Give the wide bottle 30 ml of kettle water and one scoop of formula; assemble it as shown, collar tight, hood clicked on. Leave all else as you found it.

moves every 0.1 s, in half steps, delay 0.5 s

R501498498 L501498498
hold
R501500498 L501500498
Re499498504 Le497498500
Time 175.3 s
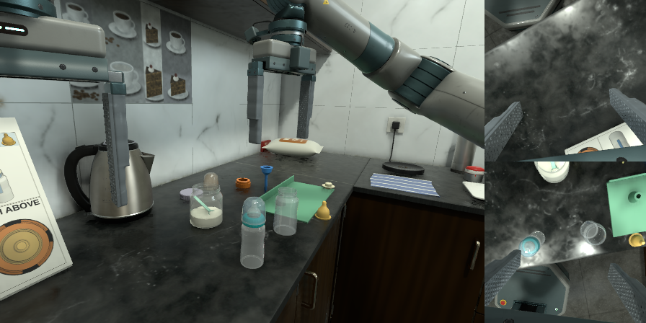C514 R519523380500600500579500562128e594493390 L450533309500600500421500438128e416503242

hold
Re502492507 Le496492499
Re504490508 Le494490498
Re504486508 Le494486498
Re506486509 Le492484497
Re506484509 Le492484497
Re504482511 Le492482497
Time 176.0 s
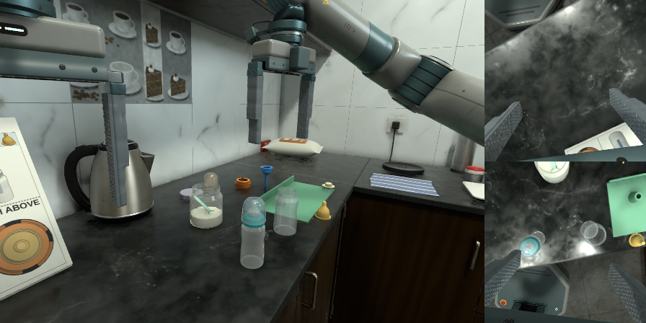C514 R519523380500600500579500562128e594493391 L450533309500600500421500438128e415503241

Re506480512 Le492480494
Re506478512 Le492478494
Re507478510 L501500498e492476494
Re507478510 Le494476495
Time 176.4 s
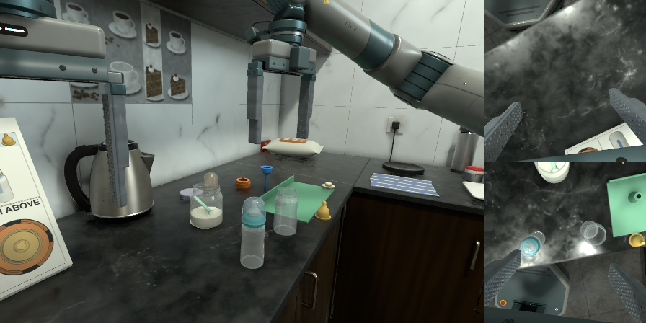C514 R519523380500600500579500562128e596490392 L450533309500600500421500438128e414500240

Re506478509 Le494476495
Re506478509 Le494476495
Re506476509 Le494476495
Re506476509 Le495476494
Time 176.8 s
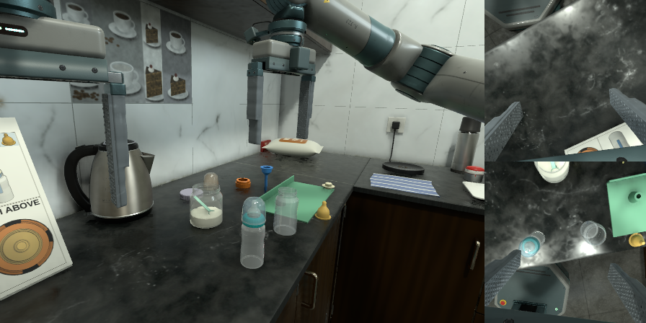C514 R519523380500600500579500562128e597486394 L450533309500600500421500438128e413496239

Re507474508 Le495474494
Re505476506 Le496476495
Re504478505 L502498497e497478498
Re504480505 Le497480498
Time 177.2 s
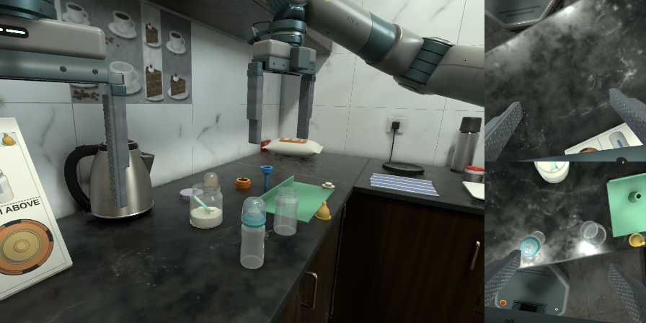C514 R519523380500600500579500562128e598482395 L450533309500600500421500438128e412492238

Re502482504 Le498480499
Re502484504 Le498482499
Re500488503 L503496500e498486499
R501496498e500490503 Le500488500
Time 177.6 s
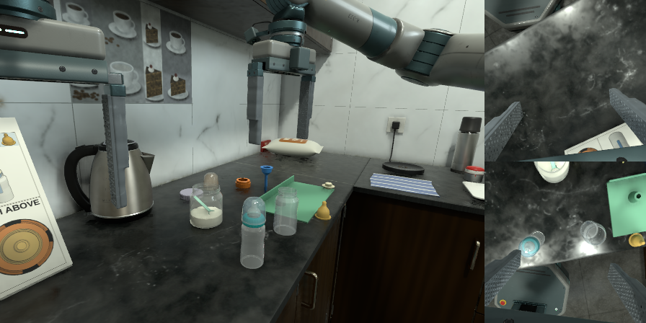C514 R519523380500600500579500562128e599478396 L450533309500600500421500438128e411488237

Re499492502 Le500492500
Re499494502 L501496498e500494500
hold
hold
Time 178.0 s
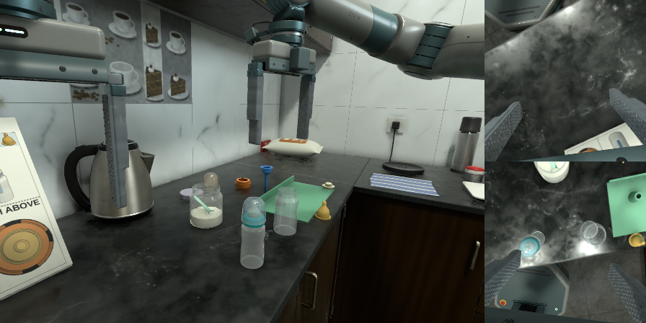C514 R519523380500600500579500562128e600475397 L450533309500600500421500438128e411485236

hold
hold
hold
B503495502
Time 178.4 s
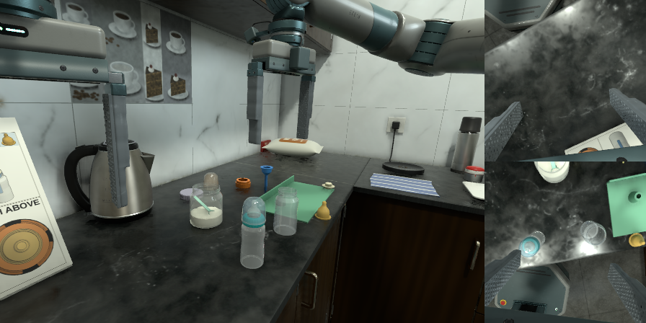C514 R519523380500600500579500562128e600473397 L450533309500600500421500438128e411483236

B508486504
B514476508
B520466511
B526458513
B530452515
R503498500 B532448517
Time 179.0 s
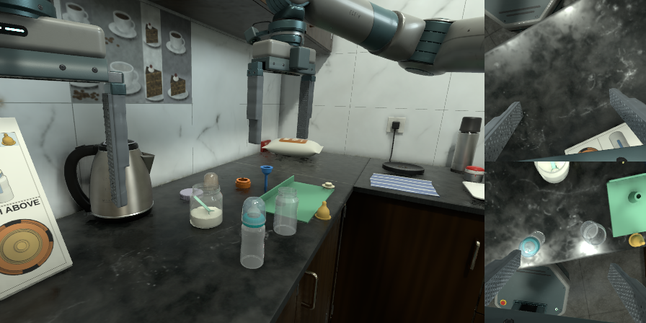C514 R519523381500600500578500562128e600473400 L451533309500600500421500438128e412483238

B533445518
B533445518
B532447517
B529451515
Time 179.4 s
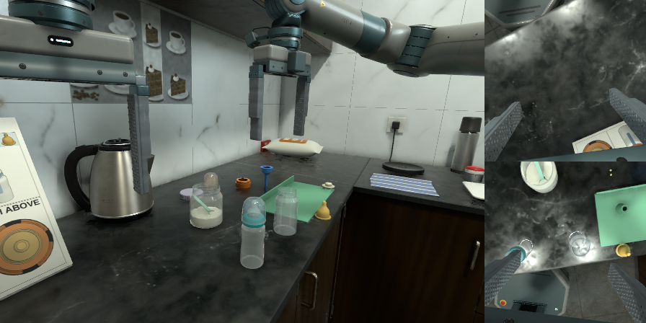C514 R520523397500600500576500565128e601474420 L455533323500600500424500435128e419483251

B526457513
B521465511
B516474509
B510484506
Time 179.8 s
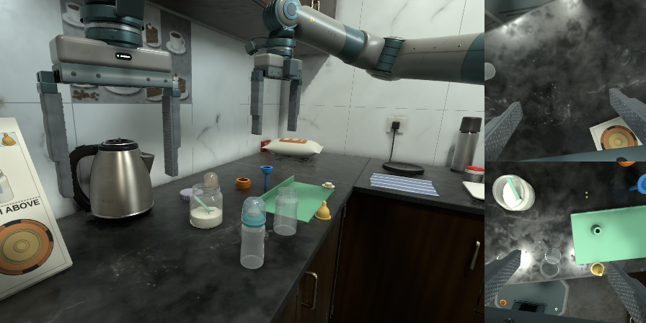C514 R522523420500600500572500569128e601473447 L460533342500600500427500431128e429483268

hold
hold
hold
hold
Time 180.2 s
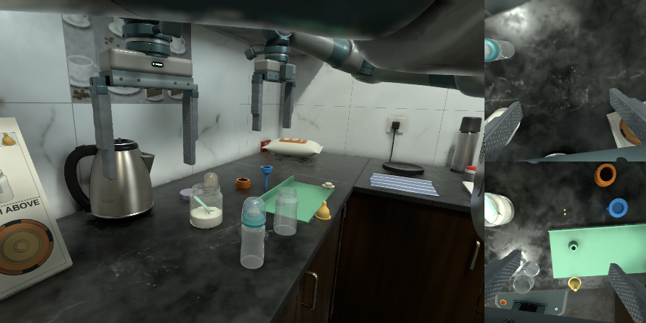C514 R522523438500600499570500572128e600473466 L464533358500600500430500429128e434483280

hold
hold
hold
hold
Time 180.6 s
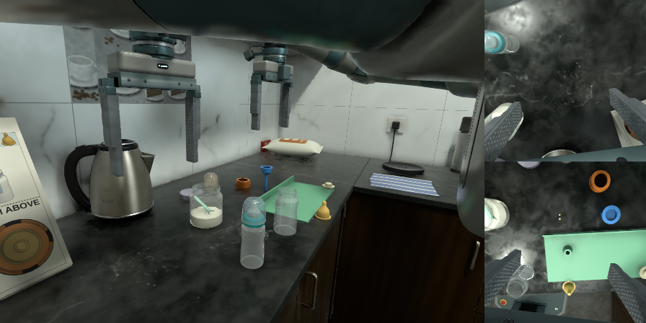C514 R522523439500600500569500572128e600473467 L464533359500600500430500428128e435483281

R503500497 L501496499
R508510500499496507500 L493488507500494503500e501478507
R518528501497492517500 L483474517499488504500e503458514
R534554506494484534500 L462456535499476510500e506444531
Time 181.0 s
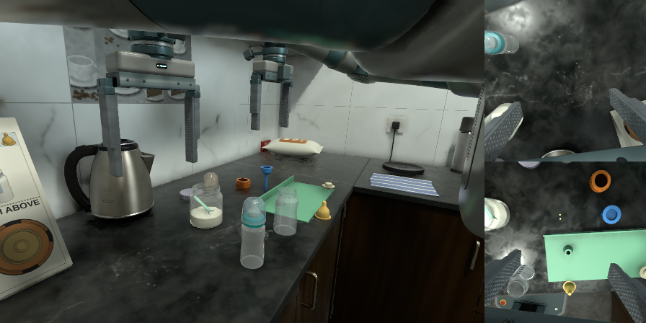C514 R522523440500600500569500572128e600473467 L464533359500600500430500428128e435483282

R551576509493476547500 L443442554497466514460e510428547
R562594509493470558500 L423440570499458518460e514430565
R568600509494468565500 L411446583499454521460e518432575
R572602507497466568500 L402458589501452521460e524432584
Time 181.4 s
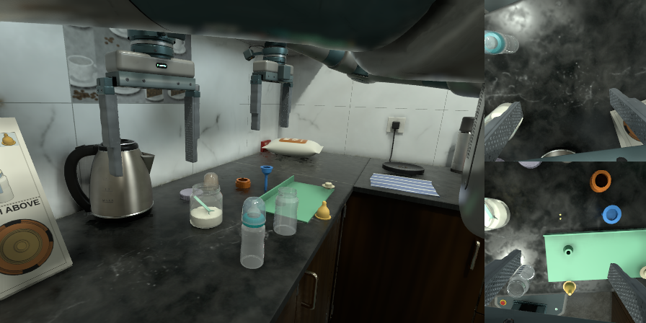C514 R522524439499600500569501573128e603475468 L463532360499600500431500427128e435481282

R574600506500468571500 L395466593503452523470e527442589
R574598506503470571500 L391476594504452524500e528460593
R571590506505472568500 L391484594504452524500e531476599
R559572506505478557500 L389494596506450525500
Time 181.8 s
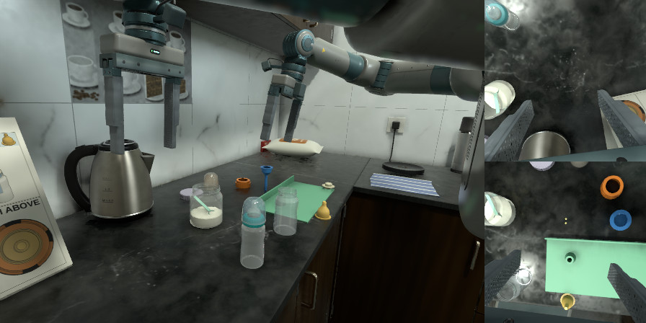C514 R529536441474596494556520580128e630489471 L454524368493600498446494416073e437470290

R545552506505486542500 L389502596508452525500
R527530504504494527500 L389512596510452527500
L391520594510452527500
L396532589510454527500
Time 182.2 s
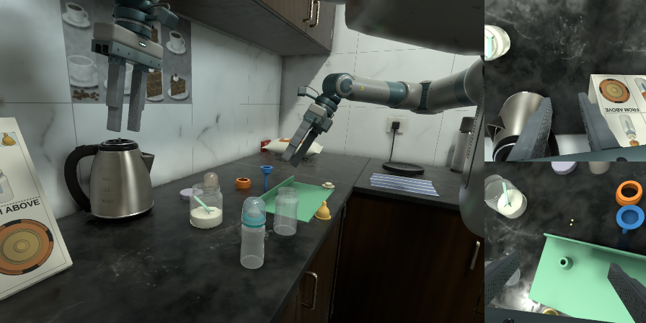C514 R540553442442580486530537588128e667499462 L437519383483598495471490405040e441462304

L405540580511458526500
R501500499 L425540563511466523500
L445536544510474518500
L467522524
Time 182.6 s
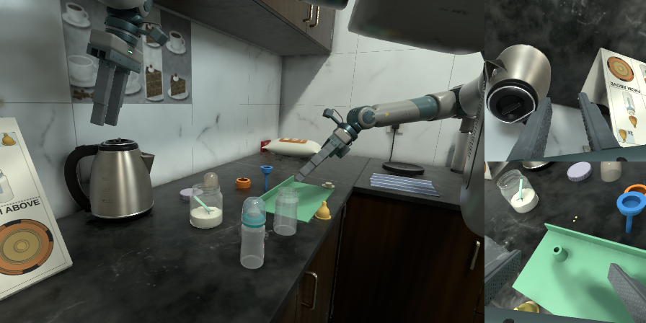C514 R547561443427566482514540591128e680499455 L420519399473596492498491400040e447462322

hold
hold
hold
hold
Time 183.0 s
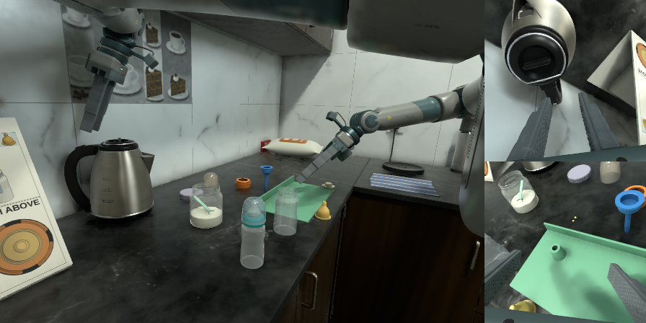C514 R547562443426565483514540591128e680499455 L406525412464593489522497402040e455468338

hold
hold
R500496497
R499494496 L501498493
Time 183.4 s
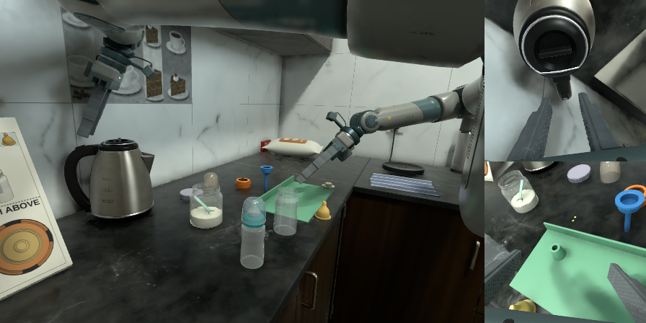C514 R547562443426565483514540591128e680499455 L403527414461591489526500404040e456469340

hold
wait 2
R501498496
hold
hold
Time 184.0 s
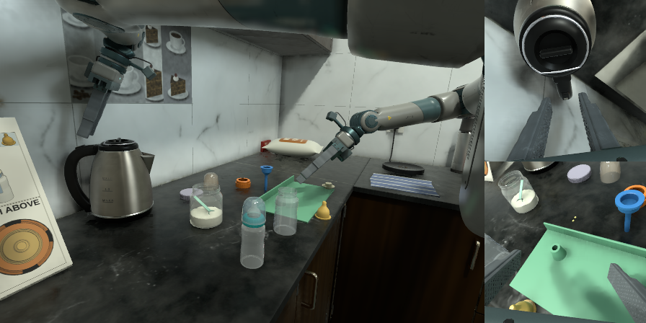C514 R547562443426565483514540591128e680499455 L403528414461591489526500403040e456469339

R500498497 L500506497
L499516496
L494534494500498500500
L492550494
L489560494
L489562494500498500500
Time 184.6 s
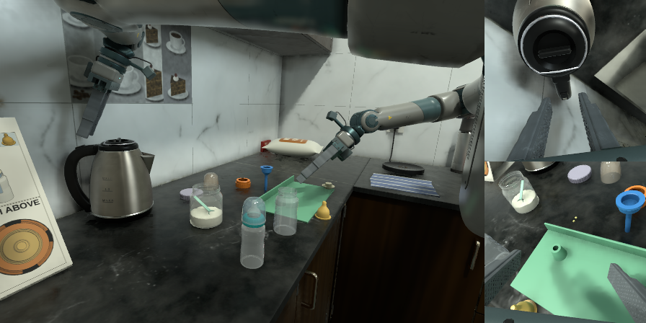C514 R547562443426565483514540591128e680499455 L403528414461591489526500403040e456469339

L489556494
L490548493
L493534496
L496522496
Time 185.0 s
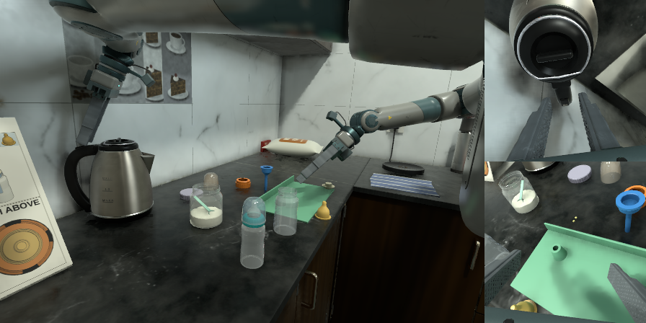C514 R547562443426565483514540591128e680499455 L402535414461591489527500404040e455473340

hold
hold
hold
L500498494500500500460
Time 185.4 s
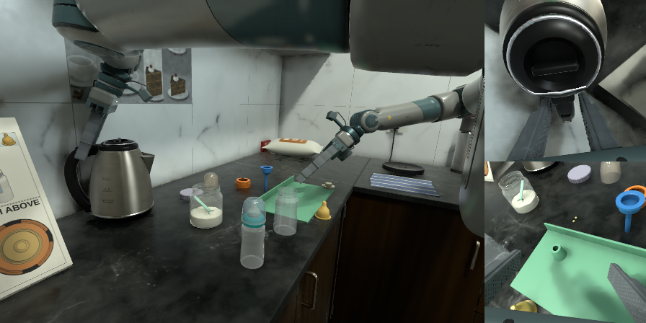C514 R547562443426565483514540591128e680499455 L400543413461591488528500404040e455478340

hold
hold
hold
hold
hold
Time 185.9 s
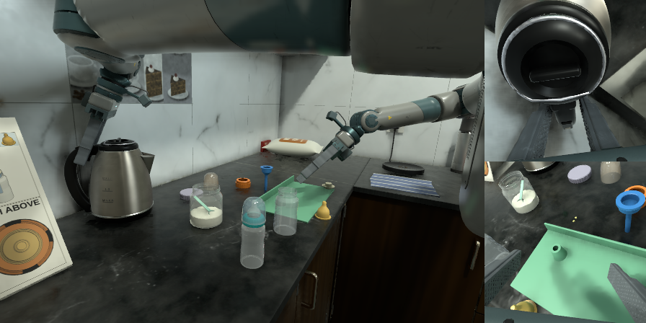C514 R547562443426565483514540591128e680499455 L400544413461591488528500404040e455479340

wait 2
L503496494
L509494492
L514492489
L521492485
L526492483
L526494483
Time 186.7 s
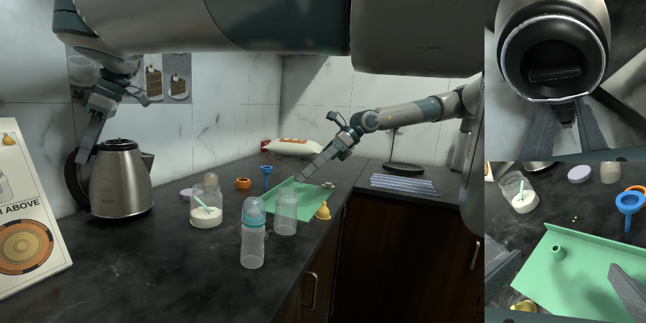C514 R547562443426565483514540591128e680499455 L400544413461591488528500404025e455478340

L523498483
L517500489
L513500490
hold
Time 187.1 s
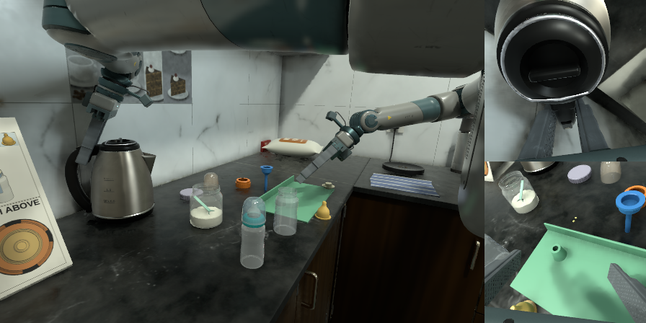C514 R547562443426565483514540591128e680499455 L402544412460591488528500404025e453477337

L506500494500500500521
hold
hold
hold
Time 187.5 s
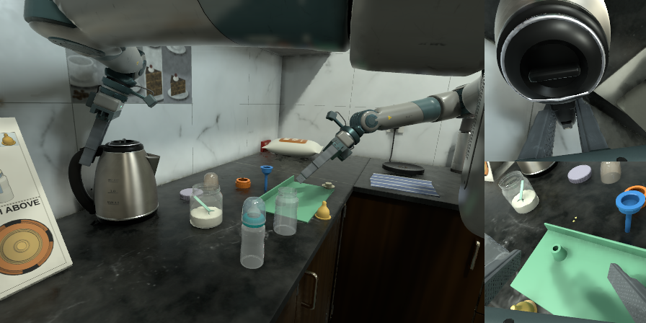C514 R547562443426565483514540591128e680499455 L405544410461591488528500404025e452477335

hold
L500498497
hold
hold
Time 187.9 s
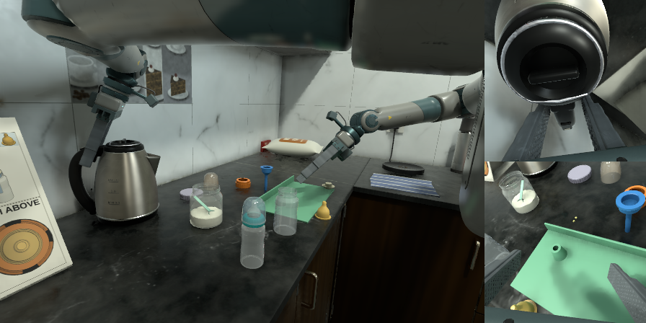C514 R547562443426565483514540591128e680499455 L405544410461591488528500404046e451477334

hold
L497504497
L494514494501500499500
L489528494501502496500
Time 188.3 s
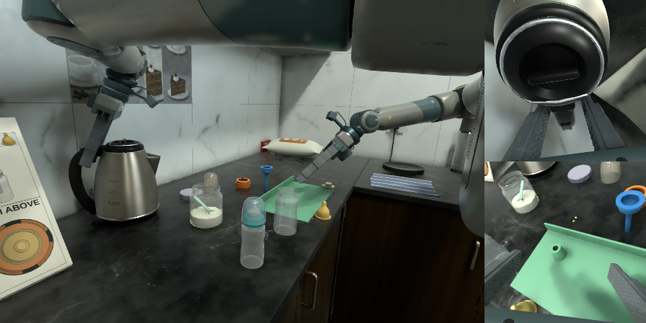C514 R547562443426565483514540591128e680499455 L405544410461591488528500404046e451477334

L483542491503502494500
L480550491503500494500
L479552490503500494500
L482548493
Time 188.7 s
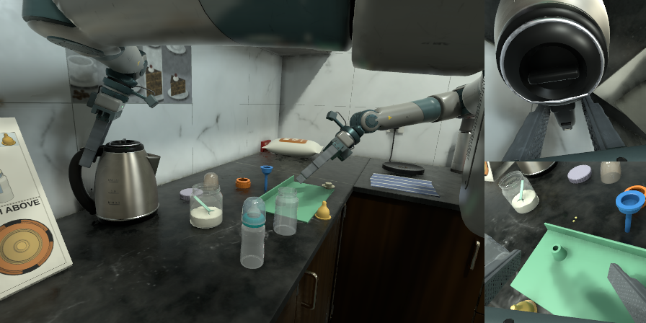C514 R547562443426565483514540591128e680499455 L405545410461591488528500404046e451478335

L484540493
L489528494501500499500
L492518494
L496508496
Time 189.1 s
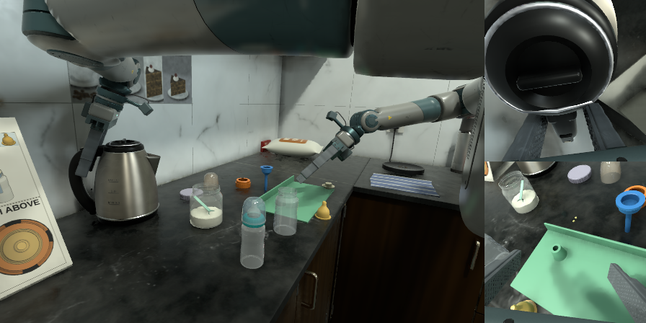C514 R547562443426565483514540591128e680499455 L402553409464593489528500404046e451482334

hold
L500500497
L500498497500500500460
L500498497500500500460
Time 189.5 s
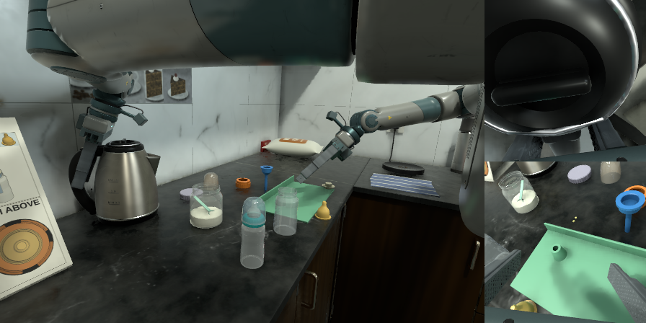C514 R547562443426565483514540591128e680499455 L400558408465593490528500404046e451485335

L500498497500500500466
hold
hold
hold
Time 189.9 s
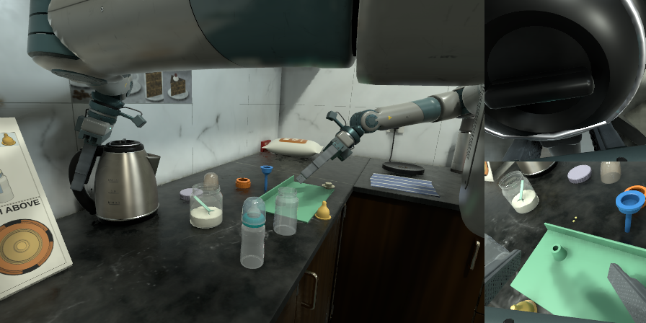C514 R547562443426565483514540591128e680499455 L399559408465593490528500404034e451486335

L501494496
L501488496
L501476499500502500500
L504460501500504500500
L510438510500508500500
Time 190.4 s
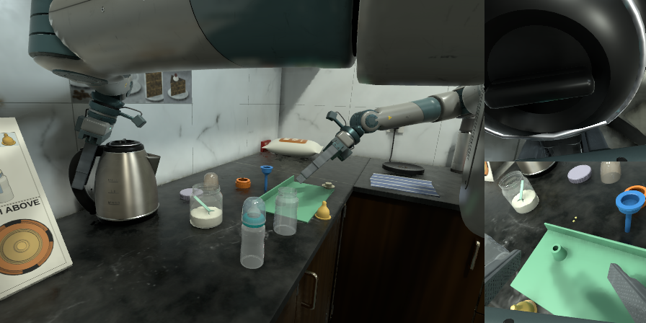C514 R547562443426565483514540591128e680499455 L399559408465593490527500404025e451486335

L523418523503514497500
L535398536504522493500
L548392548503530494500
L561396555503534497500
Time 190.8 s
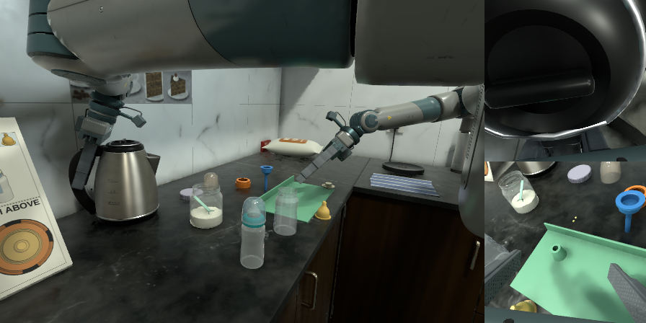C514 R547562443426565483514540591128e680499455 L399558408464593490527500404025e451485335

L572402561501538501500
L583412561501538504500
L593418560501540504500
L602428557501540504500
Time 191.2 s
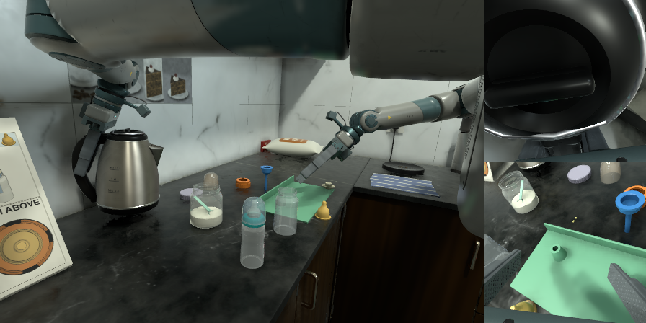C514 R547562443426565483514540591128e680498455 L402547413461592493518500402025e452478335

L609436553501540504500
L614444550503540506500
L617450547503540506500
L621458546504540507500
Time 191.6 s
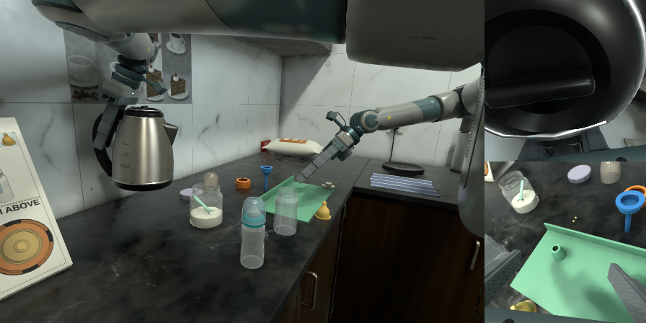C514 R547562443426565483514540591128e680498455 L412533423457590501498500400025e454469337

L624464543504540507500
L629470539504540507500
L630474534504540507500
L631480530506540509500
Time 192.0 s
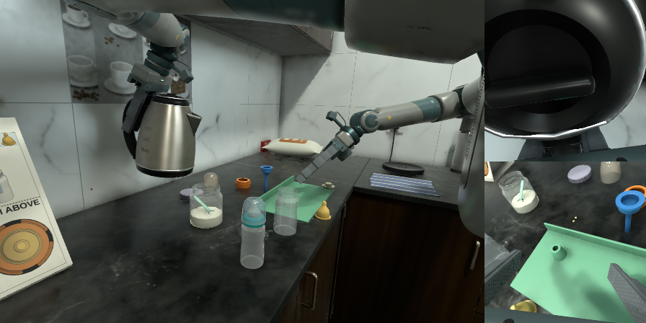C514 R547562443426565483514540591128e680499455 L429524432452587512476500403025e456464338

L634488527507540510500
L634494522508540509500
L634498516508540509500
L633506509508540509500
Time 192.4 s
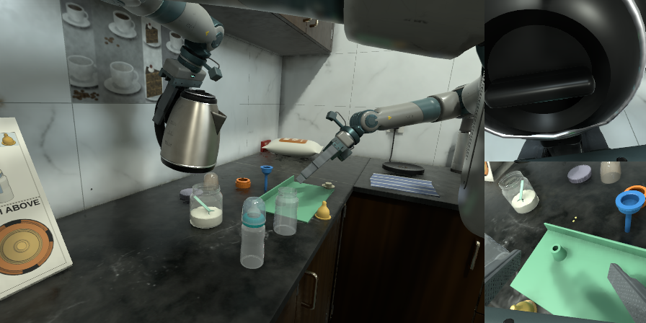C514 R547562443426565483514540591128e680499455 L448519440449582526455501411025e459460340

L632512502510540510500
L626520491510538510500
L615522482511534509500
L593520472511528509500
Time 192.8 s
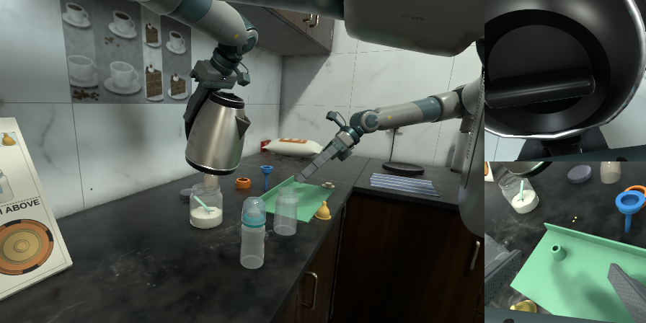C514 R547562443426565483514540591128e680499455 L469518445450576542436501423025e461459342

L574516469511522509500
L548510469511514509500
L533502473510508507500
L518496479
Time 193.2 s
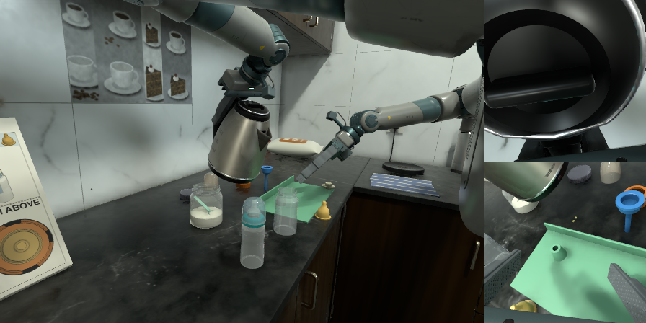C514 R547562443426565483514540591128e680499455 L489521446455568558421501438025e463460345

L511494483501500501500
hold
L503494492497500500500
hold
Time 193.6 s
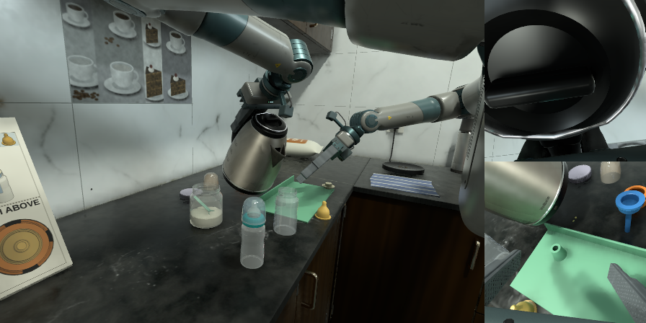C514 R547562443426565483514540591128e680499455 L500525443458559569415501448025e462463346

hold
hold
L503490492500500500500
L504486490504500501500
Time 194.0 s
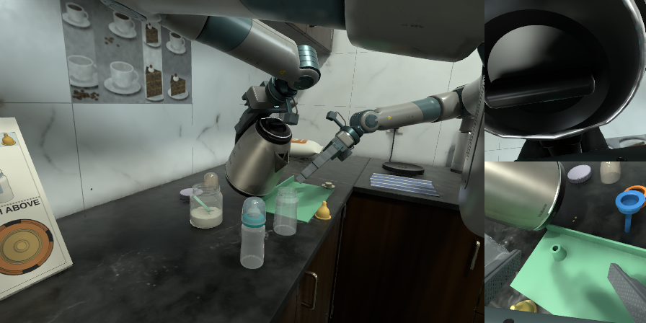C514 R547562443426565483514540591128e680499455 L501525441457556571414501448025e463463346

L507482487508500506500
L507480484514500509500
L510480482516500510500
L510480479517500511500
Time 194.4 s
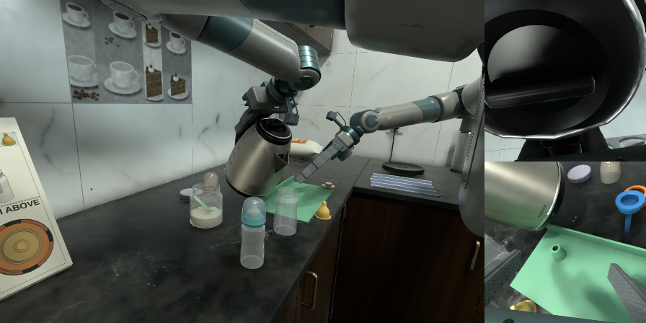C514 R547562443426565483514540591128e680499455 L501525441457556571414500449025e463463346

L511480477516498510500
L511480477517498511500
L513482476517500511500e515506516
L514482475518500510500e521498518
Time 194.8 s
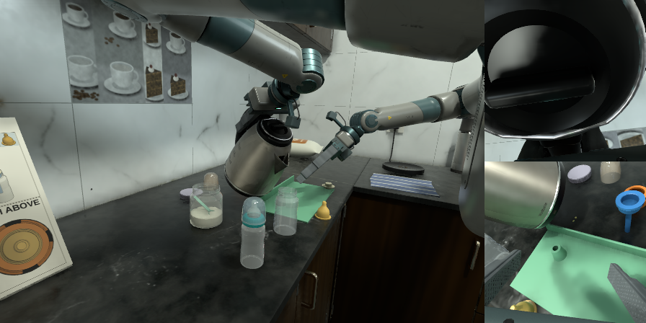C514 R547562443426565483514540591128e680499455 L502523440455549575414500449025e463464347

L516484473518500510500e528492523
L514482475518500510500e532482524
L514484477516500510500e541470527
L511484480513500507500e540462523
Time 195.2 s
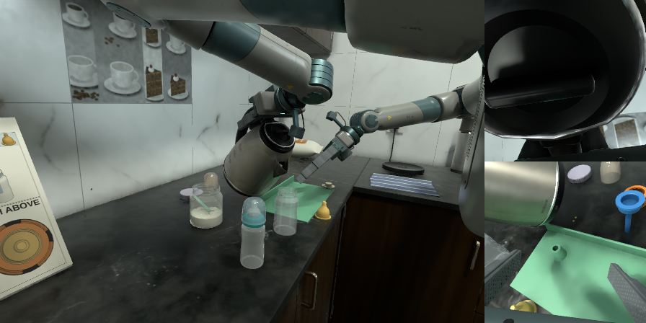C514 R547562443426565483514540591128e680499455 L503521437452537579415500448025e465465349

L507486484e531466514
Le518480510
hold
hold
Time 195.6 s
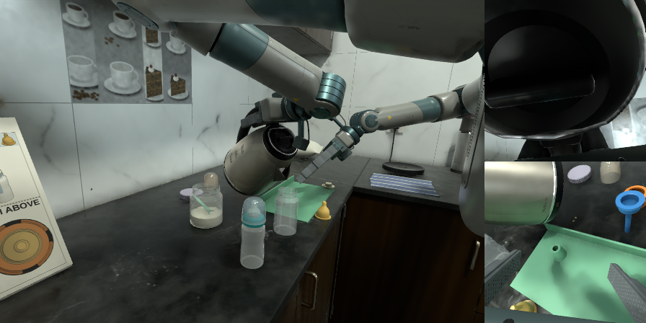C514 R547562443426565483514540591128e680499455 L506519434450525583414500448025e469463353

hold
hold
hold
hold
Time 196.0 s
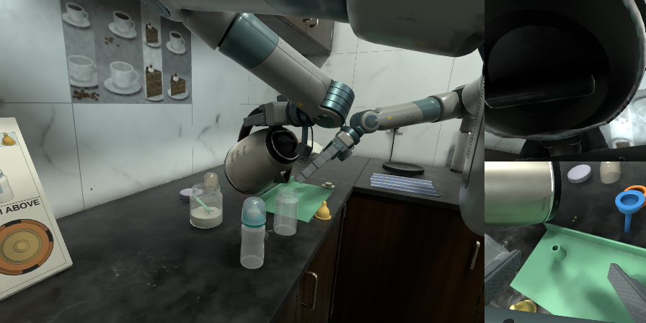C514 R547562443426565483514540591128e680499455 L507518432449520584415500448025e473459355

L501490493501500501500e513492504
L503488492503500503500e518484507
L503486492e518484507
Le513490507
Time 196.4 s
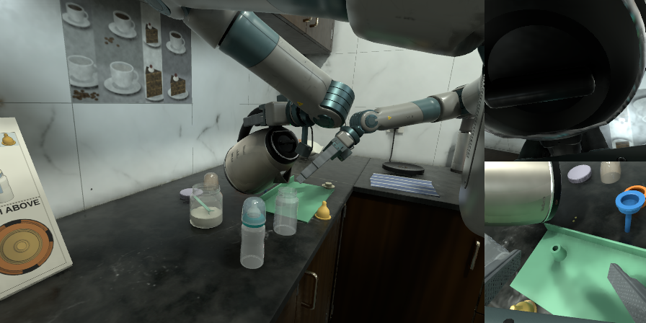C514 R547562443426565483514540591128e680499455 L507518432449520584415500448025e473459355

hold
hold
hold
L501494496
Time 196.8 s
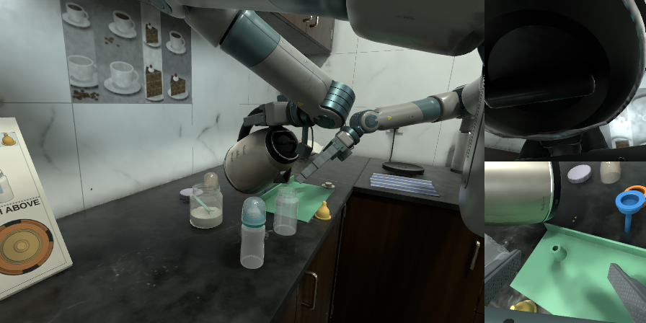C514 R547562443426565483514540591128e680499455 L507518432449518584415500448025e474457356

hold
hold
L501490493503500500500e514492506
L504486490506500503500e523486509
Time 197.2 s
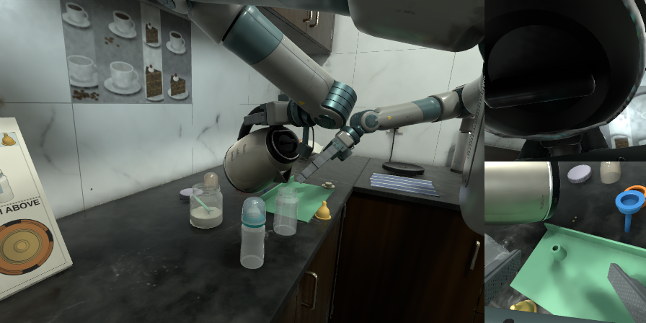C514 R547562443426565483514540591128e680498455 L507517431449518584415500448025e475457356

Le521486510
hold
hold
hold
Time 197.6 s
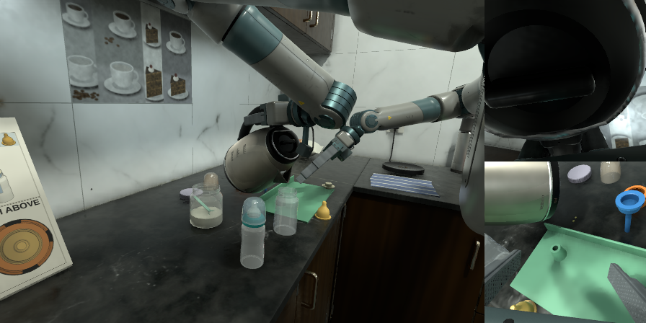C514 R547562443426565483514540591128e680498455 L507517431449518584415500448025e475456356

hold
hold
hold
hold
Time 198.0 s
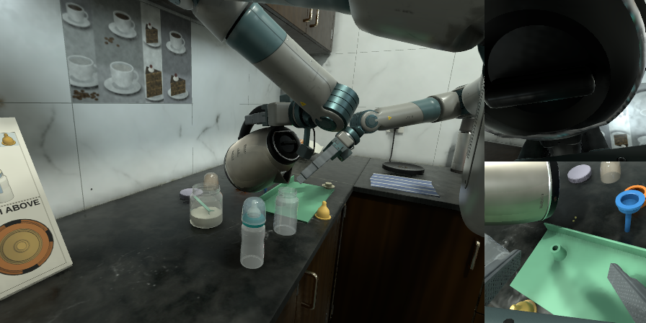C514 R547562443426565483514540591128e680499455 L507517431448515584415500448025e477455357

hold
L501490493501502501500e513492504
L503488492504502501500e521484507
L504486490e521486507
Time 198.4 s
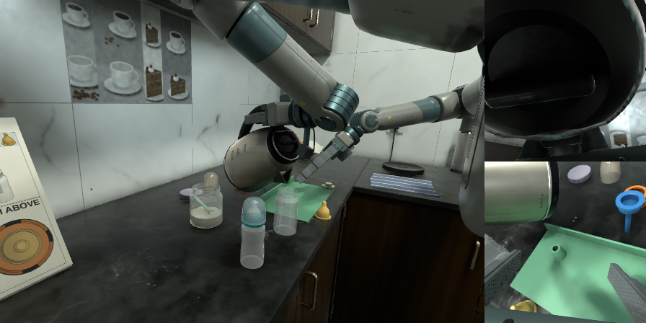C514 R547562443426565483514540591128e680499455 L507517431448515584415500448025e477455357

L503490492e516492504
Le508498506
L499492496500500500500
L500492497501500501500
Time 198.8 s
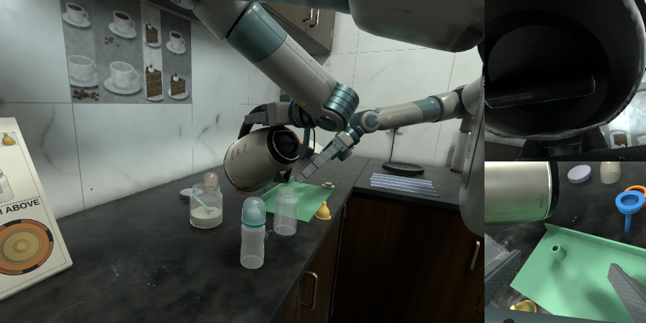C514 R547562443426565483514540591128e680498455 L507516431449515585414500448025e478453357

hold
hold
L501494496
L500494494503500500500
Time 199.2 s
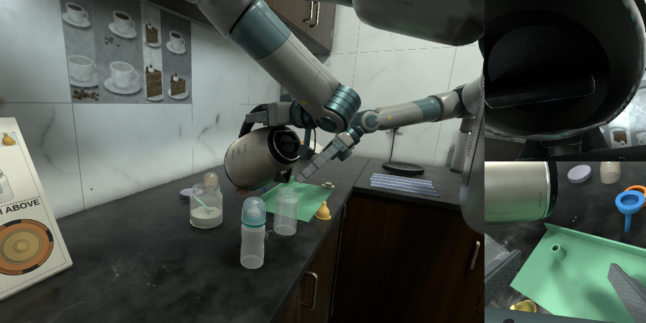C514 R547562443426565483514540591128e680498455 L508516430449513585414500448025e479452358

hold
hold
L504490493503500503500e516492504
L506488492504500504500e521486507
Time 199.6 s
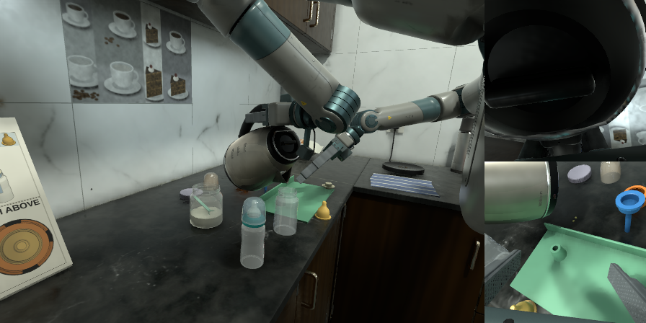C514 R547562443426565483514540591128e680498455 L508515430449513585414500448025e480452358

Le517490506
hold
L500492494
hold
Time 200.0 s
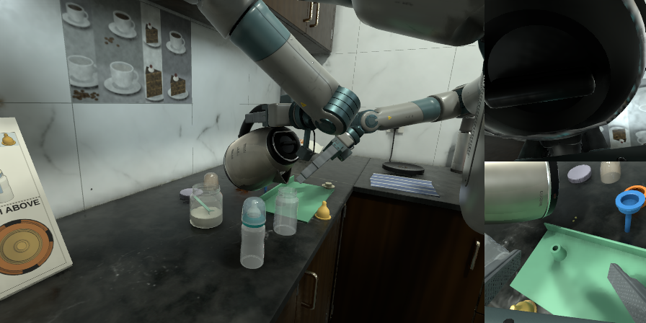C514 R547562443426565483514540591128e680498455 L508516430449512585414500448025e480452358

hold
hold
hold
hold
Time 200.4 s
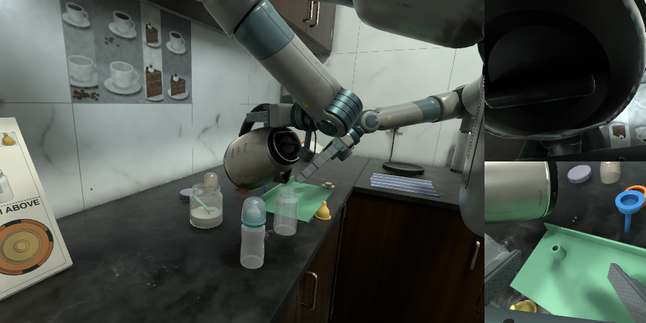C514 R547562443426565483514540591128e680499455 L508515429449510585414499448025e482451359

L501492496
hold
hold
hold
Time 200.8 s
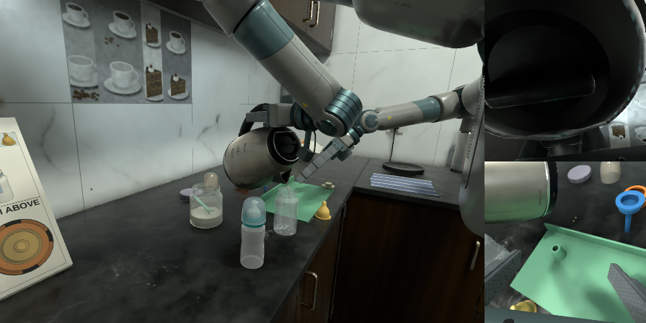C514 R547562443426565483514540591128e680499455 L508515429449510585414499448025e482451359

hold
hold
hold
hold
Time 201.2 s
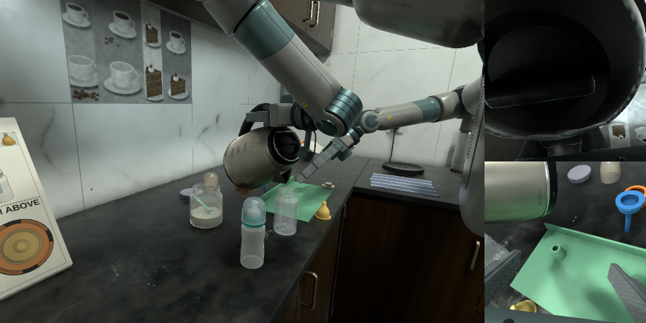C514 R547562443426565483514540591128e680499455 L508515429449510585414499448025e482451359

hold
hold
hold
hold
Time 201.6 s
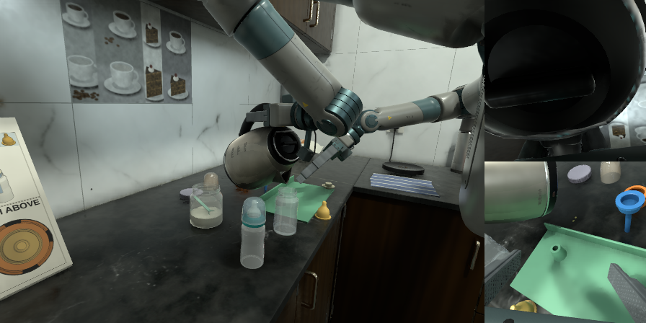C514 R547562443426565483514540591128e680499455 L508515429449510585414499448025e482451359

hold
hold
hold
hold
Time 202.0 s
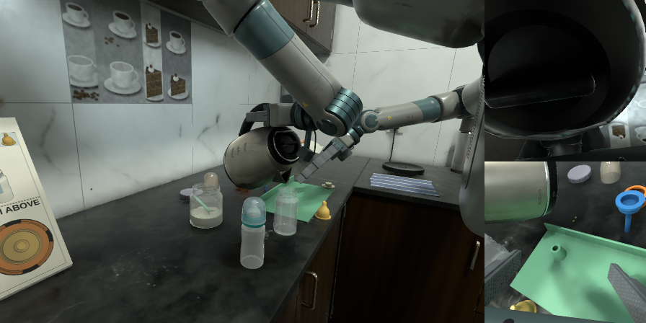C514 R547562443426565483514540591128e680499455 L508515429449510585414499448025e482451359

hold
hold
hold
hold
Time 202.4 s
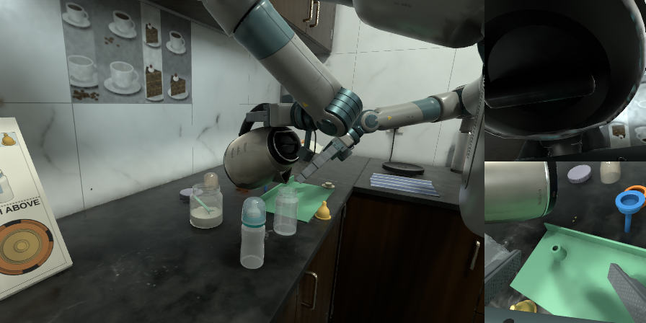C514 R547562443426565483514540591128e680499455 L508515429449510585414499448025e482451359

hold
L501494496e507492501
L500496497e516484504
L501496499499500499500e520478503
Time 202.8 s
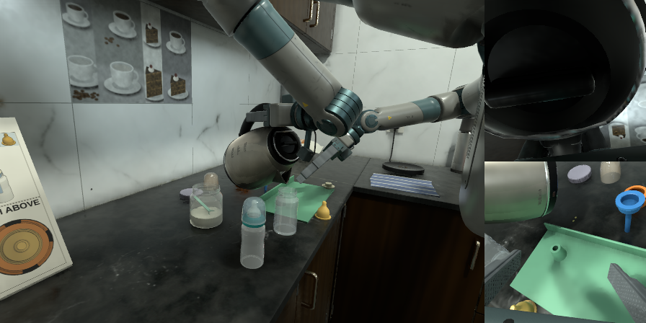C514 R547562443426565483514540591128e680499455 L508515429449510585414499448025e482451359

L499496499e518478501
Le516482501
L501494496
L503492494501500501500
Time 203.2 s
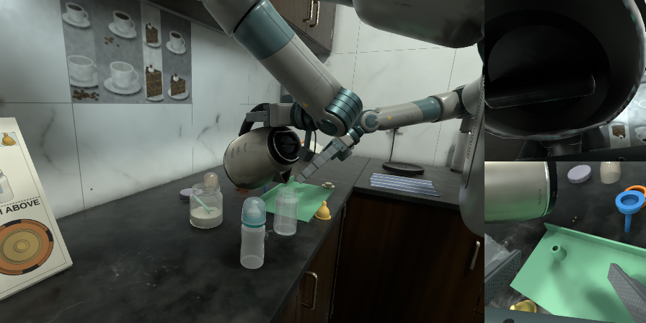C514 R547562443426565483514540591128e680499455 L508515429449510585414500448025e483450359

L503490494
L501488493504500501500
L503488492
hold
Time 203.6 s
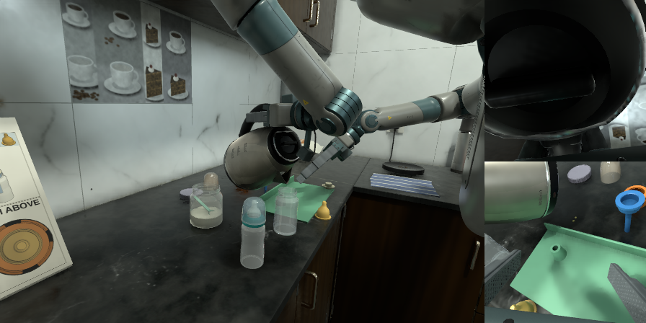C514 R547562443426565483514540591128e680499455 L508515430449511585414500448025e485447360

hold
hold
hold
hold
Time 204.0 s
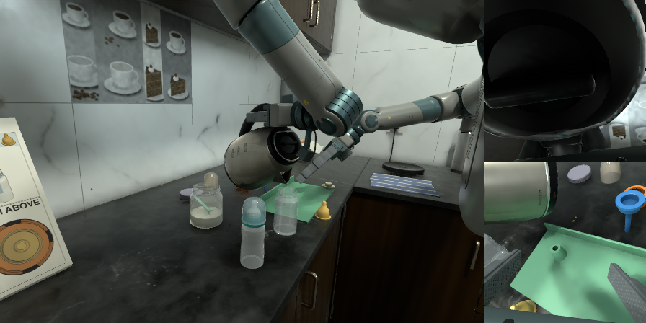C514 R547562443426565483514540591128e680499455 L508515429449509585414500448025e485447360

hold
hold
hold
hold
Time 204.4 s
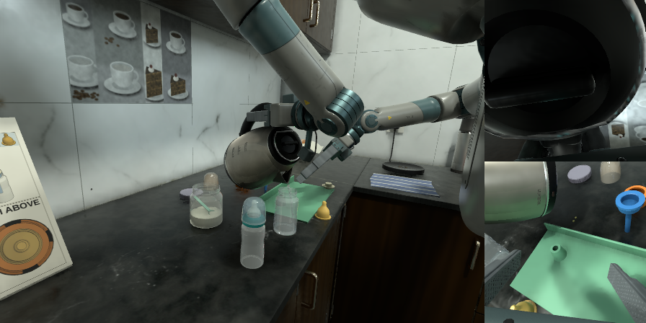C514 R547562443426565483514540591128e680499455 L508514429449509585414500448025e485447360

hold
hold
hold
hold
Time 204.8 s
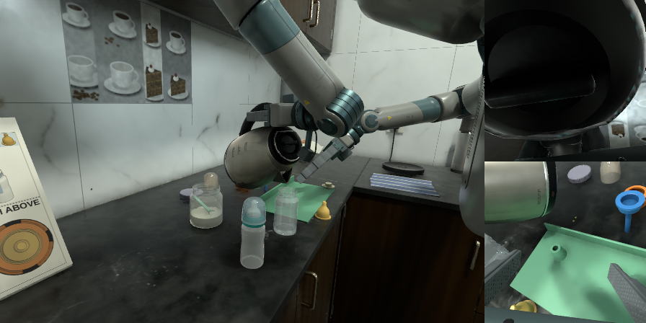C514 R547562443426565483514540591128e680499455 L508514429449509585414500448025e485447360

hold
hold
hold
L499498501499500499500
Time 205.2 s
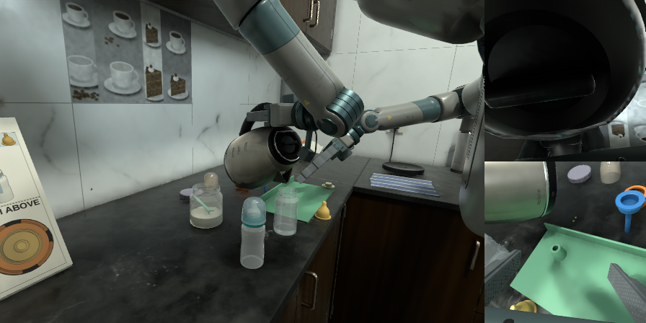C514 R547562443426565483514540591128e680499455 L508514429449509585414500448025e485447360

L494504506494500497500
L489510514486500491500
L483514523479500487500
L480514531472500483500
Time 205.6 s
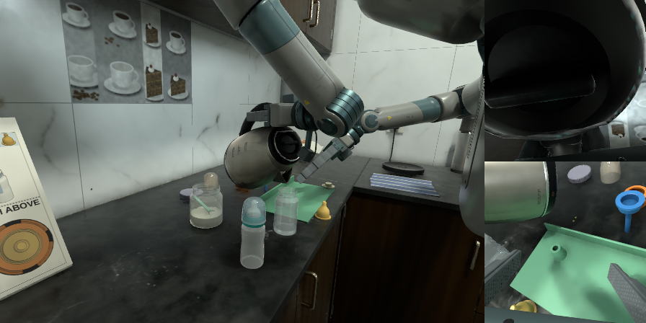C514 R547562443426565483514540591128e680499455 L508514429449509585414500448025e485447360

L476512532468500479500e473462456
L474504523466498477500
L473496504466494477500
L472484472469488477500
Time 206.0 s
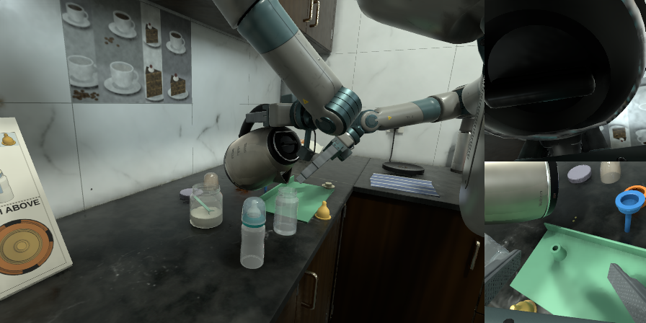C514 R547562443426565483514540591128e680499455 L507516431449515585414500448025e483446358

L465478442472482477500
L454472414476474479500
L441470395477468480500
L430474389479466482500e464458421
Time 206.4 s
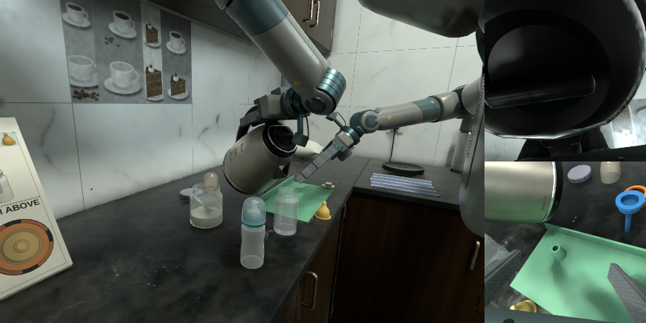C514 R547562443426565483514540591128e680499455 L503519436450535579415500447025e479439351

L417476391480464480500e459466414
L407482398483464480500e454476411
L399488403482462479500e449488409
L391492413485462479500e447498412
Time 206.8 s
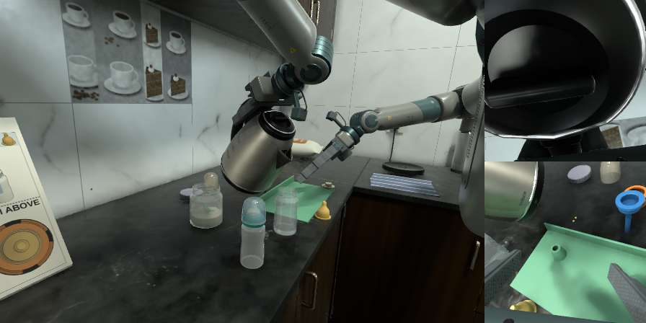C514 R547562443426565483514540591128e680499455 L497517427448553567421500439025e474431340

L386498422486462477500e447508415
L381504432487464476500e448518422
L379510440487464476500e452524429
L379514449489464477500e455534443
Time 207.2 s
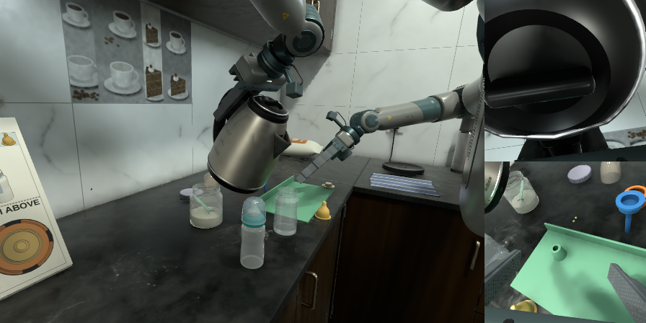C514 R547562443426565483514540591128e680499455 L484514411443565550434500425025e467426326

L379518457492464477500e459540456
L379524466492464477500e462542467
L378528474493464476500e466546480
L380534481494464477500e469552494
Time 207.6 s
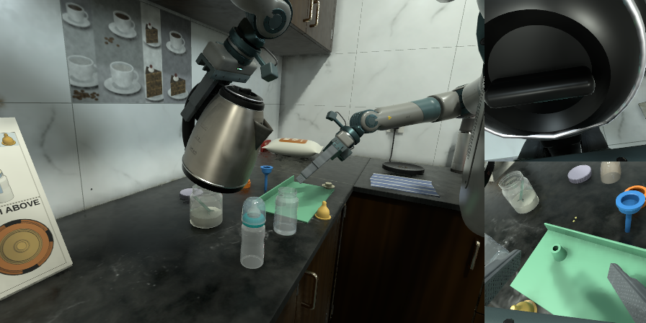C514 R547562443426565483514540591128e680499455 L465515400442575533450500413025e459428313

L383540490496464479500e473556510
L387546500497464480500e476564524
L391552509499464479500e481566538
L398560519500464480500e487574555
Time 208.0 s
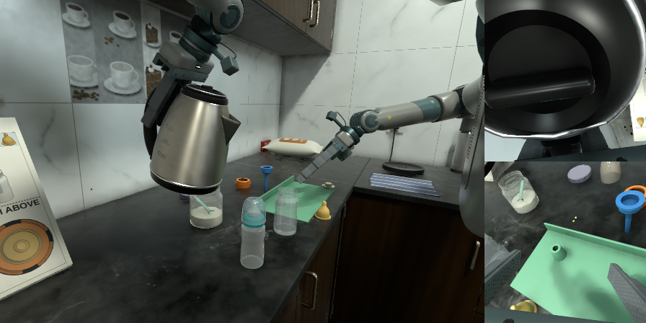C514 R547562443426565483514540591128e680499455 L445519394445582518468500405025e453434307

L404564528501464482500e493580566
L412570536501464484500e501588581
L422574544501466484500e511594593
L435576548503468486500e518600600
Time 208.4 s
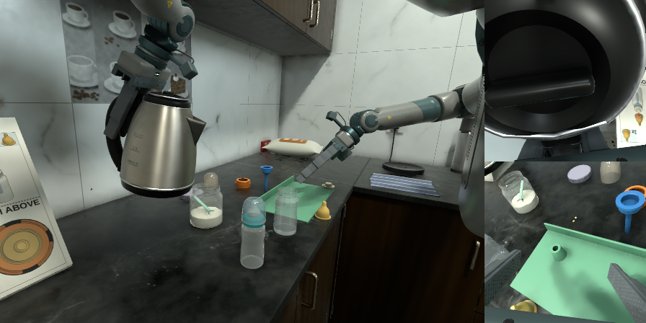C514 R547562443426565483514540591128e680499455 L426527394451587506488500401025e449443310

L446576548503472489500e526600601
L462570541504478490500e527594586
L477562528503484492500e525582571
L491546517e518560547
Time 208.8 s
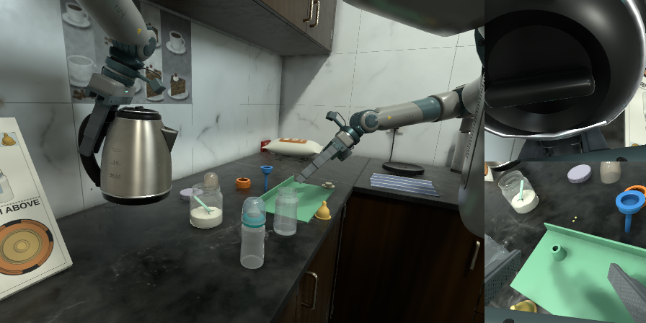C514 R547562443426565483514540591128e680499455 L410538399458591496509500400025e449456321

L499532507503496494500e513538530
L506516503
L506506500
hold
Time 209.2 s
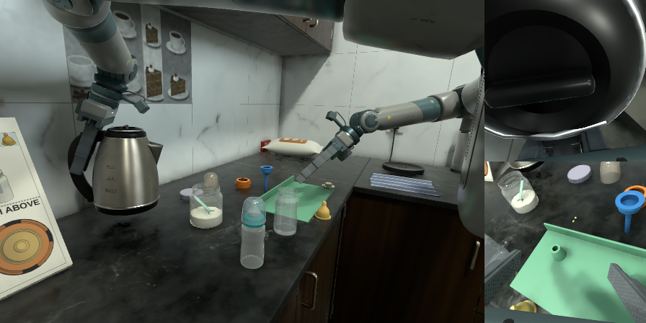C514 R547562443426565483514540591128e680499455 L400551406462592490525500403025e452470335

hold
hold
hold
L503500497501500499525
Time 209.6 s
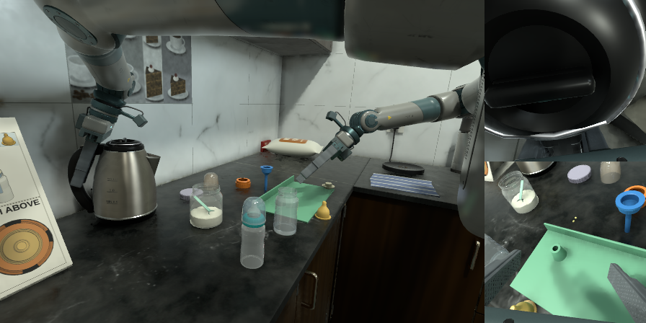C514 R547562443426565483514540591128e680499455 L399558408463592489527500404025e454474337

hold
hold
L500504494500498497500
L501494496
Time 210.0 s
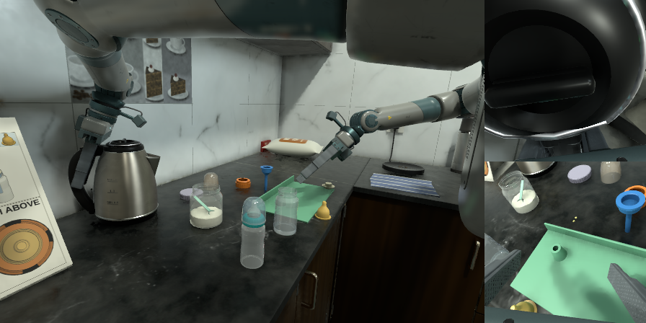C514 R547562443426565483514540591128e680499455 L399558408464593490527500404025e454474338

L506476497
L510448499
L514416500
L518392499
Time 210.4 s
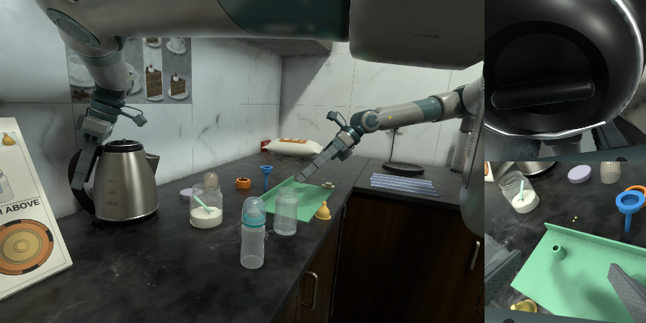C514 R547562443426565483514540591128e680499455 L400558409465593490527500404050e454475338

L521376499
L523380483503492500500
L526396461508480500500
L530422428516462499500
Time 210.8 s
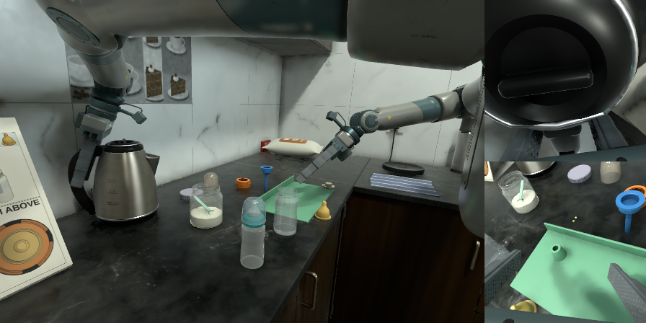C514 R547562443426565483514540591128e680499455 L400554409466593490528500404050e454471337

L536448397521444496500
L546468376525430494465
L559480369527422493500e462450363
L574486370527420493500e471454366
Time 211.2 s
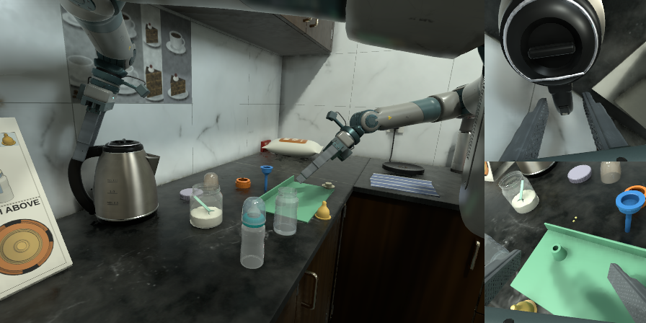C514 R547562443426565483514540591128e680499455 L403536408465593490529501404050e454459333

L591490379525418492500e481460375
L607496392524416490500e488468391
L622502410524416490500e495472412
L632508434521416490500
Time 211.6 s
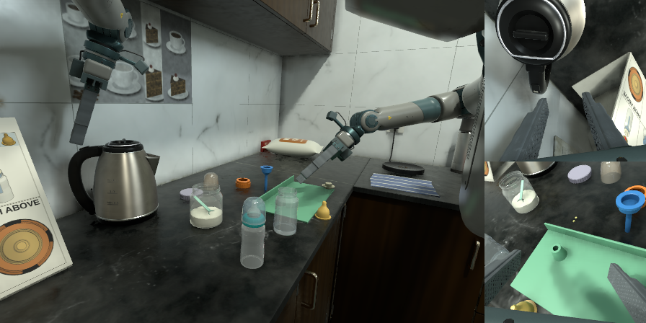C514 R547562443426565483513540591128e680499455 L409528393469595492556511418029e447450313

L642516458518416490500
L644524486517414489500
L644532515517414489500
L637538542516414490500e518488569
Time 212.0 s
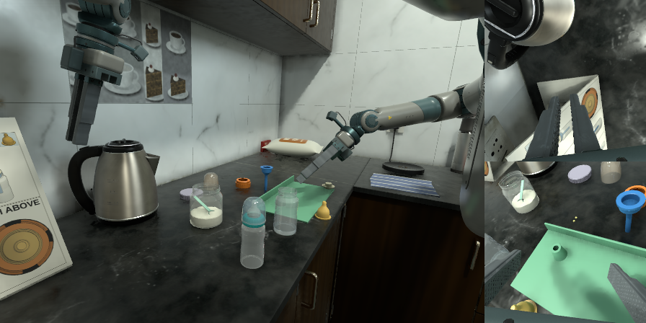C514 R547562443426565483514540591128e680499455 L423526375476597494586519452015e445443294

L627544563514414489500e524492592
L614550581513416487500e528502610
L600554595513416487500
L584556608511414489500
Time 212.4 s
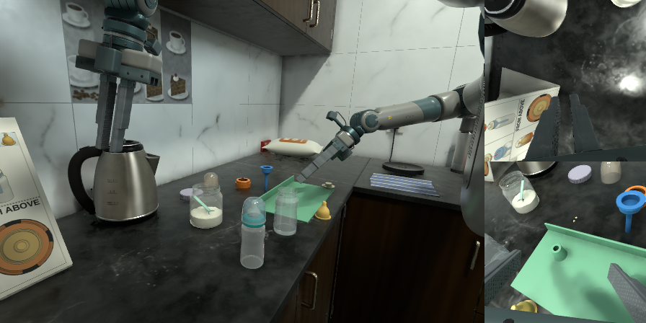C514 R547562443426565483514540591128e680499455 L444529369482598495598517497015e446440291

L573558616510414490500
L560560615509420489500
L548562608507428490500
L534558585506442492500
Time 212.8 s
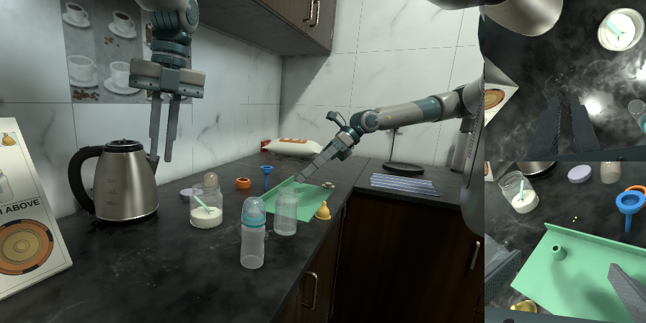C514 R547562443426565483514540591128e680499455 L464536379490599496590511543015e450439307

L520548557506462494500
L508532528504478499500
L503518511
hold
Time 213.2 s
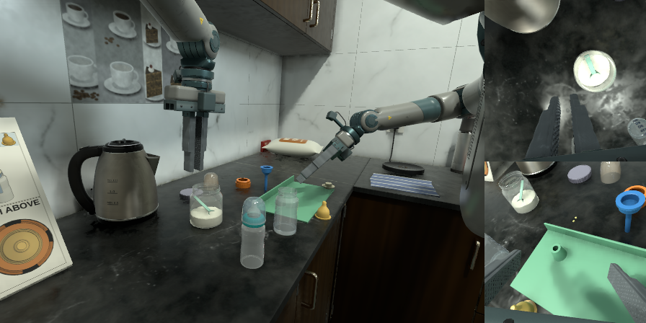C514 R547562443426565483514540591128e680499455 L475545397497600498562504579015e455445326

hold
hold
L500498497
hold
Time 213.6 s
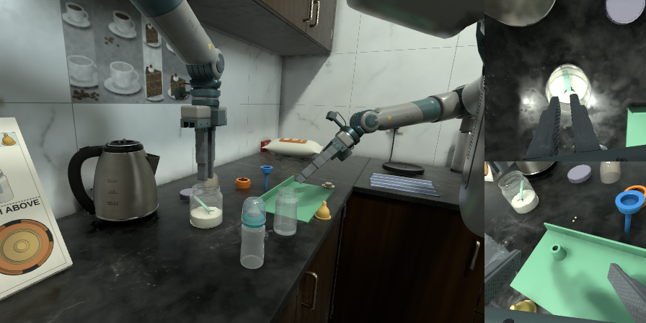C514 R547562443426565483514540591128e680499455 L479553407500600499543501590015e458449333

hold
hold
L499498499
hold
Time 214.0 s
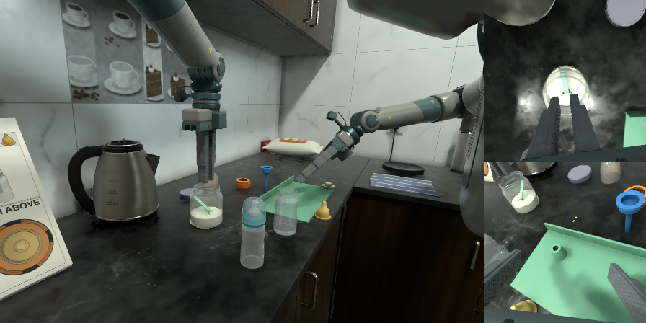C514 R547562443426565483514540591128e680499455 L479554407500600500542500591015e458449333

hold
hold
L500502497
L499508499
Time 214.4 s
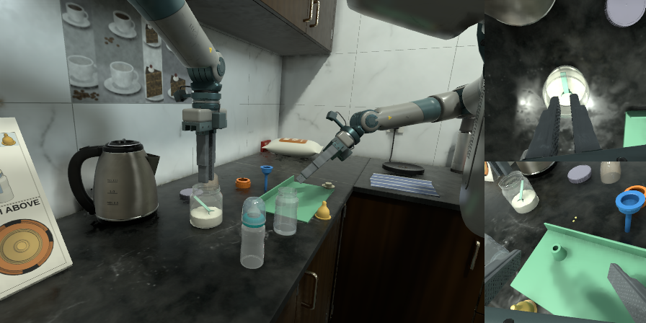C514 R547562443426565483514540591128e680499455 L479553407500600500542500591015e458449333

L497518500500502500500
L496528501
L497542500e500524514
L499554499
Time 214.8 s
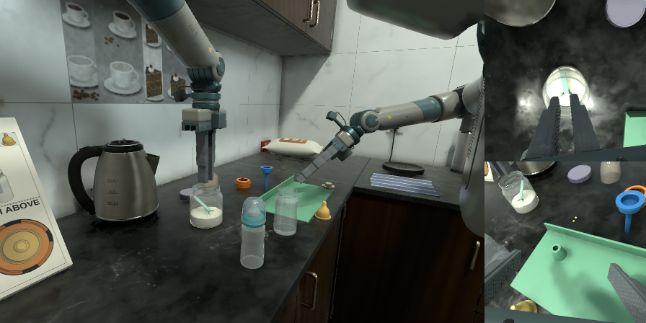C514 R547562443426565483514540591128e680499455 L479553407500600500542500591015e458450333

L499560499
L500562497
L500558497
L499548496
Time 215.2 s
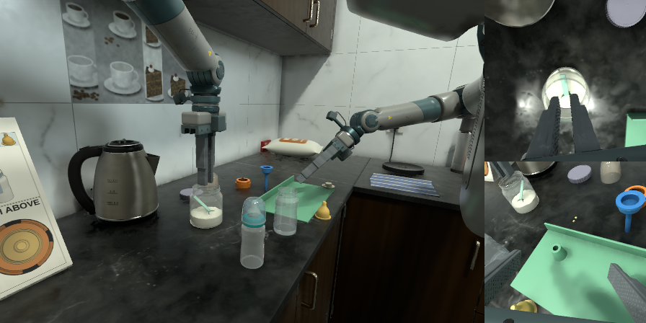C514 R547562443426565483514540591128e680499455 L478557408500600500543501590015e457452334

L500534497
L500522497
hold
hold
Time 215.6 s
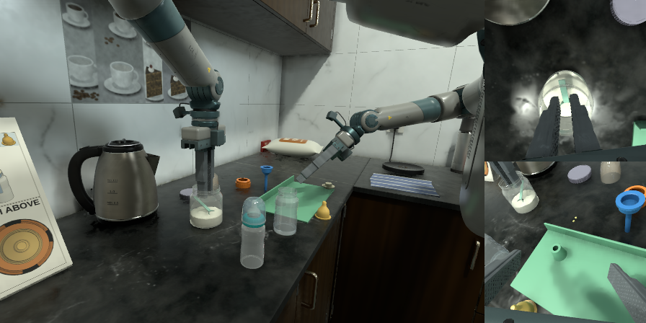C514 R547562443426565483514540591128e680499455 L478566408500600499543501590015e457457337

hold
L500500497501500499485
hold
hold
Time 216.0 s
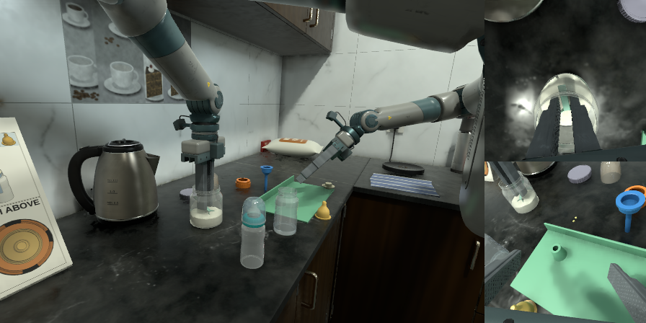C514 R547562443426565483514540591128e680499455 L478572408500600500543501590015e457460338

L500498497500500500500
hold
hold
hold
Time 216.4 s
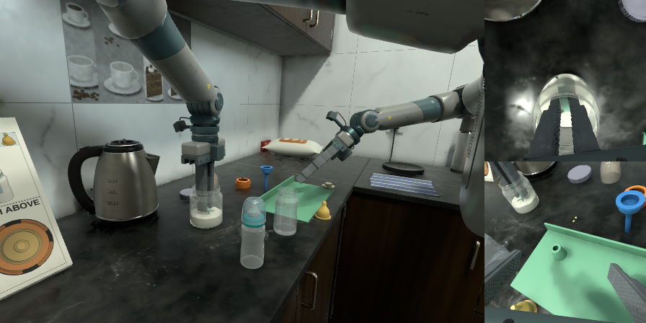C514 R547562443426565483514540591128e680499455 L478572408500600500543500590009e457461338

hold
hold
hold
hold
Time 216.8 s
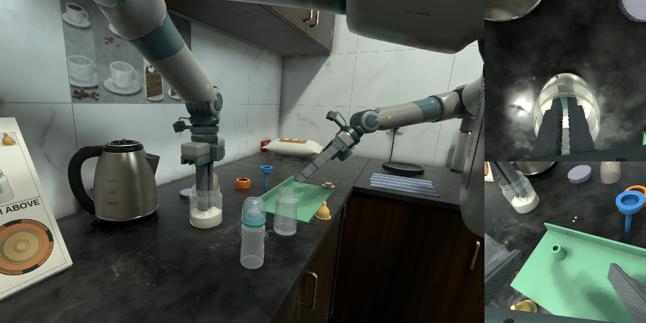C514 R547562443426565483514540591128e680499455 L478573408500600500543500590009e457461338

hold
hold
hold
hold
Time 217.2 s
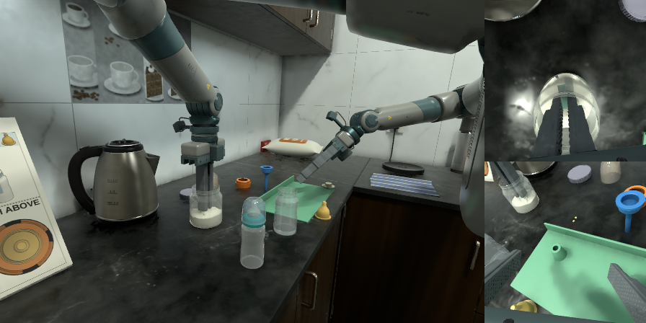C514 R547562443426565483514540591128e680499455 L478573408500600500543500590009e457461338

hold
hold
hold
hold
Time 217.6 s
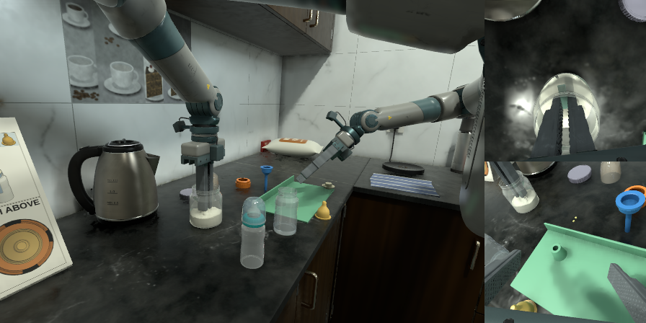C514 R547562443426565483514540591128e680499455 L478573408500600500543500590009e457461338

hold
hold
hold
hold
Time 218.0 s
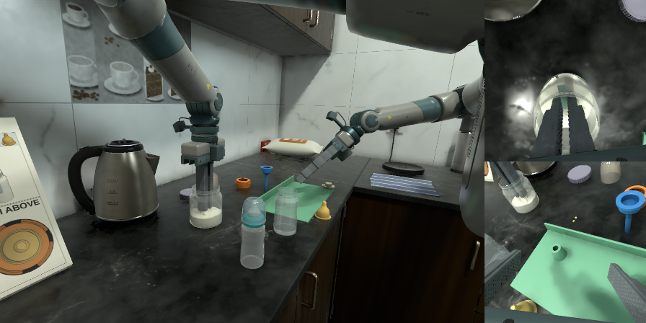C514 R547562443426565483514540591128e680499455 L478573408500600500543500590009e457461338

hold
hold
hold
hold
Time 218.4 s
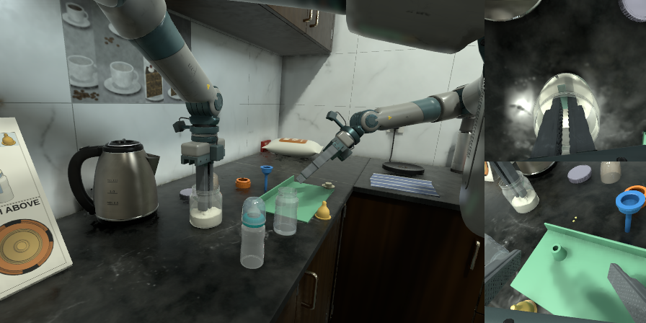C514 R547562443426565483514540591128e680499455 L478573408500600500543500590009e457461338

hold
hold
hold
hold
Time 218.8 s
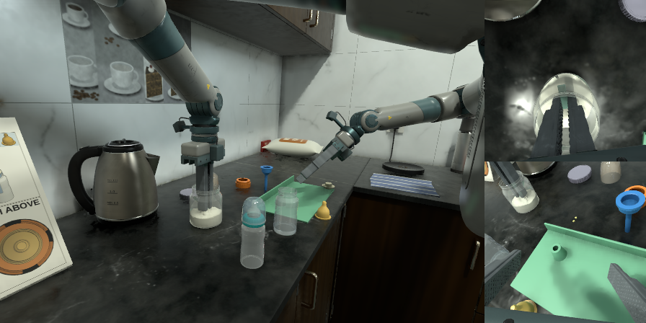C514 R547562443426565483514540591128e680499455 L478573408500600500543500590009e457461338

hold
hold
hold
hold
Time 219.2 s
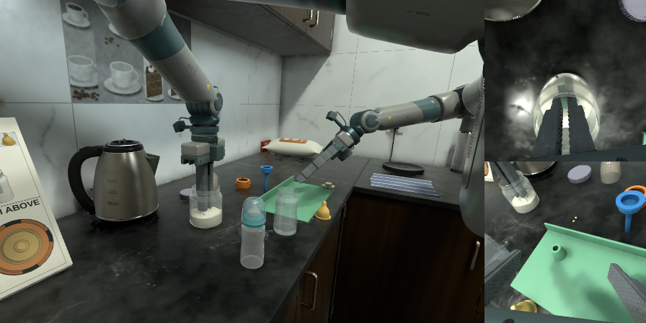C514 R547562443426565483514540591128e680499455 L478573408500600500543500590009e457461338

hold
hold
hold
hold
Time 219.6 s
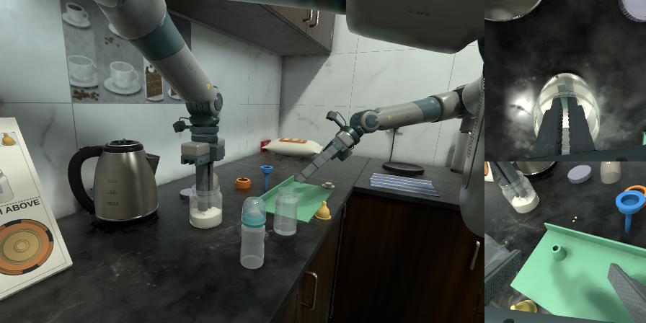C514 R547562443426565483514540591128e680499455 L478573408500600500543500590009e457461338

hold
hold
hold
hold
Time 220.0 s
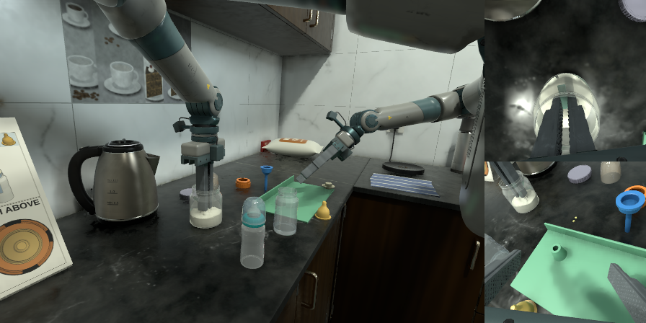C514 R547562443426565483514540591128e680499455 L478573408500600500543500590009e457461338

hold
hold
hold
hold
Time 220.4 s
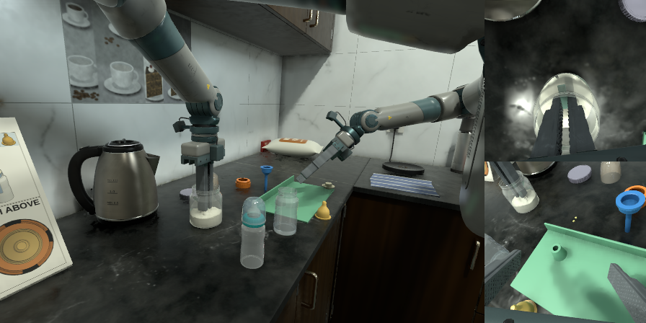C514 R547562443426565483514540591128e680499455 L478573408500600500543500590009e457461338

hold
hold
hold
hold
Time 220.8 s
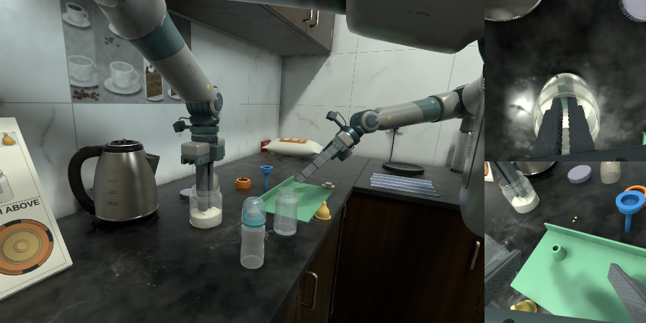C514 R547562443426565483514540591128e680499455 L478573408500600500543500590009e457461338

hold
hold
hold
hold
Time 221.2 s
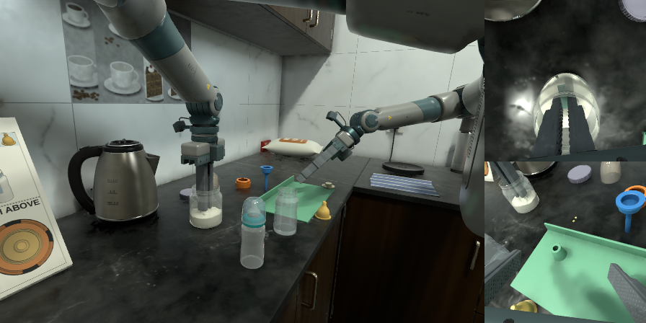C514 R547562443426565483514540591128e680499455 L478573408500600500543500590009e457461338

hold
hold
hold
hold
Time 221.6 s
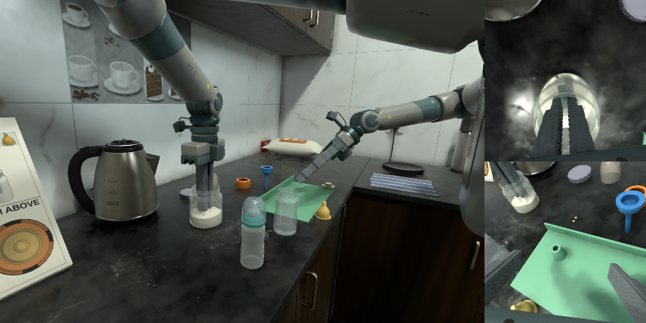C514 R547562443426565483514540591128e680499455 L478573408500600500543500590009e457461338

hold
hold
hold
hold
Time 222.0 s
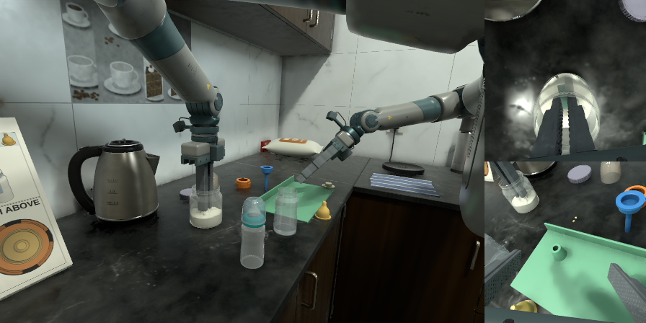C514 R547562443426565483514540591128e680499455 L478573408500600500543500590009e457461338

hold
hold
hold
hold
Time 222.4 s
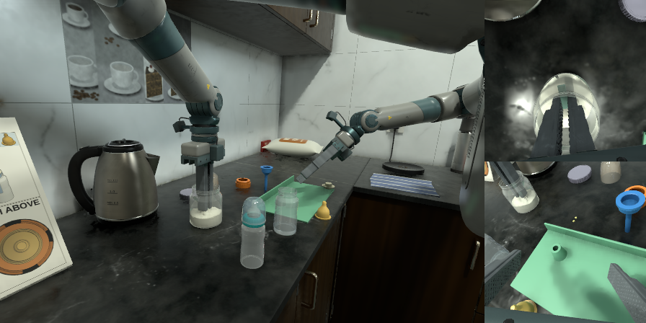C514 R547562443426565483514540591128e680499455 L478573408500600500543500590009e457461338

hold
hold
hold
hold
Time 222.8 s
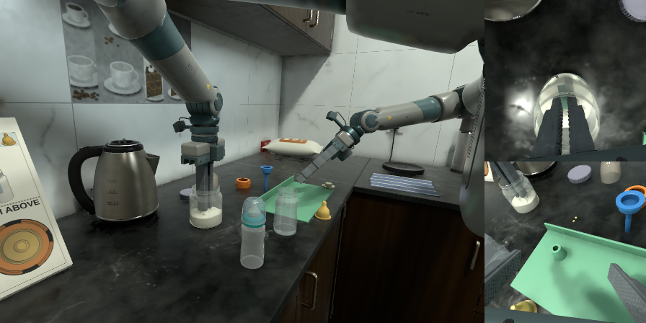C514 R547562443426565483514540591128e680499455 L478573408500600500543500590009e457461338

hold
hold
hold
hold
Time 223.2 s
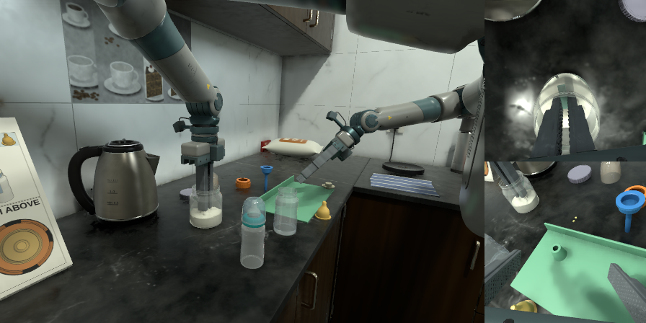C514 R547562443426565483514540591128e680499455 L478573408500600500543500590009e457461338

hold
hold
hold
hold
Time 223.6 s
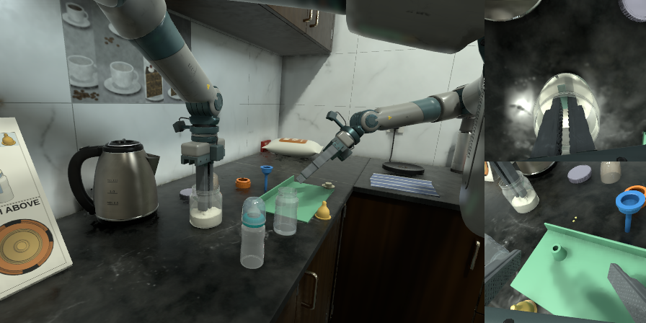C514 R547562443426565483514540591128e680499455 L478573408500600500543500590009e457461338

hold
hold
hold
hold
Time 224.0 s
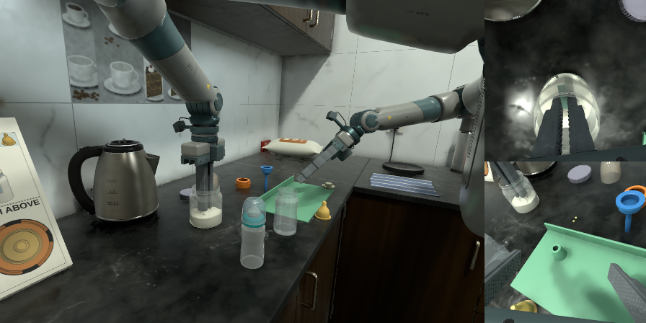C514 R547562443426565483514540591128e680499455 L478573408500600500543500590009e457461338

hold
hold
hold
hold
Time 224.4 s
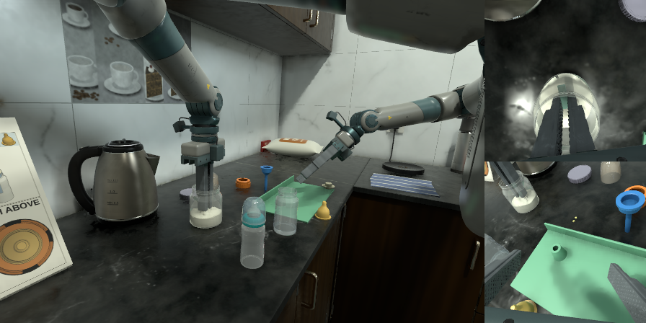C514 R547562443426565483514540591128e680499455 L478573408500600500543500590009e457461338

hold
hold
hold
hold
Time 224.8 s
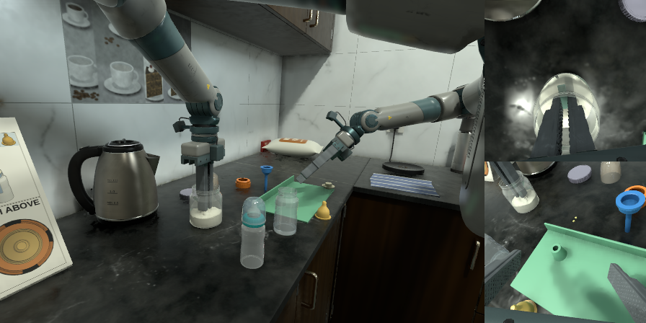C514 R547562443426565483514540591128e680499455 L478573408500600500543500590009e457461338

hold
L501496499501500504500
L503492497504500510500e501498501
L503486497510500518500e503490500
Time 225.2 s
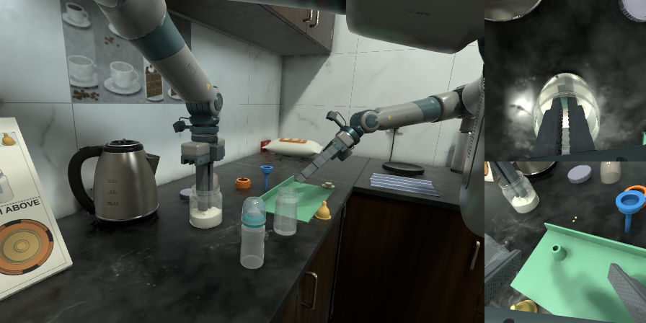C514 R547562443426565483514540591128e680499455 L478573408500600500543500590009e457461338

L501480496513500527500e504484499
L500472497517500534500e511478506
L499466499520500540500e520466511
L499460501520500540500
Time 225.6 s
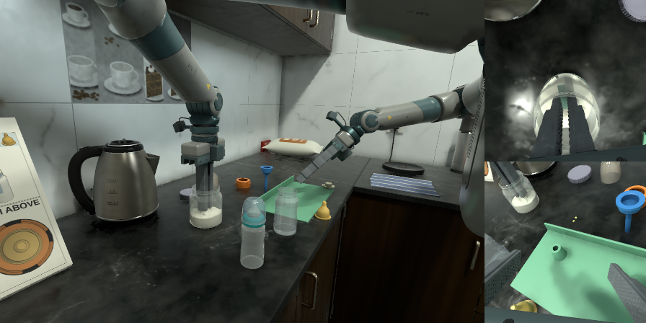C514 R547562443426565483514540591128e680499455 L478572408499600500543500590009e457460338

L496458501517500534500
L494458503511500526500
L492460500
L493460501501500501500
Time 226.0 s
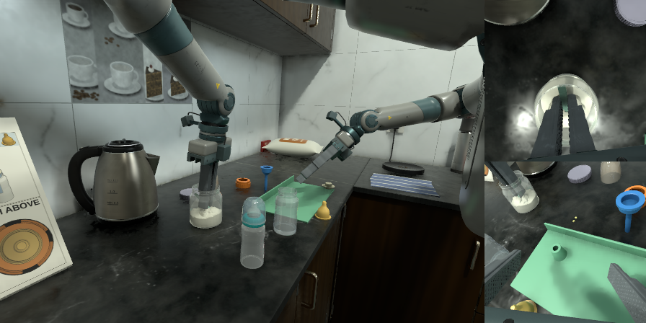C514 R547562443426565483514540591128e680499455 L478570407484599507543500590009e458456338

L493460501494500489500
L492460500489500474500
L494458500485500465500
L496460499480500457500
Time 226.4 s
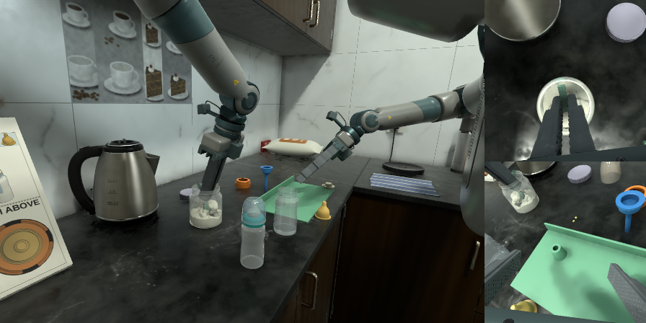C514 R547562443426565483514540591128e680499455 L477563408467593515543500590009e462450340

L497460500480500455500
L500460500479502453500
L501460499480504455500
L511458497483512460500
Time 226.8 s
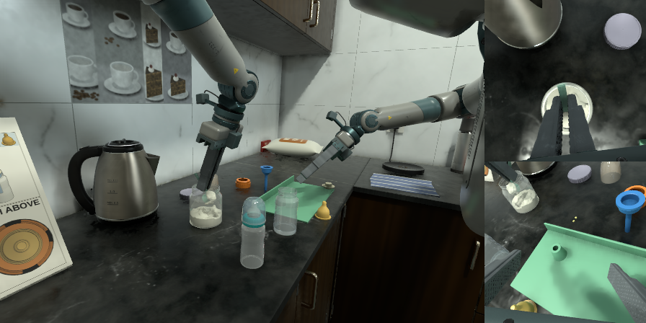C514 R547562443426565483514540591128e680499455 L476557408473596512543501590009e459449335

L520458494489524469500
L534460492496542482500
L545462489501558490500e506496506
L555466488506568497500e510486507
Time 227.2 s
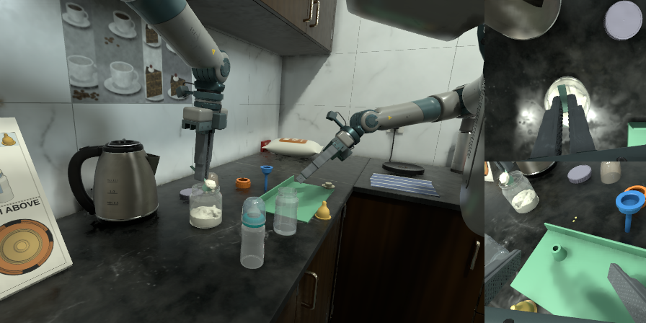C514 R547562443426565483514540591128e680499455 L475551409497600501543501590009e455454332

L561470488508572500500
L565476486510574501500
L567480485510574501500
L568484486508576500500
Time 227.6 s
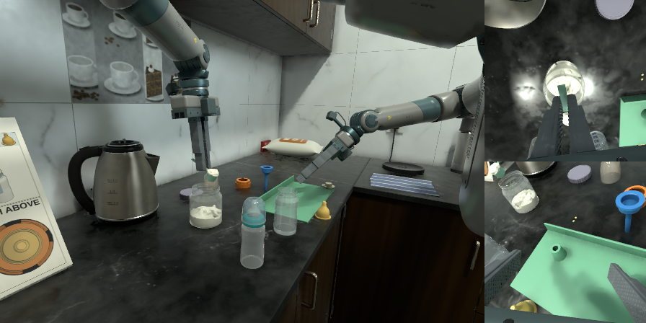C514 R547562443426565483514540591128e680499455 L479545408512599494556498583009e454457331

L568486486507576501500
L569488488507576501500
L571490486506576503500
L569492485506576503500
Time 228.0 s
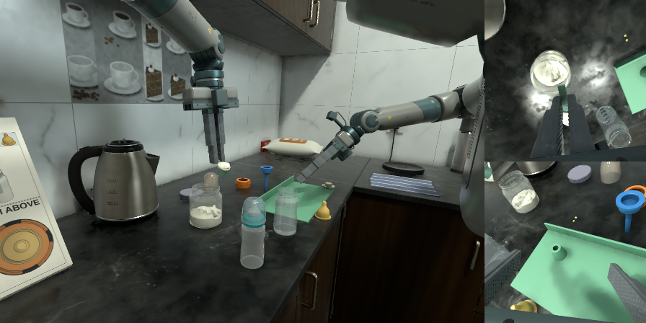C514 R547562443426565483514540591128e680499455 L488541407509599494584496555009e455454332

L571494483506576503500e521496527
L569496485504576501500e523496528
L569496485503576503500e525496531
L569498485503576503500
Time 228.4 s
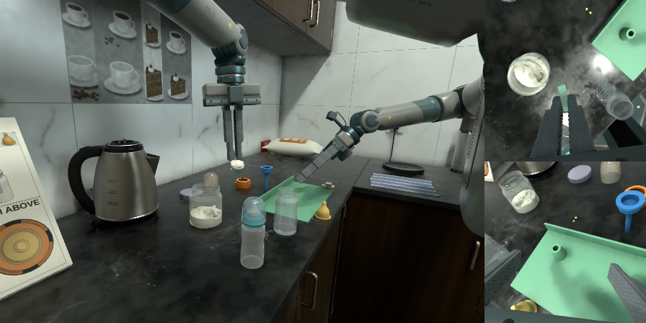C514 R547562443426565483514540591128e680499455 L499539405506600494599495516009e457453335

L571500486501576504500
L569502485500576503500
L569506485500576503500
L569508485500576503500
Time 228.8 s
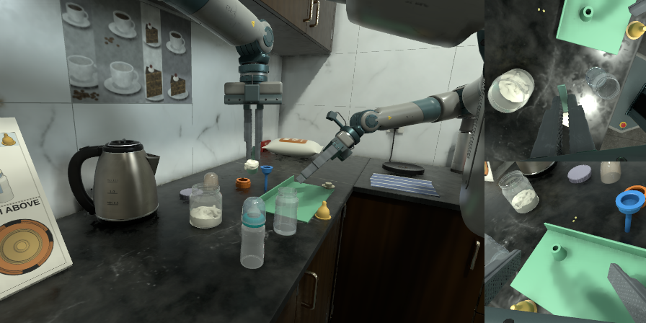C514 R547562443426565483514540591128e680499455 L510538403502600495596497474009e461452339

L569510485500574503500
L565514486500572503500
L558518488501566499500
L544522490504552490500
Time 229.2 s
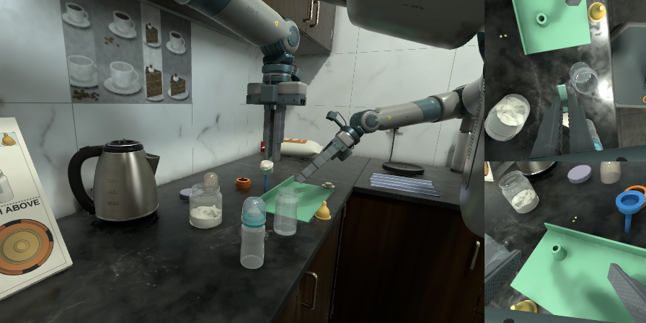C514 R547562443426565483514540591128e680499455 L521538401498600496577499437009e465453345

L528522492507536479500e470542487
L513518493509520475500
L506512494507510476500
L501506496
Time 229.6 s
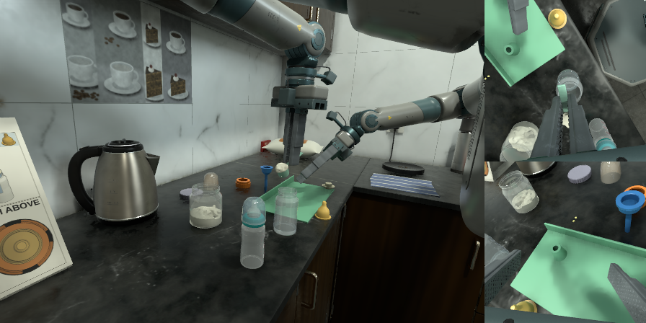C514 R547562443426565483514540591128e680499455 L532540399495600497546500411009e470455351

hold
hold
hold
hold
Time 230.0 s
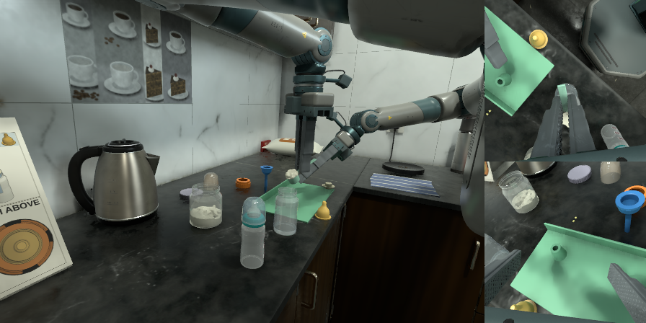C514 R547562443426565483514540591128e680499455 L536544398504600501527500404009e465461348

hold
hold
hold
L503500497
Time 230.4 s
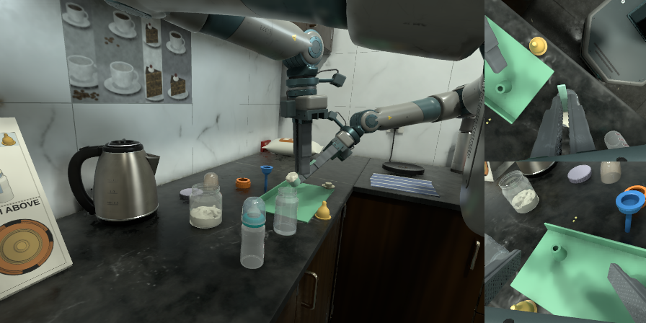C514 R547562443426565483514540591128e680499455 L536545398509600502526500403009e463463347

hold
hold
L500500497
hold
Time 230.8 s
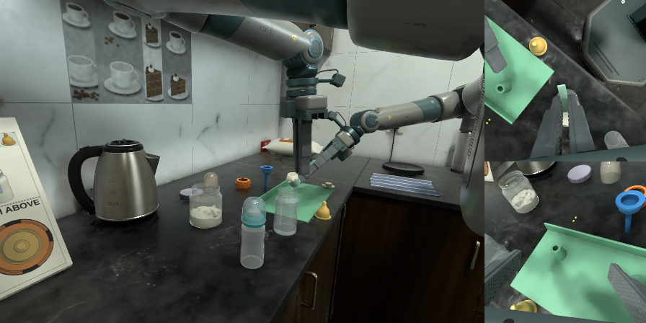C514 R547562443426565483514540591128e680499455 L536545398509600502526500403009e463463346

hold
L497498497503500494500
L497496497504500487500
L494494497509500475500
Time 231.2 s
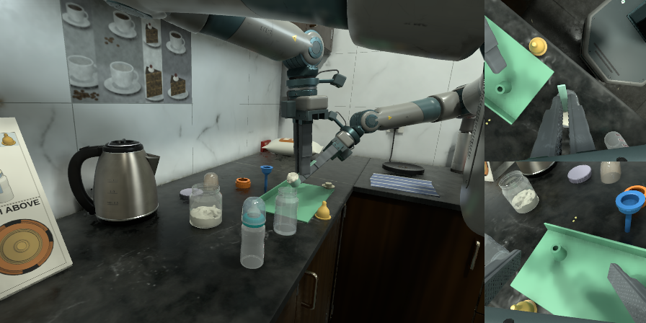C514 R547562443426565483514540591128e680499455 L537545398509600502526500403009e463463347

L492494497510500465500
L489494497513500456500
L489492497514500452500
L490494496514500449500
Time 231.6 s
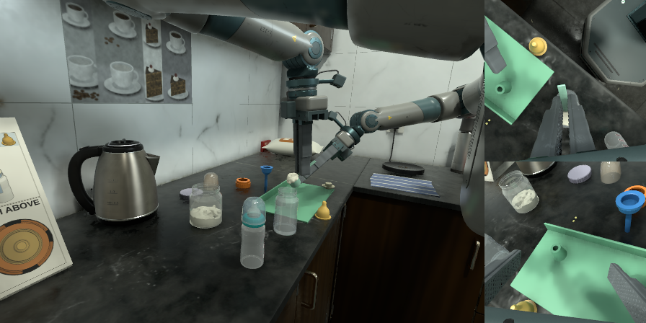C514 R547562443426565483514540591128e680499455 L536545398510599503526500403009e462464345

L489494494514498449500
L489494494514498449500
L486494494514500449500
L486496494514500449500
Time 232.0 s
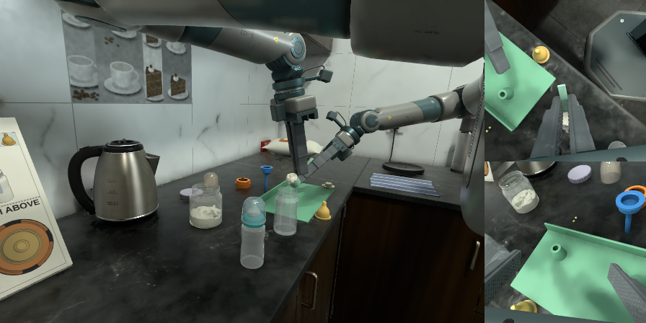C514 R547562443426565483514540591128e680499455 L535544398529595508526500403009e451474334

L486498494514500449500
L486500494516500448500
L484500493517500449500
L484500493520502452500
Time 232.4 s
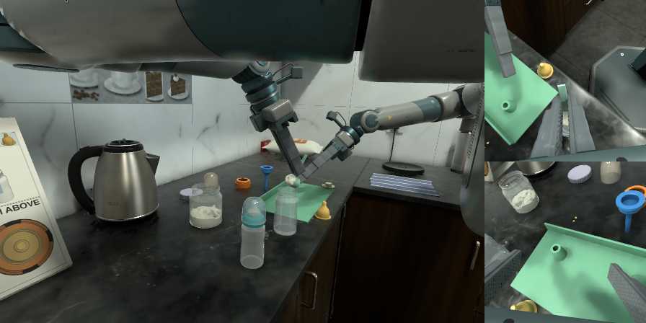C514 R547562443426565483514540591128e680499455 L534544398554583514526500403009e443490320

L486498491524504453500
L487500490527506456500e521604448
L487500490531508458500
L487500490534508461500
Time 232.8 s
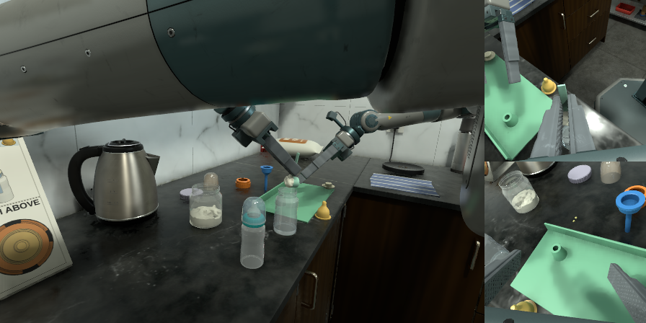C514 R547562443426565483514540591128e680499455 L531543397575564520526500403009e441508307

L489498489536506462500
L489498489537504463500
L490498490536504465500
L492498491530502470500
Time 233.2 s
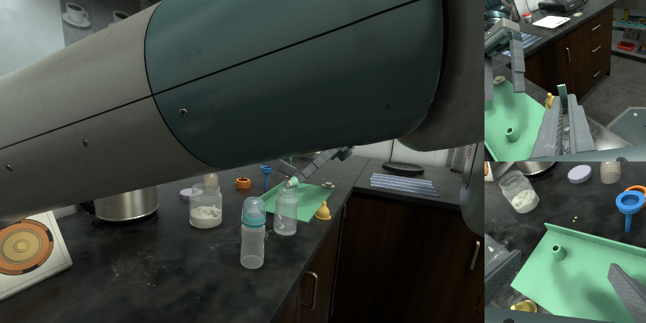C514 R547562443426565483514540591128e680499455 L529543396588540524524506403009e444525298

L493498493523502477500
hold
L499498496507500493500
hold
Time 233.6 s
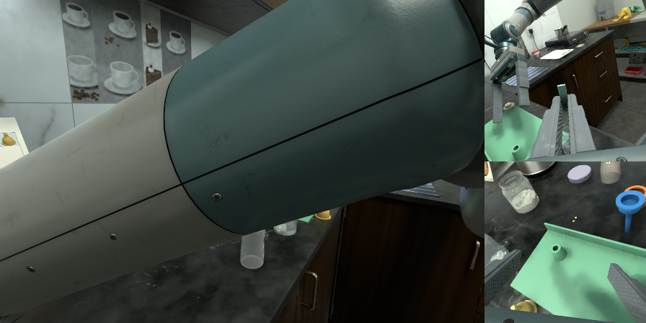C514 R547562443426565483514540591128e680499455 L527543395595516526523520405009e450540293

L500498497
hold
hold
hold
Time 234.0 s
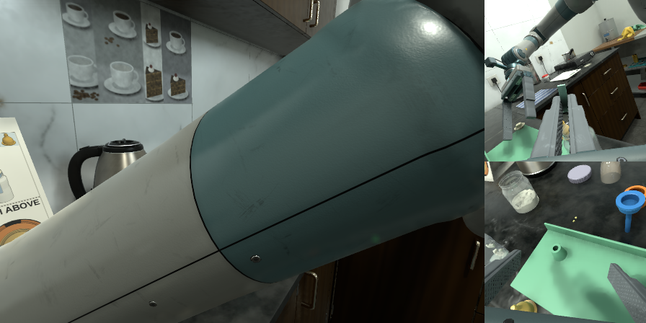C514 R547562443426565483514540591128e680499455 L526543394596502526525528407009e454547291

hold
hold
hold
hold
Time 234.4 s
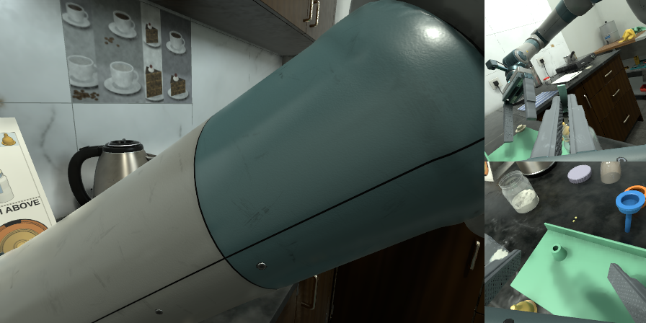C514 R547562443426565483514540591128e680499455 L526543394596501527525528408009e454547291

hold
hold
hold
L500498497503500497500
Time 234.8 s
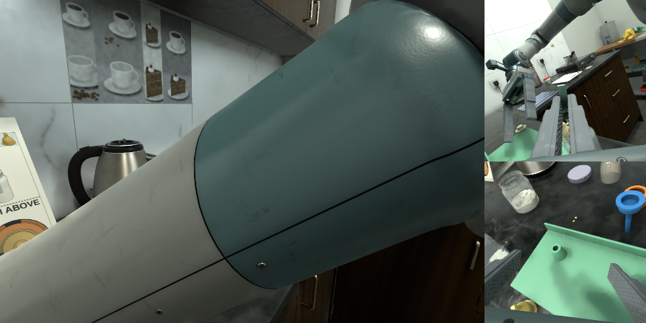C514 R547562443426565483514540591128e680499455 L526543394596501527525528408009e454547291

L499498496507500493500
L499496496511500486500
L497496494516500479500
L494496494516500473500
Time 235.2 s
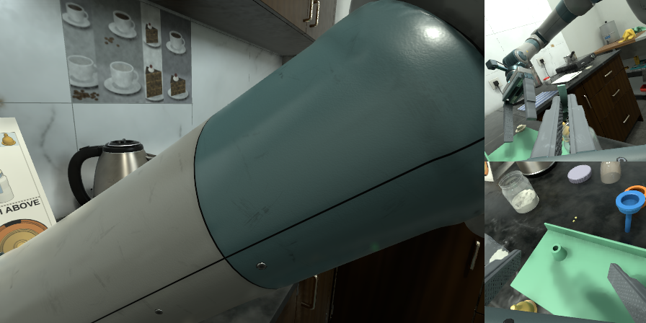C514 R547562443426565483514540591128e680499455 L526543394596501527525528407009e454547291

L493494493516500470500
L494494494513500473500e534538503
L496494496507498479500
L499496496504500487500
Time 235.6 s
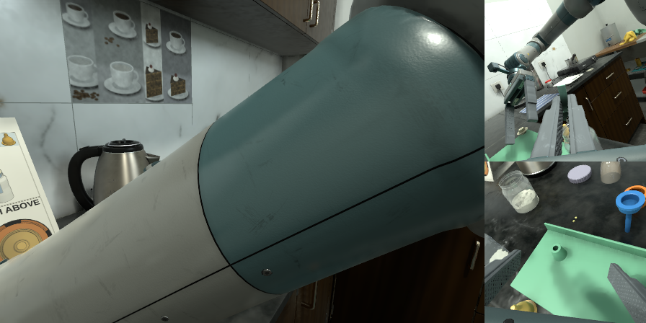C514 R547562443426565483514540591128e680499455 L526543394596496527527531409009e457551291

hold
L500498497
hold
hold
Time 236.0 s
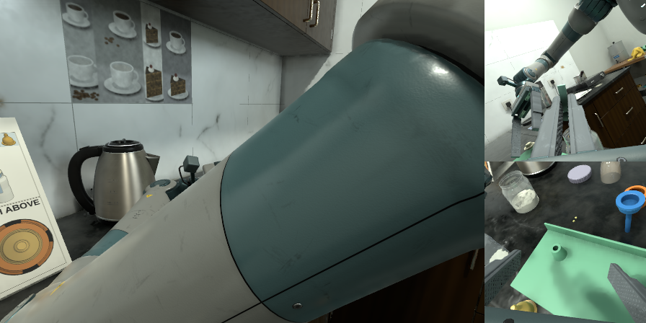C514 R547562443426565483514540591128e680499455 L525543393594479526531533411009e462557291

hold
hold
hold
hold
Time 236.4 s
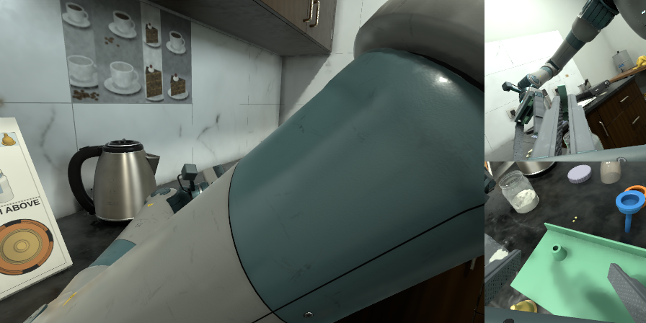C514 R547562443426565483514540591128e680499455 L525542393594475525533533411009e463558291

hold
hold
hold
hold
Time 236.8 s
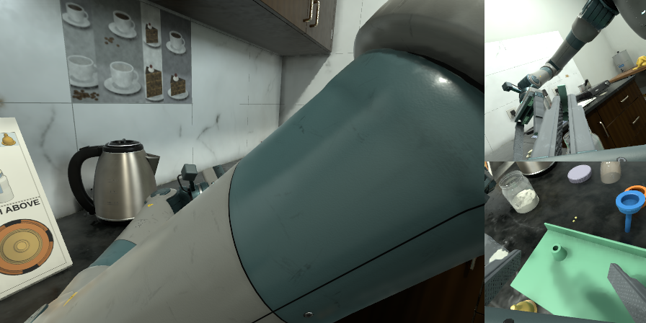C514 R547562443426565483514540591128e680499455 L525542393594475525533533411009e463558291

hold
hold
hold
R496488504501502490500 L503496497499500507500
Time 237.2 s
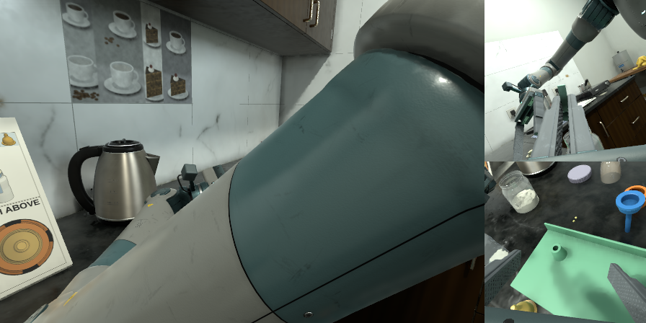C514 R547562443426565483514540591128e680499455 L525542393594475525533533411009e463558291

R487476513502504479460 L506490497494500517500
R470460532502510459460 L508482500484500530500
R455450554502516442460 L510476501474500542500
R440448573503522429469e312490574 L511470506464500549500
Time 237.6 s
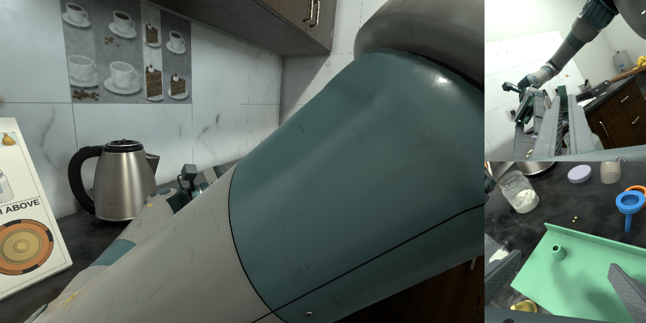C514 R547562443426565483514540591128e680499455 L525542393594475525533533411009e463558291

R430454586505524422500e272476571 L511466506457498554500
R423464593507526419500e247462557 L510464507452494551500
R422474592510528419500e242456536 L506464509447490549500
R432490579513526428500e267456515 L491474508440486542500
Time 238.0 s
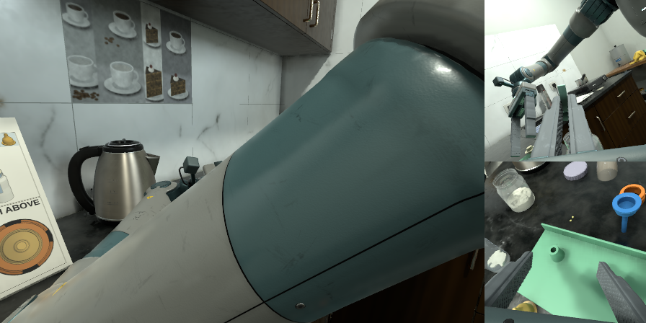C514 R545558446435574485521537590073e670499460 L526541393595486526529532410009e458551291

R445506563513520442500e306470498 L479486510436480535500
R464518541510514462500 L465498510432472528500
R483522523507508479500 L455506511429464525500
R496518510 L449510511429458522500
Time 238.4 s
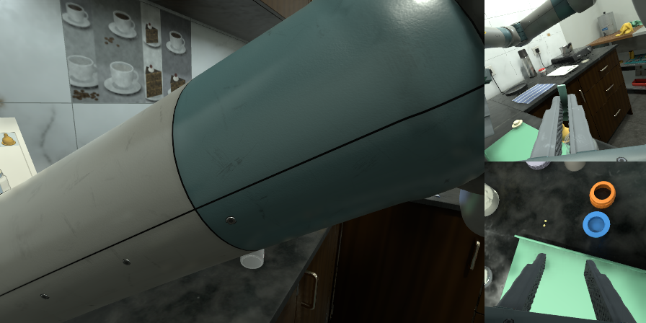C514 R534553460468594492545522587057e635495470 L528536395595519526523517404009e445529295

R500510503 L448512513431454521500
R500504500 L446512514433450521500e496390530
L445512512435448522500
L445510512438444522500
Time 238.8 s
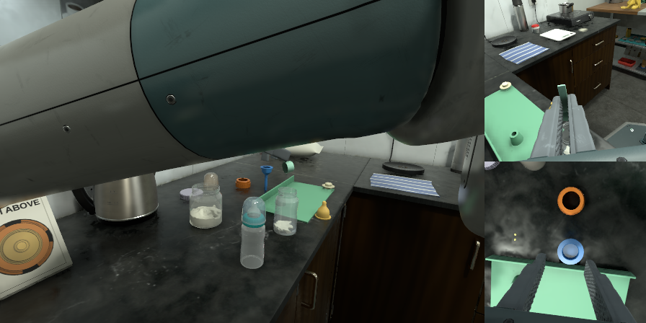C514 R525554470497600498558503582057e611492470 L524534397586545525533489406009e439508300

L443510511441442522500
L443510511445438524500
L443510511448436524500
L443510511452434525500
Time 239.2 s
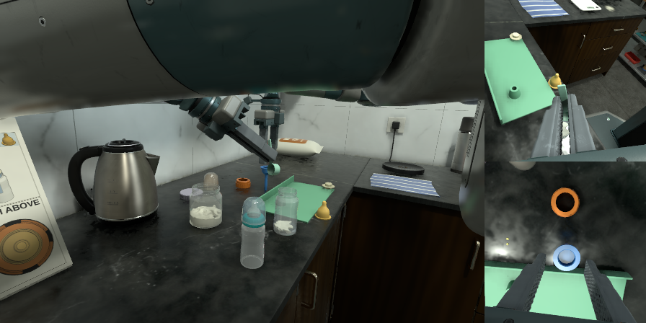C514 R525556471500600500559500581057e610492470 L516536399573564524557461427009e438491304

L441508511455432525500
L441508511459430527500e534408543
L441506511462428527500
L442506510466426528500
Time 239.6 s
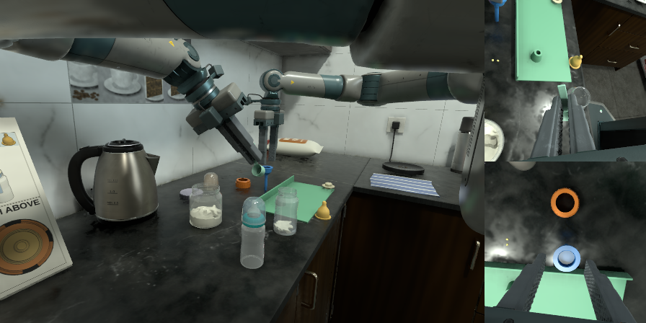C514 R524556471500600500558500581057e610492470 L507538401558579521580451464009e439476308

L442504510469424528500
L441504511473424530500
L441504511477422531500
L441504511481422532500
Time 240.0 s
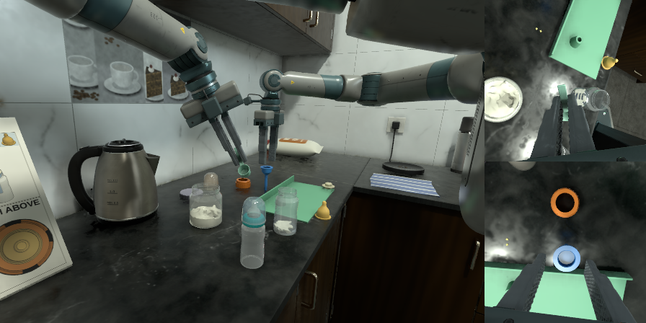C514 R524556471500600500558500581057e610492470 L498540404539591518591459508009e444461314

L442504510486422531500
L446506508490428530500e556450554
L453510507493436527500
L465512504496454521500
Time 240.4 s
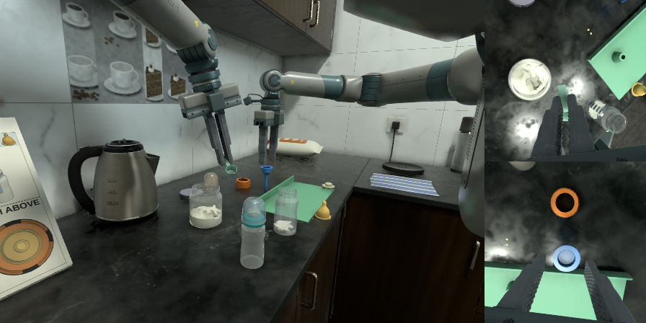C514 R525556471500600500558500581057e610492470 L489542406518598513584478550009e451449321

L477514503500470514500
hold
L494506497500494503500
hold
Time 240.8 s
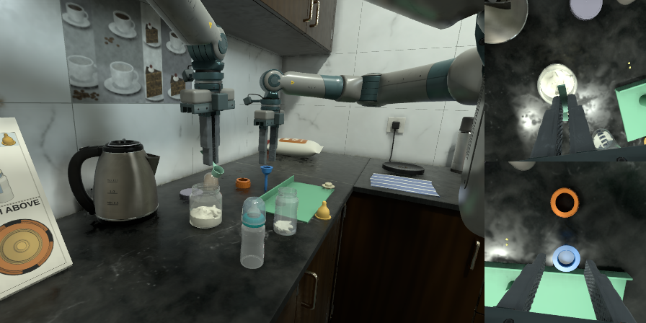C514 R525556471500600500558500581057e610492470 L480543408497600508558495581009e459440328

hold
hold
hold
R501506499 L500508497503500506500
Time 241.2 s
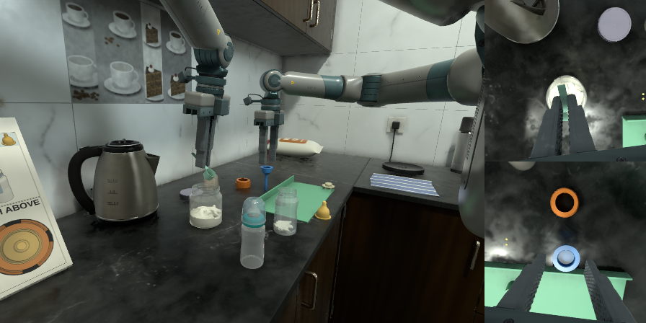C514 R525556471500600500558500581057e610492470 L476545409489599506544500590009e462439332

R500514500 L500520497507500513500e501510513
R500524500 L500538497511500523500e503518520
R500528500 L503552497514500528500e501532527
R499526499 L507564496514500528500e496546530
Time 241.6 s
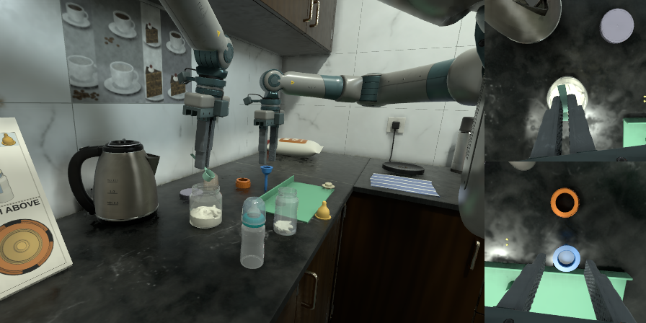C514 R525556471500600500558500581057e610492470 L476545408488599505543500590009e462439332

R499518499 L510566496511500523500e489562528
R499508499 L510568496e480574523
R500502497500500500460 L509564494503500503500e479572515
R500498497500500500460 L509558494497500492500
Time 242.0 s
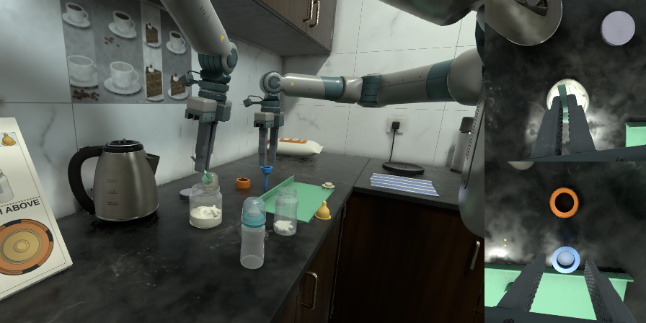C514 R525558471500600500558500581057e610494470 L476549408481598509543501590009e463440334

R500498497500500500460 L506552494493500482500
R501498499500500500490 L504542496489500472500
R501498499500500500490 L503534497486500466500
R501498499500500500490 L503524497486500469500
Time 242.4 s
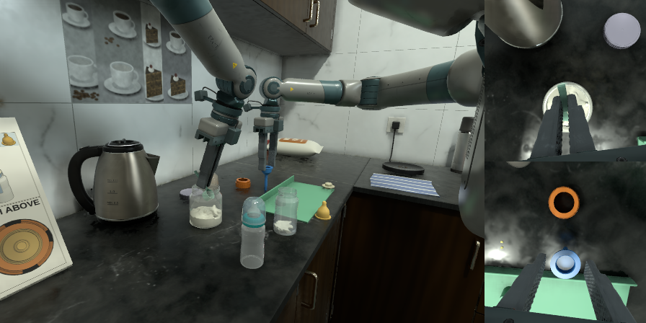C514 R524562471500600500558500581056e610495470 L477560408470594514543501590009e461450338

L500516497490500476500
R500498497 L503510497494500483500
hold
hold
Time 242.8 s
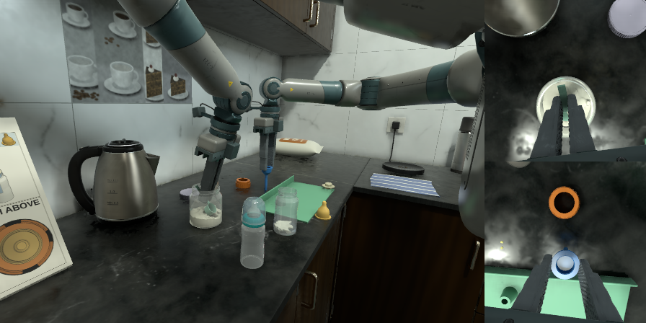C514 R524562471500600500558500581039e610495470 L478568408479597509543500590009e457459337

hold
hold
hold
hold
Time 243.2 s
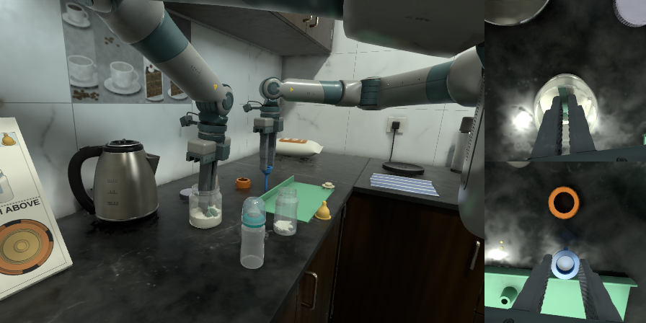C514 R524562471500600500558501581039e610495470 L478571408493600504543500590009e454464335

hold
hold
hold
hold
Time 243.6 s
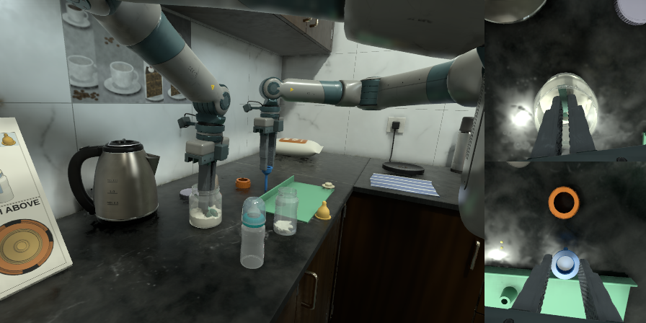C514 R524562471500600500558500581039e610495470 L478571408494600504543499590009e454464335

hold
hold
hold
hold
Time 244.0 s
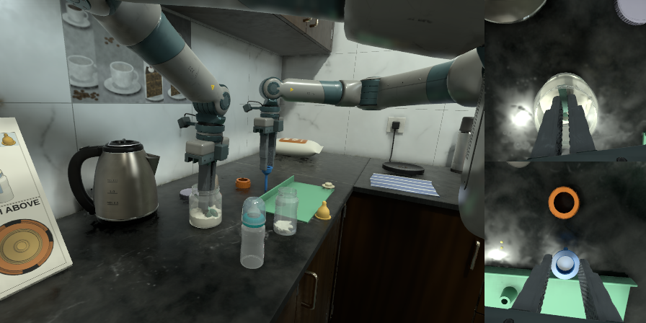C514 R524562471500600500558500581039e610495470 L478571408494600504543500590009e454464335

hold
hold
hold
hold
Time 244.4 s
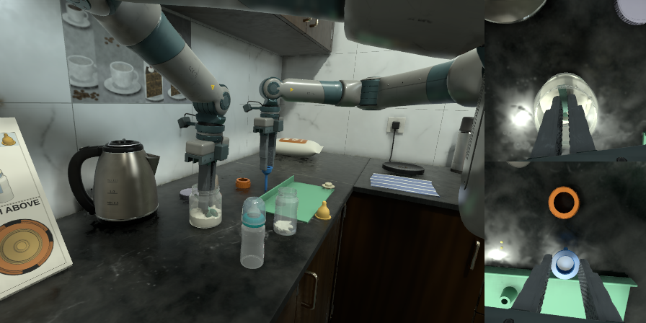C514 R524562471500600500558500581039e610495470 L478571408494600504543500590009e454464335

hold
hold
hold
hold
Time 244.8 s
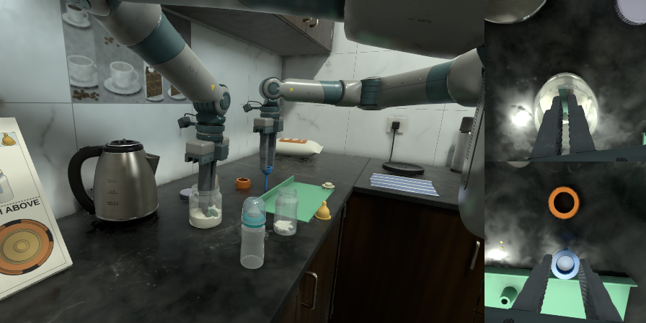C514 R524562471500600500558500581039e610495470 L478571408494600504543500590009e454464335

hold
hold
hold
hold
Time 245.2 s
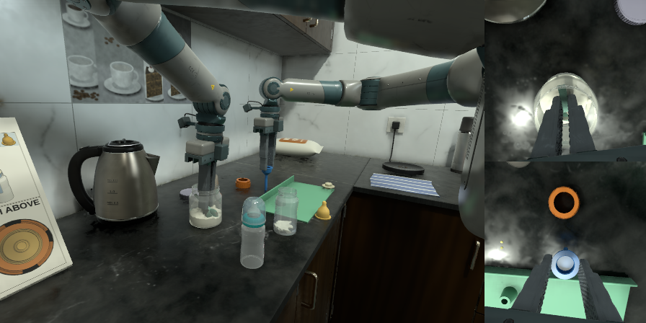C514 R524562471500600500558500581039e610495470 L478571408494600504543500590009e454464335

hold
hold
hold
hold
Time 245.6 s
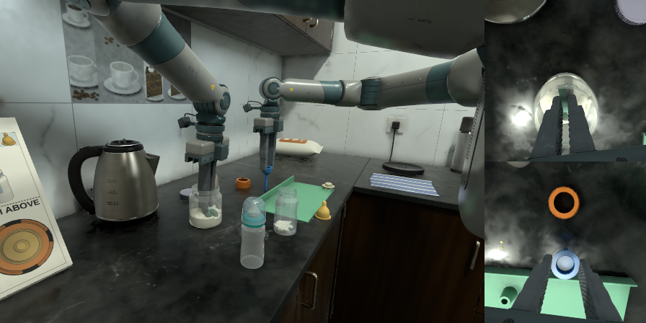C514 R524562471500600500558500581039e610495470 L478571408494600504543500590009e454464335

hold
hold
hold
hold
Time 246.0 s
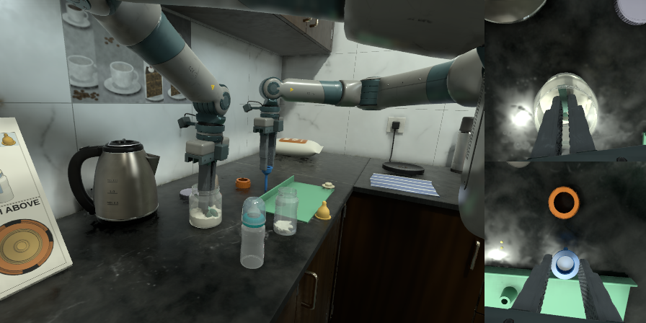C514 R524562471500600500558500581039e610495470 L478571408494600504543500590009e454464335

hold
hold
hold
hold
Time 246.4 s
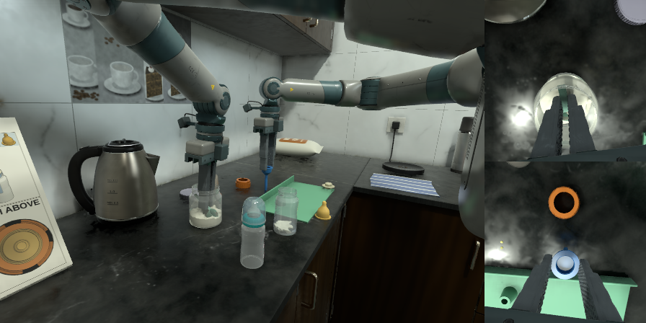C514 R524562471500600500558500581039e610495470 L478571408494600504543500590009e454464335

hold
hold
hold
hold
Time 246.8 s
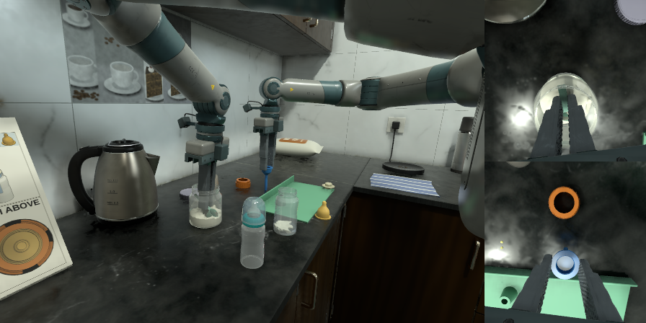C514 R524562471500600500558500581039e610495470 L478571408494600504543500590009e454464335

hold
hold
hold
hold
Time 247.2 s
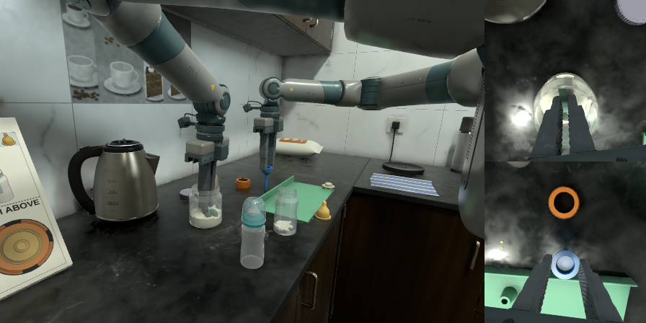C514 R524562471500600500558500581039e610495470 L478571408494600504543500590009e454464335

hold
hold
hold
hold
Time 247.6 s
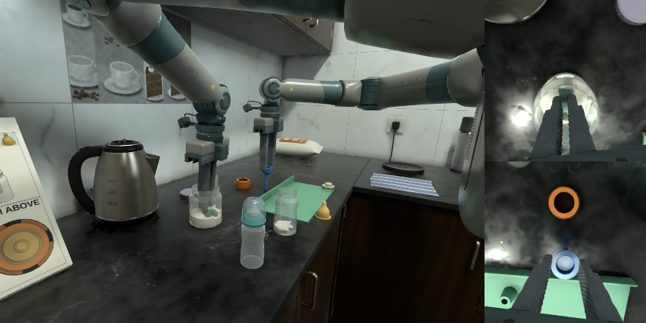C514 R524562471500600500558500581039e610495470 L478571408494600504543500590009e454464335

hold
hold
hold
hold
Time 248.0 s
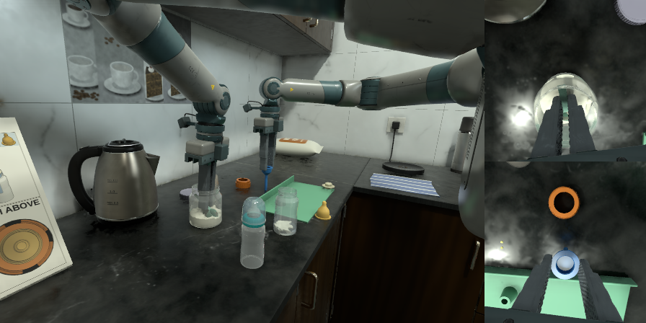C514 R524562471500600500558500581039e610495470 L478571408494600504543500590009e454464335

hold
hold
hold
hold
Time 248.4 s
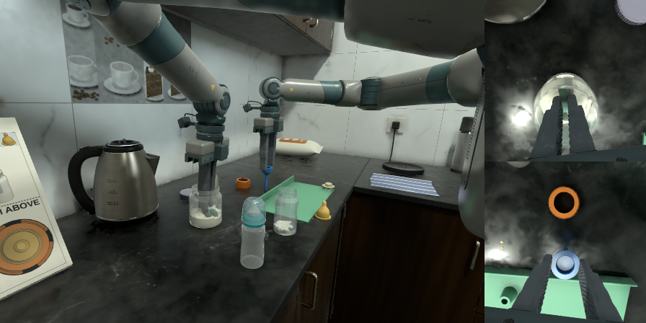C514 R524562471500600500558500581039e610495470 L478571408494600504543500590009e454464335

hold
hold
hold
hold
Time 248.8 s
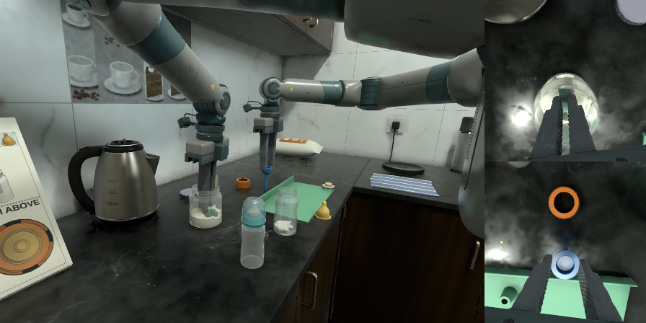C514 R524562471500600500558500581039e610495470 L478571408494600504543500590009e454464335

hold
hold
hold
hold
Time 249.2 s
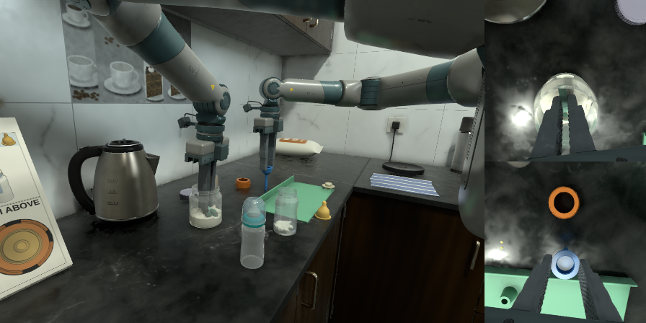C514 R524562471500600500558500581039e610495470 L478571408494600504543500590009e454464335

hold
hold
hold
R500492497 L500498497500500500514
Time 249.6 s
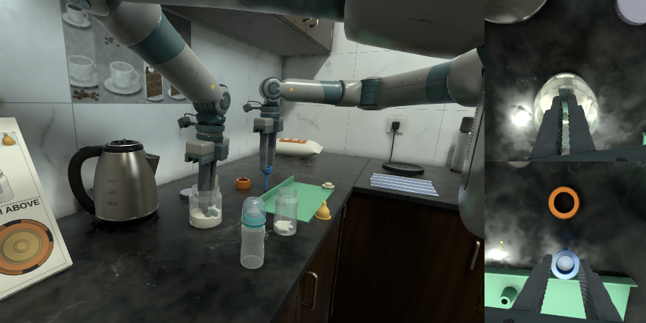C514 R524562471500600500558500581039e610495470 L478571408494600504543500590009e454464335

R500482497 L500498497500500500507
R501458490 L499492499
R502434479 L499482499
R503412455 L499462499497500497500
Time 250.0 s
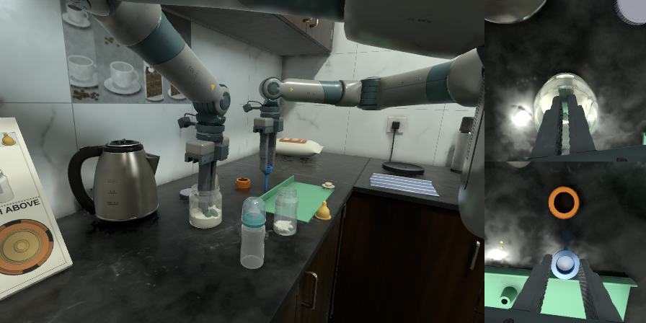C514 R524562471500600500558500581039e610495470 L478571408494600504543500590009e454464335

R505400431 L499442499494502491500
R505400408 L500420497494504489500
R506408390 L501408496496508487500
R508420374 L509408494500522483500
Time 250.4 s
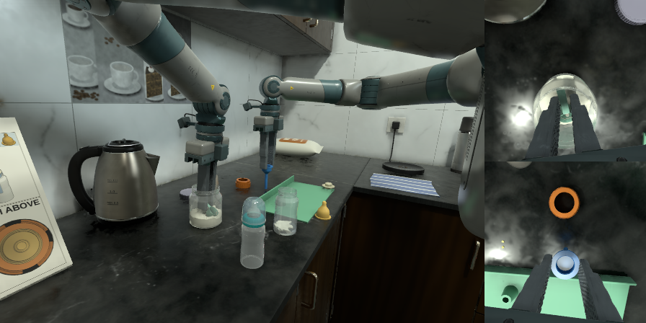C514 R524558471500600500558501581039e610493470 L478571408494600503543500590016e454464335

R508434363e465460493 L517418492503538480500
R508446357e456462490 L527432487507556476500
R508456354e448468487 L534444486513568473540e473516459
R509464350499500499500 L541458482517574472540
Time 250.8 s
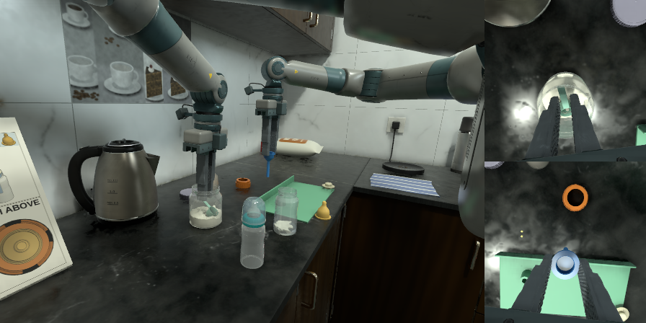C514 R525544461499600500558500581039e609486470 L478562408498600501544500590016e453460332

R508470349 L547464479521576470540
R509478347 L552474476524576470529
R509484350 L555480476528576472500
R509492359 L557488475531576472500
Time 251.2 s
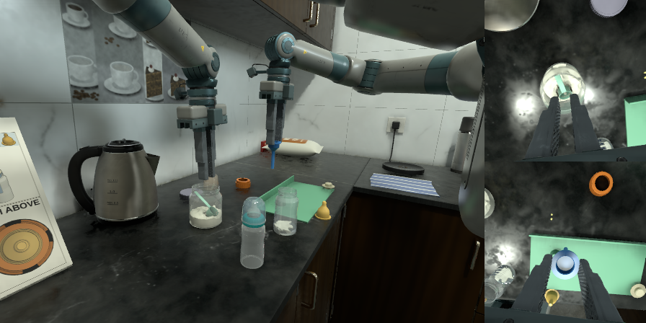C514 R526533440499600501559500581039e604480469 L480549407509600502562493578016e450459326

R508500374 L557494475535574473500
R507508405 L557502475538574473500
R504512439 L555506476543572475500
R504510467 L555512476545570475500
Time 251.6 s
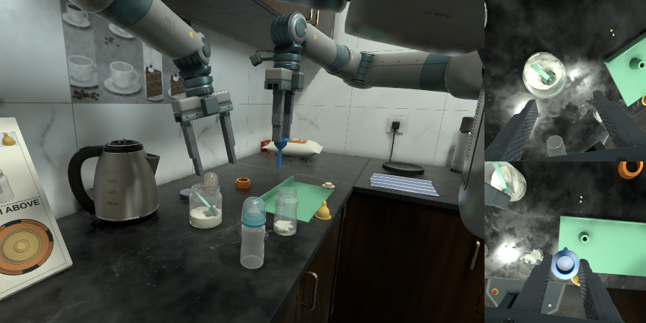C514 R527529417499600501559500581039e592476465 L488544404526596506585474545084e445465319

R503506486 L552518479547568476500
L550524479550564476500e489590466
L545528480554564478500
L541532482557560478500
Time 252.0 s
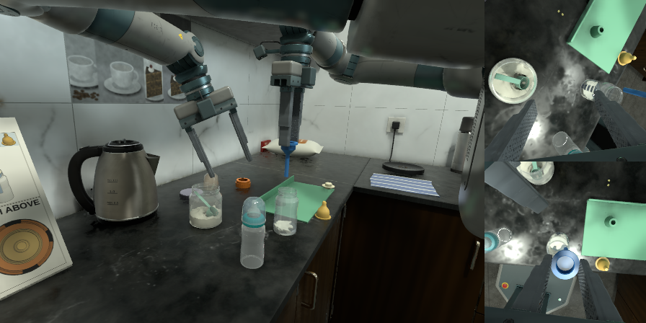C514 R528529398500600501558500581039e581475461 L496543400543590509590457501084e441476312

L537536483559558478500
L534538486561556479500
L530540487564554479500
L527542490568550480500
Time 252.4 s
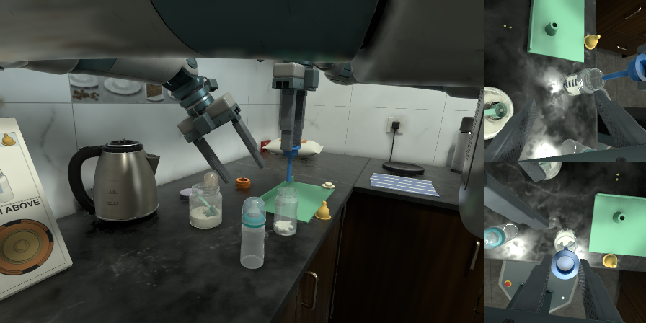C514 R528530396500600500558500581039e580476461 L505547397558580512576451457084e439490307

L525542492567546482500
L530542496559538483500
L533540499550530487500
L535534502533520493500
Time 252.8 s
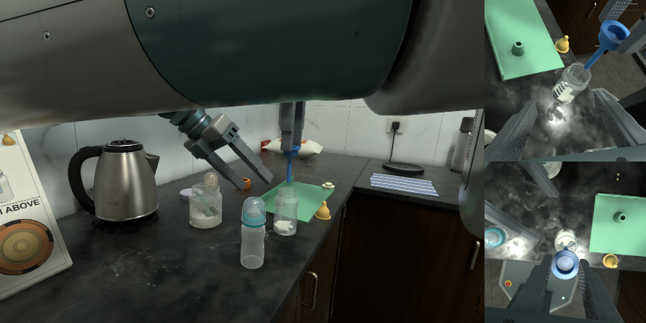C514 R528530396500600500558500581039e580476461 L510552394572568515551463422084e439507301

L531524503518512496500
L523514503
L513506501
hold
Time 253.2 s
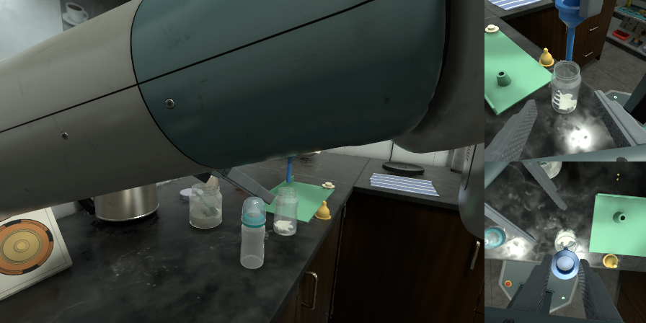C514 R528530396500600500558500581039e580476461 L514559393582554517527490404084e443523298

hold
hold
hold
hold
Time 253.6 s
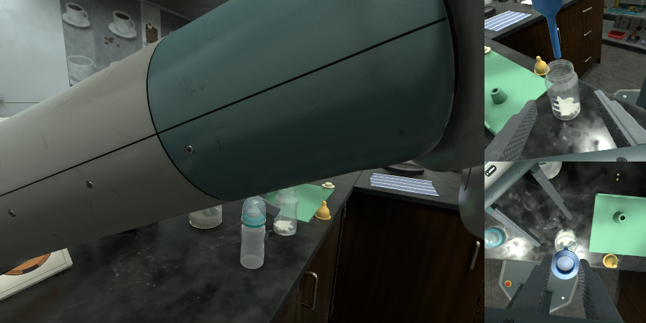C514 R528530396500600500558500581039e580476461 L518563394585550517520500402084e445527299

R504500501 L503498500
hold
hold
hold
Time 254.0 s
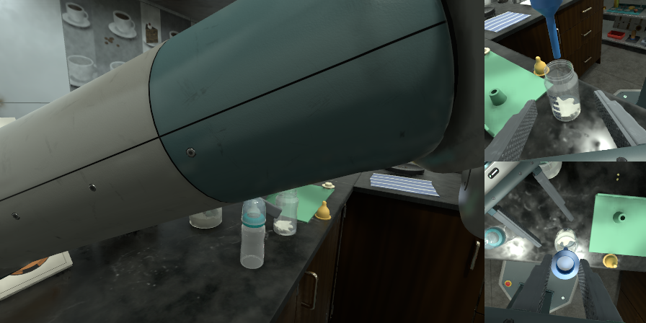C514 R528530396500600500558500581039e580476461 L519563394585550517520500402084e445527299

L503498500
hold
hold
hold
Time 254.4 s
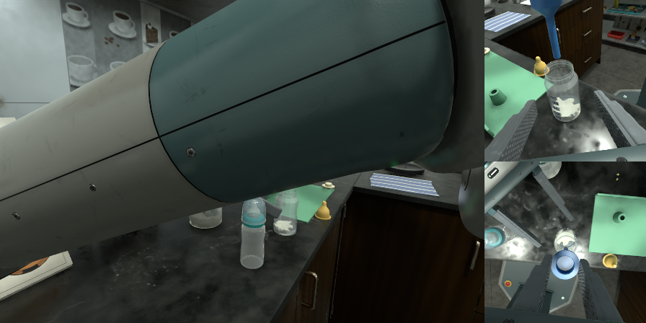C514 R528530396500600500558500581039e581476461 L519563394585550517520500402084e445527299

hold
hold
R501508499 L510504501
R501518499 L521512504
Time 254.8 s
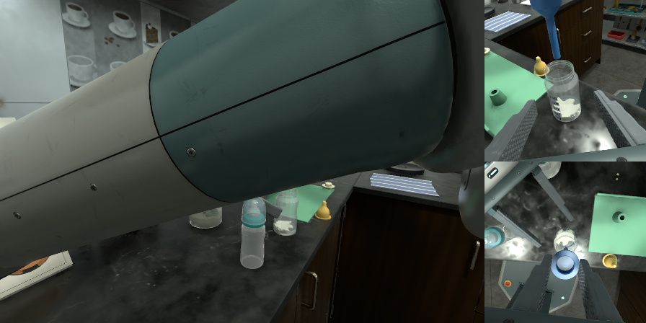C514 R528530396500600500558500581039e581476461 L519563394585550517520500402084e445527299

R503538500e503520503 L537520509
R503554500e503532503 L549528510
R503568500 L557532512e515520524
R503574500 L559534512e517520526
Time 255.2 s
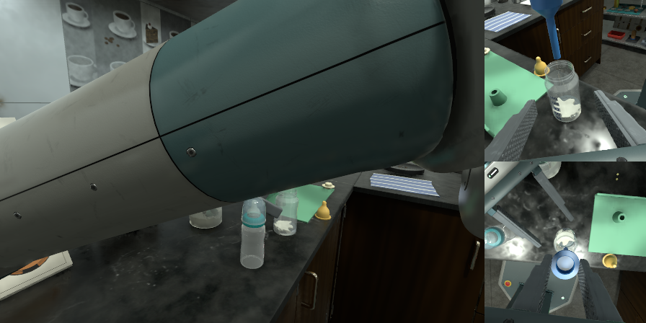C514 R528530396500600500558500581039e581476461 L519563394585550517520500402084e445527299

R501574499 L557530512
R501572499 L552528510
R501562499 L538522507
R501550499 L527514504
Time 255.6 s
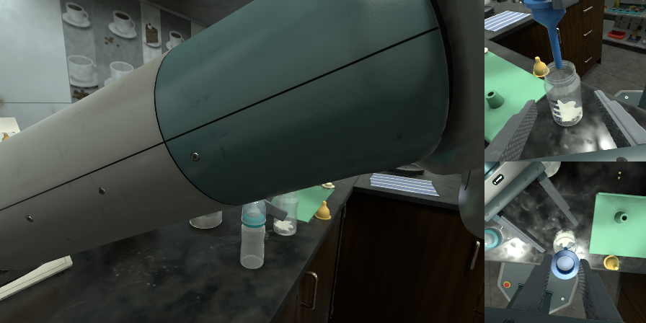C514 R528537396500600500558500581039e581480461 L525567395585550517520500402084e447531302

R501534499 L516508501
R501522499
hold
hold
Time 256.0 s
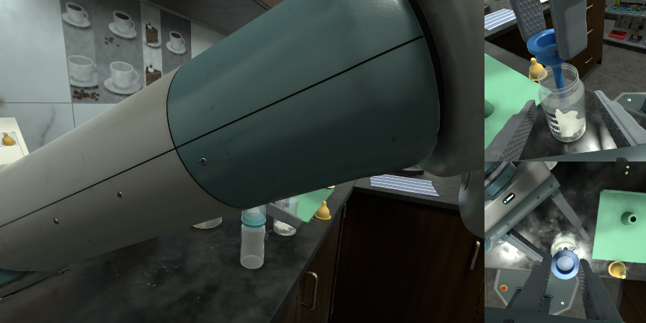C514 R528549396500600500558500581039e581488462 L533572397585550517520500402084e449533305

hold
hold
hold
hold
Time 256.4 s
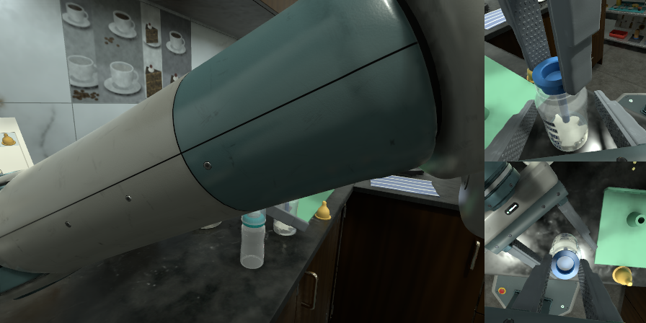C514 R528554396500600500558500581039e582491462 L535573398585550517520500402084e450534306

hold
R501500499500500500517
hold
hold
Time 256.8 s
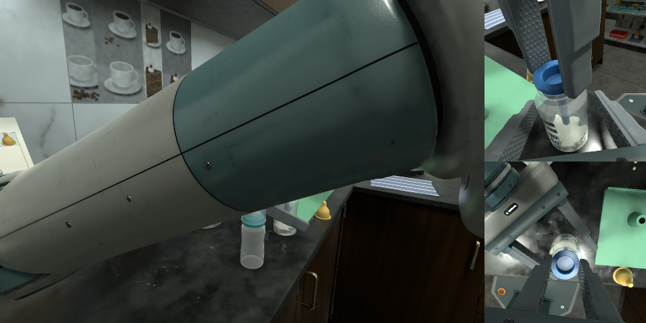C514 R528555396500600500558500581039e582491462 L536574398585550517520500402084e450534306

R501498499
R503494500
R504486501
R511474514 L501498499500500500480
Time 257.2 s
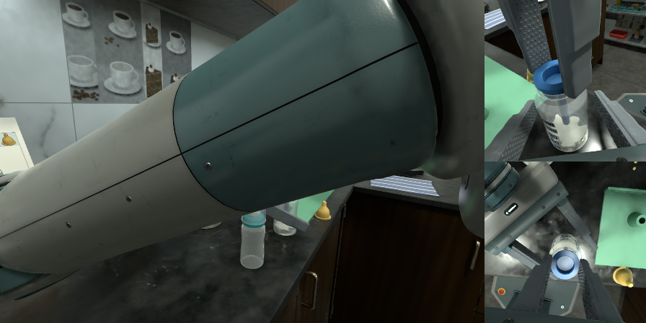C514 R528555396500600500558500581055e582492462 L536574398585550517520500402084e450534306

R525462534500502500500
R545458562500504500500 L501498499500500500460
R563464589500504500500 L503498500500500500460
R576474608500506500482 L503498500500500500490
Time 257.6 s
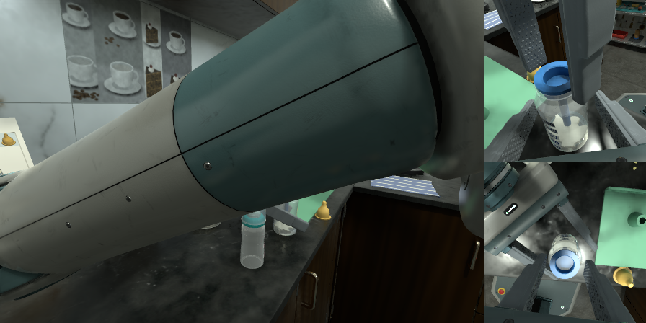C514 R528555396500600500558500581056e582491462 L536574398585550517520500402084e450534306

R583484618500506500500 L503498500500500500490
R587490622501506499500 L501498499500500500490
R589496623501506499500e661498518
R589502623501506499500e657496508
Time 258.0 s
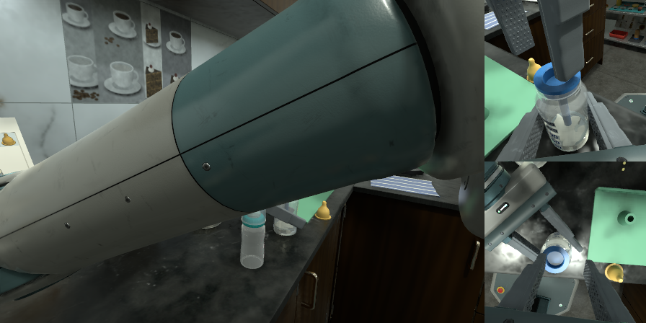C514 R532549403500600500559500580056e592488466 L535573398585550517520500402055e450534306

R587506622501506499500
R587510622501506499500
R587514622501506499500
R587522622503506500500
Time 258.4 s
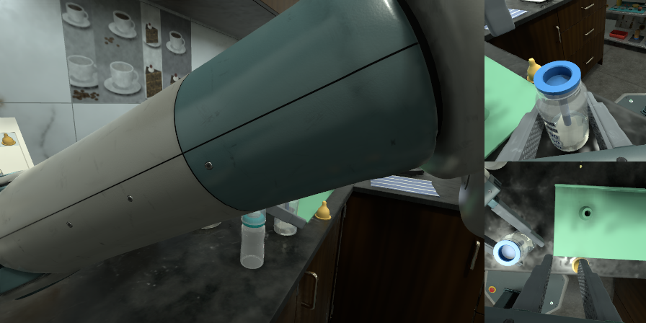C514 R545547421500600500562501579038e617488471 L536573398585550517520500402055e450534306

R586528621503508500500
R583538618
R580548612501506499500e589506474
R572560601501506499500
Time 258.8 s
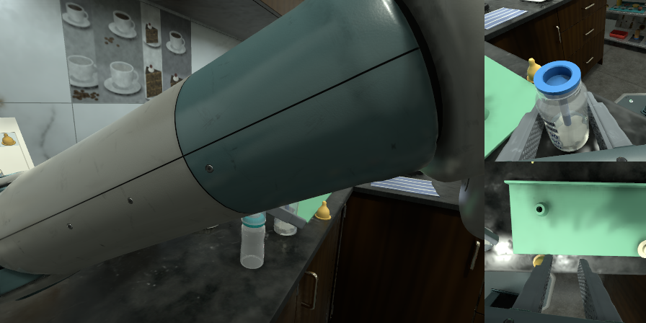C514 R559548441500600499564501577038e641488470 L536573398585550517520500402055e450534306

R559572582
R544572558503504500500
R527560533
R513540516
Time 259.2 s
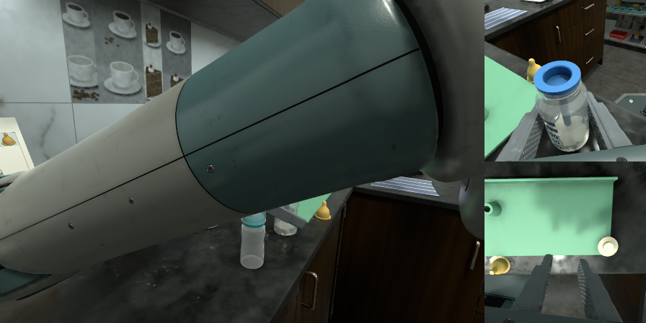C514 R572553460500600500567501574038e659490465 L536573398585550517520500402055e450534306

R504522504
hold
hold
hold
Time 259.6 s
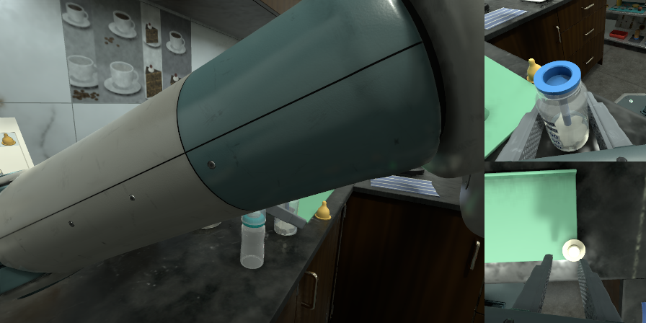C514 R581564473500600499569500573038e666492463 L536573398585550517520500402055e450534306

hold
hold
hold
R500496497
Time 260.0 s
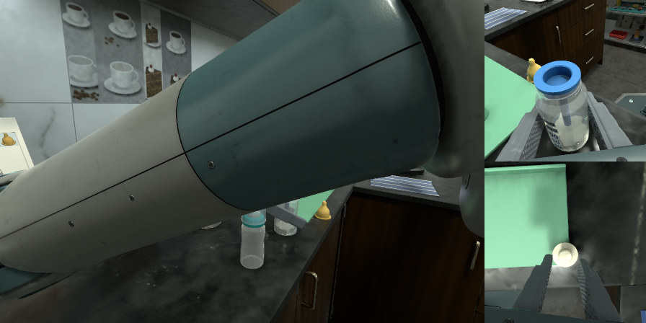C514 R582568475500600500569500572038e666493463 L536573398585550517520500402055e450534306

R499496496 L499498496
hold
hold
hold
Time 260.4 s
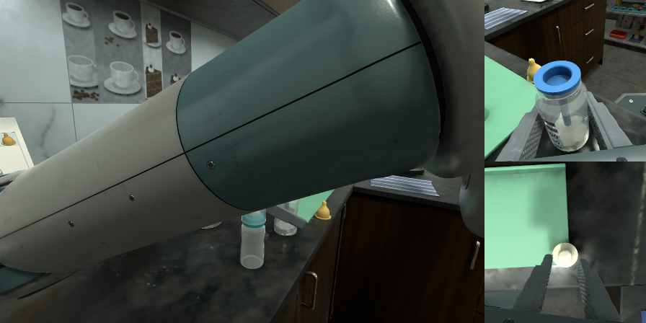C514 R582569475500600500569500572038e666493462 L536573398585550517520500402055e450534306

hold
hold
hold
hold
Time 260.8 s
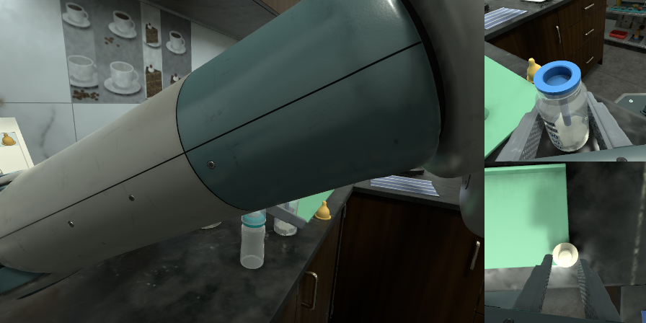C514 R582568474500600500569500572038e666493463 L536573398585550517520500402055e450534306

hold
hold
R499508499
R499520499
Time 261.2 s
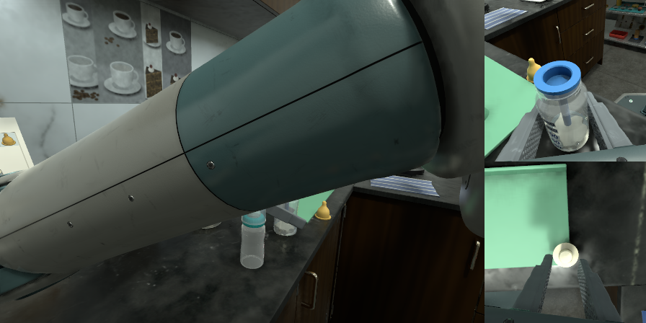C514 R582568474500600500569500572038e666493463 L535573398585550517520500402055e450534306

R500534500
R500542500
R500536500
R499526499
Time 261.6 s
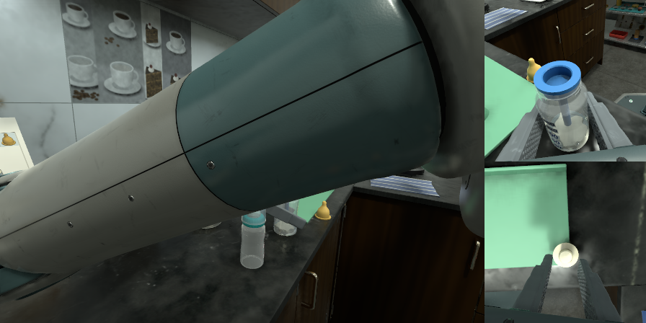C514 R582568474500600500569500572038e666493463 L535573398585550517520500402055e450534306

hold
R500504497
hold
hold
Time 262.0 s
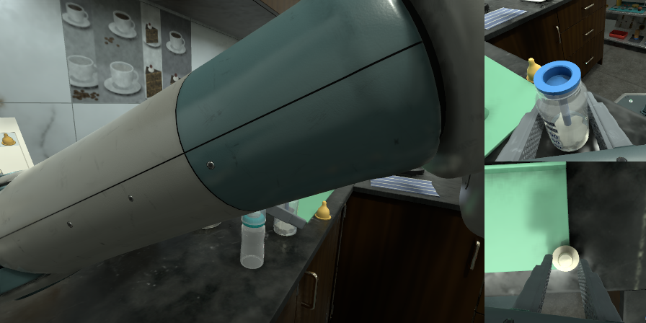C514 R582574475500600500569500572038e665495463 L535573398585550517520500402055e450534306

R500498497500500500462
hold
hold
hold
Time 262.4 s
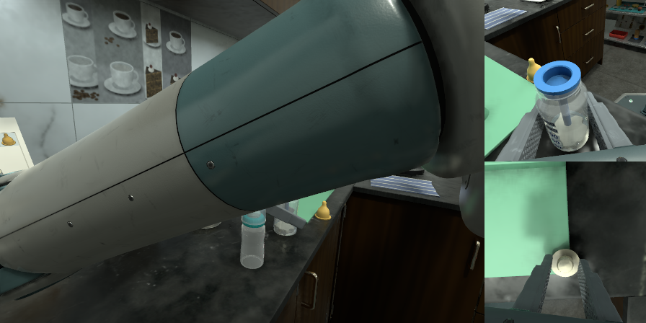C514 R582577475500600500569500572038e665496463 L535573398585550517520500402055e450534306

hold
hold
R500490497
R499482496
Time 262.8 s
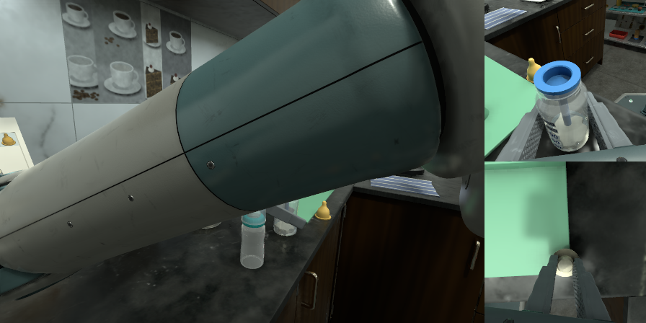C514 R582577475500600500569500572022e665496463 L535573398585550517520500402055e450534306

R489466483
R478454463
R458446435
R441444409
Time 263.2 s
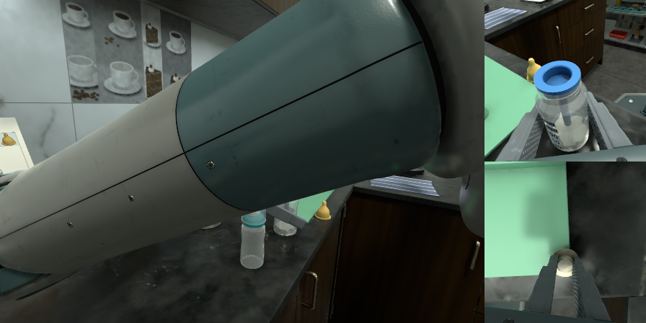C514 R582577475500600500569500572022e665496463 L535573398585550517520500402055e450534306

R430444392e426494525
R424446384e412490528
R423446379
R421446378
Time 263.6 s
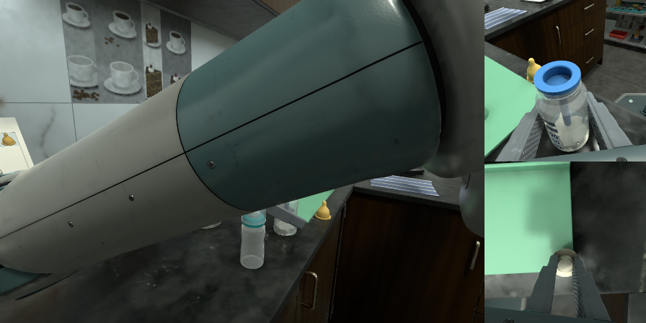C514 R580572472500600500569500572022e663495464 L536573398585550517520500402055e450534306

R420446377
R420448377
R420448377
R420446377e350476502
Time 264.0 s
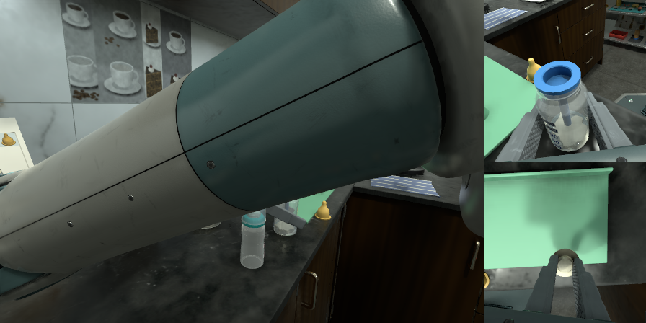C514 R569563456500600501569499572022e651493468 L535573398585550517520500402055e450534306

R420446377e347470494 Le503496503
R420446377e343466487
R420448377e343468475
R421448378e343466464
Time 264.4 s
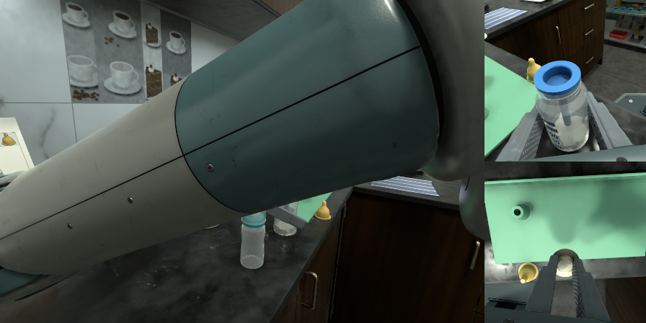C514 R556555437500600501569499572022e630492471 L535573398585550517520500402055e450534306

R426454385e355468458
R435464398e377472458
R452480423e410486466
R471494450
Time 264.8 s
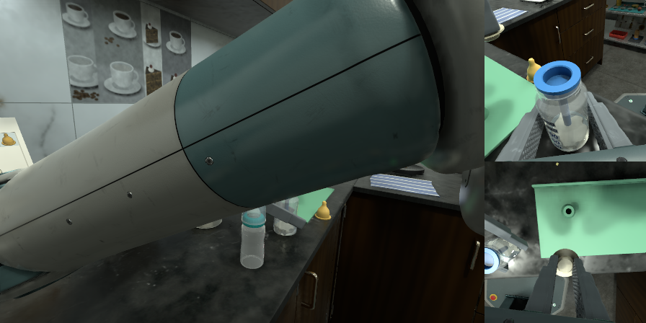C514 R543547418500600501569499572022e605486469 L535573398585550517520500402055e450534306

R486500474
hold
hold
hold
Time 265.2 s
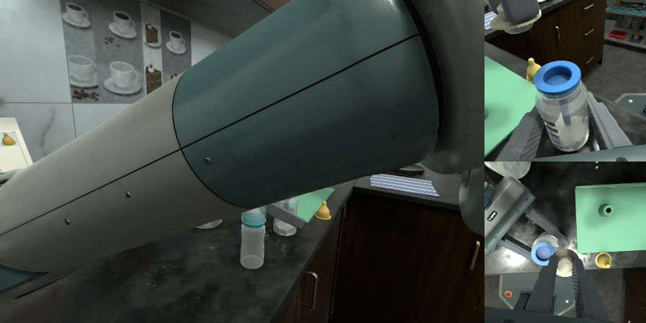C514 R531540400501600501569499572022e584481463 L535573398585550517520500402055e450534306

hold
hold
hold
R503498500
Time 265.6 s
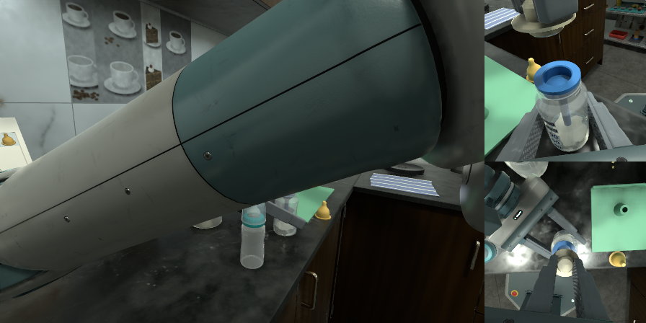C514 R528540396500600500569500572022e581482461 L535573398585550517520500402055e450533306

hold
hold
hold
R501508499
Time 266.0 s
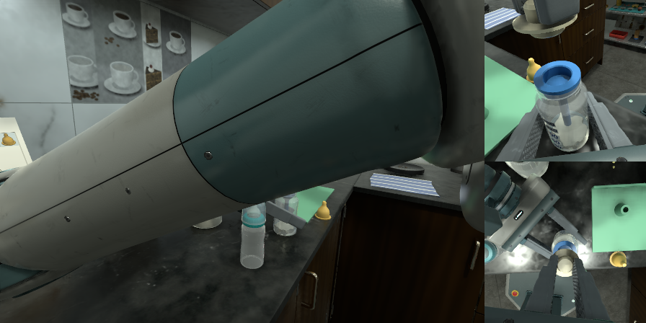C514 R528540396500600500569500572022e580482461 L535573398585550517520500402055e450533306

R501520499
R501540499
R501552499
R501556499
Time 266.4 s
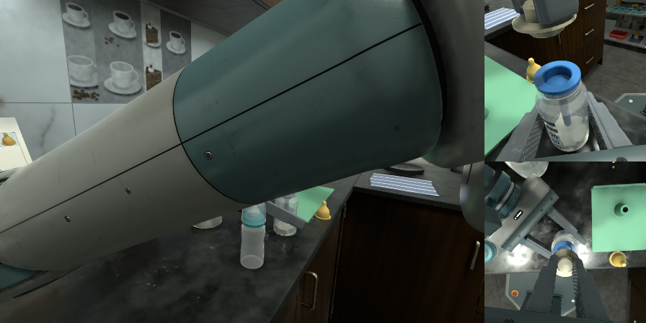C514 R528540396500600500569500572022e581482461 L535573398585550517520500402055e450533306

R501548499
R503534497
R501522499
hold
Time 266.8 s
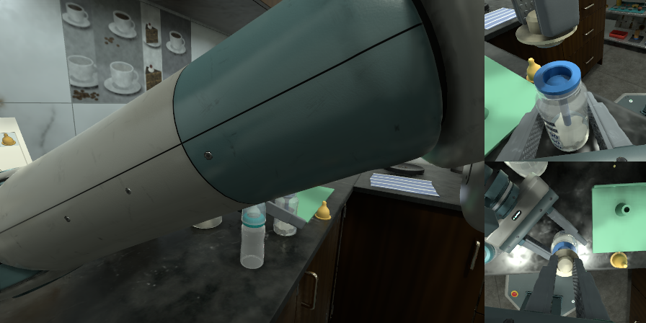C514 R528544396500600500569500572022e581485461 L535573398585550517520500402055e450533306

hold
hold
hold
hold
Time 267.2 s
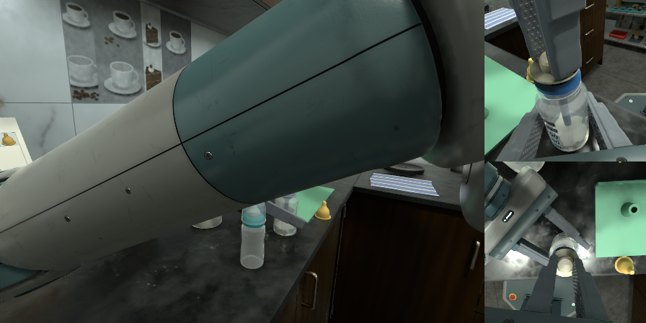C514 R528552396500600500569500572022e581490461 L535573398585550517520500402055e450533306

hold
hold
hold
R501498499500500500515
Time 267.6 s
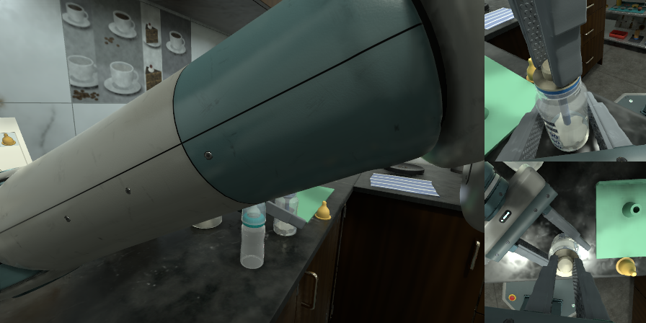C514 R528553396500600500569500572022e581490461 L535573398585550517520500402055e450533306

R501498499500500500514
hold
hold
R501494499
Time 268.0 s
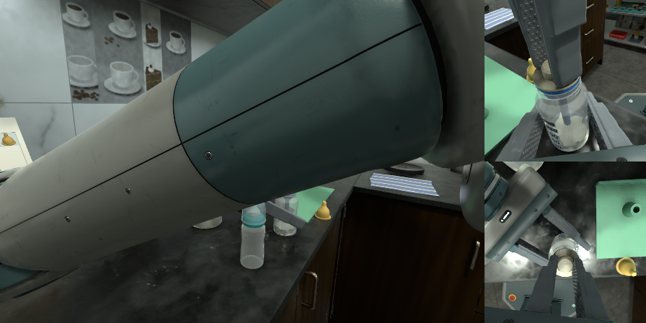C514 R528553396500600500569500572022e581490461 L535573398585550517520500402055e450533306

R501486499
R511474506
R525458514
R551454531500500500512
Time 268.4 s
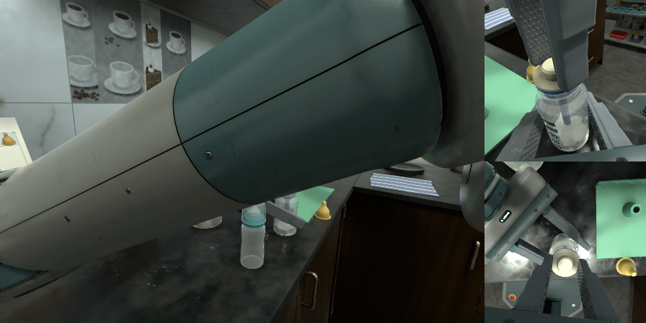C514 R528553396500600500569500572036e581490461 L535573398585550517520500402055e450533306

R576460548
R597480564
R607504571e643502539
R606532570
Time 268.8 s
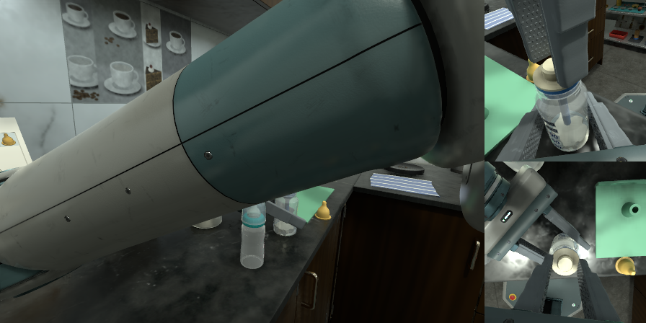C514 R529550397500600500569500572036e582488462 L535573398585550517520500402055e450533306

R599558565
R583578553
R562590540
R539582523
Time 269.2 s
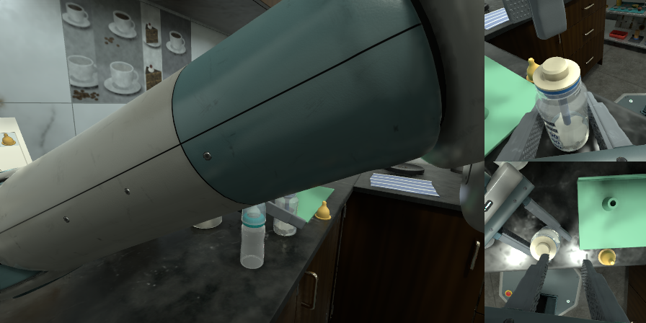C514 R540545404500600500569500572048e599486468 L535573398585550517520500402055e450533306

R523566511
R510542504
hold
R501508499
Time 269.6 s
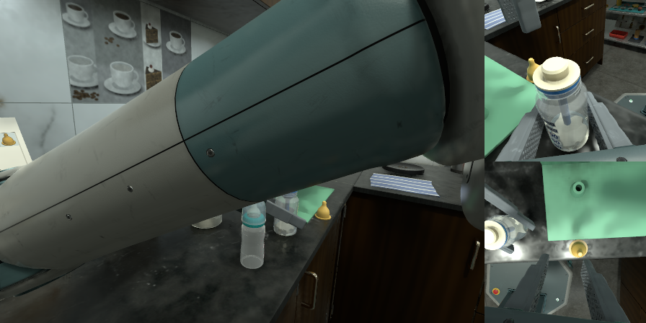C514 R555554415500600500569500572048e620493471 L535573398585550517520500402055e450533306

L501498499
hold
hold
hold
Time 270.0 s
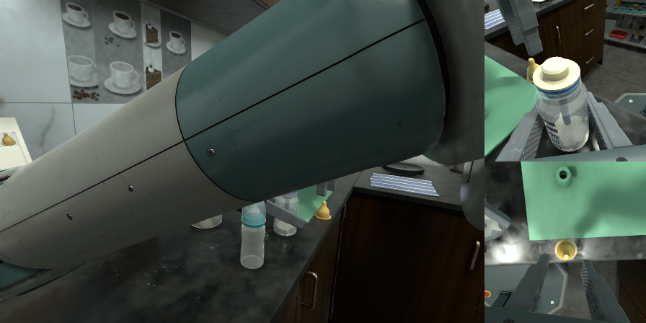C514 R559565417500600500569500572048e624498470 L535573398585550517520500402055e450533306

hold
R500498497
hold
hold
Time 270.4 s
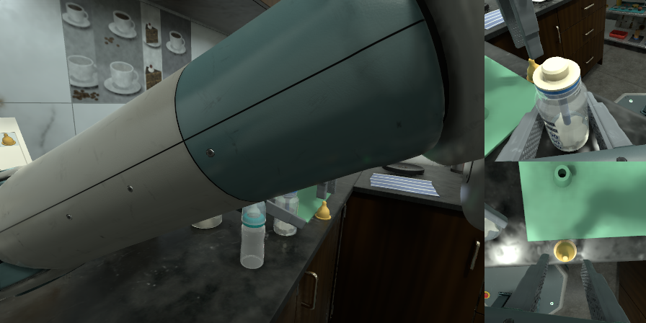C514 R559565417500600500569500572048e625499470 L535573398585550517520500402055e450533306

R500498497
R500502497
R500512497
R499528499
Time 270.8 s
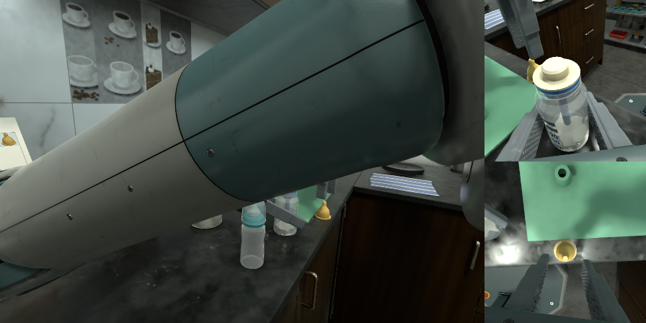C514 R559565417500600500569500572048e624499470 L535573398585550517520500402055e450533306

R500546500
R500558500e504530496
R500562500
R500554500
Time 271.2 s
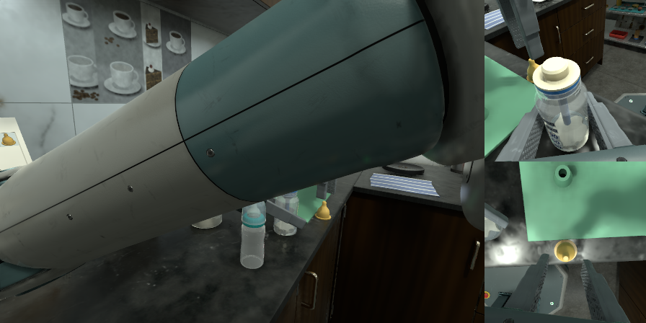C514 R559566417500600500569500572048e624499470 L535573398585550517520500402055e450533306

R500540500
R501524499
hold
hold
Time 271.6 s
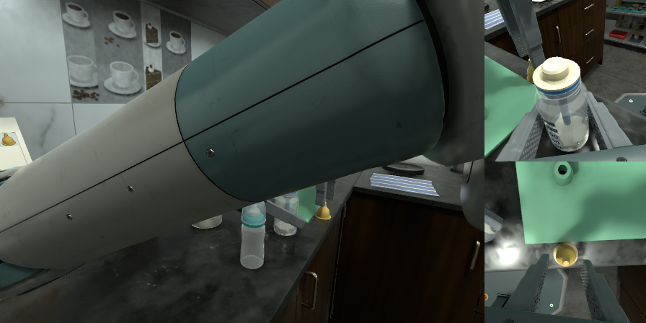C514 R559573417500600500569500572048e625503469 L536573398585550517520500402055e450533306

hold
R499498499501500501460
R499498499501500501460
R500498497500500500460
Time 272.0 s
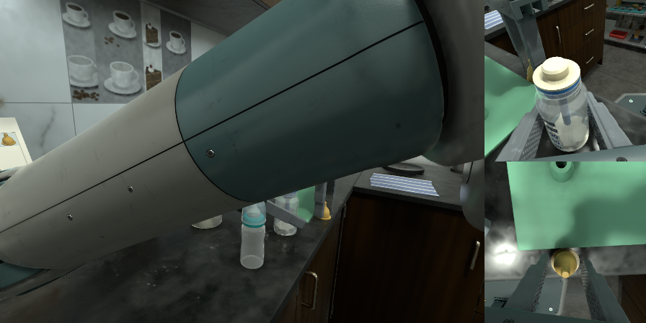C514 R559579417500600500569500572048e625506469 L536573398585550517520500402055e450533306

R501498499500500500490
R501498499500500500490
R501498499500500500490
hold
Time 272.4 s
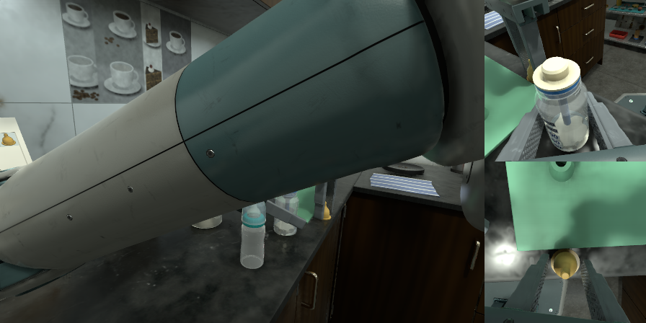C514 R558580417500600500569500572034e625507469 L535573398585550517520500402055e450533306

hold
hold
hold
R500492497
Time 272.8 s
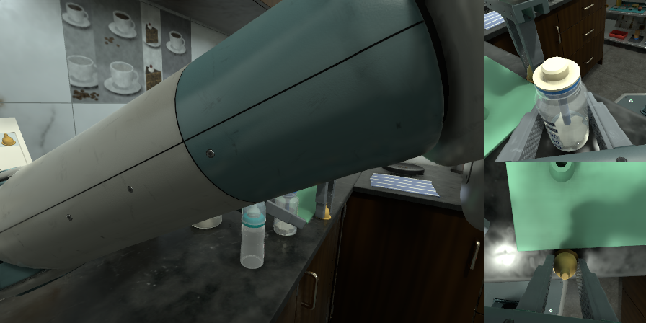C514 R558580417500600500569500572032e625507469 L535573398585550517520500402055e450533306

R500484497
R497460497
R494436494
R486406489
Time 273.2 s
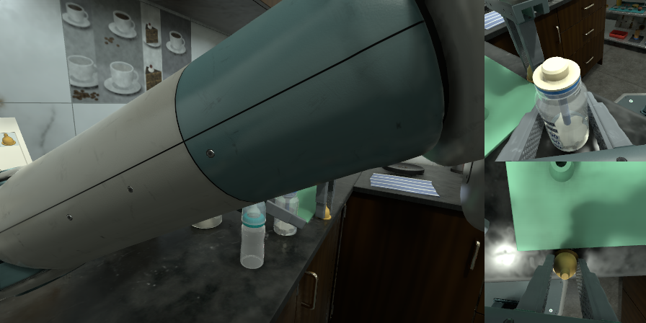C514 R559580417500600500569500572032e625507469 L535573398585550517520500402055e450533306

R479386482
R466374472e436426507
R455374463e417422501
R441382454e397426492
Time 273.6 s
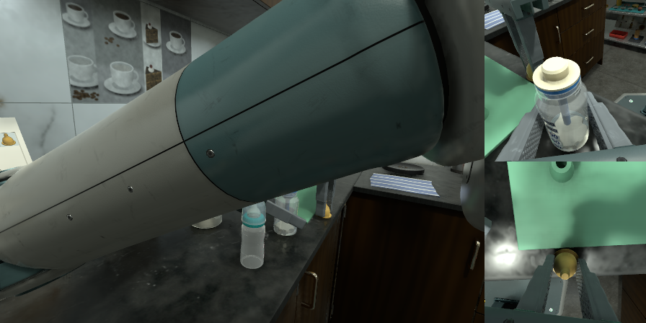C514 R558576417500600500569500572032e625504469 L536573398585550517520500402055e450533306

R428392445e386430487
R415408435
R407426429
R407452429
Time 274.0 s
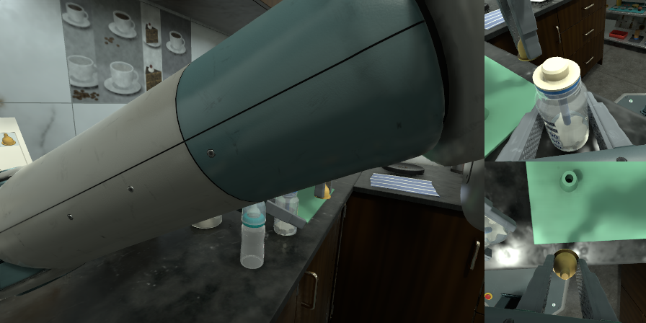C514 R554559415499600500569500572032e616493470 L536573398585550517520500402055e450533306

R414474433
R437492450
R459502467
R480506483
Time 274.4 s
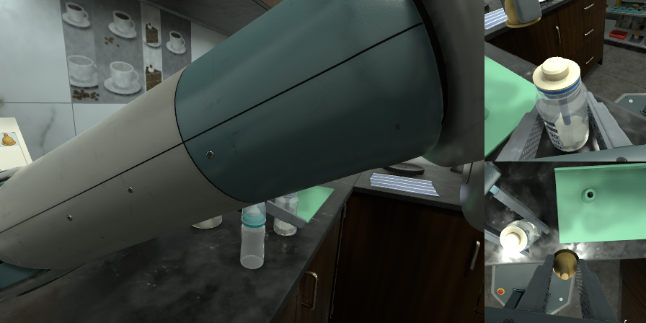C514 R543543406500600500569500572032e597483467 L535573398585550517520500402055e450533306

hold
hold
hold
hold
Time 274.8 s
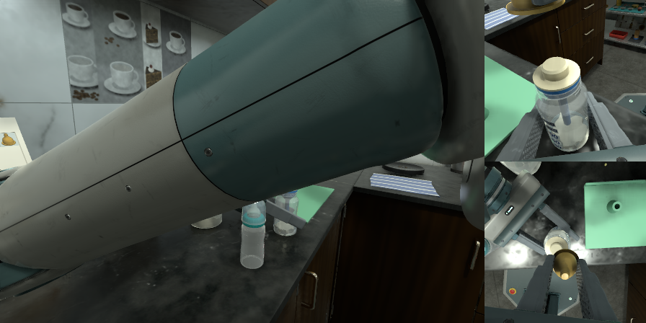C514 R530539397501600500569499572032e581481462 L535573398585550517520500402055e451533306

R503508500
R501520501
R503538503
R501552501e506530503
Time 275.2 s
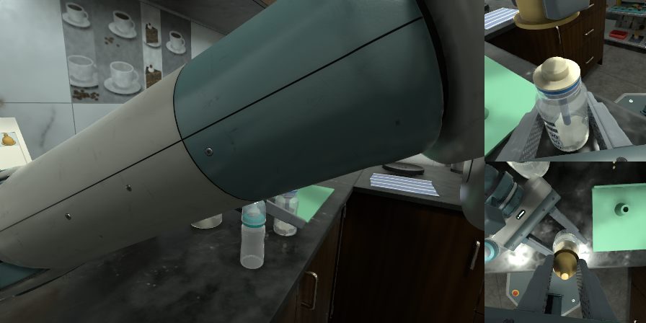C514 R528539395500600500569500572032e580482461 L535573398585550517520500402055e450533306

R501554501e507534501
R503548500 Le500502500
R501534499
R501524499
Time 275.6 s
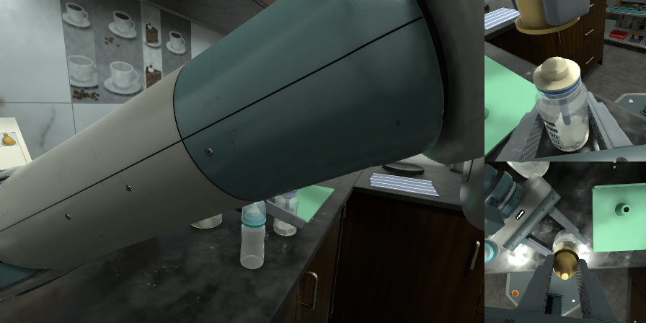C514 R528541396500600500569500572032e580484461 L535573398585550517520500402055e450533306

R501510499
R501504499
hold
hold
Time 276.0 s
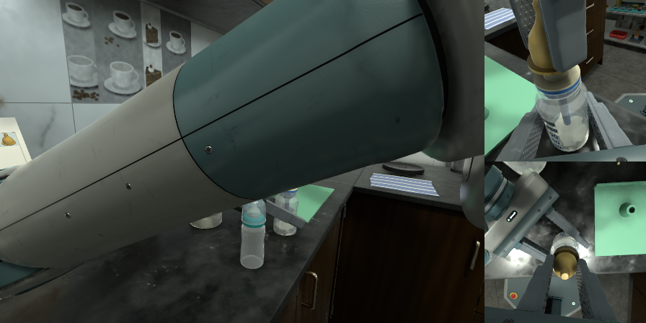C514 R528550396500600500569500572032e581489461 L535573398585550517520500402055e450533306

hold
hold
hold
hold
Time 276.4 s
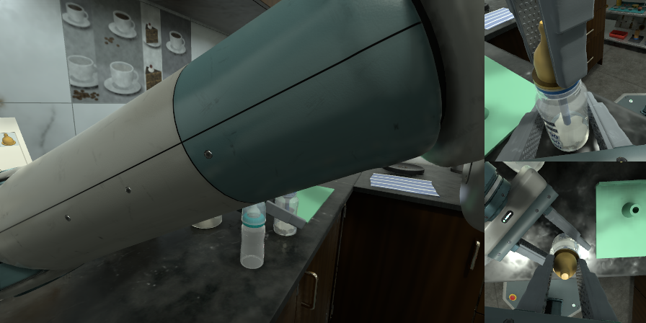C514 R528552396500600500569500572032e581490461 L535573398585550517520500402055e450533306

hold
R501498499500500500514
hold
hold
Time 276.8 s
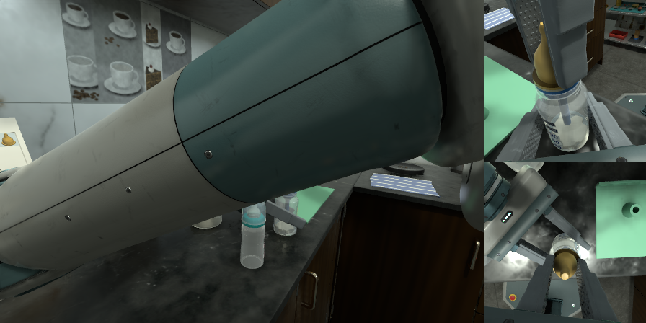C514 R528552396500600500569500572032e581490461 L535573398585550517520500402055e450533306

hold
R501494499
R501486499
R500466500
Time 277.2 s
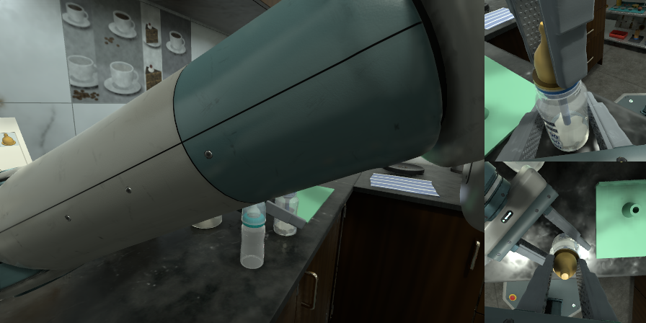C514 R528552396500600500569500572046e581490461 L535573398585550517520500402055e450533306

R500440503
R496422518e511446506
R490420544500502500500
R481434575
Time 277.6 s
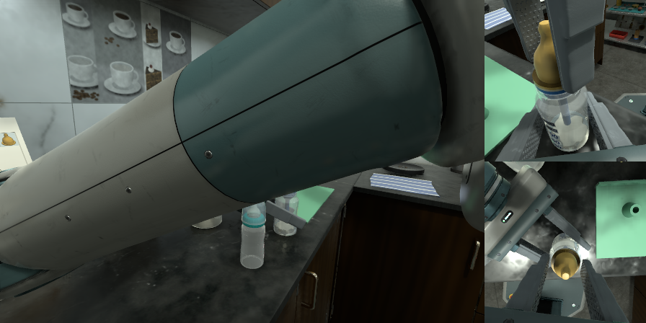C514 R528552396500600500569500572046e581490461 L535573398585550517520500402055e450533306

R471454605500502500500
R466472627500502500523
R463488638501504501500
R463498641
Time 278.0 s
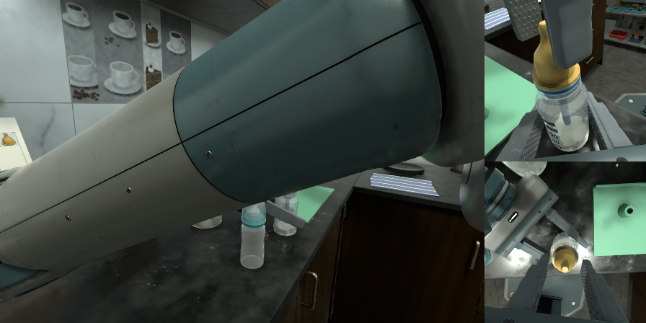C514 R527543398500600500569500572046e582483462 L535573398585550517520500402055e450533306

R464506643501504501500
R463514641
R463522644503504500500e513512504
R463532641e504514501
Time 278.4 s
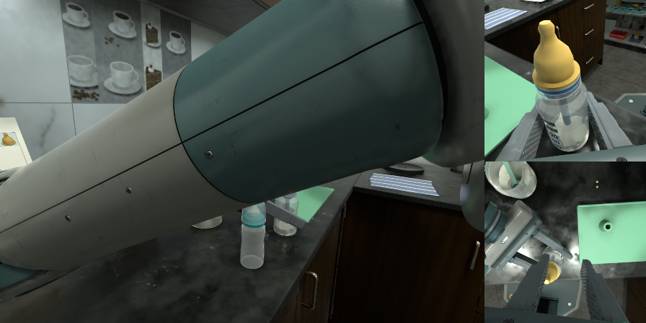C514 R523536414500600499570500571068e590480465 L535573398585550517520500402055e450533306

R463540638e494518500
R464552634503504500500e487524496
R464562629e479528493
R467576620
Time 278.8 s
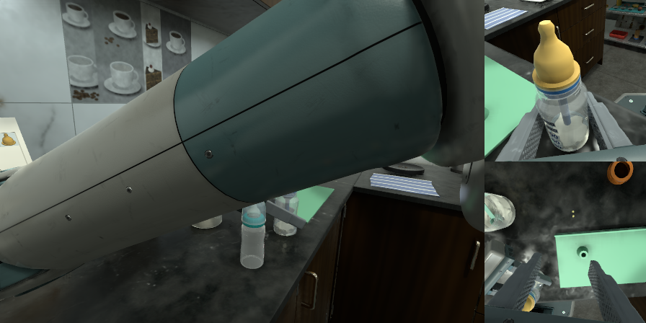C514 R517537437500600499571501570069e595482467 L535573398585550517520500402055e450533306

R468590610504502501500
R474600593504504501500
R480604571
R488596545
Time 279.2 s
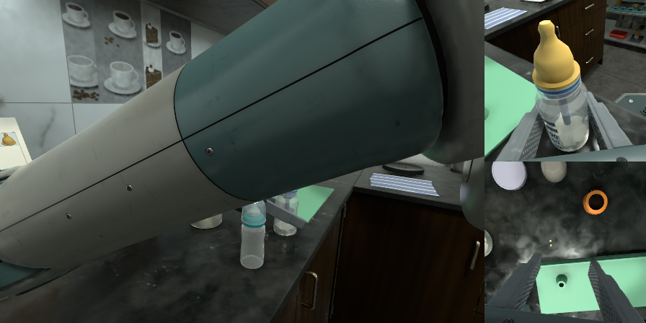C514 R511543459501600499573500569069e594485466 L535573398585550517520500402055e450533306

R494576525
R496550510
hold
R500510500501500501500
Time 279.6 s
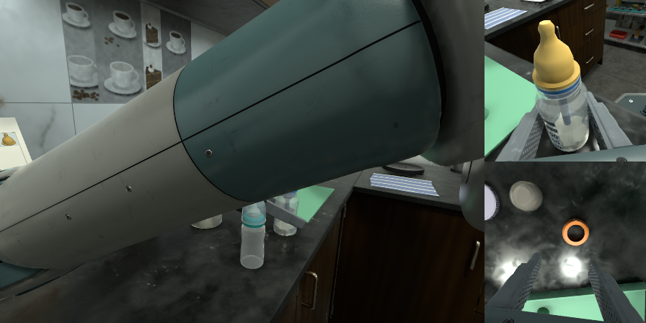C514 R506557476501600499574500568069e590492465 L535573398585550517520500402055e450533306

hold
hold
hold
R500506497
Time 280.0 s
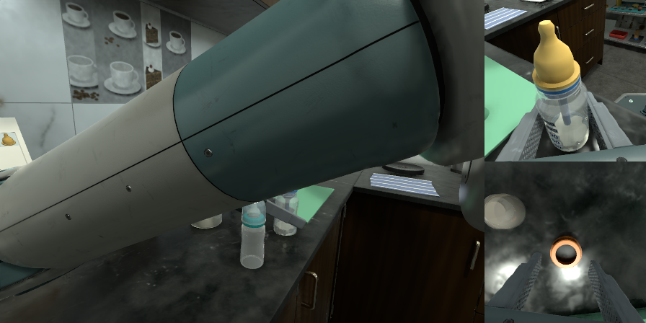C514 R505569480500600500574500567069e588497464 L535573398585550517520500402055e450533306

R500514497
R500530500
R500542500
R500546500
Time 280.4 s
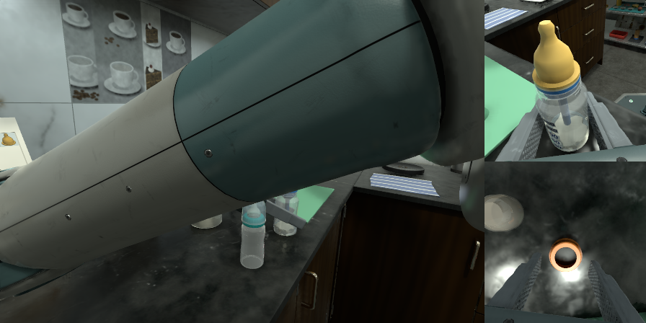C514 R505570481500600500574500567069e589497464 L535573398585550517520500402055e450533306

R500542500
R500528500
R500518500
hold
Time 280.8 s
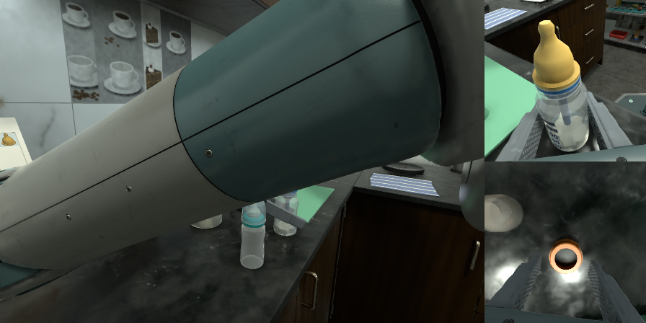C514 R504573481500600500574500567069e588499463 L535573398585550517520500402055e450533306

hold
hold
R503498497500500500460
R503498497500500500460
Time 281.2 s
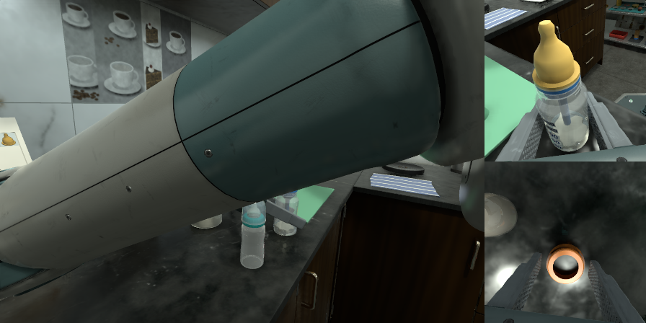C514 R504579481500600500574500567069e587502463 L535573398585550517520500402055e450533306

R501498499500500500460
R501498499500500500490
R501498499500500500490
R501496499500500500490
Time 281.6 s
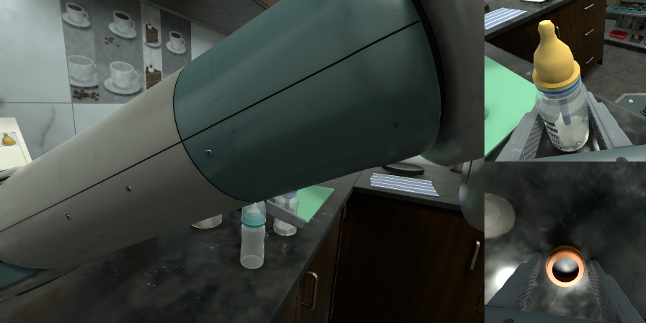C514 R504580481500600500574500567069e587502463 L535573398585550517520500402055e450533306

hold
hold
hold
R500498497
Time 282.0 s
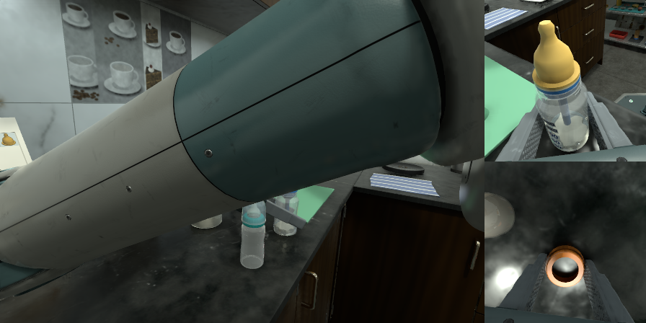C514 R504580481500600500574500567054e587503463 L535573398585550517520500402055e450533306

hold
hold
R501492499
R503482497
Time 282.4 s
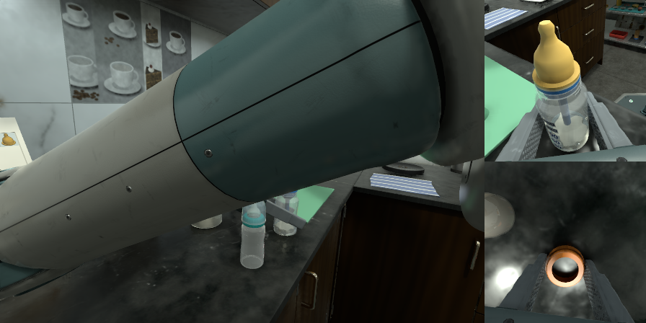C514 R504580481500600500574500567054e587502463 L535573398585550517520500402055e450533306

R504460493500494500500
R504438484500486500500
R509412469500474500500
R513392453500464500500
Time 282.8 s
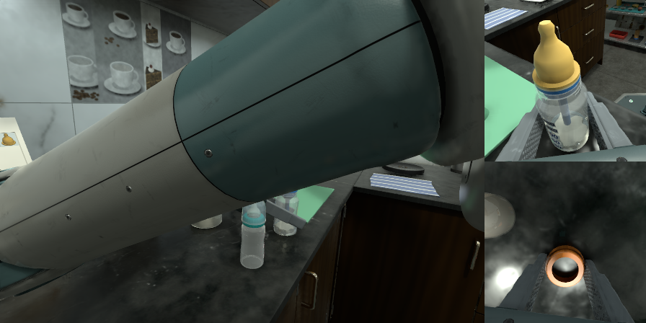C514 R504580481500600500574500567054e587502463 L535573398585550517520500402055e450533306

R519386434500456500500
R523388418500452500500
R529396404499448499500
R533406391499446499500
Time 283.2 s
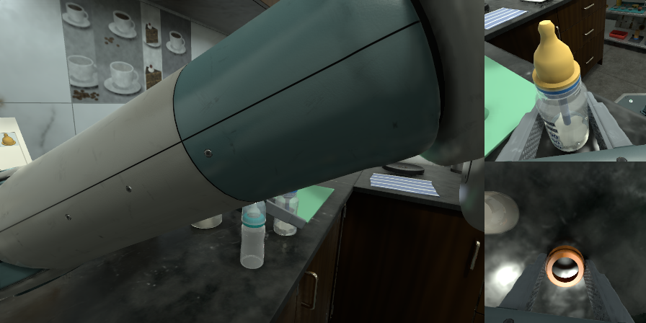C514 R505574480500600500571500570054e589498464 L535573398585550517520500402055e450533306

R536418383499446499500
R537430376499446499500
R537438370499446499500
R540448367497446497500
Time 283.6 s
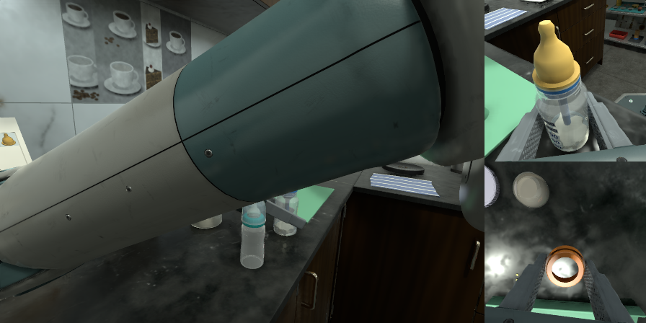C514 R507557470499600501553500585054e594490466 L535573398585550517520500402055e450533306

R540456364499448499500
R540462362499448499500
R540468359499446499500e472482491
R540474359497446497500e463484489
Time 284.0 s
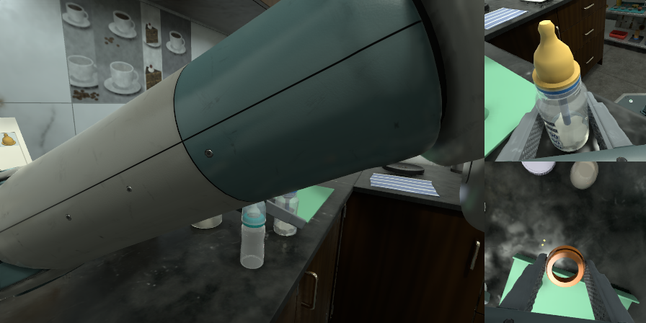C514 R512544452499600501526499597054e596485467 L535573398585550517520500402055e450533306

R540480359497446497500e452482483
R542486360499448499500
R539494369499452499500
R534502384499458499500
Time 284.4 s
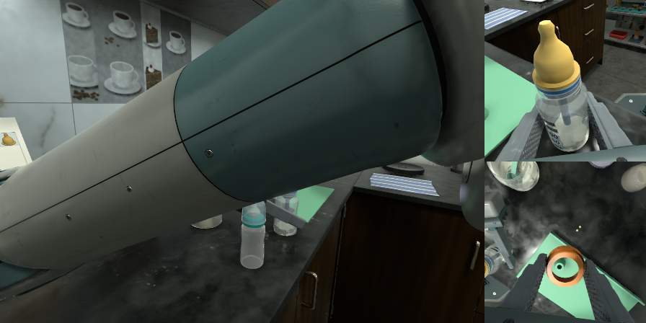C514 R518538431499600501498499600054e594482466 L535573398585550517520500402055e450533306

R524508414499468499500
R516510445499480499500
R509508472
hold
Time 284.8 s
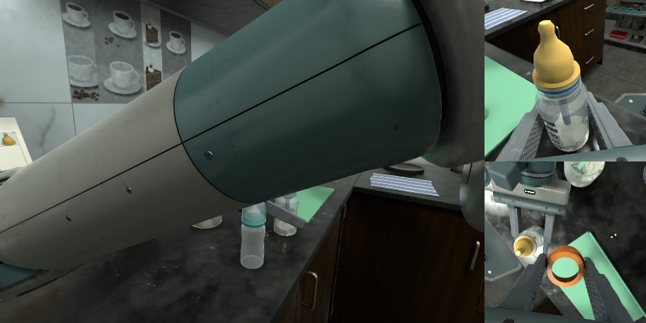C514 R524535410499600501469499595054e587479464 L535573398585550517520500402055e450533306

hold
hold
hold
hold
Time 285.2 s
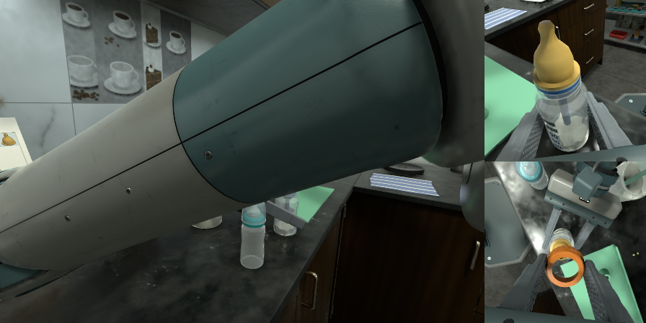C514 R528536397500600501454499589054e581479461 L535573398585550517520500402055e450533306

hold
hold
R501510499
R501522501
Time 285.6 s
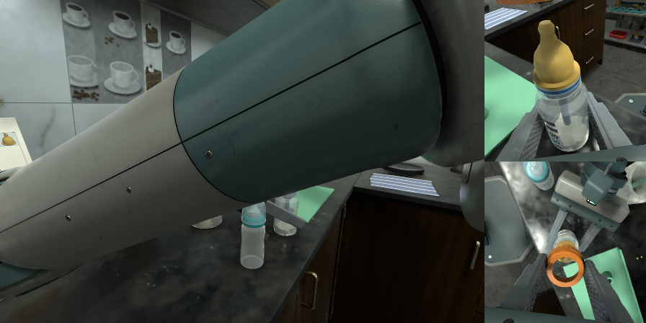C514 R528536396500600500453500588054e580480461 L535573398585550517520500402055e450533306

R503544503
R503560503
R501572501
R501574499
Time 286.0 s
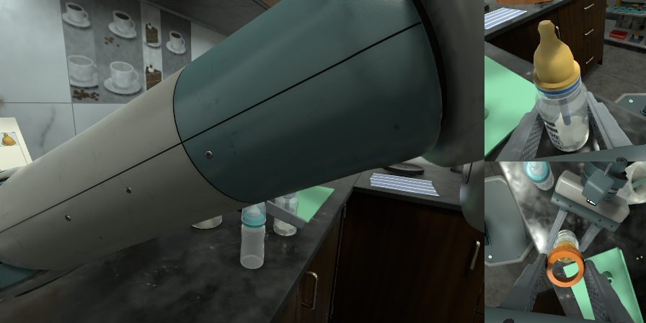C514 R528536396500600500453500588054e580480461 L535573398585550517520500402055e450533306

R501564499
R501550499
R501534499
R501520499
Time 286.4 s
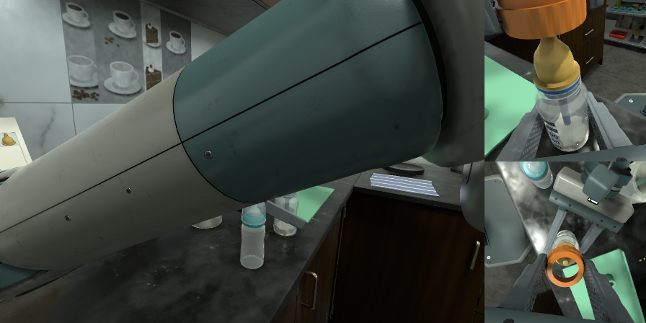C514 R528544396500600500453500588054e581486462 L535573398585550517520500402055e450533306

R501510499
hold
hold
R501502499500502500500
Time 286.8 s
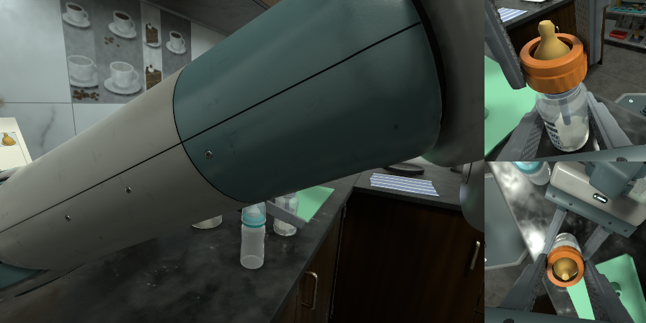C514 R528554396500600500453500588054e581493461 L535573398585550517520500402055e450533306

R501502499500524500500
R501502499500552500500
R501502499500586500500e499500499
R501502499500612500500
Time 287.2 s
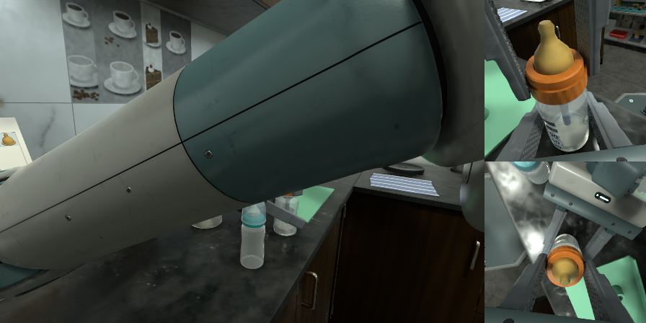C514 R528555396500600500453500588054e582493461 L535573398585550517520500402055e450533306

R501502499500628500500
R501502499500636500500
R501502499501640501500
R501502499501640501500
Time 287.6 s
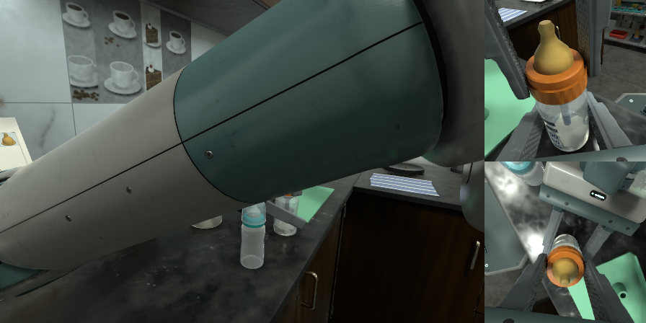C514 R528555396500600500467500594054e582494461 L535573398585550517520500402055e450533306

R501502499501640501500
R501502499500640500500
R501502499500640500500
R501502499500640500500e500510497
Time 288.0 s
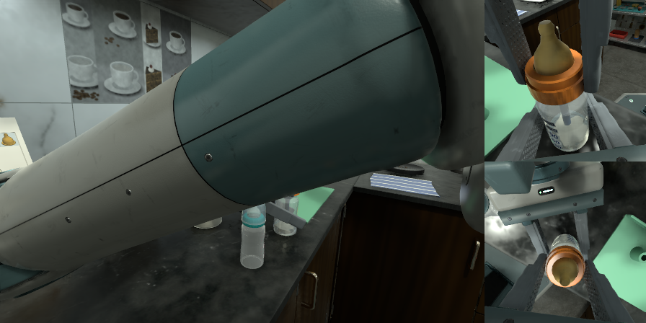C514 R528555396500600500533500594054e582494461 L535573398585550517520500402055e450533306

R501500499501640501500
R501500499500640500500
R501500499500642500500
R501500499500642500500
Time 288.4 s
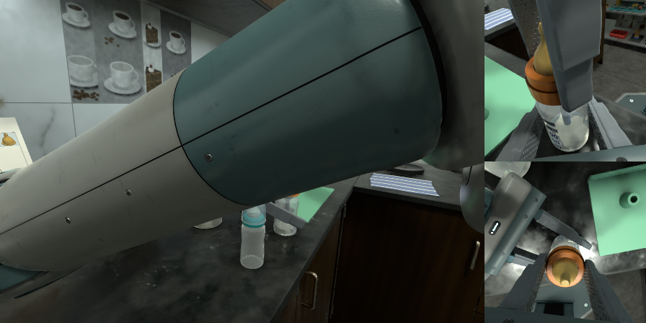C514 R528556396500600500589500545054e581496461 L535573398585550517520500402055e450533306

R501500499501640499500e496504499
R501500499501638499500
R501500499501638499500
R501500499500640500500
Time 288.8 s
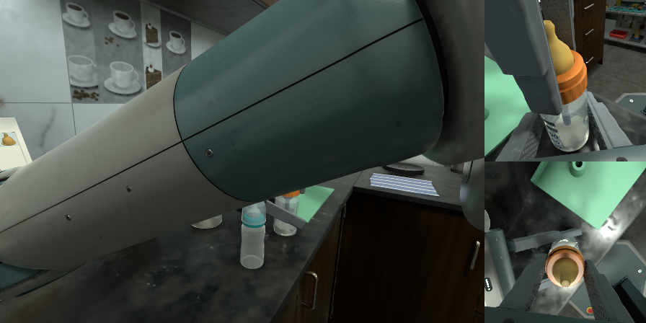C514 R528556396500600500596500472054e582498461 L535573398585550517520500402055e450533306

R503500497500640500500
R503500497500640500500
R503500497501638499500
R501500499501638499500
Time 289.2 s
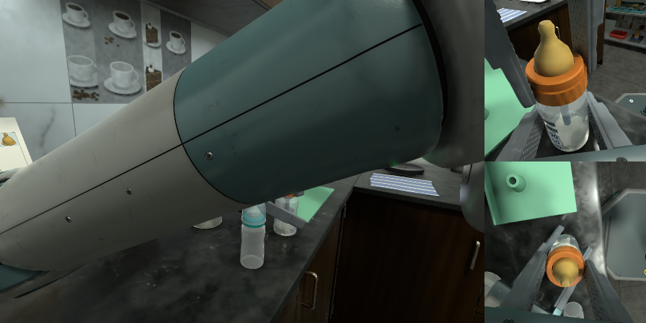C514 R528556396500600500549500413054e581499461 L535573398585550517520500402055e450534306

R501500499500638500500
R501500499500640500500e501482501
R501500499500640500500e500470503
R501498499500636500500
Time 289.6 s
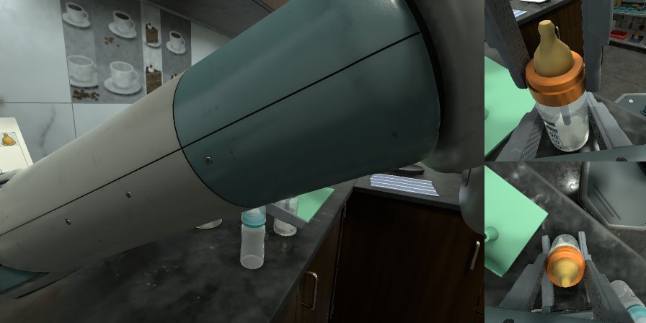C514 R528556396500600499475499403054e581500461 L535573398585550517520500402055e450534306

R501500499500618500500
R501498499500594500500
R501498499500562500500
hold
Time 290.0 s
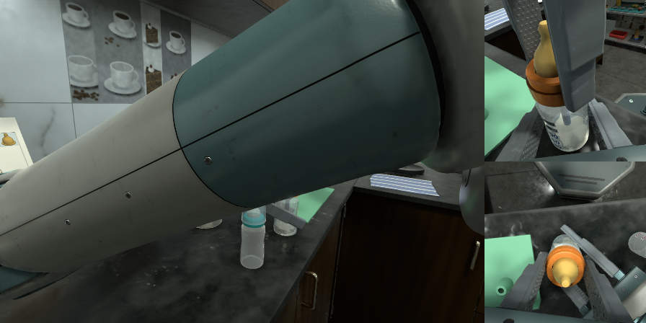C514 R528556396500600500416500446054e582499461 L535573398585550517520500402055e450533306

hold
hold
hold
hold
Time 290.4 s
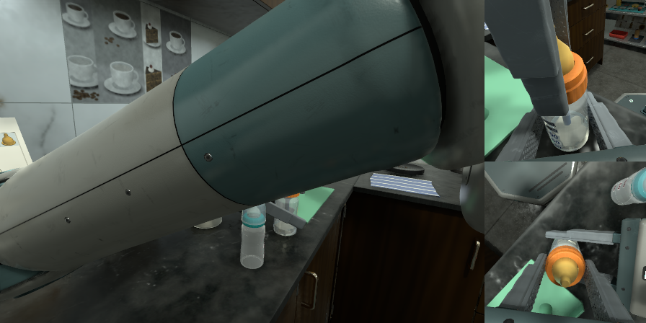C514 R528556396500600500400500506054e582498461 L535573398585550517520500402055e450533306

hold
R501498499500500500514
R501498499500500500513
hold
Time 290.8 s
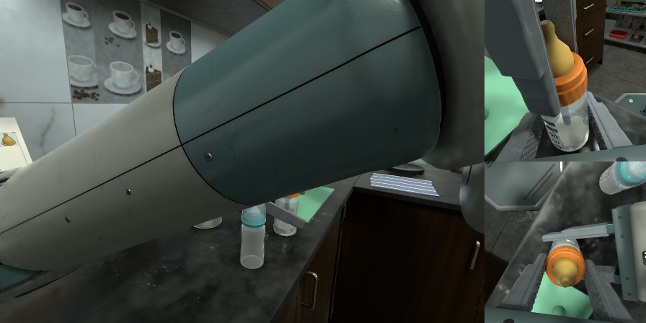C514 R528556396500600500401500515054e582499461 L535573398585550517520500402055e450533306

hold
R501498499500486500500
R501498499500462500500
R501498499500428500500
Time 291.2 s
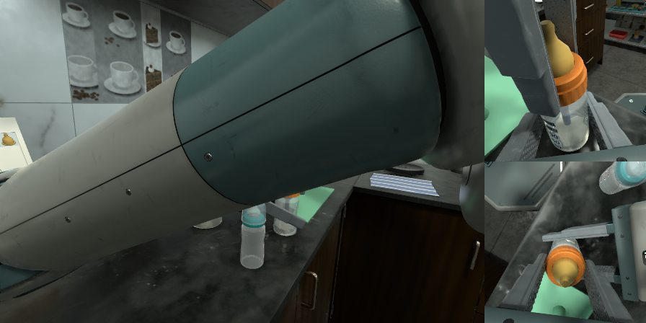C514 R528556396500600500401500515068e582499461 L535573398585550517520500402055e450533306

R501498499500396500500
R501498499500374500500e501492501
R501498499500364500500
R501498499500358500500
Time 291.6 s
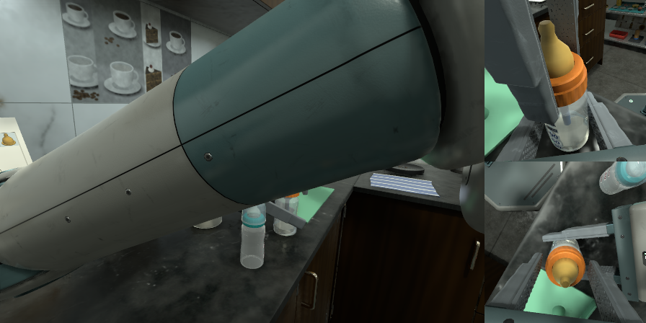C514 R528556396500600500401500511067e582498461 L535573398585550517520500402055e450533306

R501500499500356500500
R501498499500356500500
R501498499500356500500e499486501
R501498499500356500500
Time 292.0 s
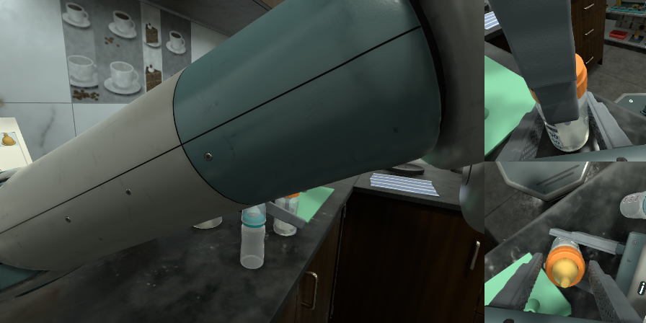C514 R528556396500600500409500458067e581497461 L535573398585550517520500402055e450533306

R503498497499356501500
R503498497499356501500
R501498499500356500500
R501498499500356500500
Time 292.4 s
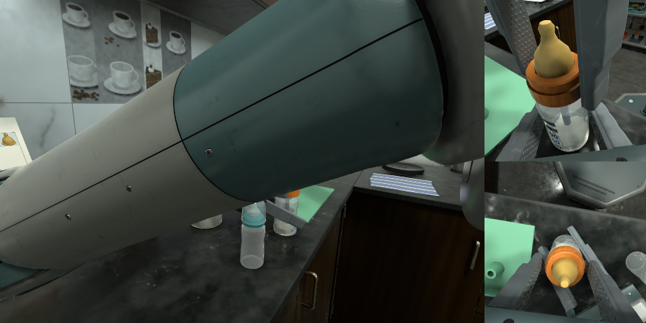C514 R528556396501600500466500406067e581496461 L535573398585550517520500402055e450533306

R501498499500356500500e501492501
R501498499500356500500
R501498499500356500500
R501500499500356500500
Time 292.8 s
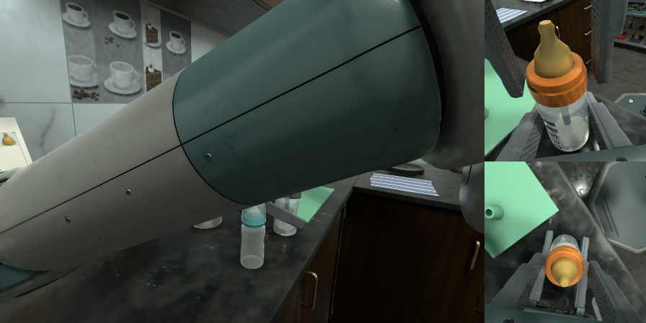C514 R528556396500600500543500410067e581495461 L535573398585550517520500402055e450533306

R501500499500356500500
R501500499500356500500e501492501
R503498500500356500500
R503498500500366500500
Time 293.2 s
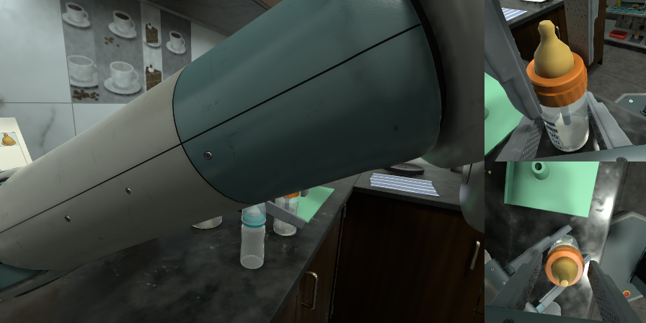C514 R528556396500600500594500467067e581493461 L535573398585550517520500402055e450533306

R501498499500388500500
R501498499500418500500
R501498499500452500500
hold
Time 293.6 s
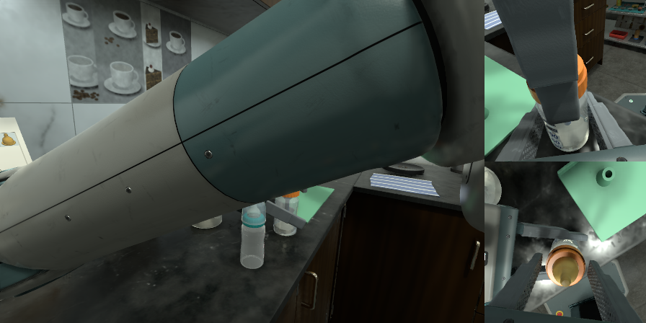C514 R528556396500600500590500543067e581492461 L535573398585550517520500402055e450533306

hold
hold
hold
R501498499500500500460
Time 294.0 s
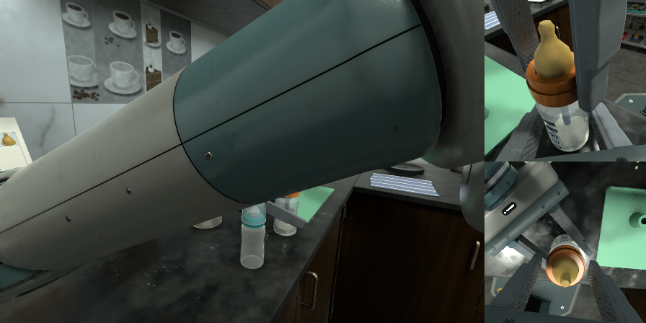C514 R528556396500600500551500586067e582492462 L535573398585550517520500402055e450533306

R501498499500500500460
R501498499500500500460
R501498499500500500490
R501498499500504500490
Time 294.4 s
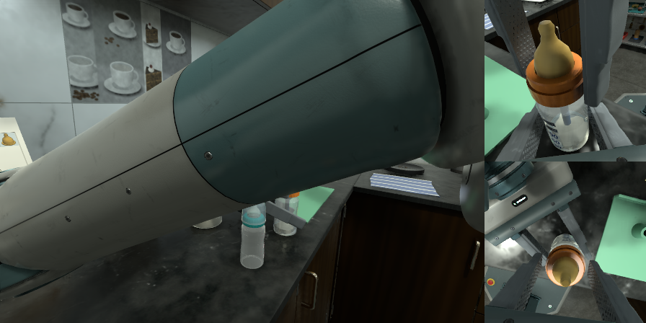C514 R528556396500600500545500589067e582492462 L535573398585550517520500402055e450533306

R501498499500526500490
R500498497501554501500
R501498499501588501500
R501500499500614500500e497500497
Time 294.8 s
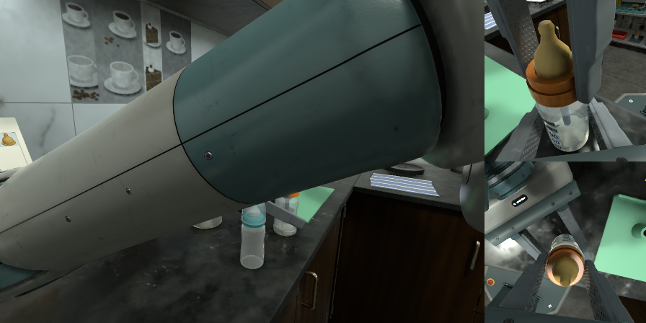C514 R528556396500600500545500589054e582492462 L535573398585550517520500402055e450533306

R501500499500630500500
R501500499500638500500
R501498499500640500500
R501498499500640500500
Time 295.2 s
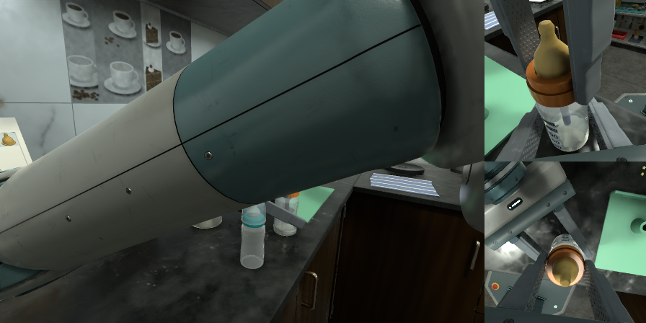C514 R528556396500600500560500580054e581492461 L535573398585550517520500402055e450533306

R501498499500642500500
R501500499501642501500
R501500499500642500500
R501500499500642500500
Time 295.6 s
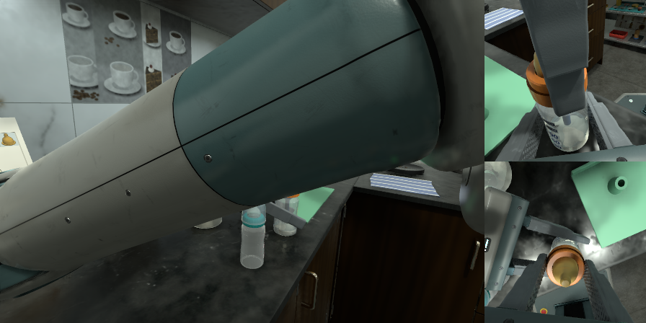C514 R528556396500600500597500523054e581493461 L535573398585550517520500402055e450533306

R501498499501642499500e500508500
R501498499501642499500
R501498499501642499500
R501500499500642500500
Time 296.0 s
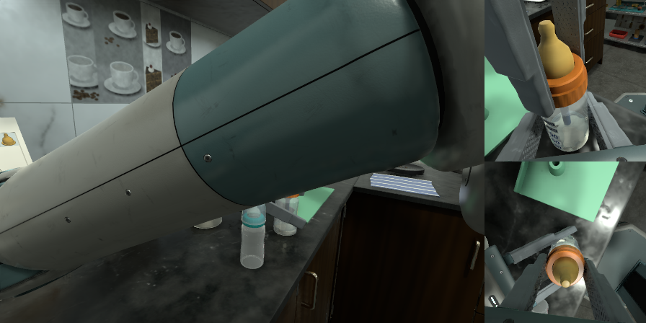C514 R528556396500600500586500449054e581495461 L535573398585550517520500402055e450533306

R501500499500642500500e501508499
R503500497500642500500
R503498497501642499500
R503498497501642499500
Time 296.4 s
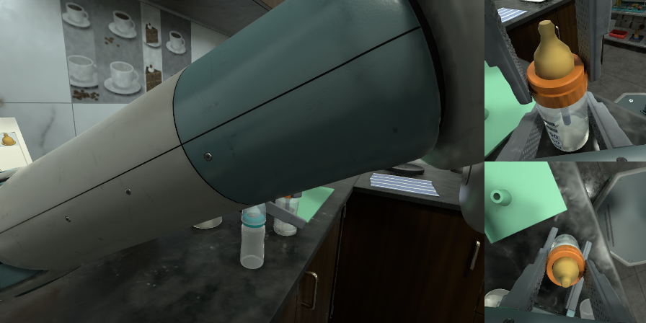C514 R528556396500600500525500403054e581496461 L536573398585550517520500402055e450533306

R503498497500640500500
R501498499500638500500e499506499
R501498499500620500500
R501498499500600500500
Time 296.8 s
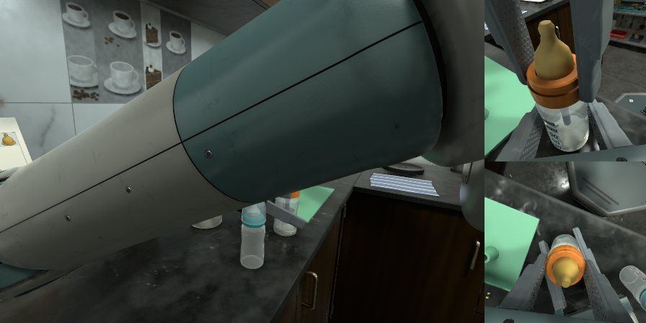C514 R528557396500600499450499413054e582497461 L535573398585550517520500402055e450533306

R501498499500568500500
R501498499500542500500
hold
hold
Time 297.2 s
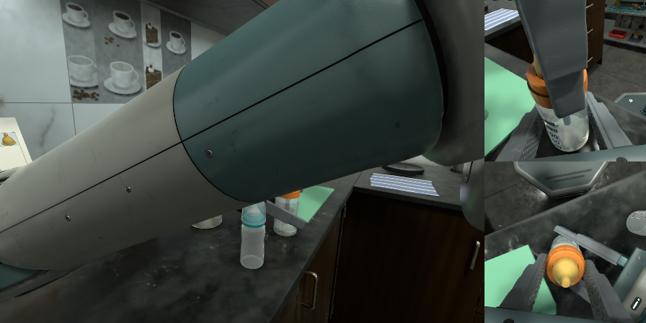C514 R528557396500600500405500470054e582499461 L535573397585550516518501402055e450533307

hold
hold
hold
hold
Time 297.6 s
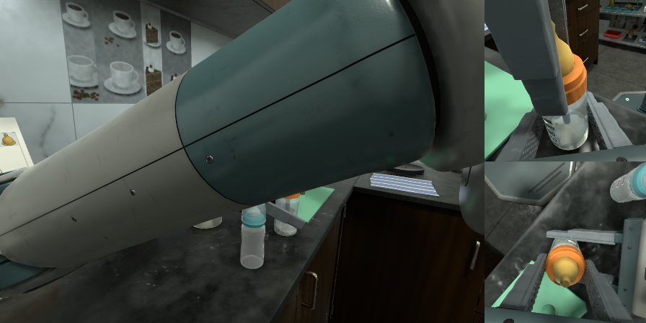C514 R528557396500600500400500501054e582499461 L535573397586550514516500401055e451534307

hold
hold
hold
hold
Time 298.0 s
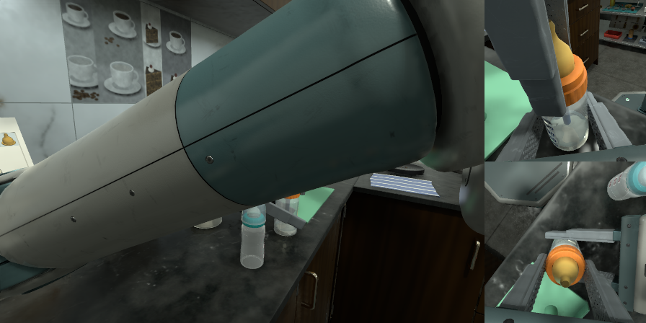C514 R528557396500600500400500503054e582499461 L535573397586550514516500401055e451534307

hold
hold
hold
hold
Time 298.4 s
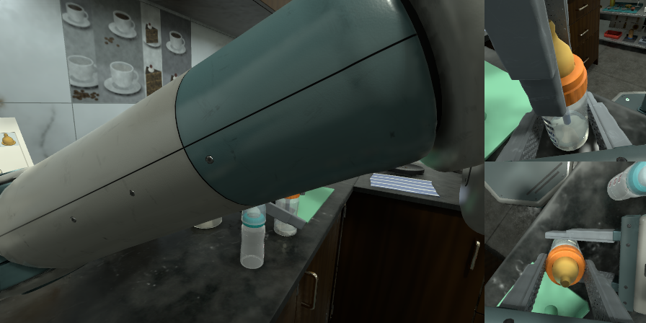C514 R528557396500600500400500503054e582499461 L535573397586550514516500401055e451534307

hold
hold
hold
hold
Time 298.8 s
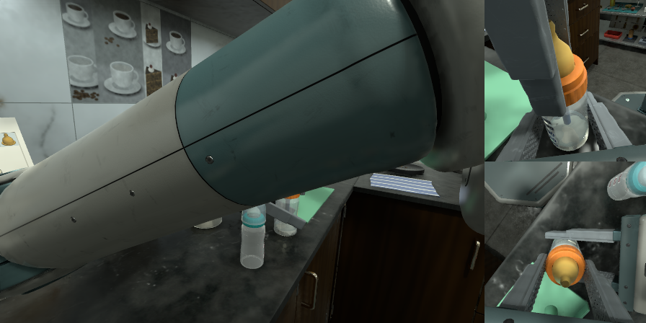C514 R528557396500600500400500503054e582499461 L535573397586550514516500401055e451534307

hold
hold
hold
hold
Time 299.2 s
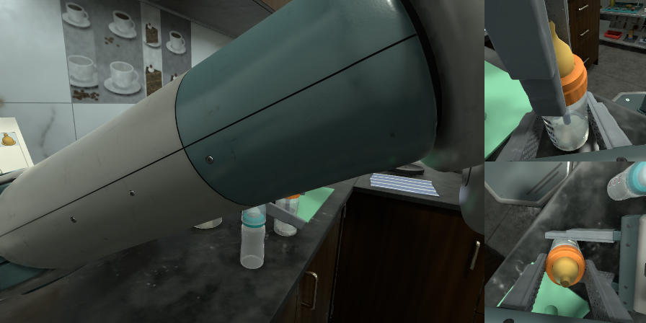C514 R528557396500600500400500503054e582499461 L535573397586550514516500401055e451534307

hold
hold
hold
hold
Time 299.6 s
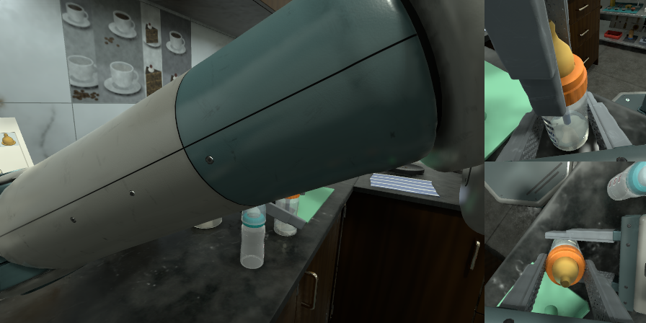C514 R528557396500600500400500503054e582499461 L535573397586549514516500401055e451534307

hold
hold
hold
R500498497500508500515
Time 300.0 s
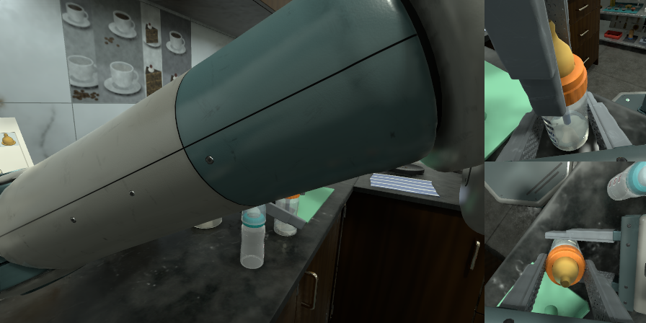C514 R528557396500600500400500503054e582499461 L535573397586549514516500401055e451534307

R500498497500508500514
hold
hold
hold
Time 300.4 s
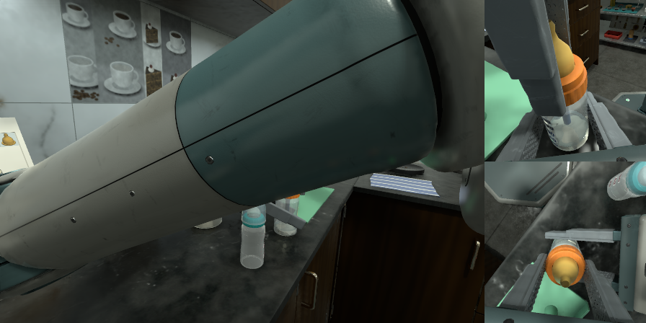C514 R528557396500600500400500503054e582499461 L535573397586549514516500401055e451534307

R503492500
R503480500
R501456499
R500430500
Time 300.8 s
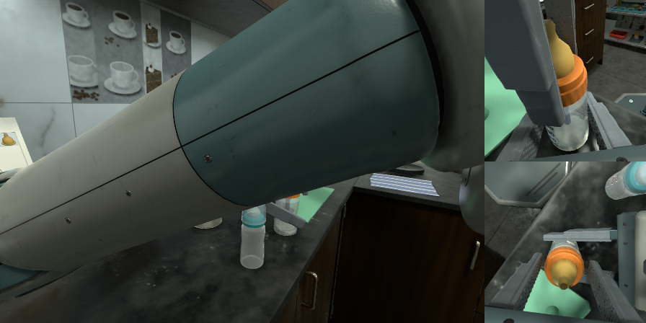C514 R528557396500600500400500506068e581499461 L535573398585550517520500402054e450533306

R494412506e493434501
R489406517e503406506 Le501502501
R472416542e514412509
R454434571500500500503
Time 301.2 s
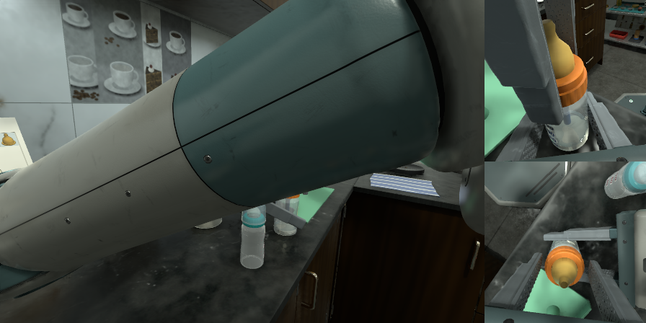C514 R528555396500600500400500507068e581497461 L535573398585550517520500402055e450534306

R437456593
R429474607500498500500
R423486616
R420494618
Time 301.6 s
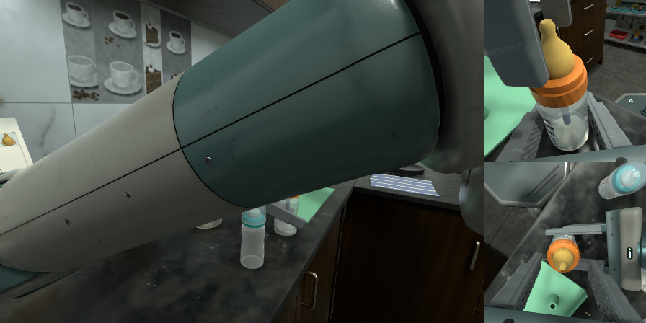C514 R527542398500600500400500507068e581485462 L535573398585550517520500402055e450534306

R422502620
R420508621501498501500
R420514621
R420520618
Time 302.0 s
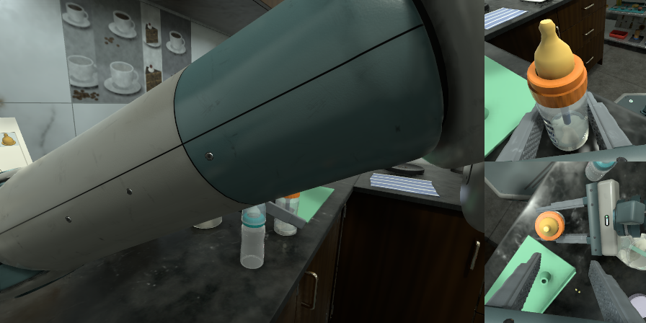C514 R517535412500600499400500506071e584481463 L535574398585550517520500402055e450533306

R422526617
R423532616
R425542614504498501500
R425552611
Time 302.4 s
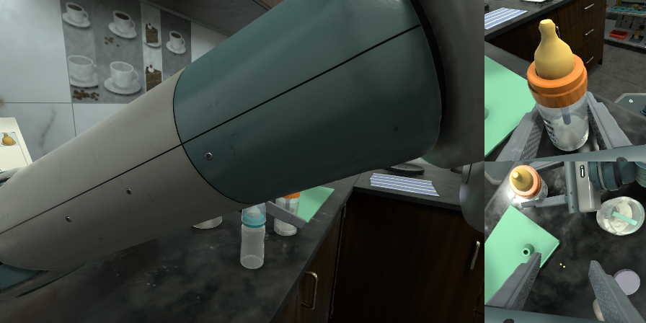C514 R504536431501600499400501505071e582482462 L535573398585550517520500402055e450533306

R429566604
R435578596
R449586579504498501500
R463590559
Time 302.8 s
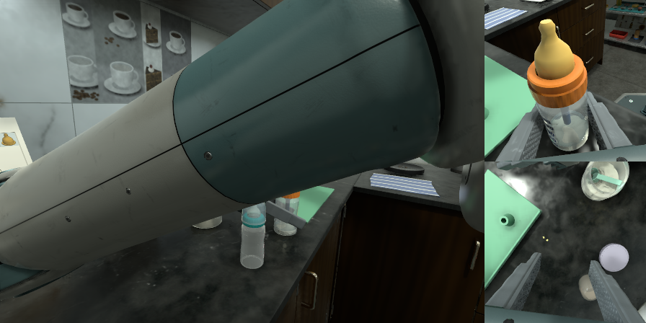C514 R491540450501600498400501505071e574483458 L535573398585550517520500402055e450533306

R477578537
R489558520
R497536506
hold
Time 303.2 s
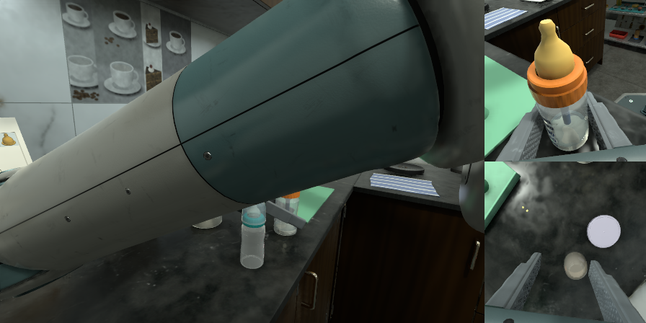C514 R480550466501600498400501504071e562487451 L535573398585550517520500402055e450533306

hold
hold
hold
hold
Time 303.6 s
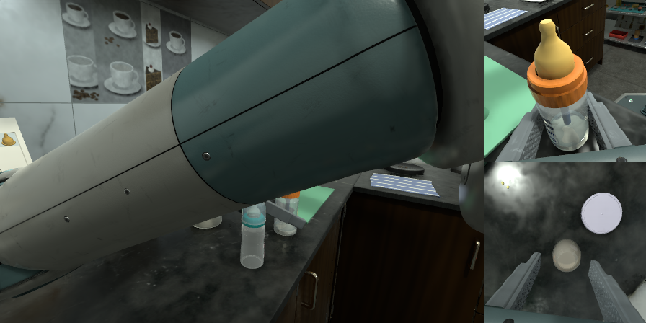C514 R476562473501600499400501503071e557492447 L535573398585550517520500402055e450533306

hold
hold
R504498499
hold
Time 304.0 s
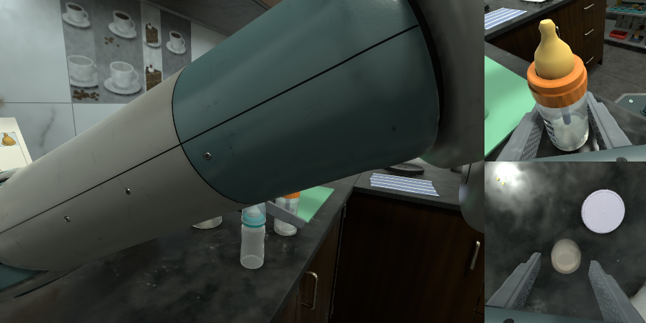C514 R476563473500600500400500503071e557493447 L535573398585550517520500402055e450533306

hold
hold
R501508501
R501520504
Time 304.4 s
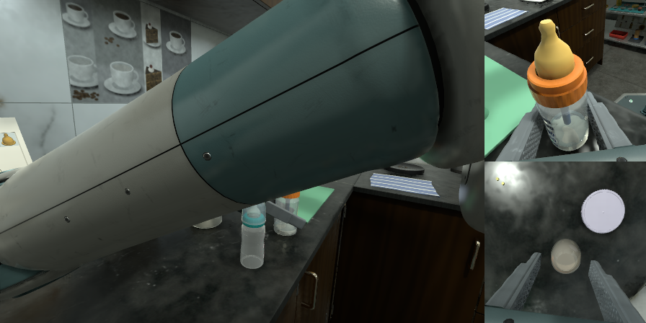C514 R476563473500600500400500503071e558493447 L535573398585550517520500402055e450533306

R501540504
R500556503
R500562500
R501560499
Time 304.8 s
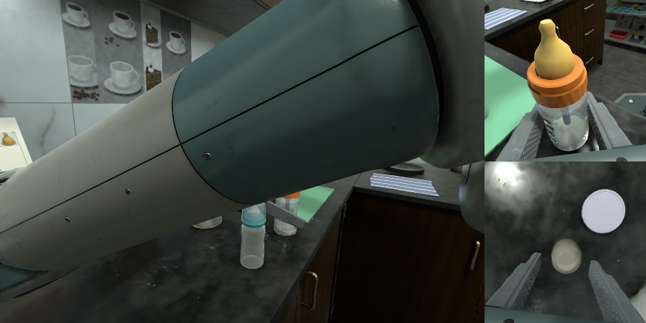C514 R476564473500600500400500503071e558493447 L535573398585550517520500402055e450533306

R503546497
R504530499
hold
R503506497
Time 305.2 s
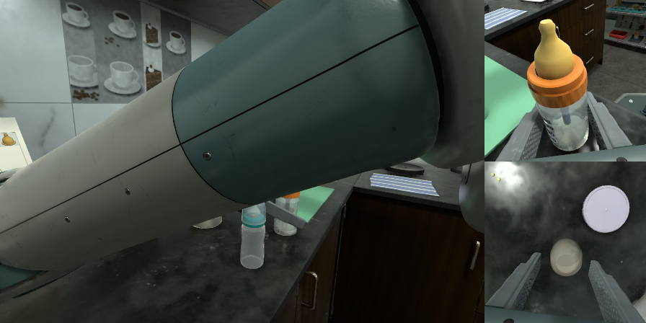C514 R476570474500600500400500503071e556497445 L535573398585550517520500402055e450533306

hold
R503500497500500500460
R503498497500500500460
R504498499500500500460
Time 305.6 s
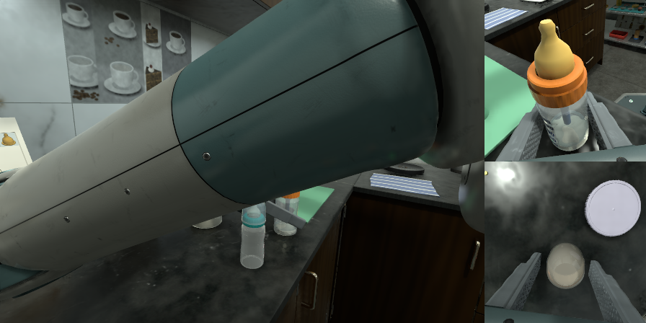C514 R476578474500600500400500503071e555501444 L535573398585550517520500402055e450533306

R503496497500500500490
R503496497500500500490
R503496497500500500490
hold
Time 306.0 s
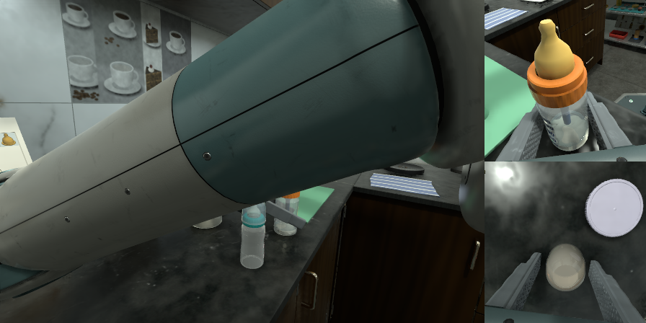C514 R476578474500600500400500503055e555501444 L535573398585550517520500402055e450533306

hold
hold
hold
R503492497
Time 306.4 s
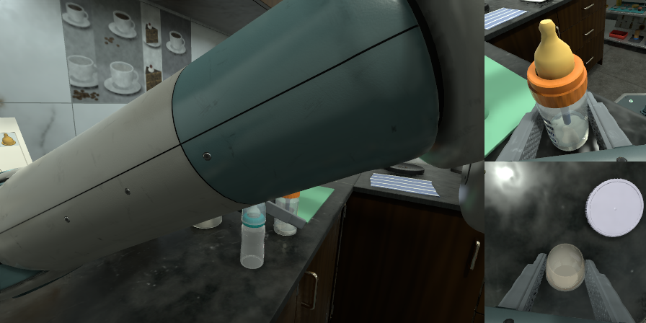C514 R476578474501600500400501503055e555501444 L535573398585550517520500402055e450533306

R503482497
R507458493
R513432484
R524406470
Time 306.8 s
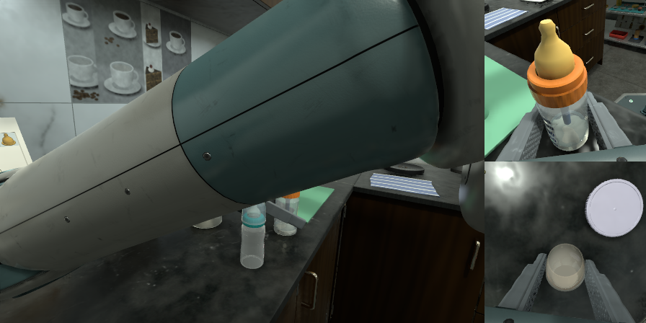C514 R476578474501600500400501503055e555501444 L535573398585550517520500402055e450533306

R534388455499500501500
R547386437
R555388422
R565398410
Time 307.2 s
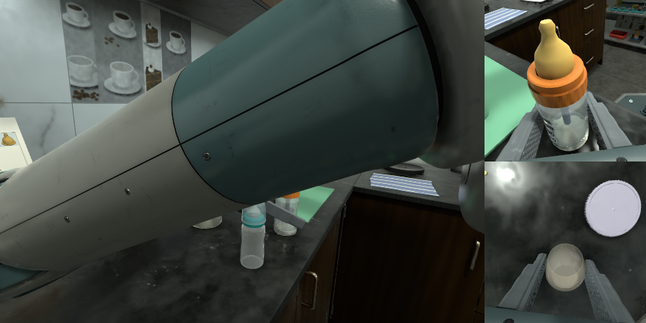C514 R476575473501600500400501503055e557498446 L535573398585550517520500402055e450533306

R570408400
R574420393
R578432389
R583442384
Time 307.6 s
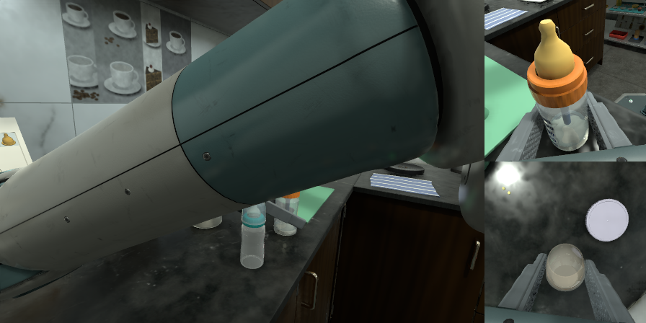C514 R481558466499600500400499503055e567490454 L535573398585550517520500402055e450533306

R584450380
R585456379e530478513
R585464376
R585470376
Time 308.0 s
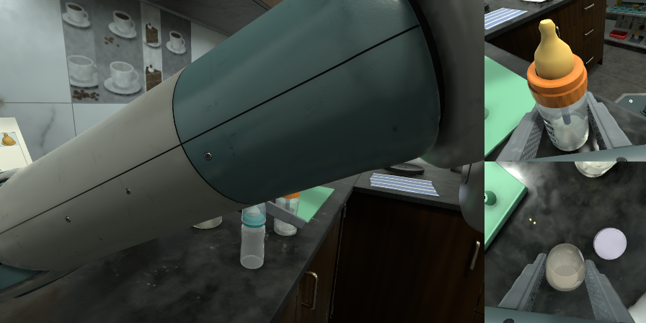C514 R491544451499600500400499503055e577485460 L535573398585550517520500402055e450533306

R587476374
R587480374
R587486374
R581494383
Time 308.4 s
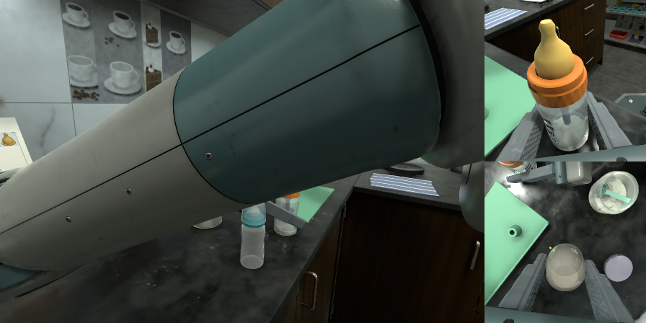C514 R504537433499600500400499503055e583481463 L535573398585550517520500402055e450533306

R573502397
R554508424
R534512449
hold
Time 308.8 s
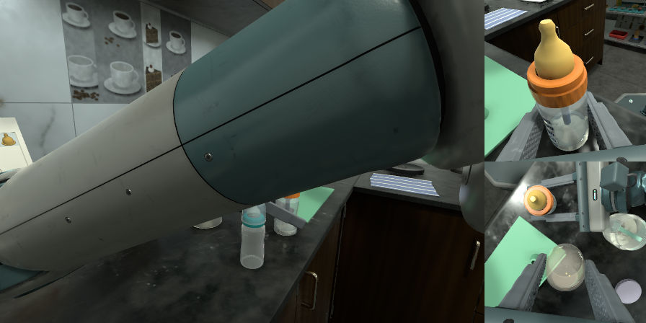C514 R517533413499600500400499503055e584479463 L535573398585550517520500402055e450533306

R509506486
hold
hold
hold
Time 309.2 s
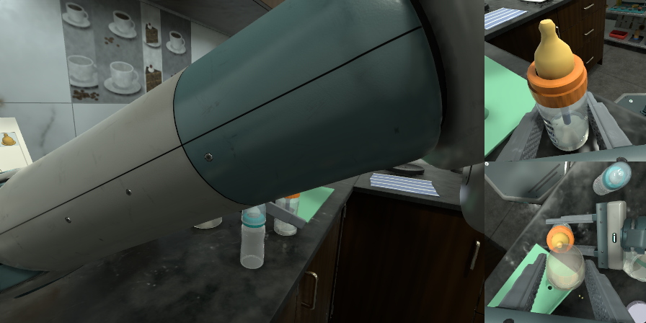C514 R527533398499600500400499503055e581479462 L535573398585550517520500402055e450533306

hold
hold
hold
R499498499
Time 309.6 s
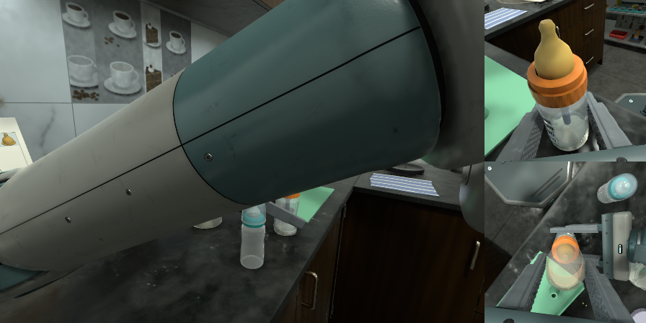C514 R528534396500600499400500503055e581479461 L535573398585550517520500402055e450533306

hold
hold
hold
hold
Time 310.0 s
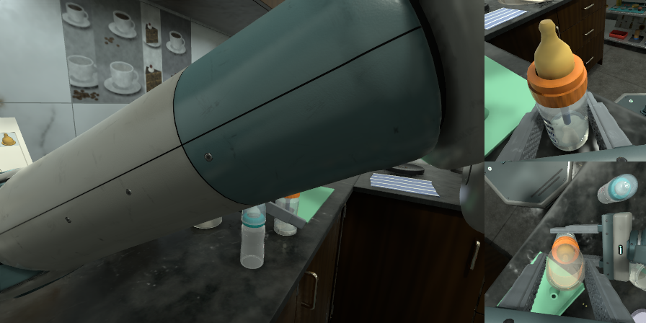C514 R528534396500600499400500503055e581479461 L535573398585550517520500402055e450533306

R503510500
R503522503
R503544503
R503560503
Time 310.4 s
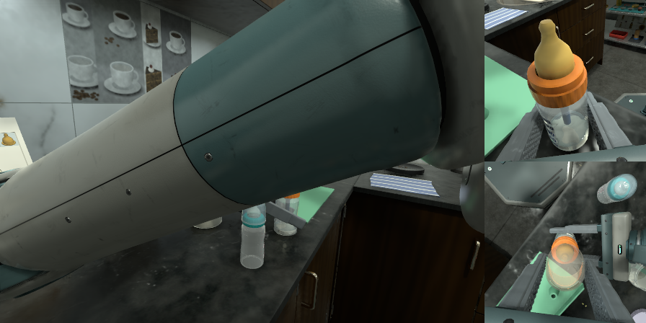C514 R528534396500600499400500503055e581479461 L535573398585550517520500402055e450533306

R501568501
R501566501
R501554499
R501542499
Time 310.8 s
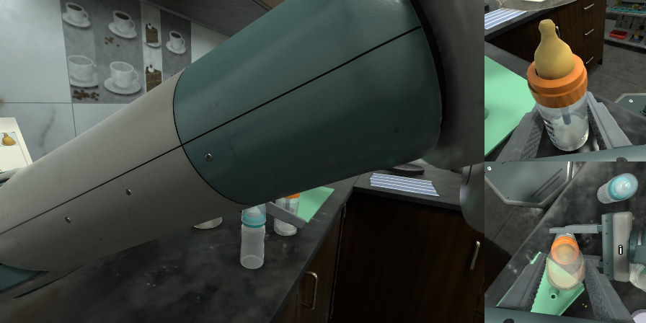C514 R528536396500600499400500503055e581482462 L535573398585550517520500402055e450533306

R501528499
R501518499
R501510499
hold
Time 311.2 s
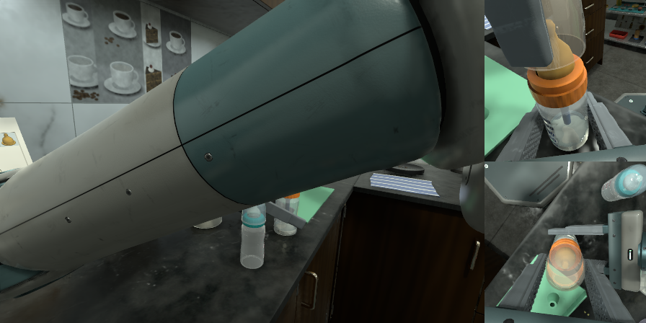C514 R528547397500600499400500503055e582489462 L535573398585550517520500402055e450533306

hold
hold
R501502499
R501496499
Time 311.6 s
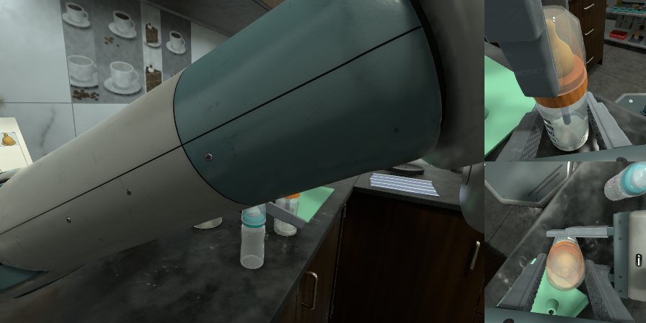C514 R528551397500600499400500503055e582491462 L535574398585550517520500402055e450533306

hold
R501494499
hold
hold
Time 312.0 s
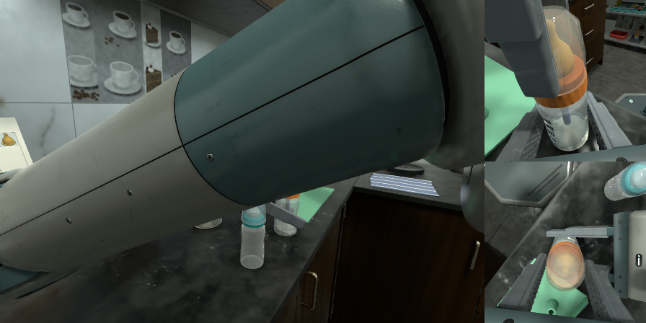C514 R528551397500600500400500503055e582491462 L535574398585550517520500402055e450534306

hold
hold
hold
R501498499500500500514 L501500499500500500529
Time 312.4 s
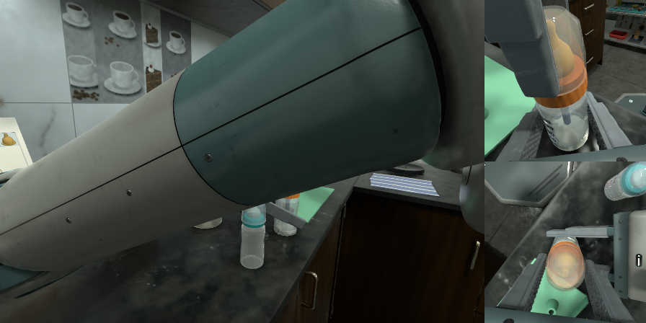C514 R528551397500600499400500503055e582491462 L535573398585550517520500402055e450533306

hold
hold
hold
R501496499
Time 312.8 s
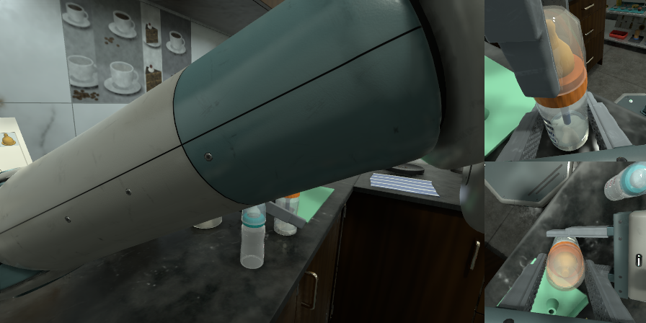C514 R528551397500600499400500503055e582491462 L535573398585550517520500402055e450533306

R501490499
R501476499 L499496499
R503454497 L492494497
R506434497e497452500 L482486496
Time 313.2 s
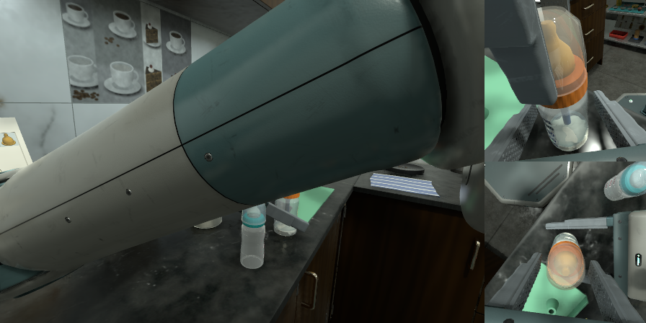C514 R528550397500600499400500503069e582491462 L535573398585550517520500402084e450533306

R514414494e503438500 L466478491
R530406490e508432503 L455470488e485480482
R555412482e518436504 L445466484
R576424475e534416506 L438456486
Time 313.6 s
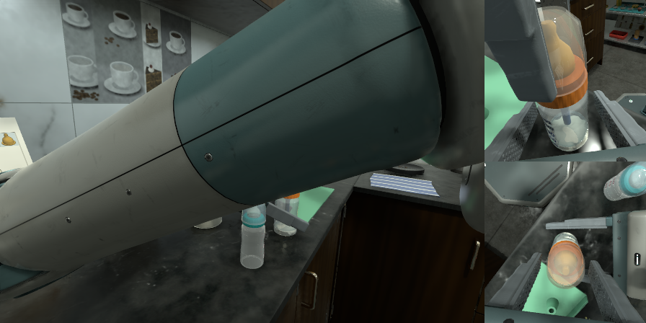C514 R528549397500600499400500503069e582489462 L535573398585550517520500402084e450533306

R593444469e541422507 L434452484
R593460469e541436507 L434442484
R579474475 L434432484
R558486482 L439430487
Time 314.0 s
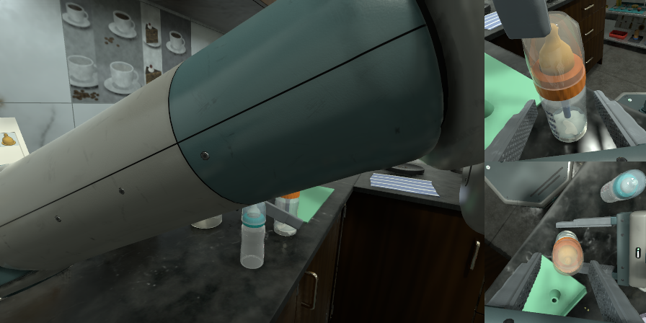C514 R531536396500600500400500503069e583479462 L530570396585550517520500402084e448531303

R535492487 L453440490
L468456493
L483474494500500500500
hold
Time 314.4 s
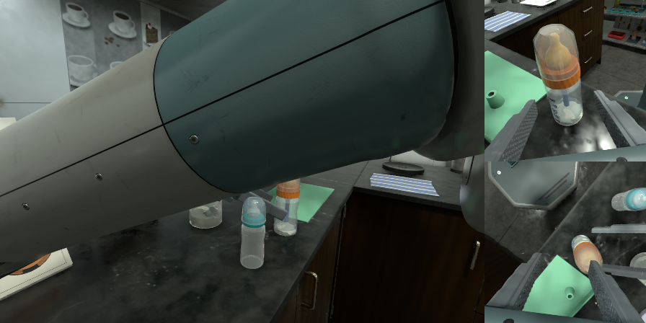C514 R544527391499600500400499503069e589467463 L519562394585550517520500402084e444525299

hold
L501496499
hold
hold
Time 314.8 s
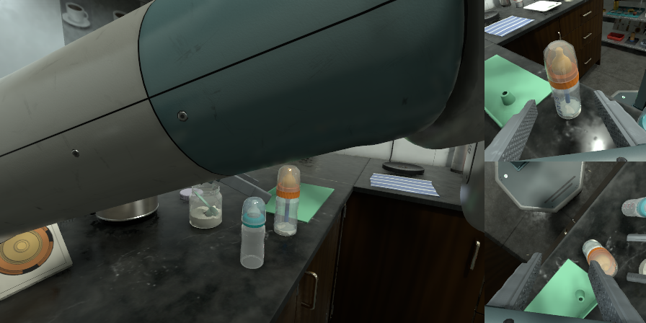C514 R550526390500600500400500503069e590466463 L512554393585550517520500402084e442520297

hold
hold
L503498500
hold
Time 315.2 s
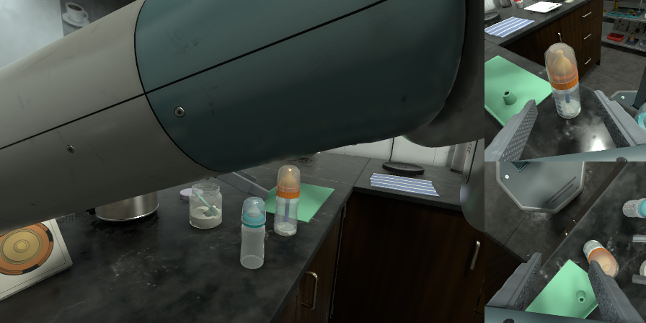C514 R550526390500600499400500503069e590466463 L511553393585550518520500402084e442520296

hold
hold
hold
hold
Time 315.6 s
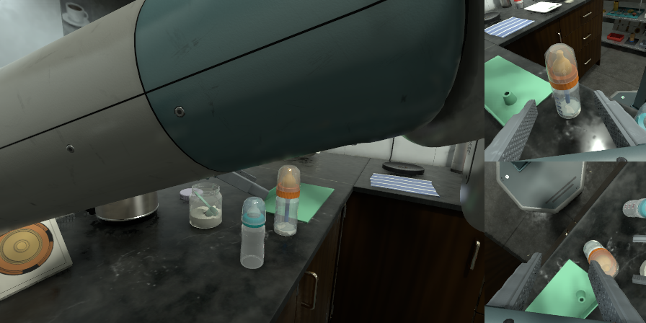C514 R550526390500600499400500503069e590466463 L511553393585550518520500402084e442520296

hold
hold
hold
hold
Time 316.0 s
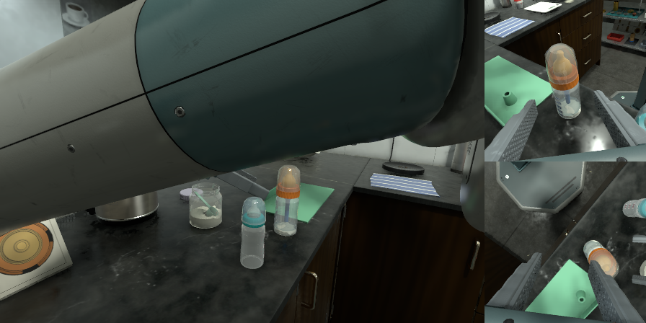C514 R550526390500600499400500503069e590466463 L511553393585550518520500402084e442520297

hold
hold
hold
hold
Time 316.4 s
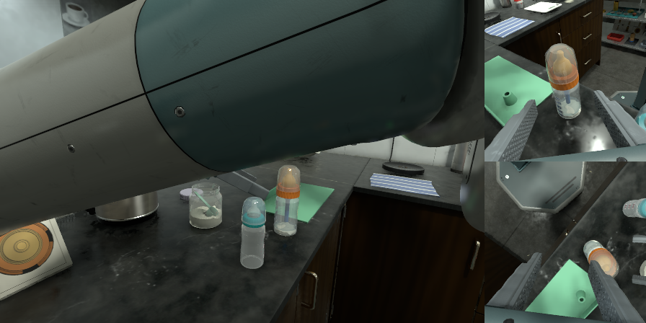C514 R550526390500600499400500503069e590466463 L511553393585550518520500402084e442520297

hold
hold
hold
hold
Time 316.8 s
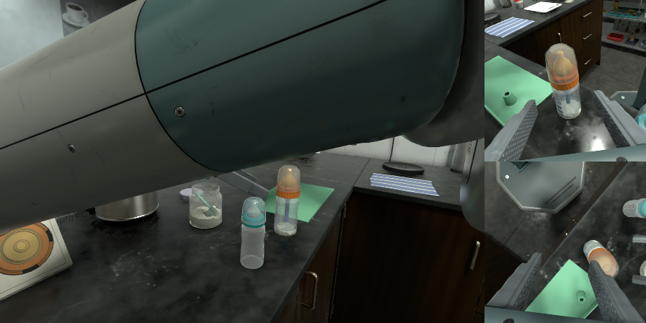C514 R550526390500600499400500503069e590466463 L511553393585550518520500402084e442520297

hold
hold
hold
hold
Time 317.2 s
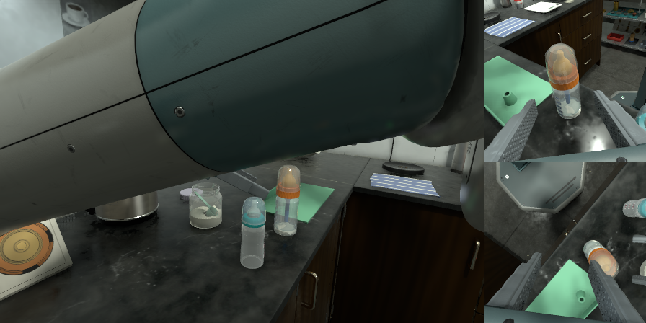C514 R550526390500600499400500503069e590466463 L511553393585550518520500402084e442520297

hold
hold
hold
hold
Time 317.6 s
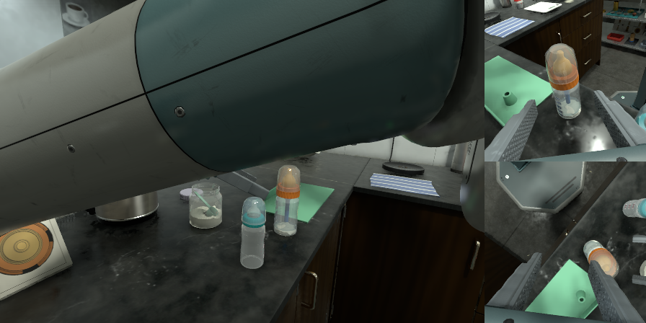C514 R550526390500600499400500503069e590466463 L511553393585550518520500402084e442520297

hold
hold
hold
hold
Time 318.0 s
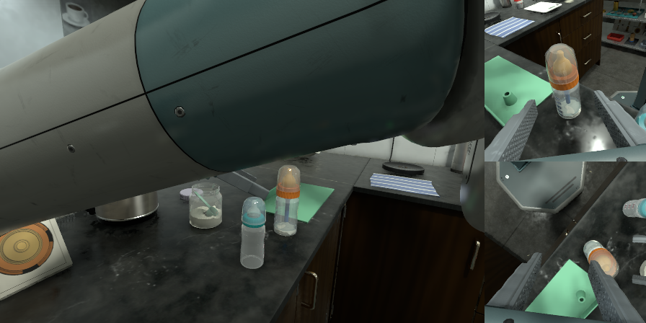C514 R550526390500600499400500503069e590466463 L511553393585550518520500402084e442520297

done
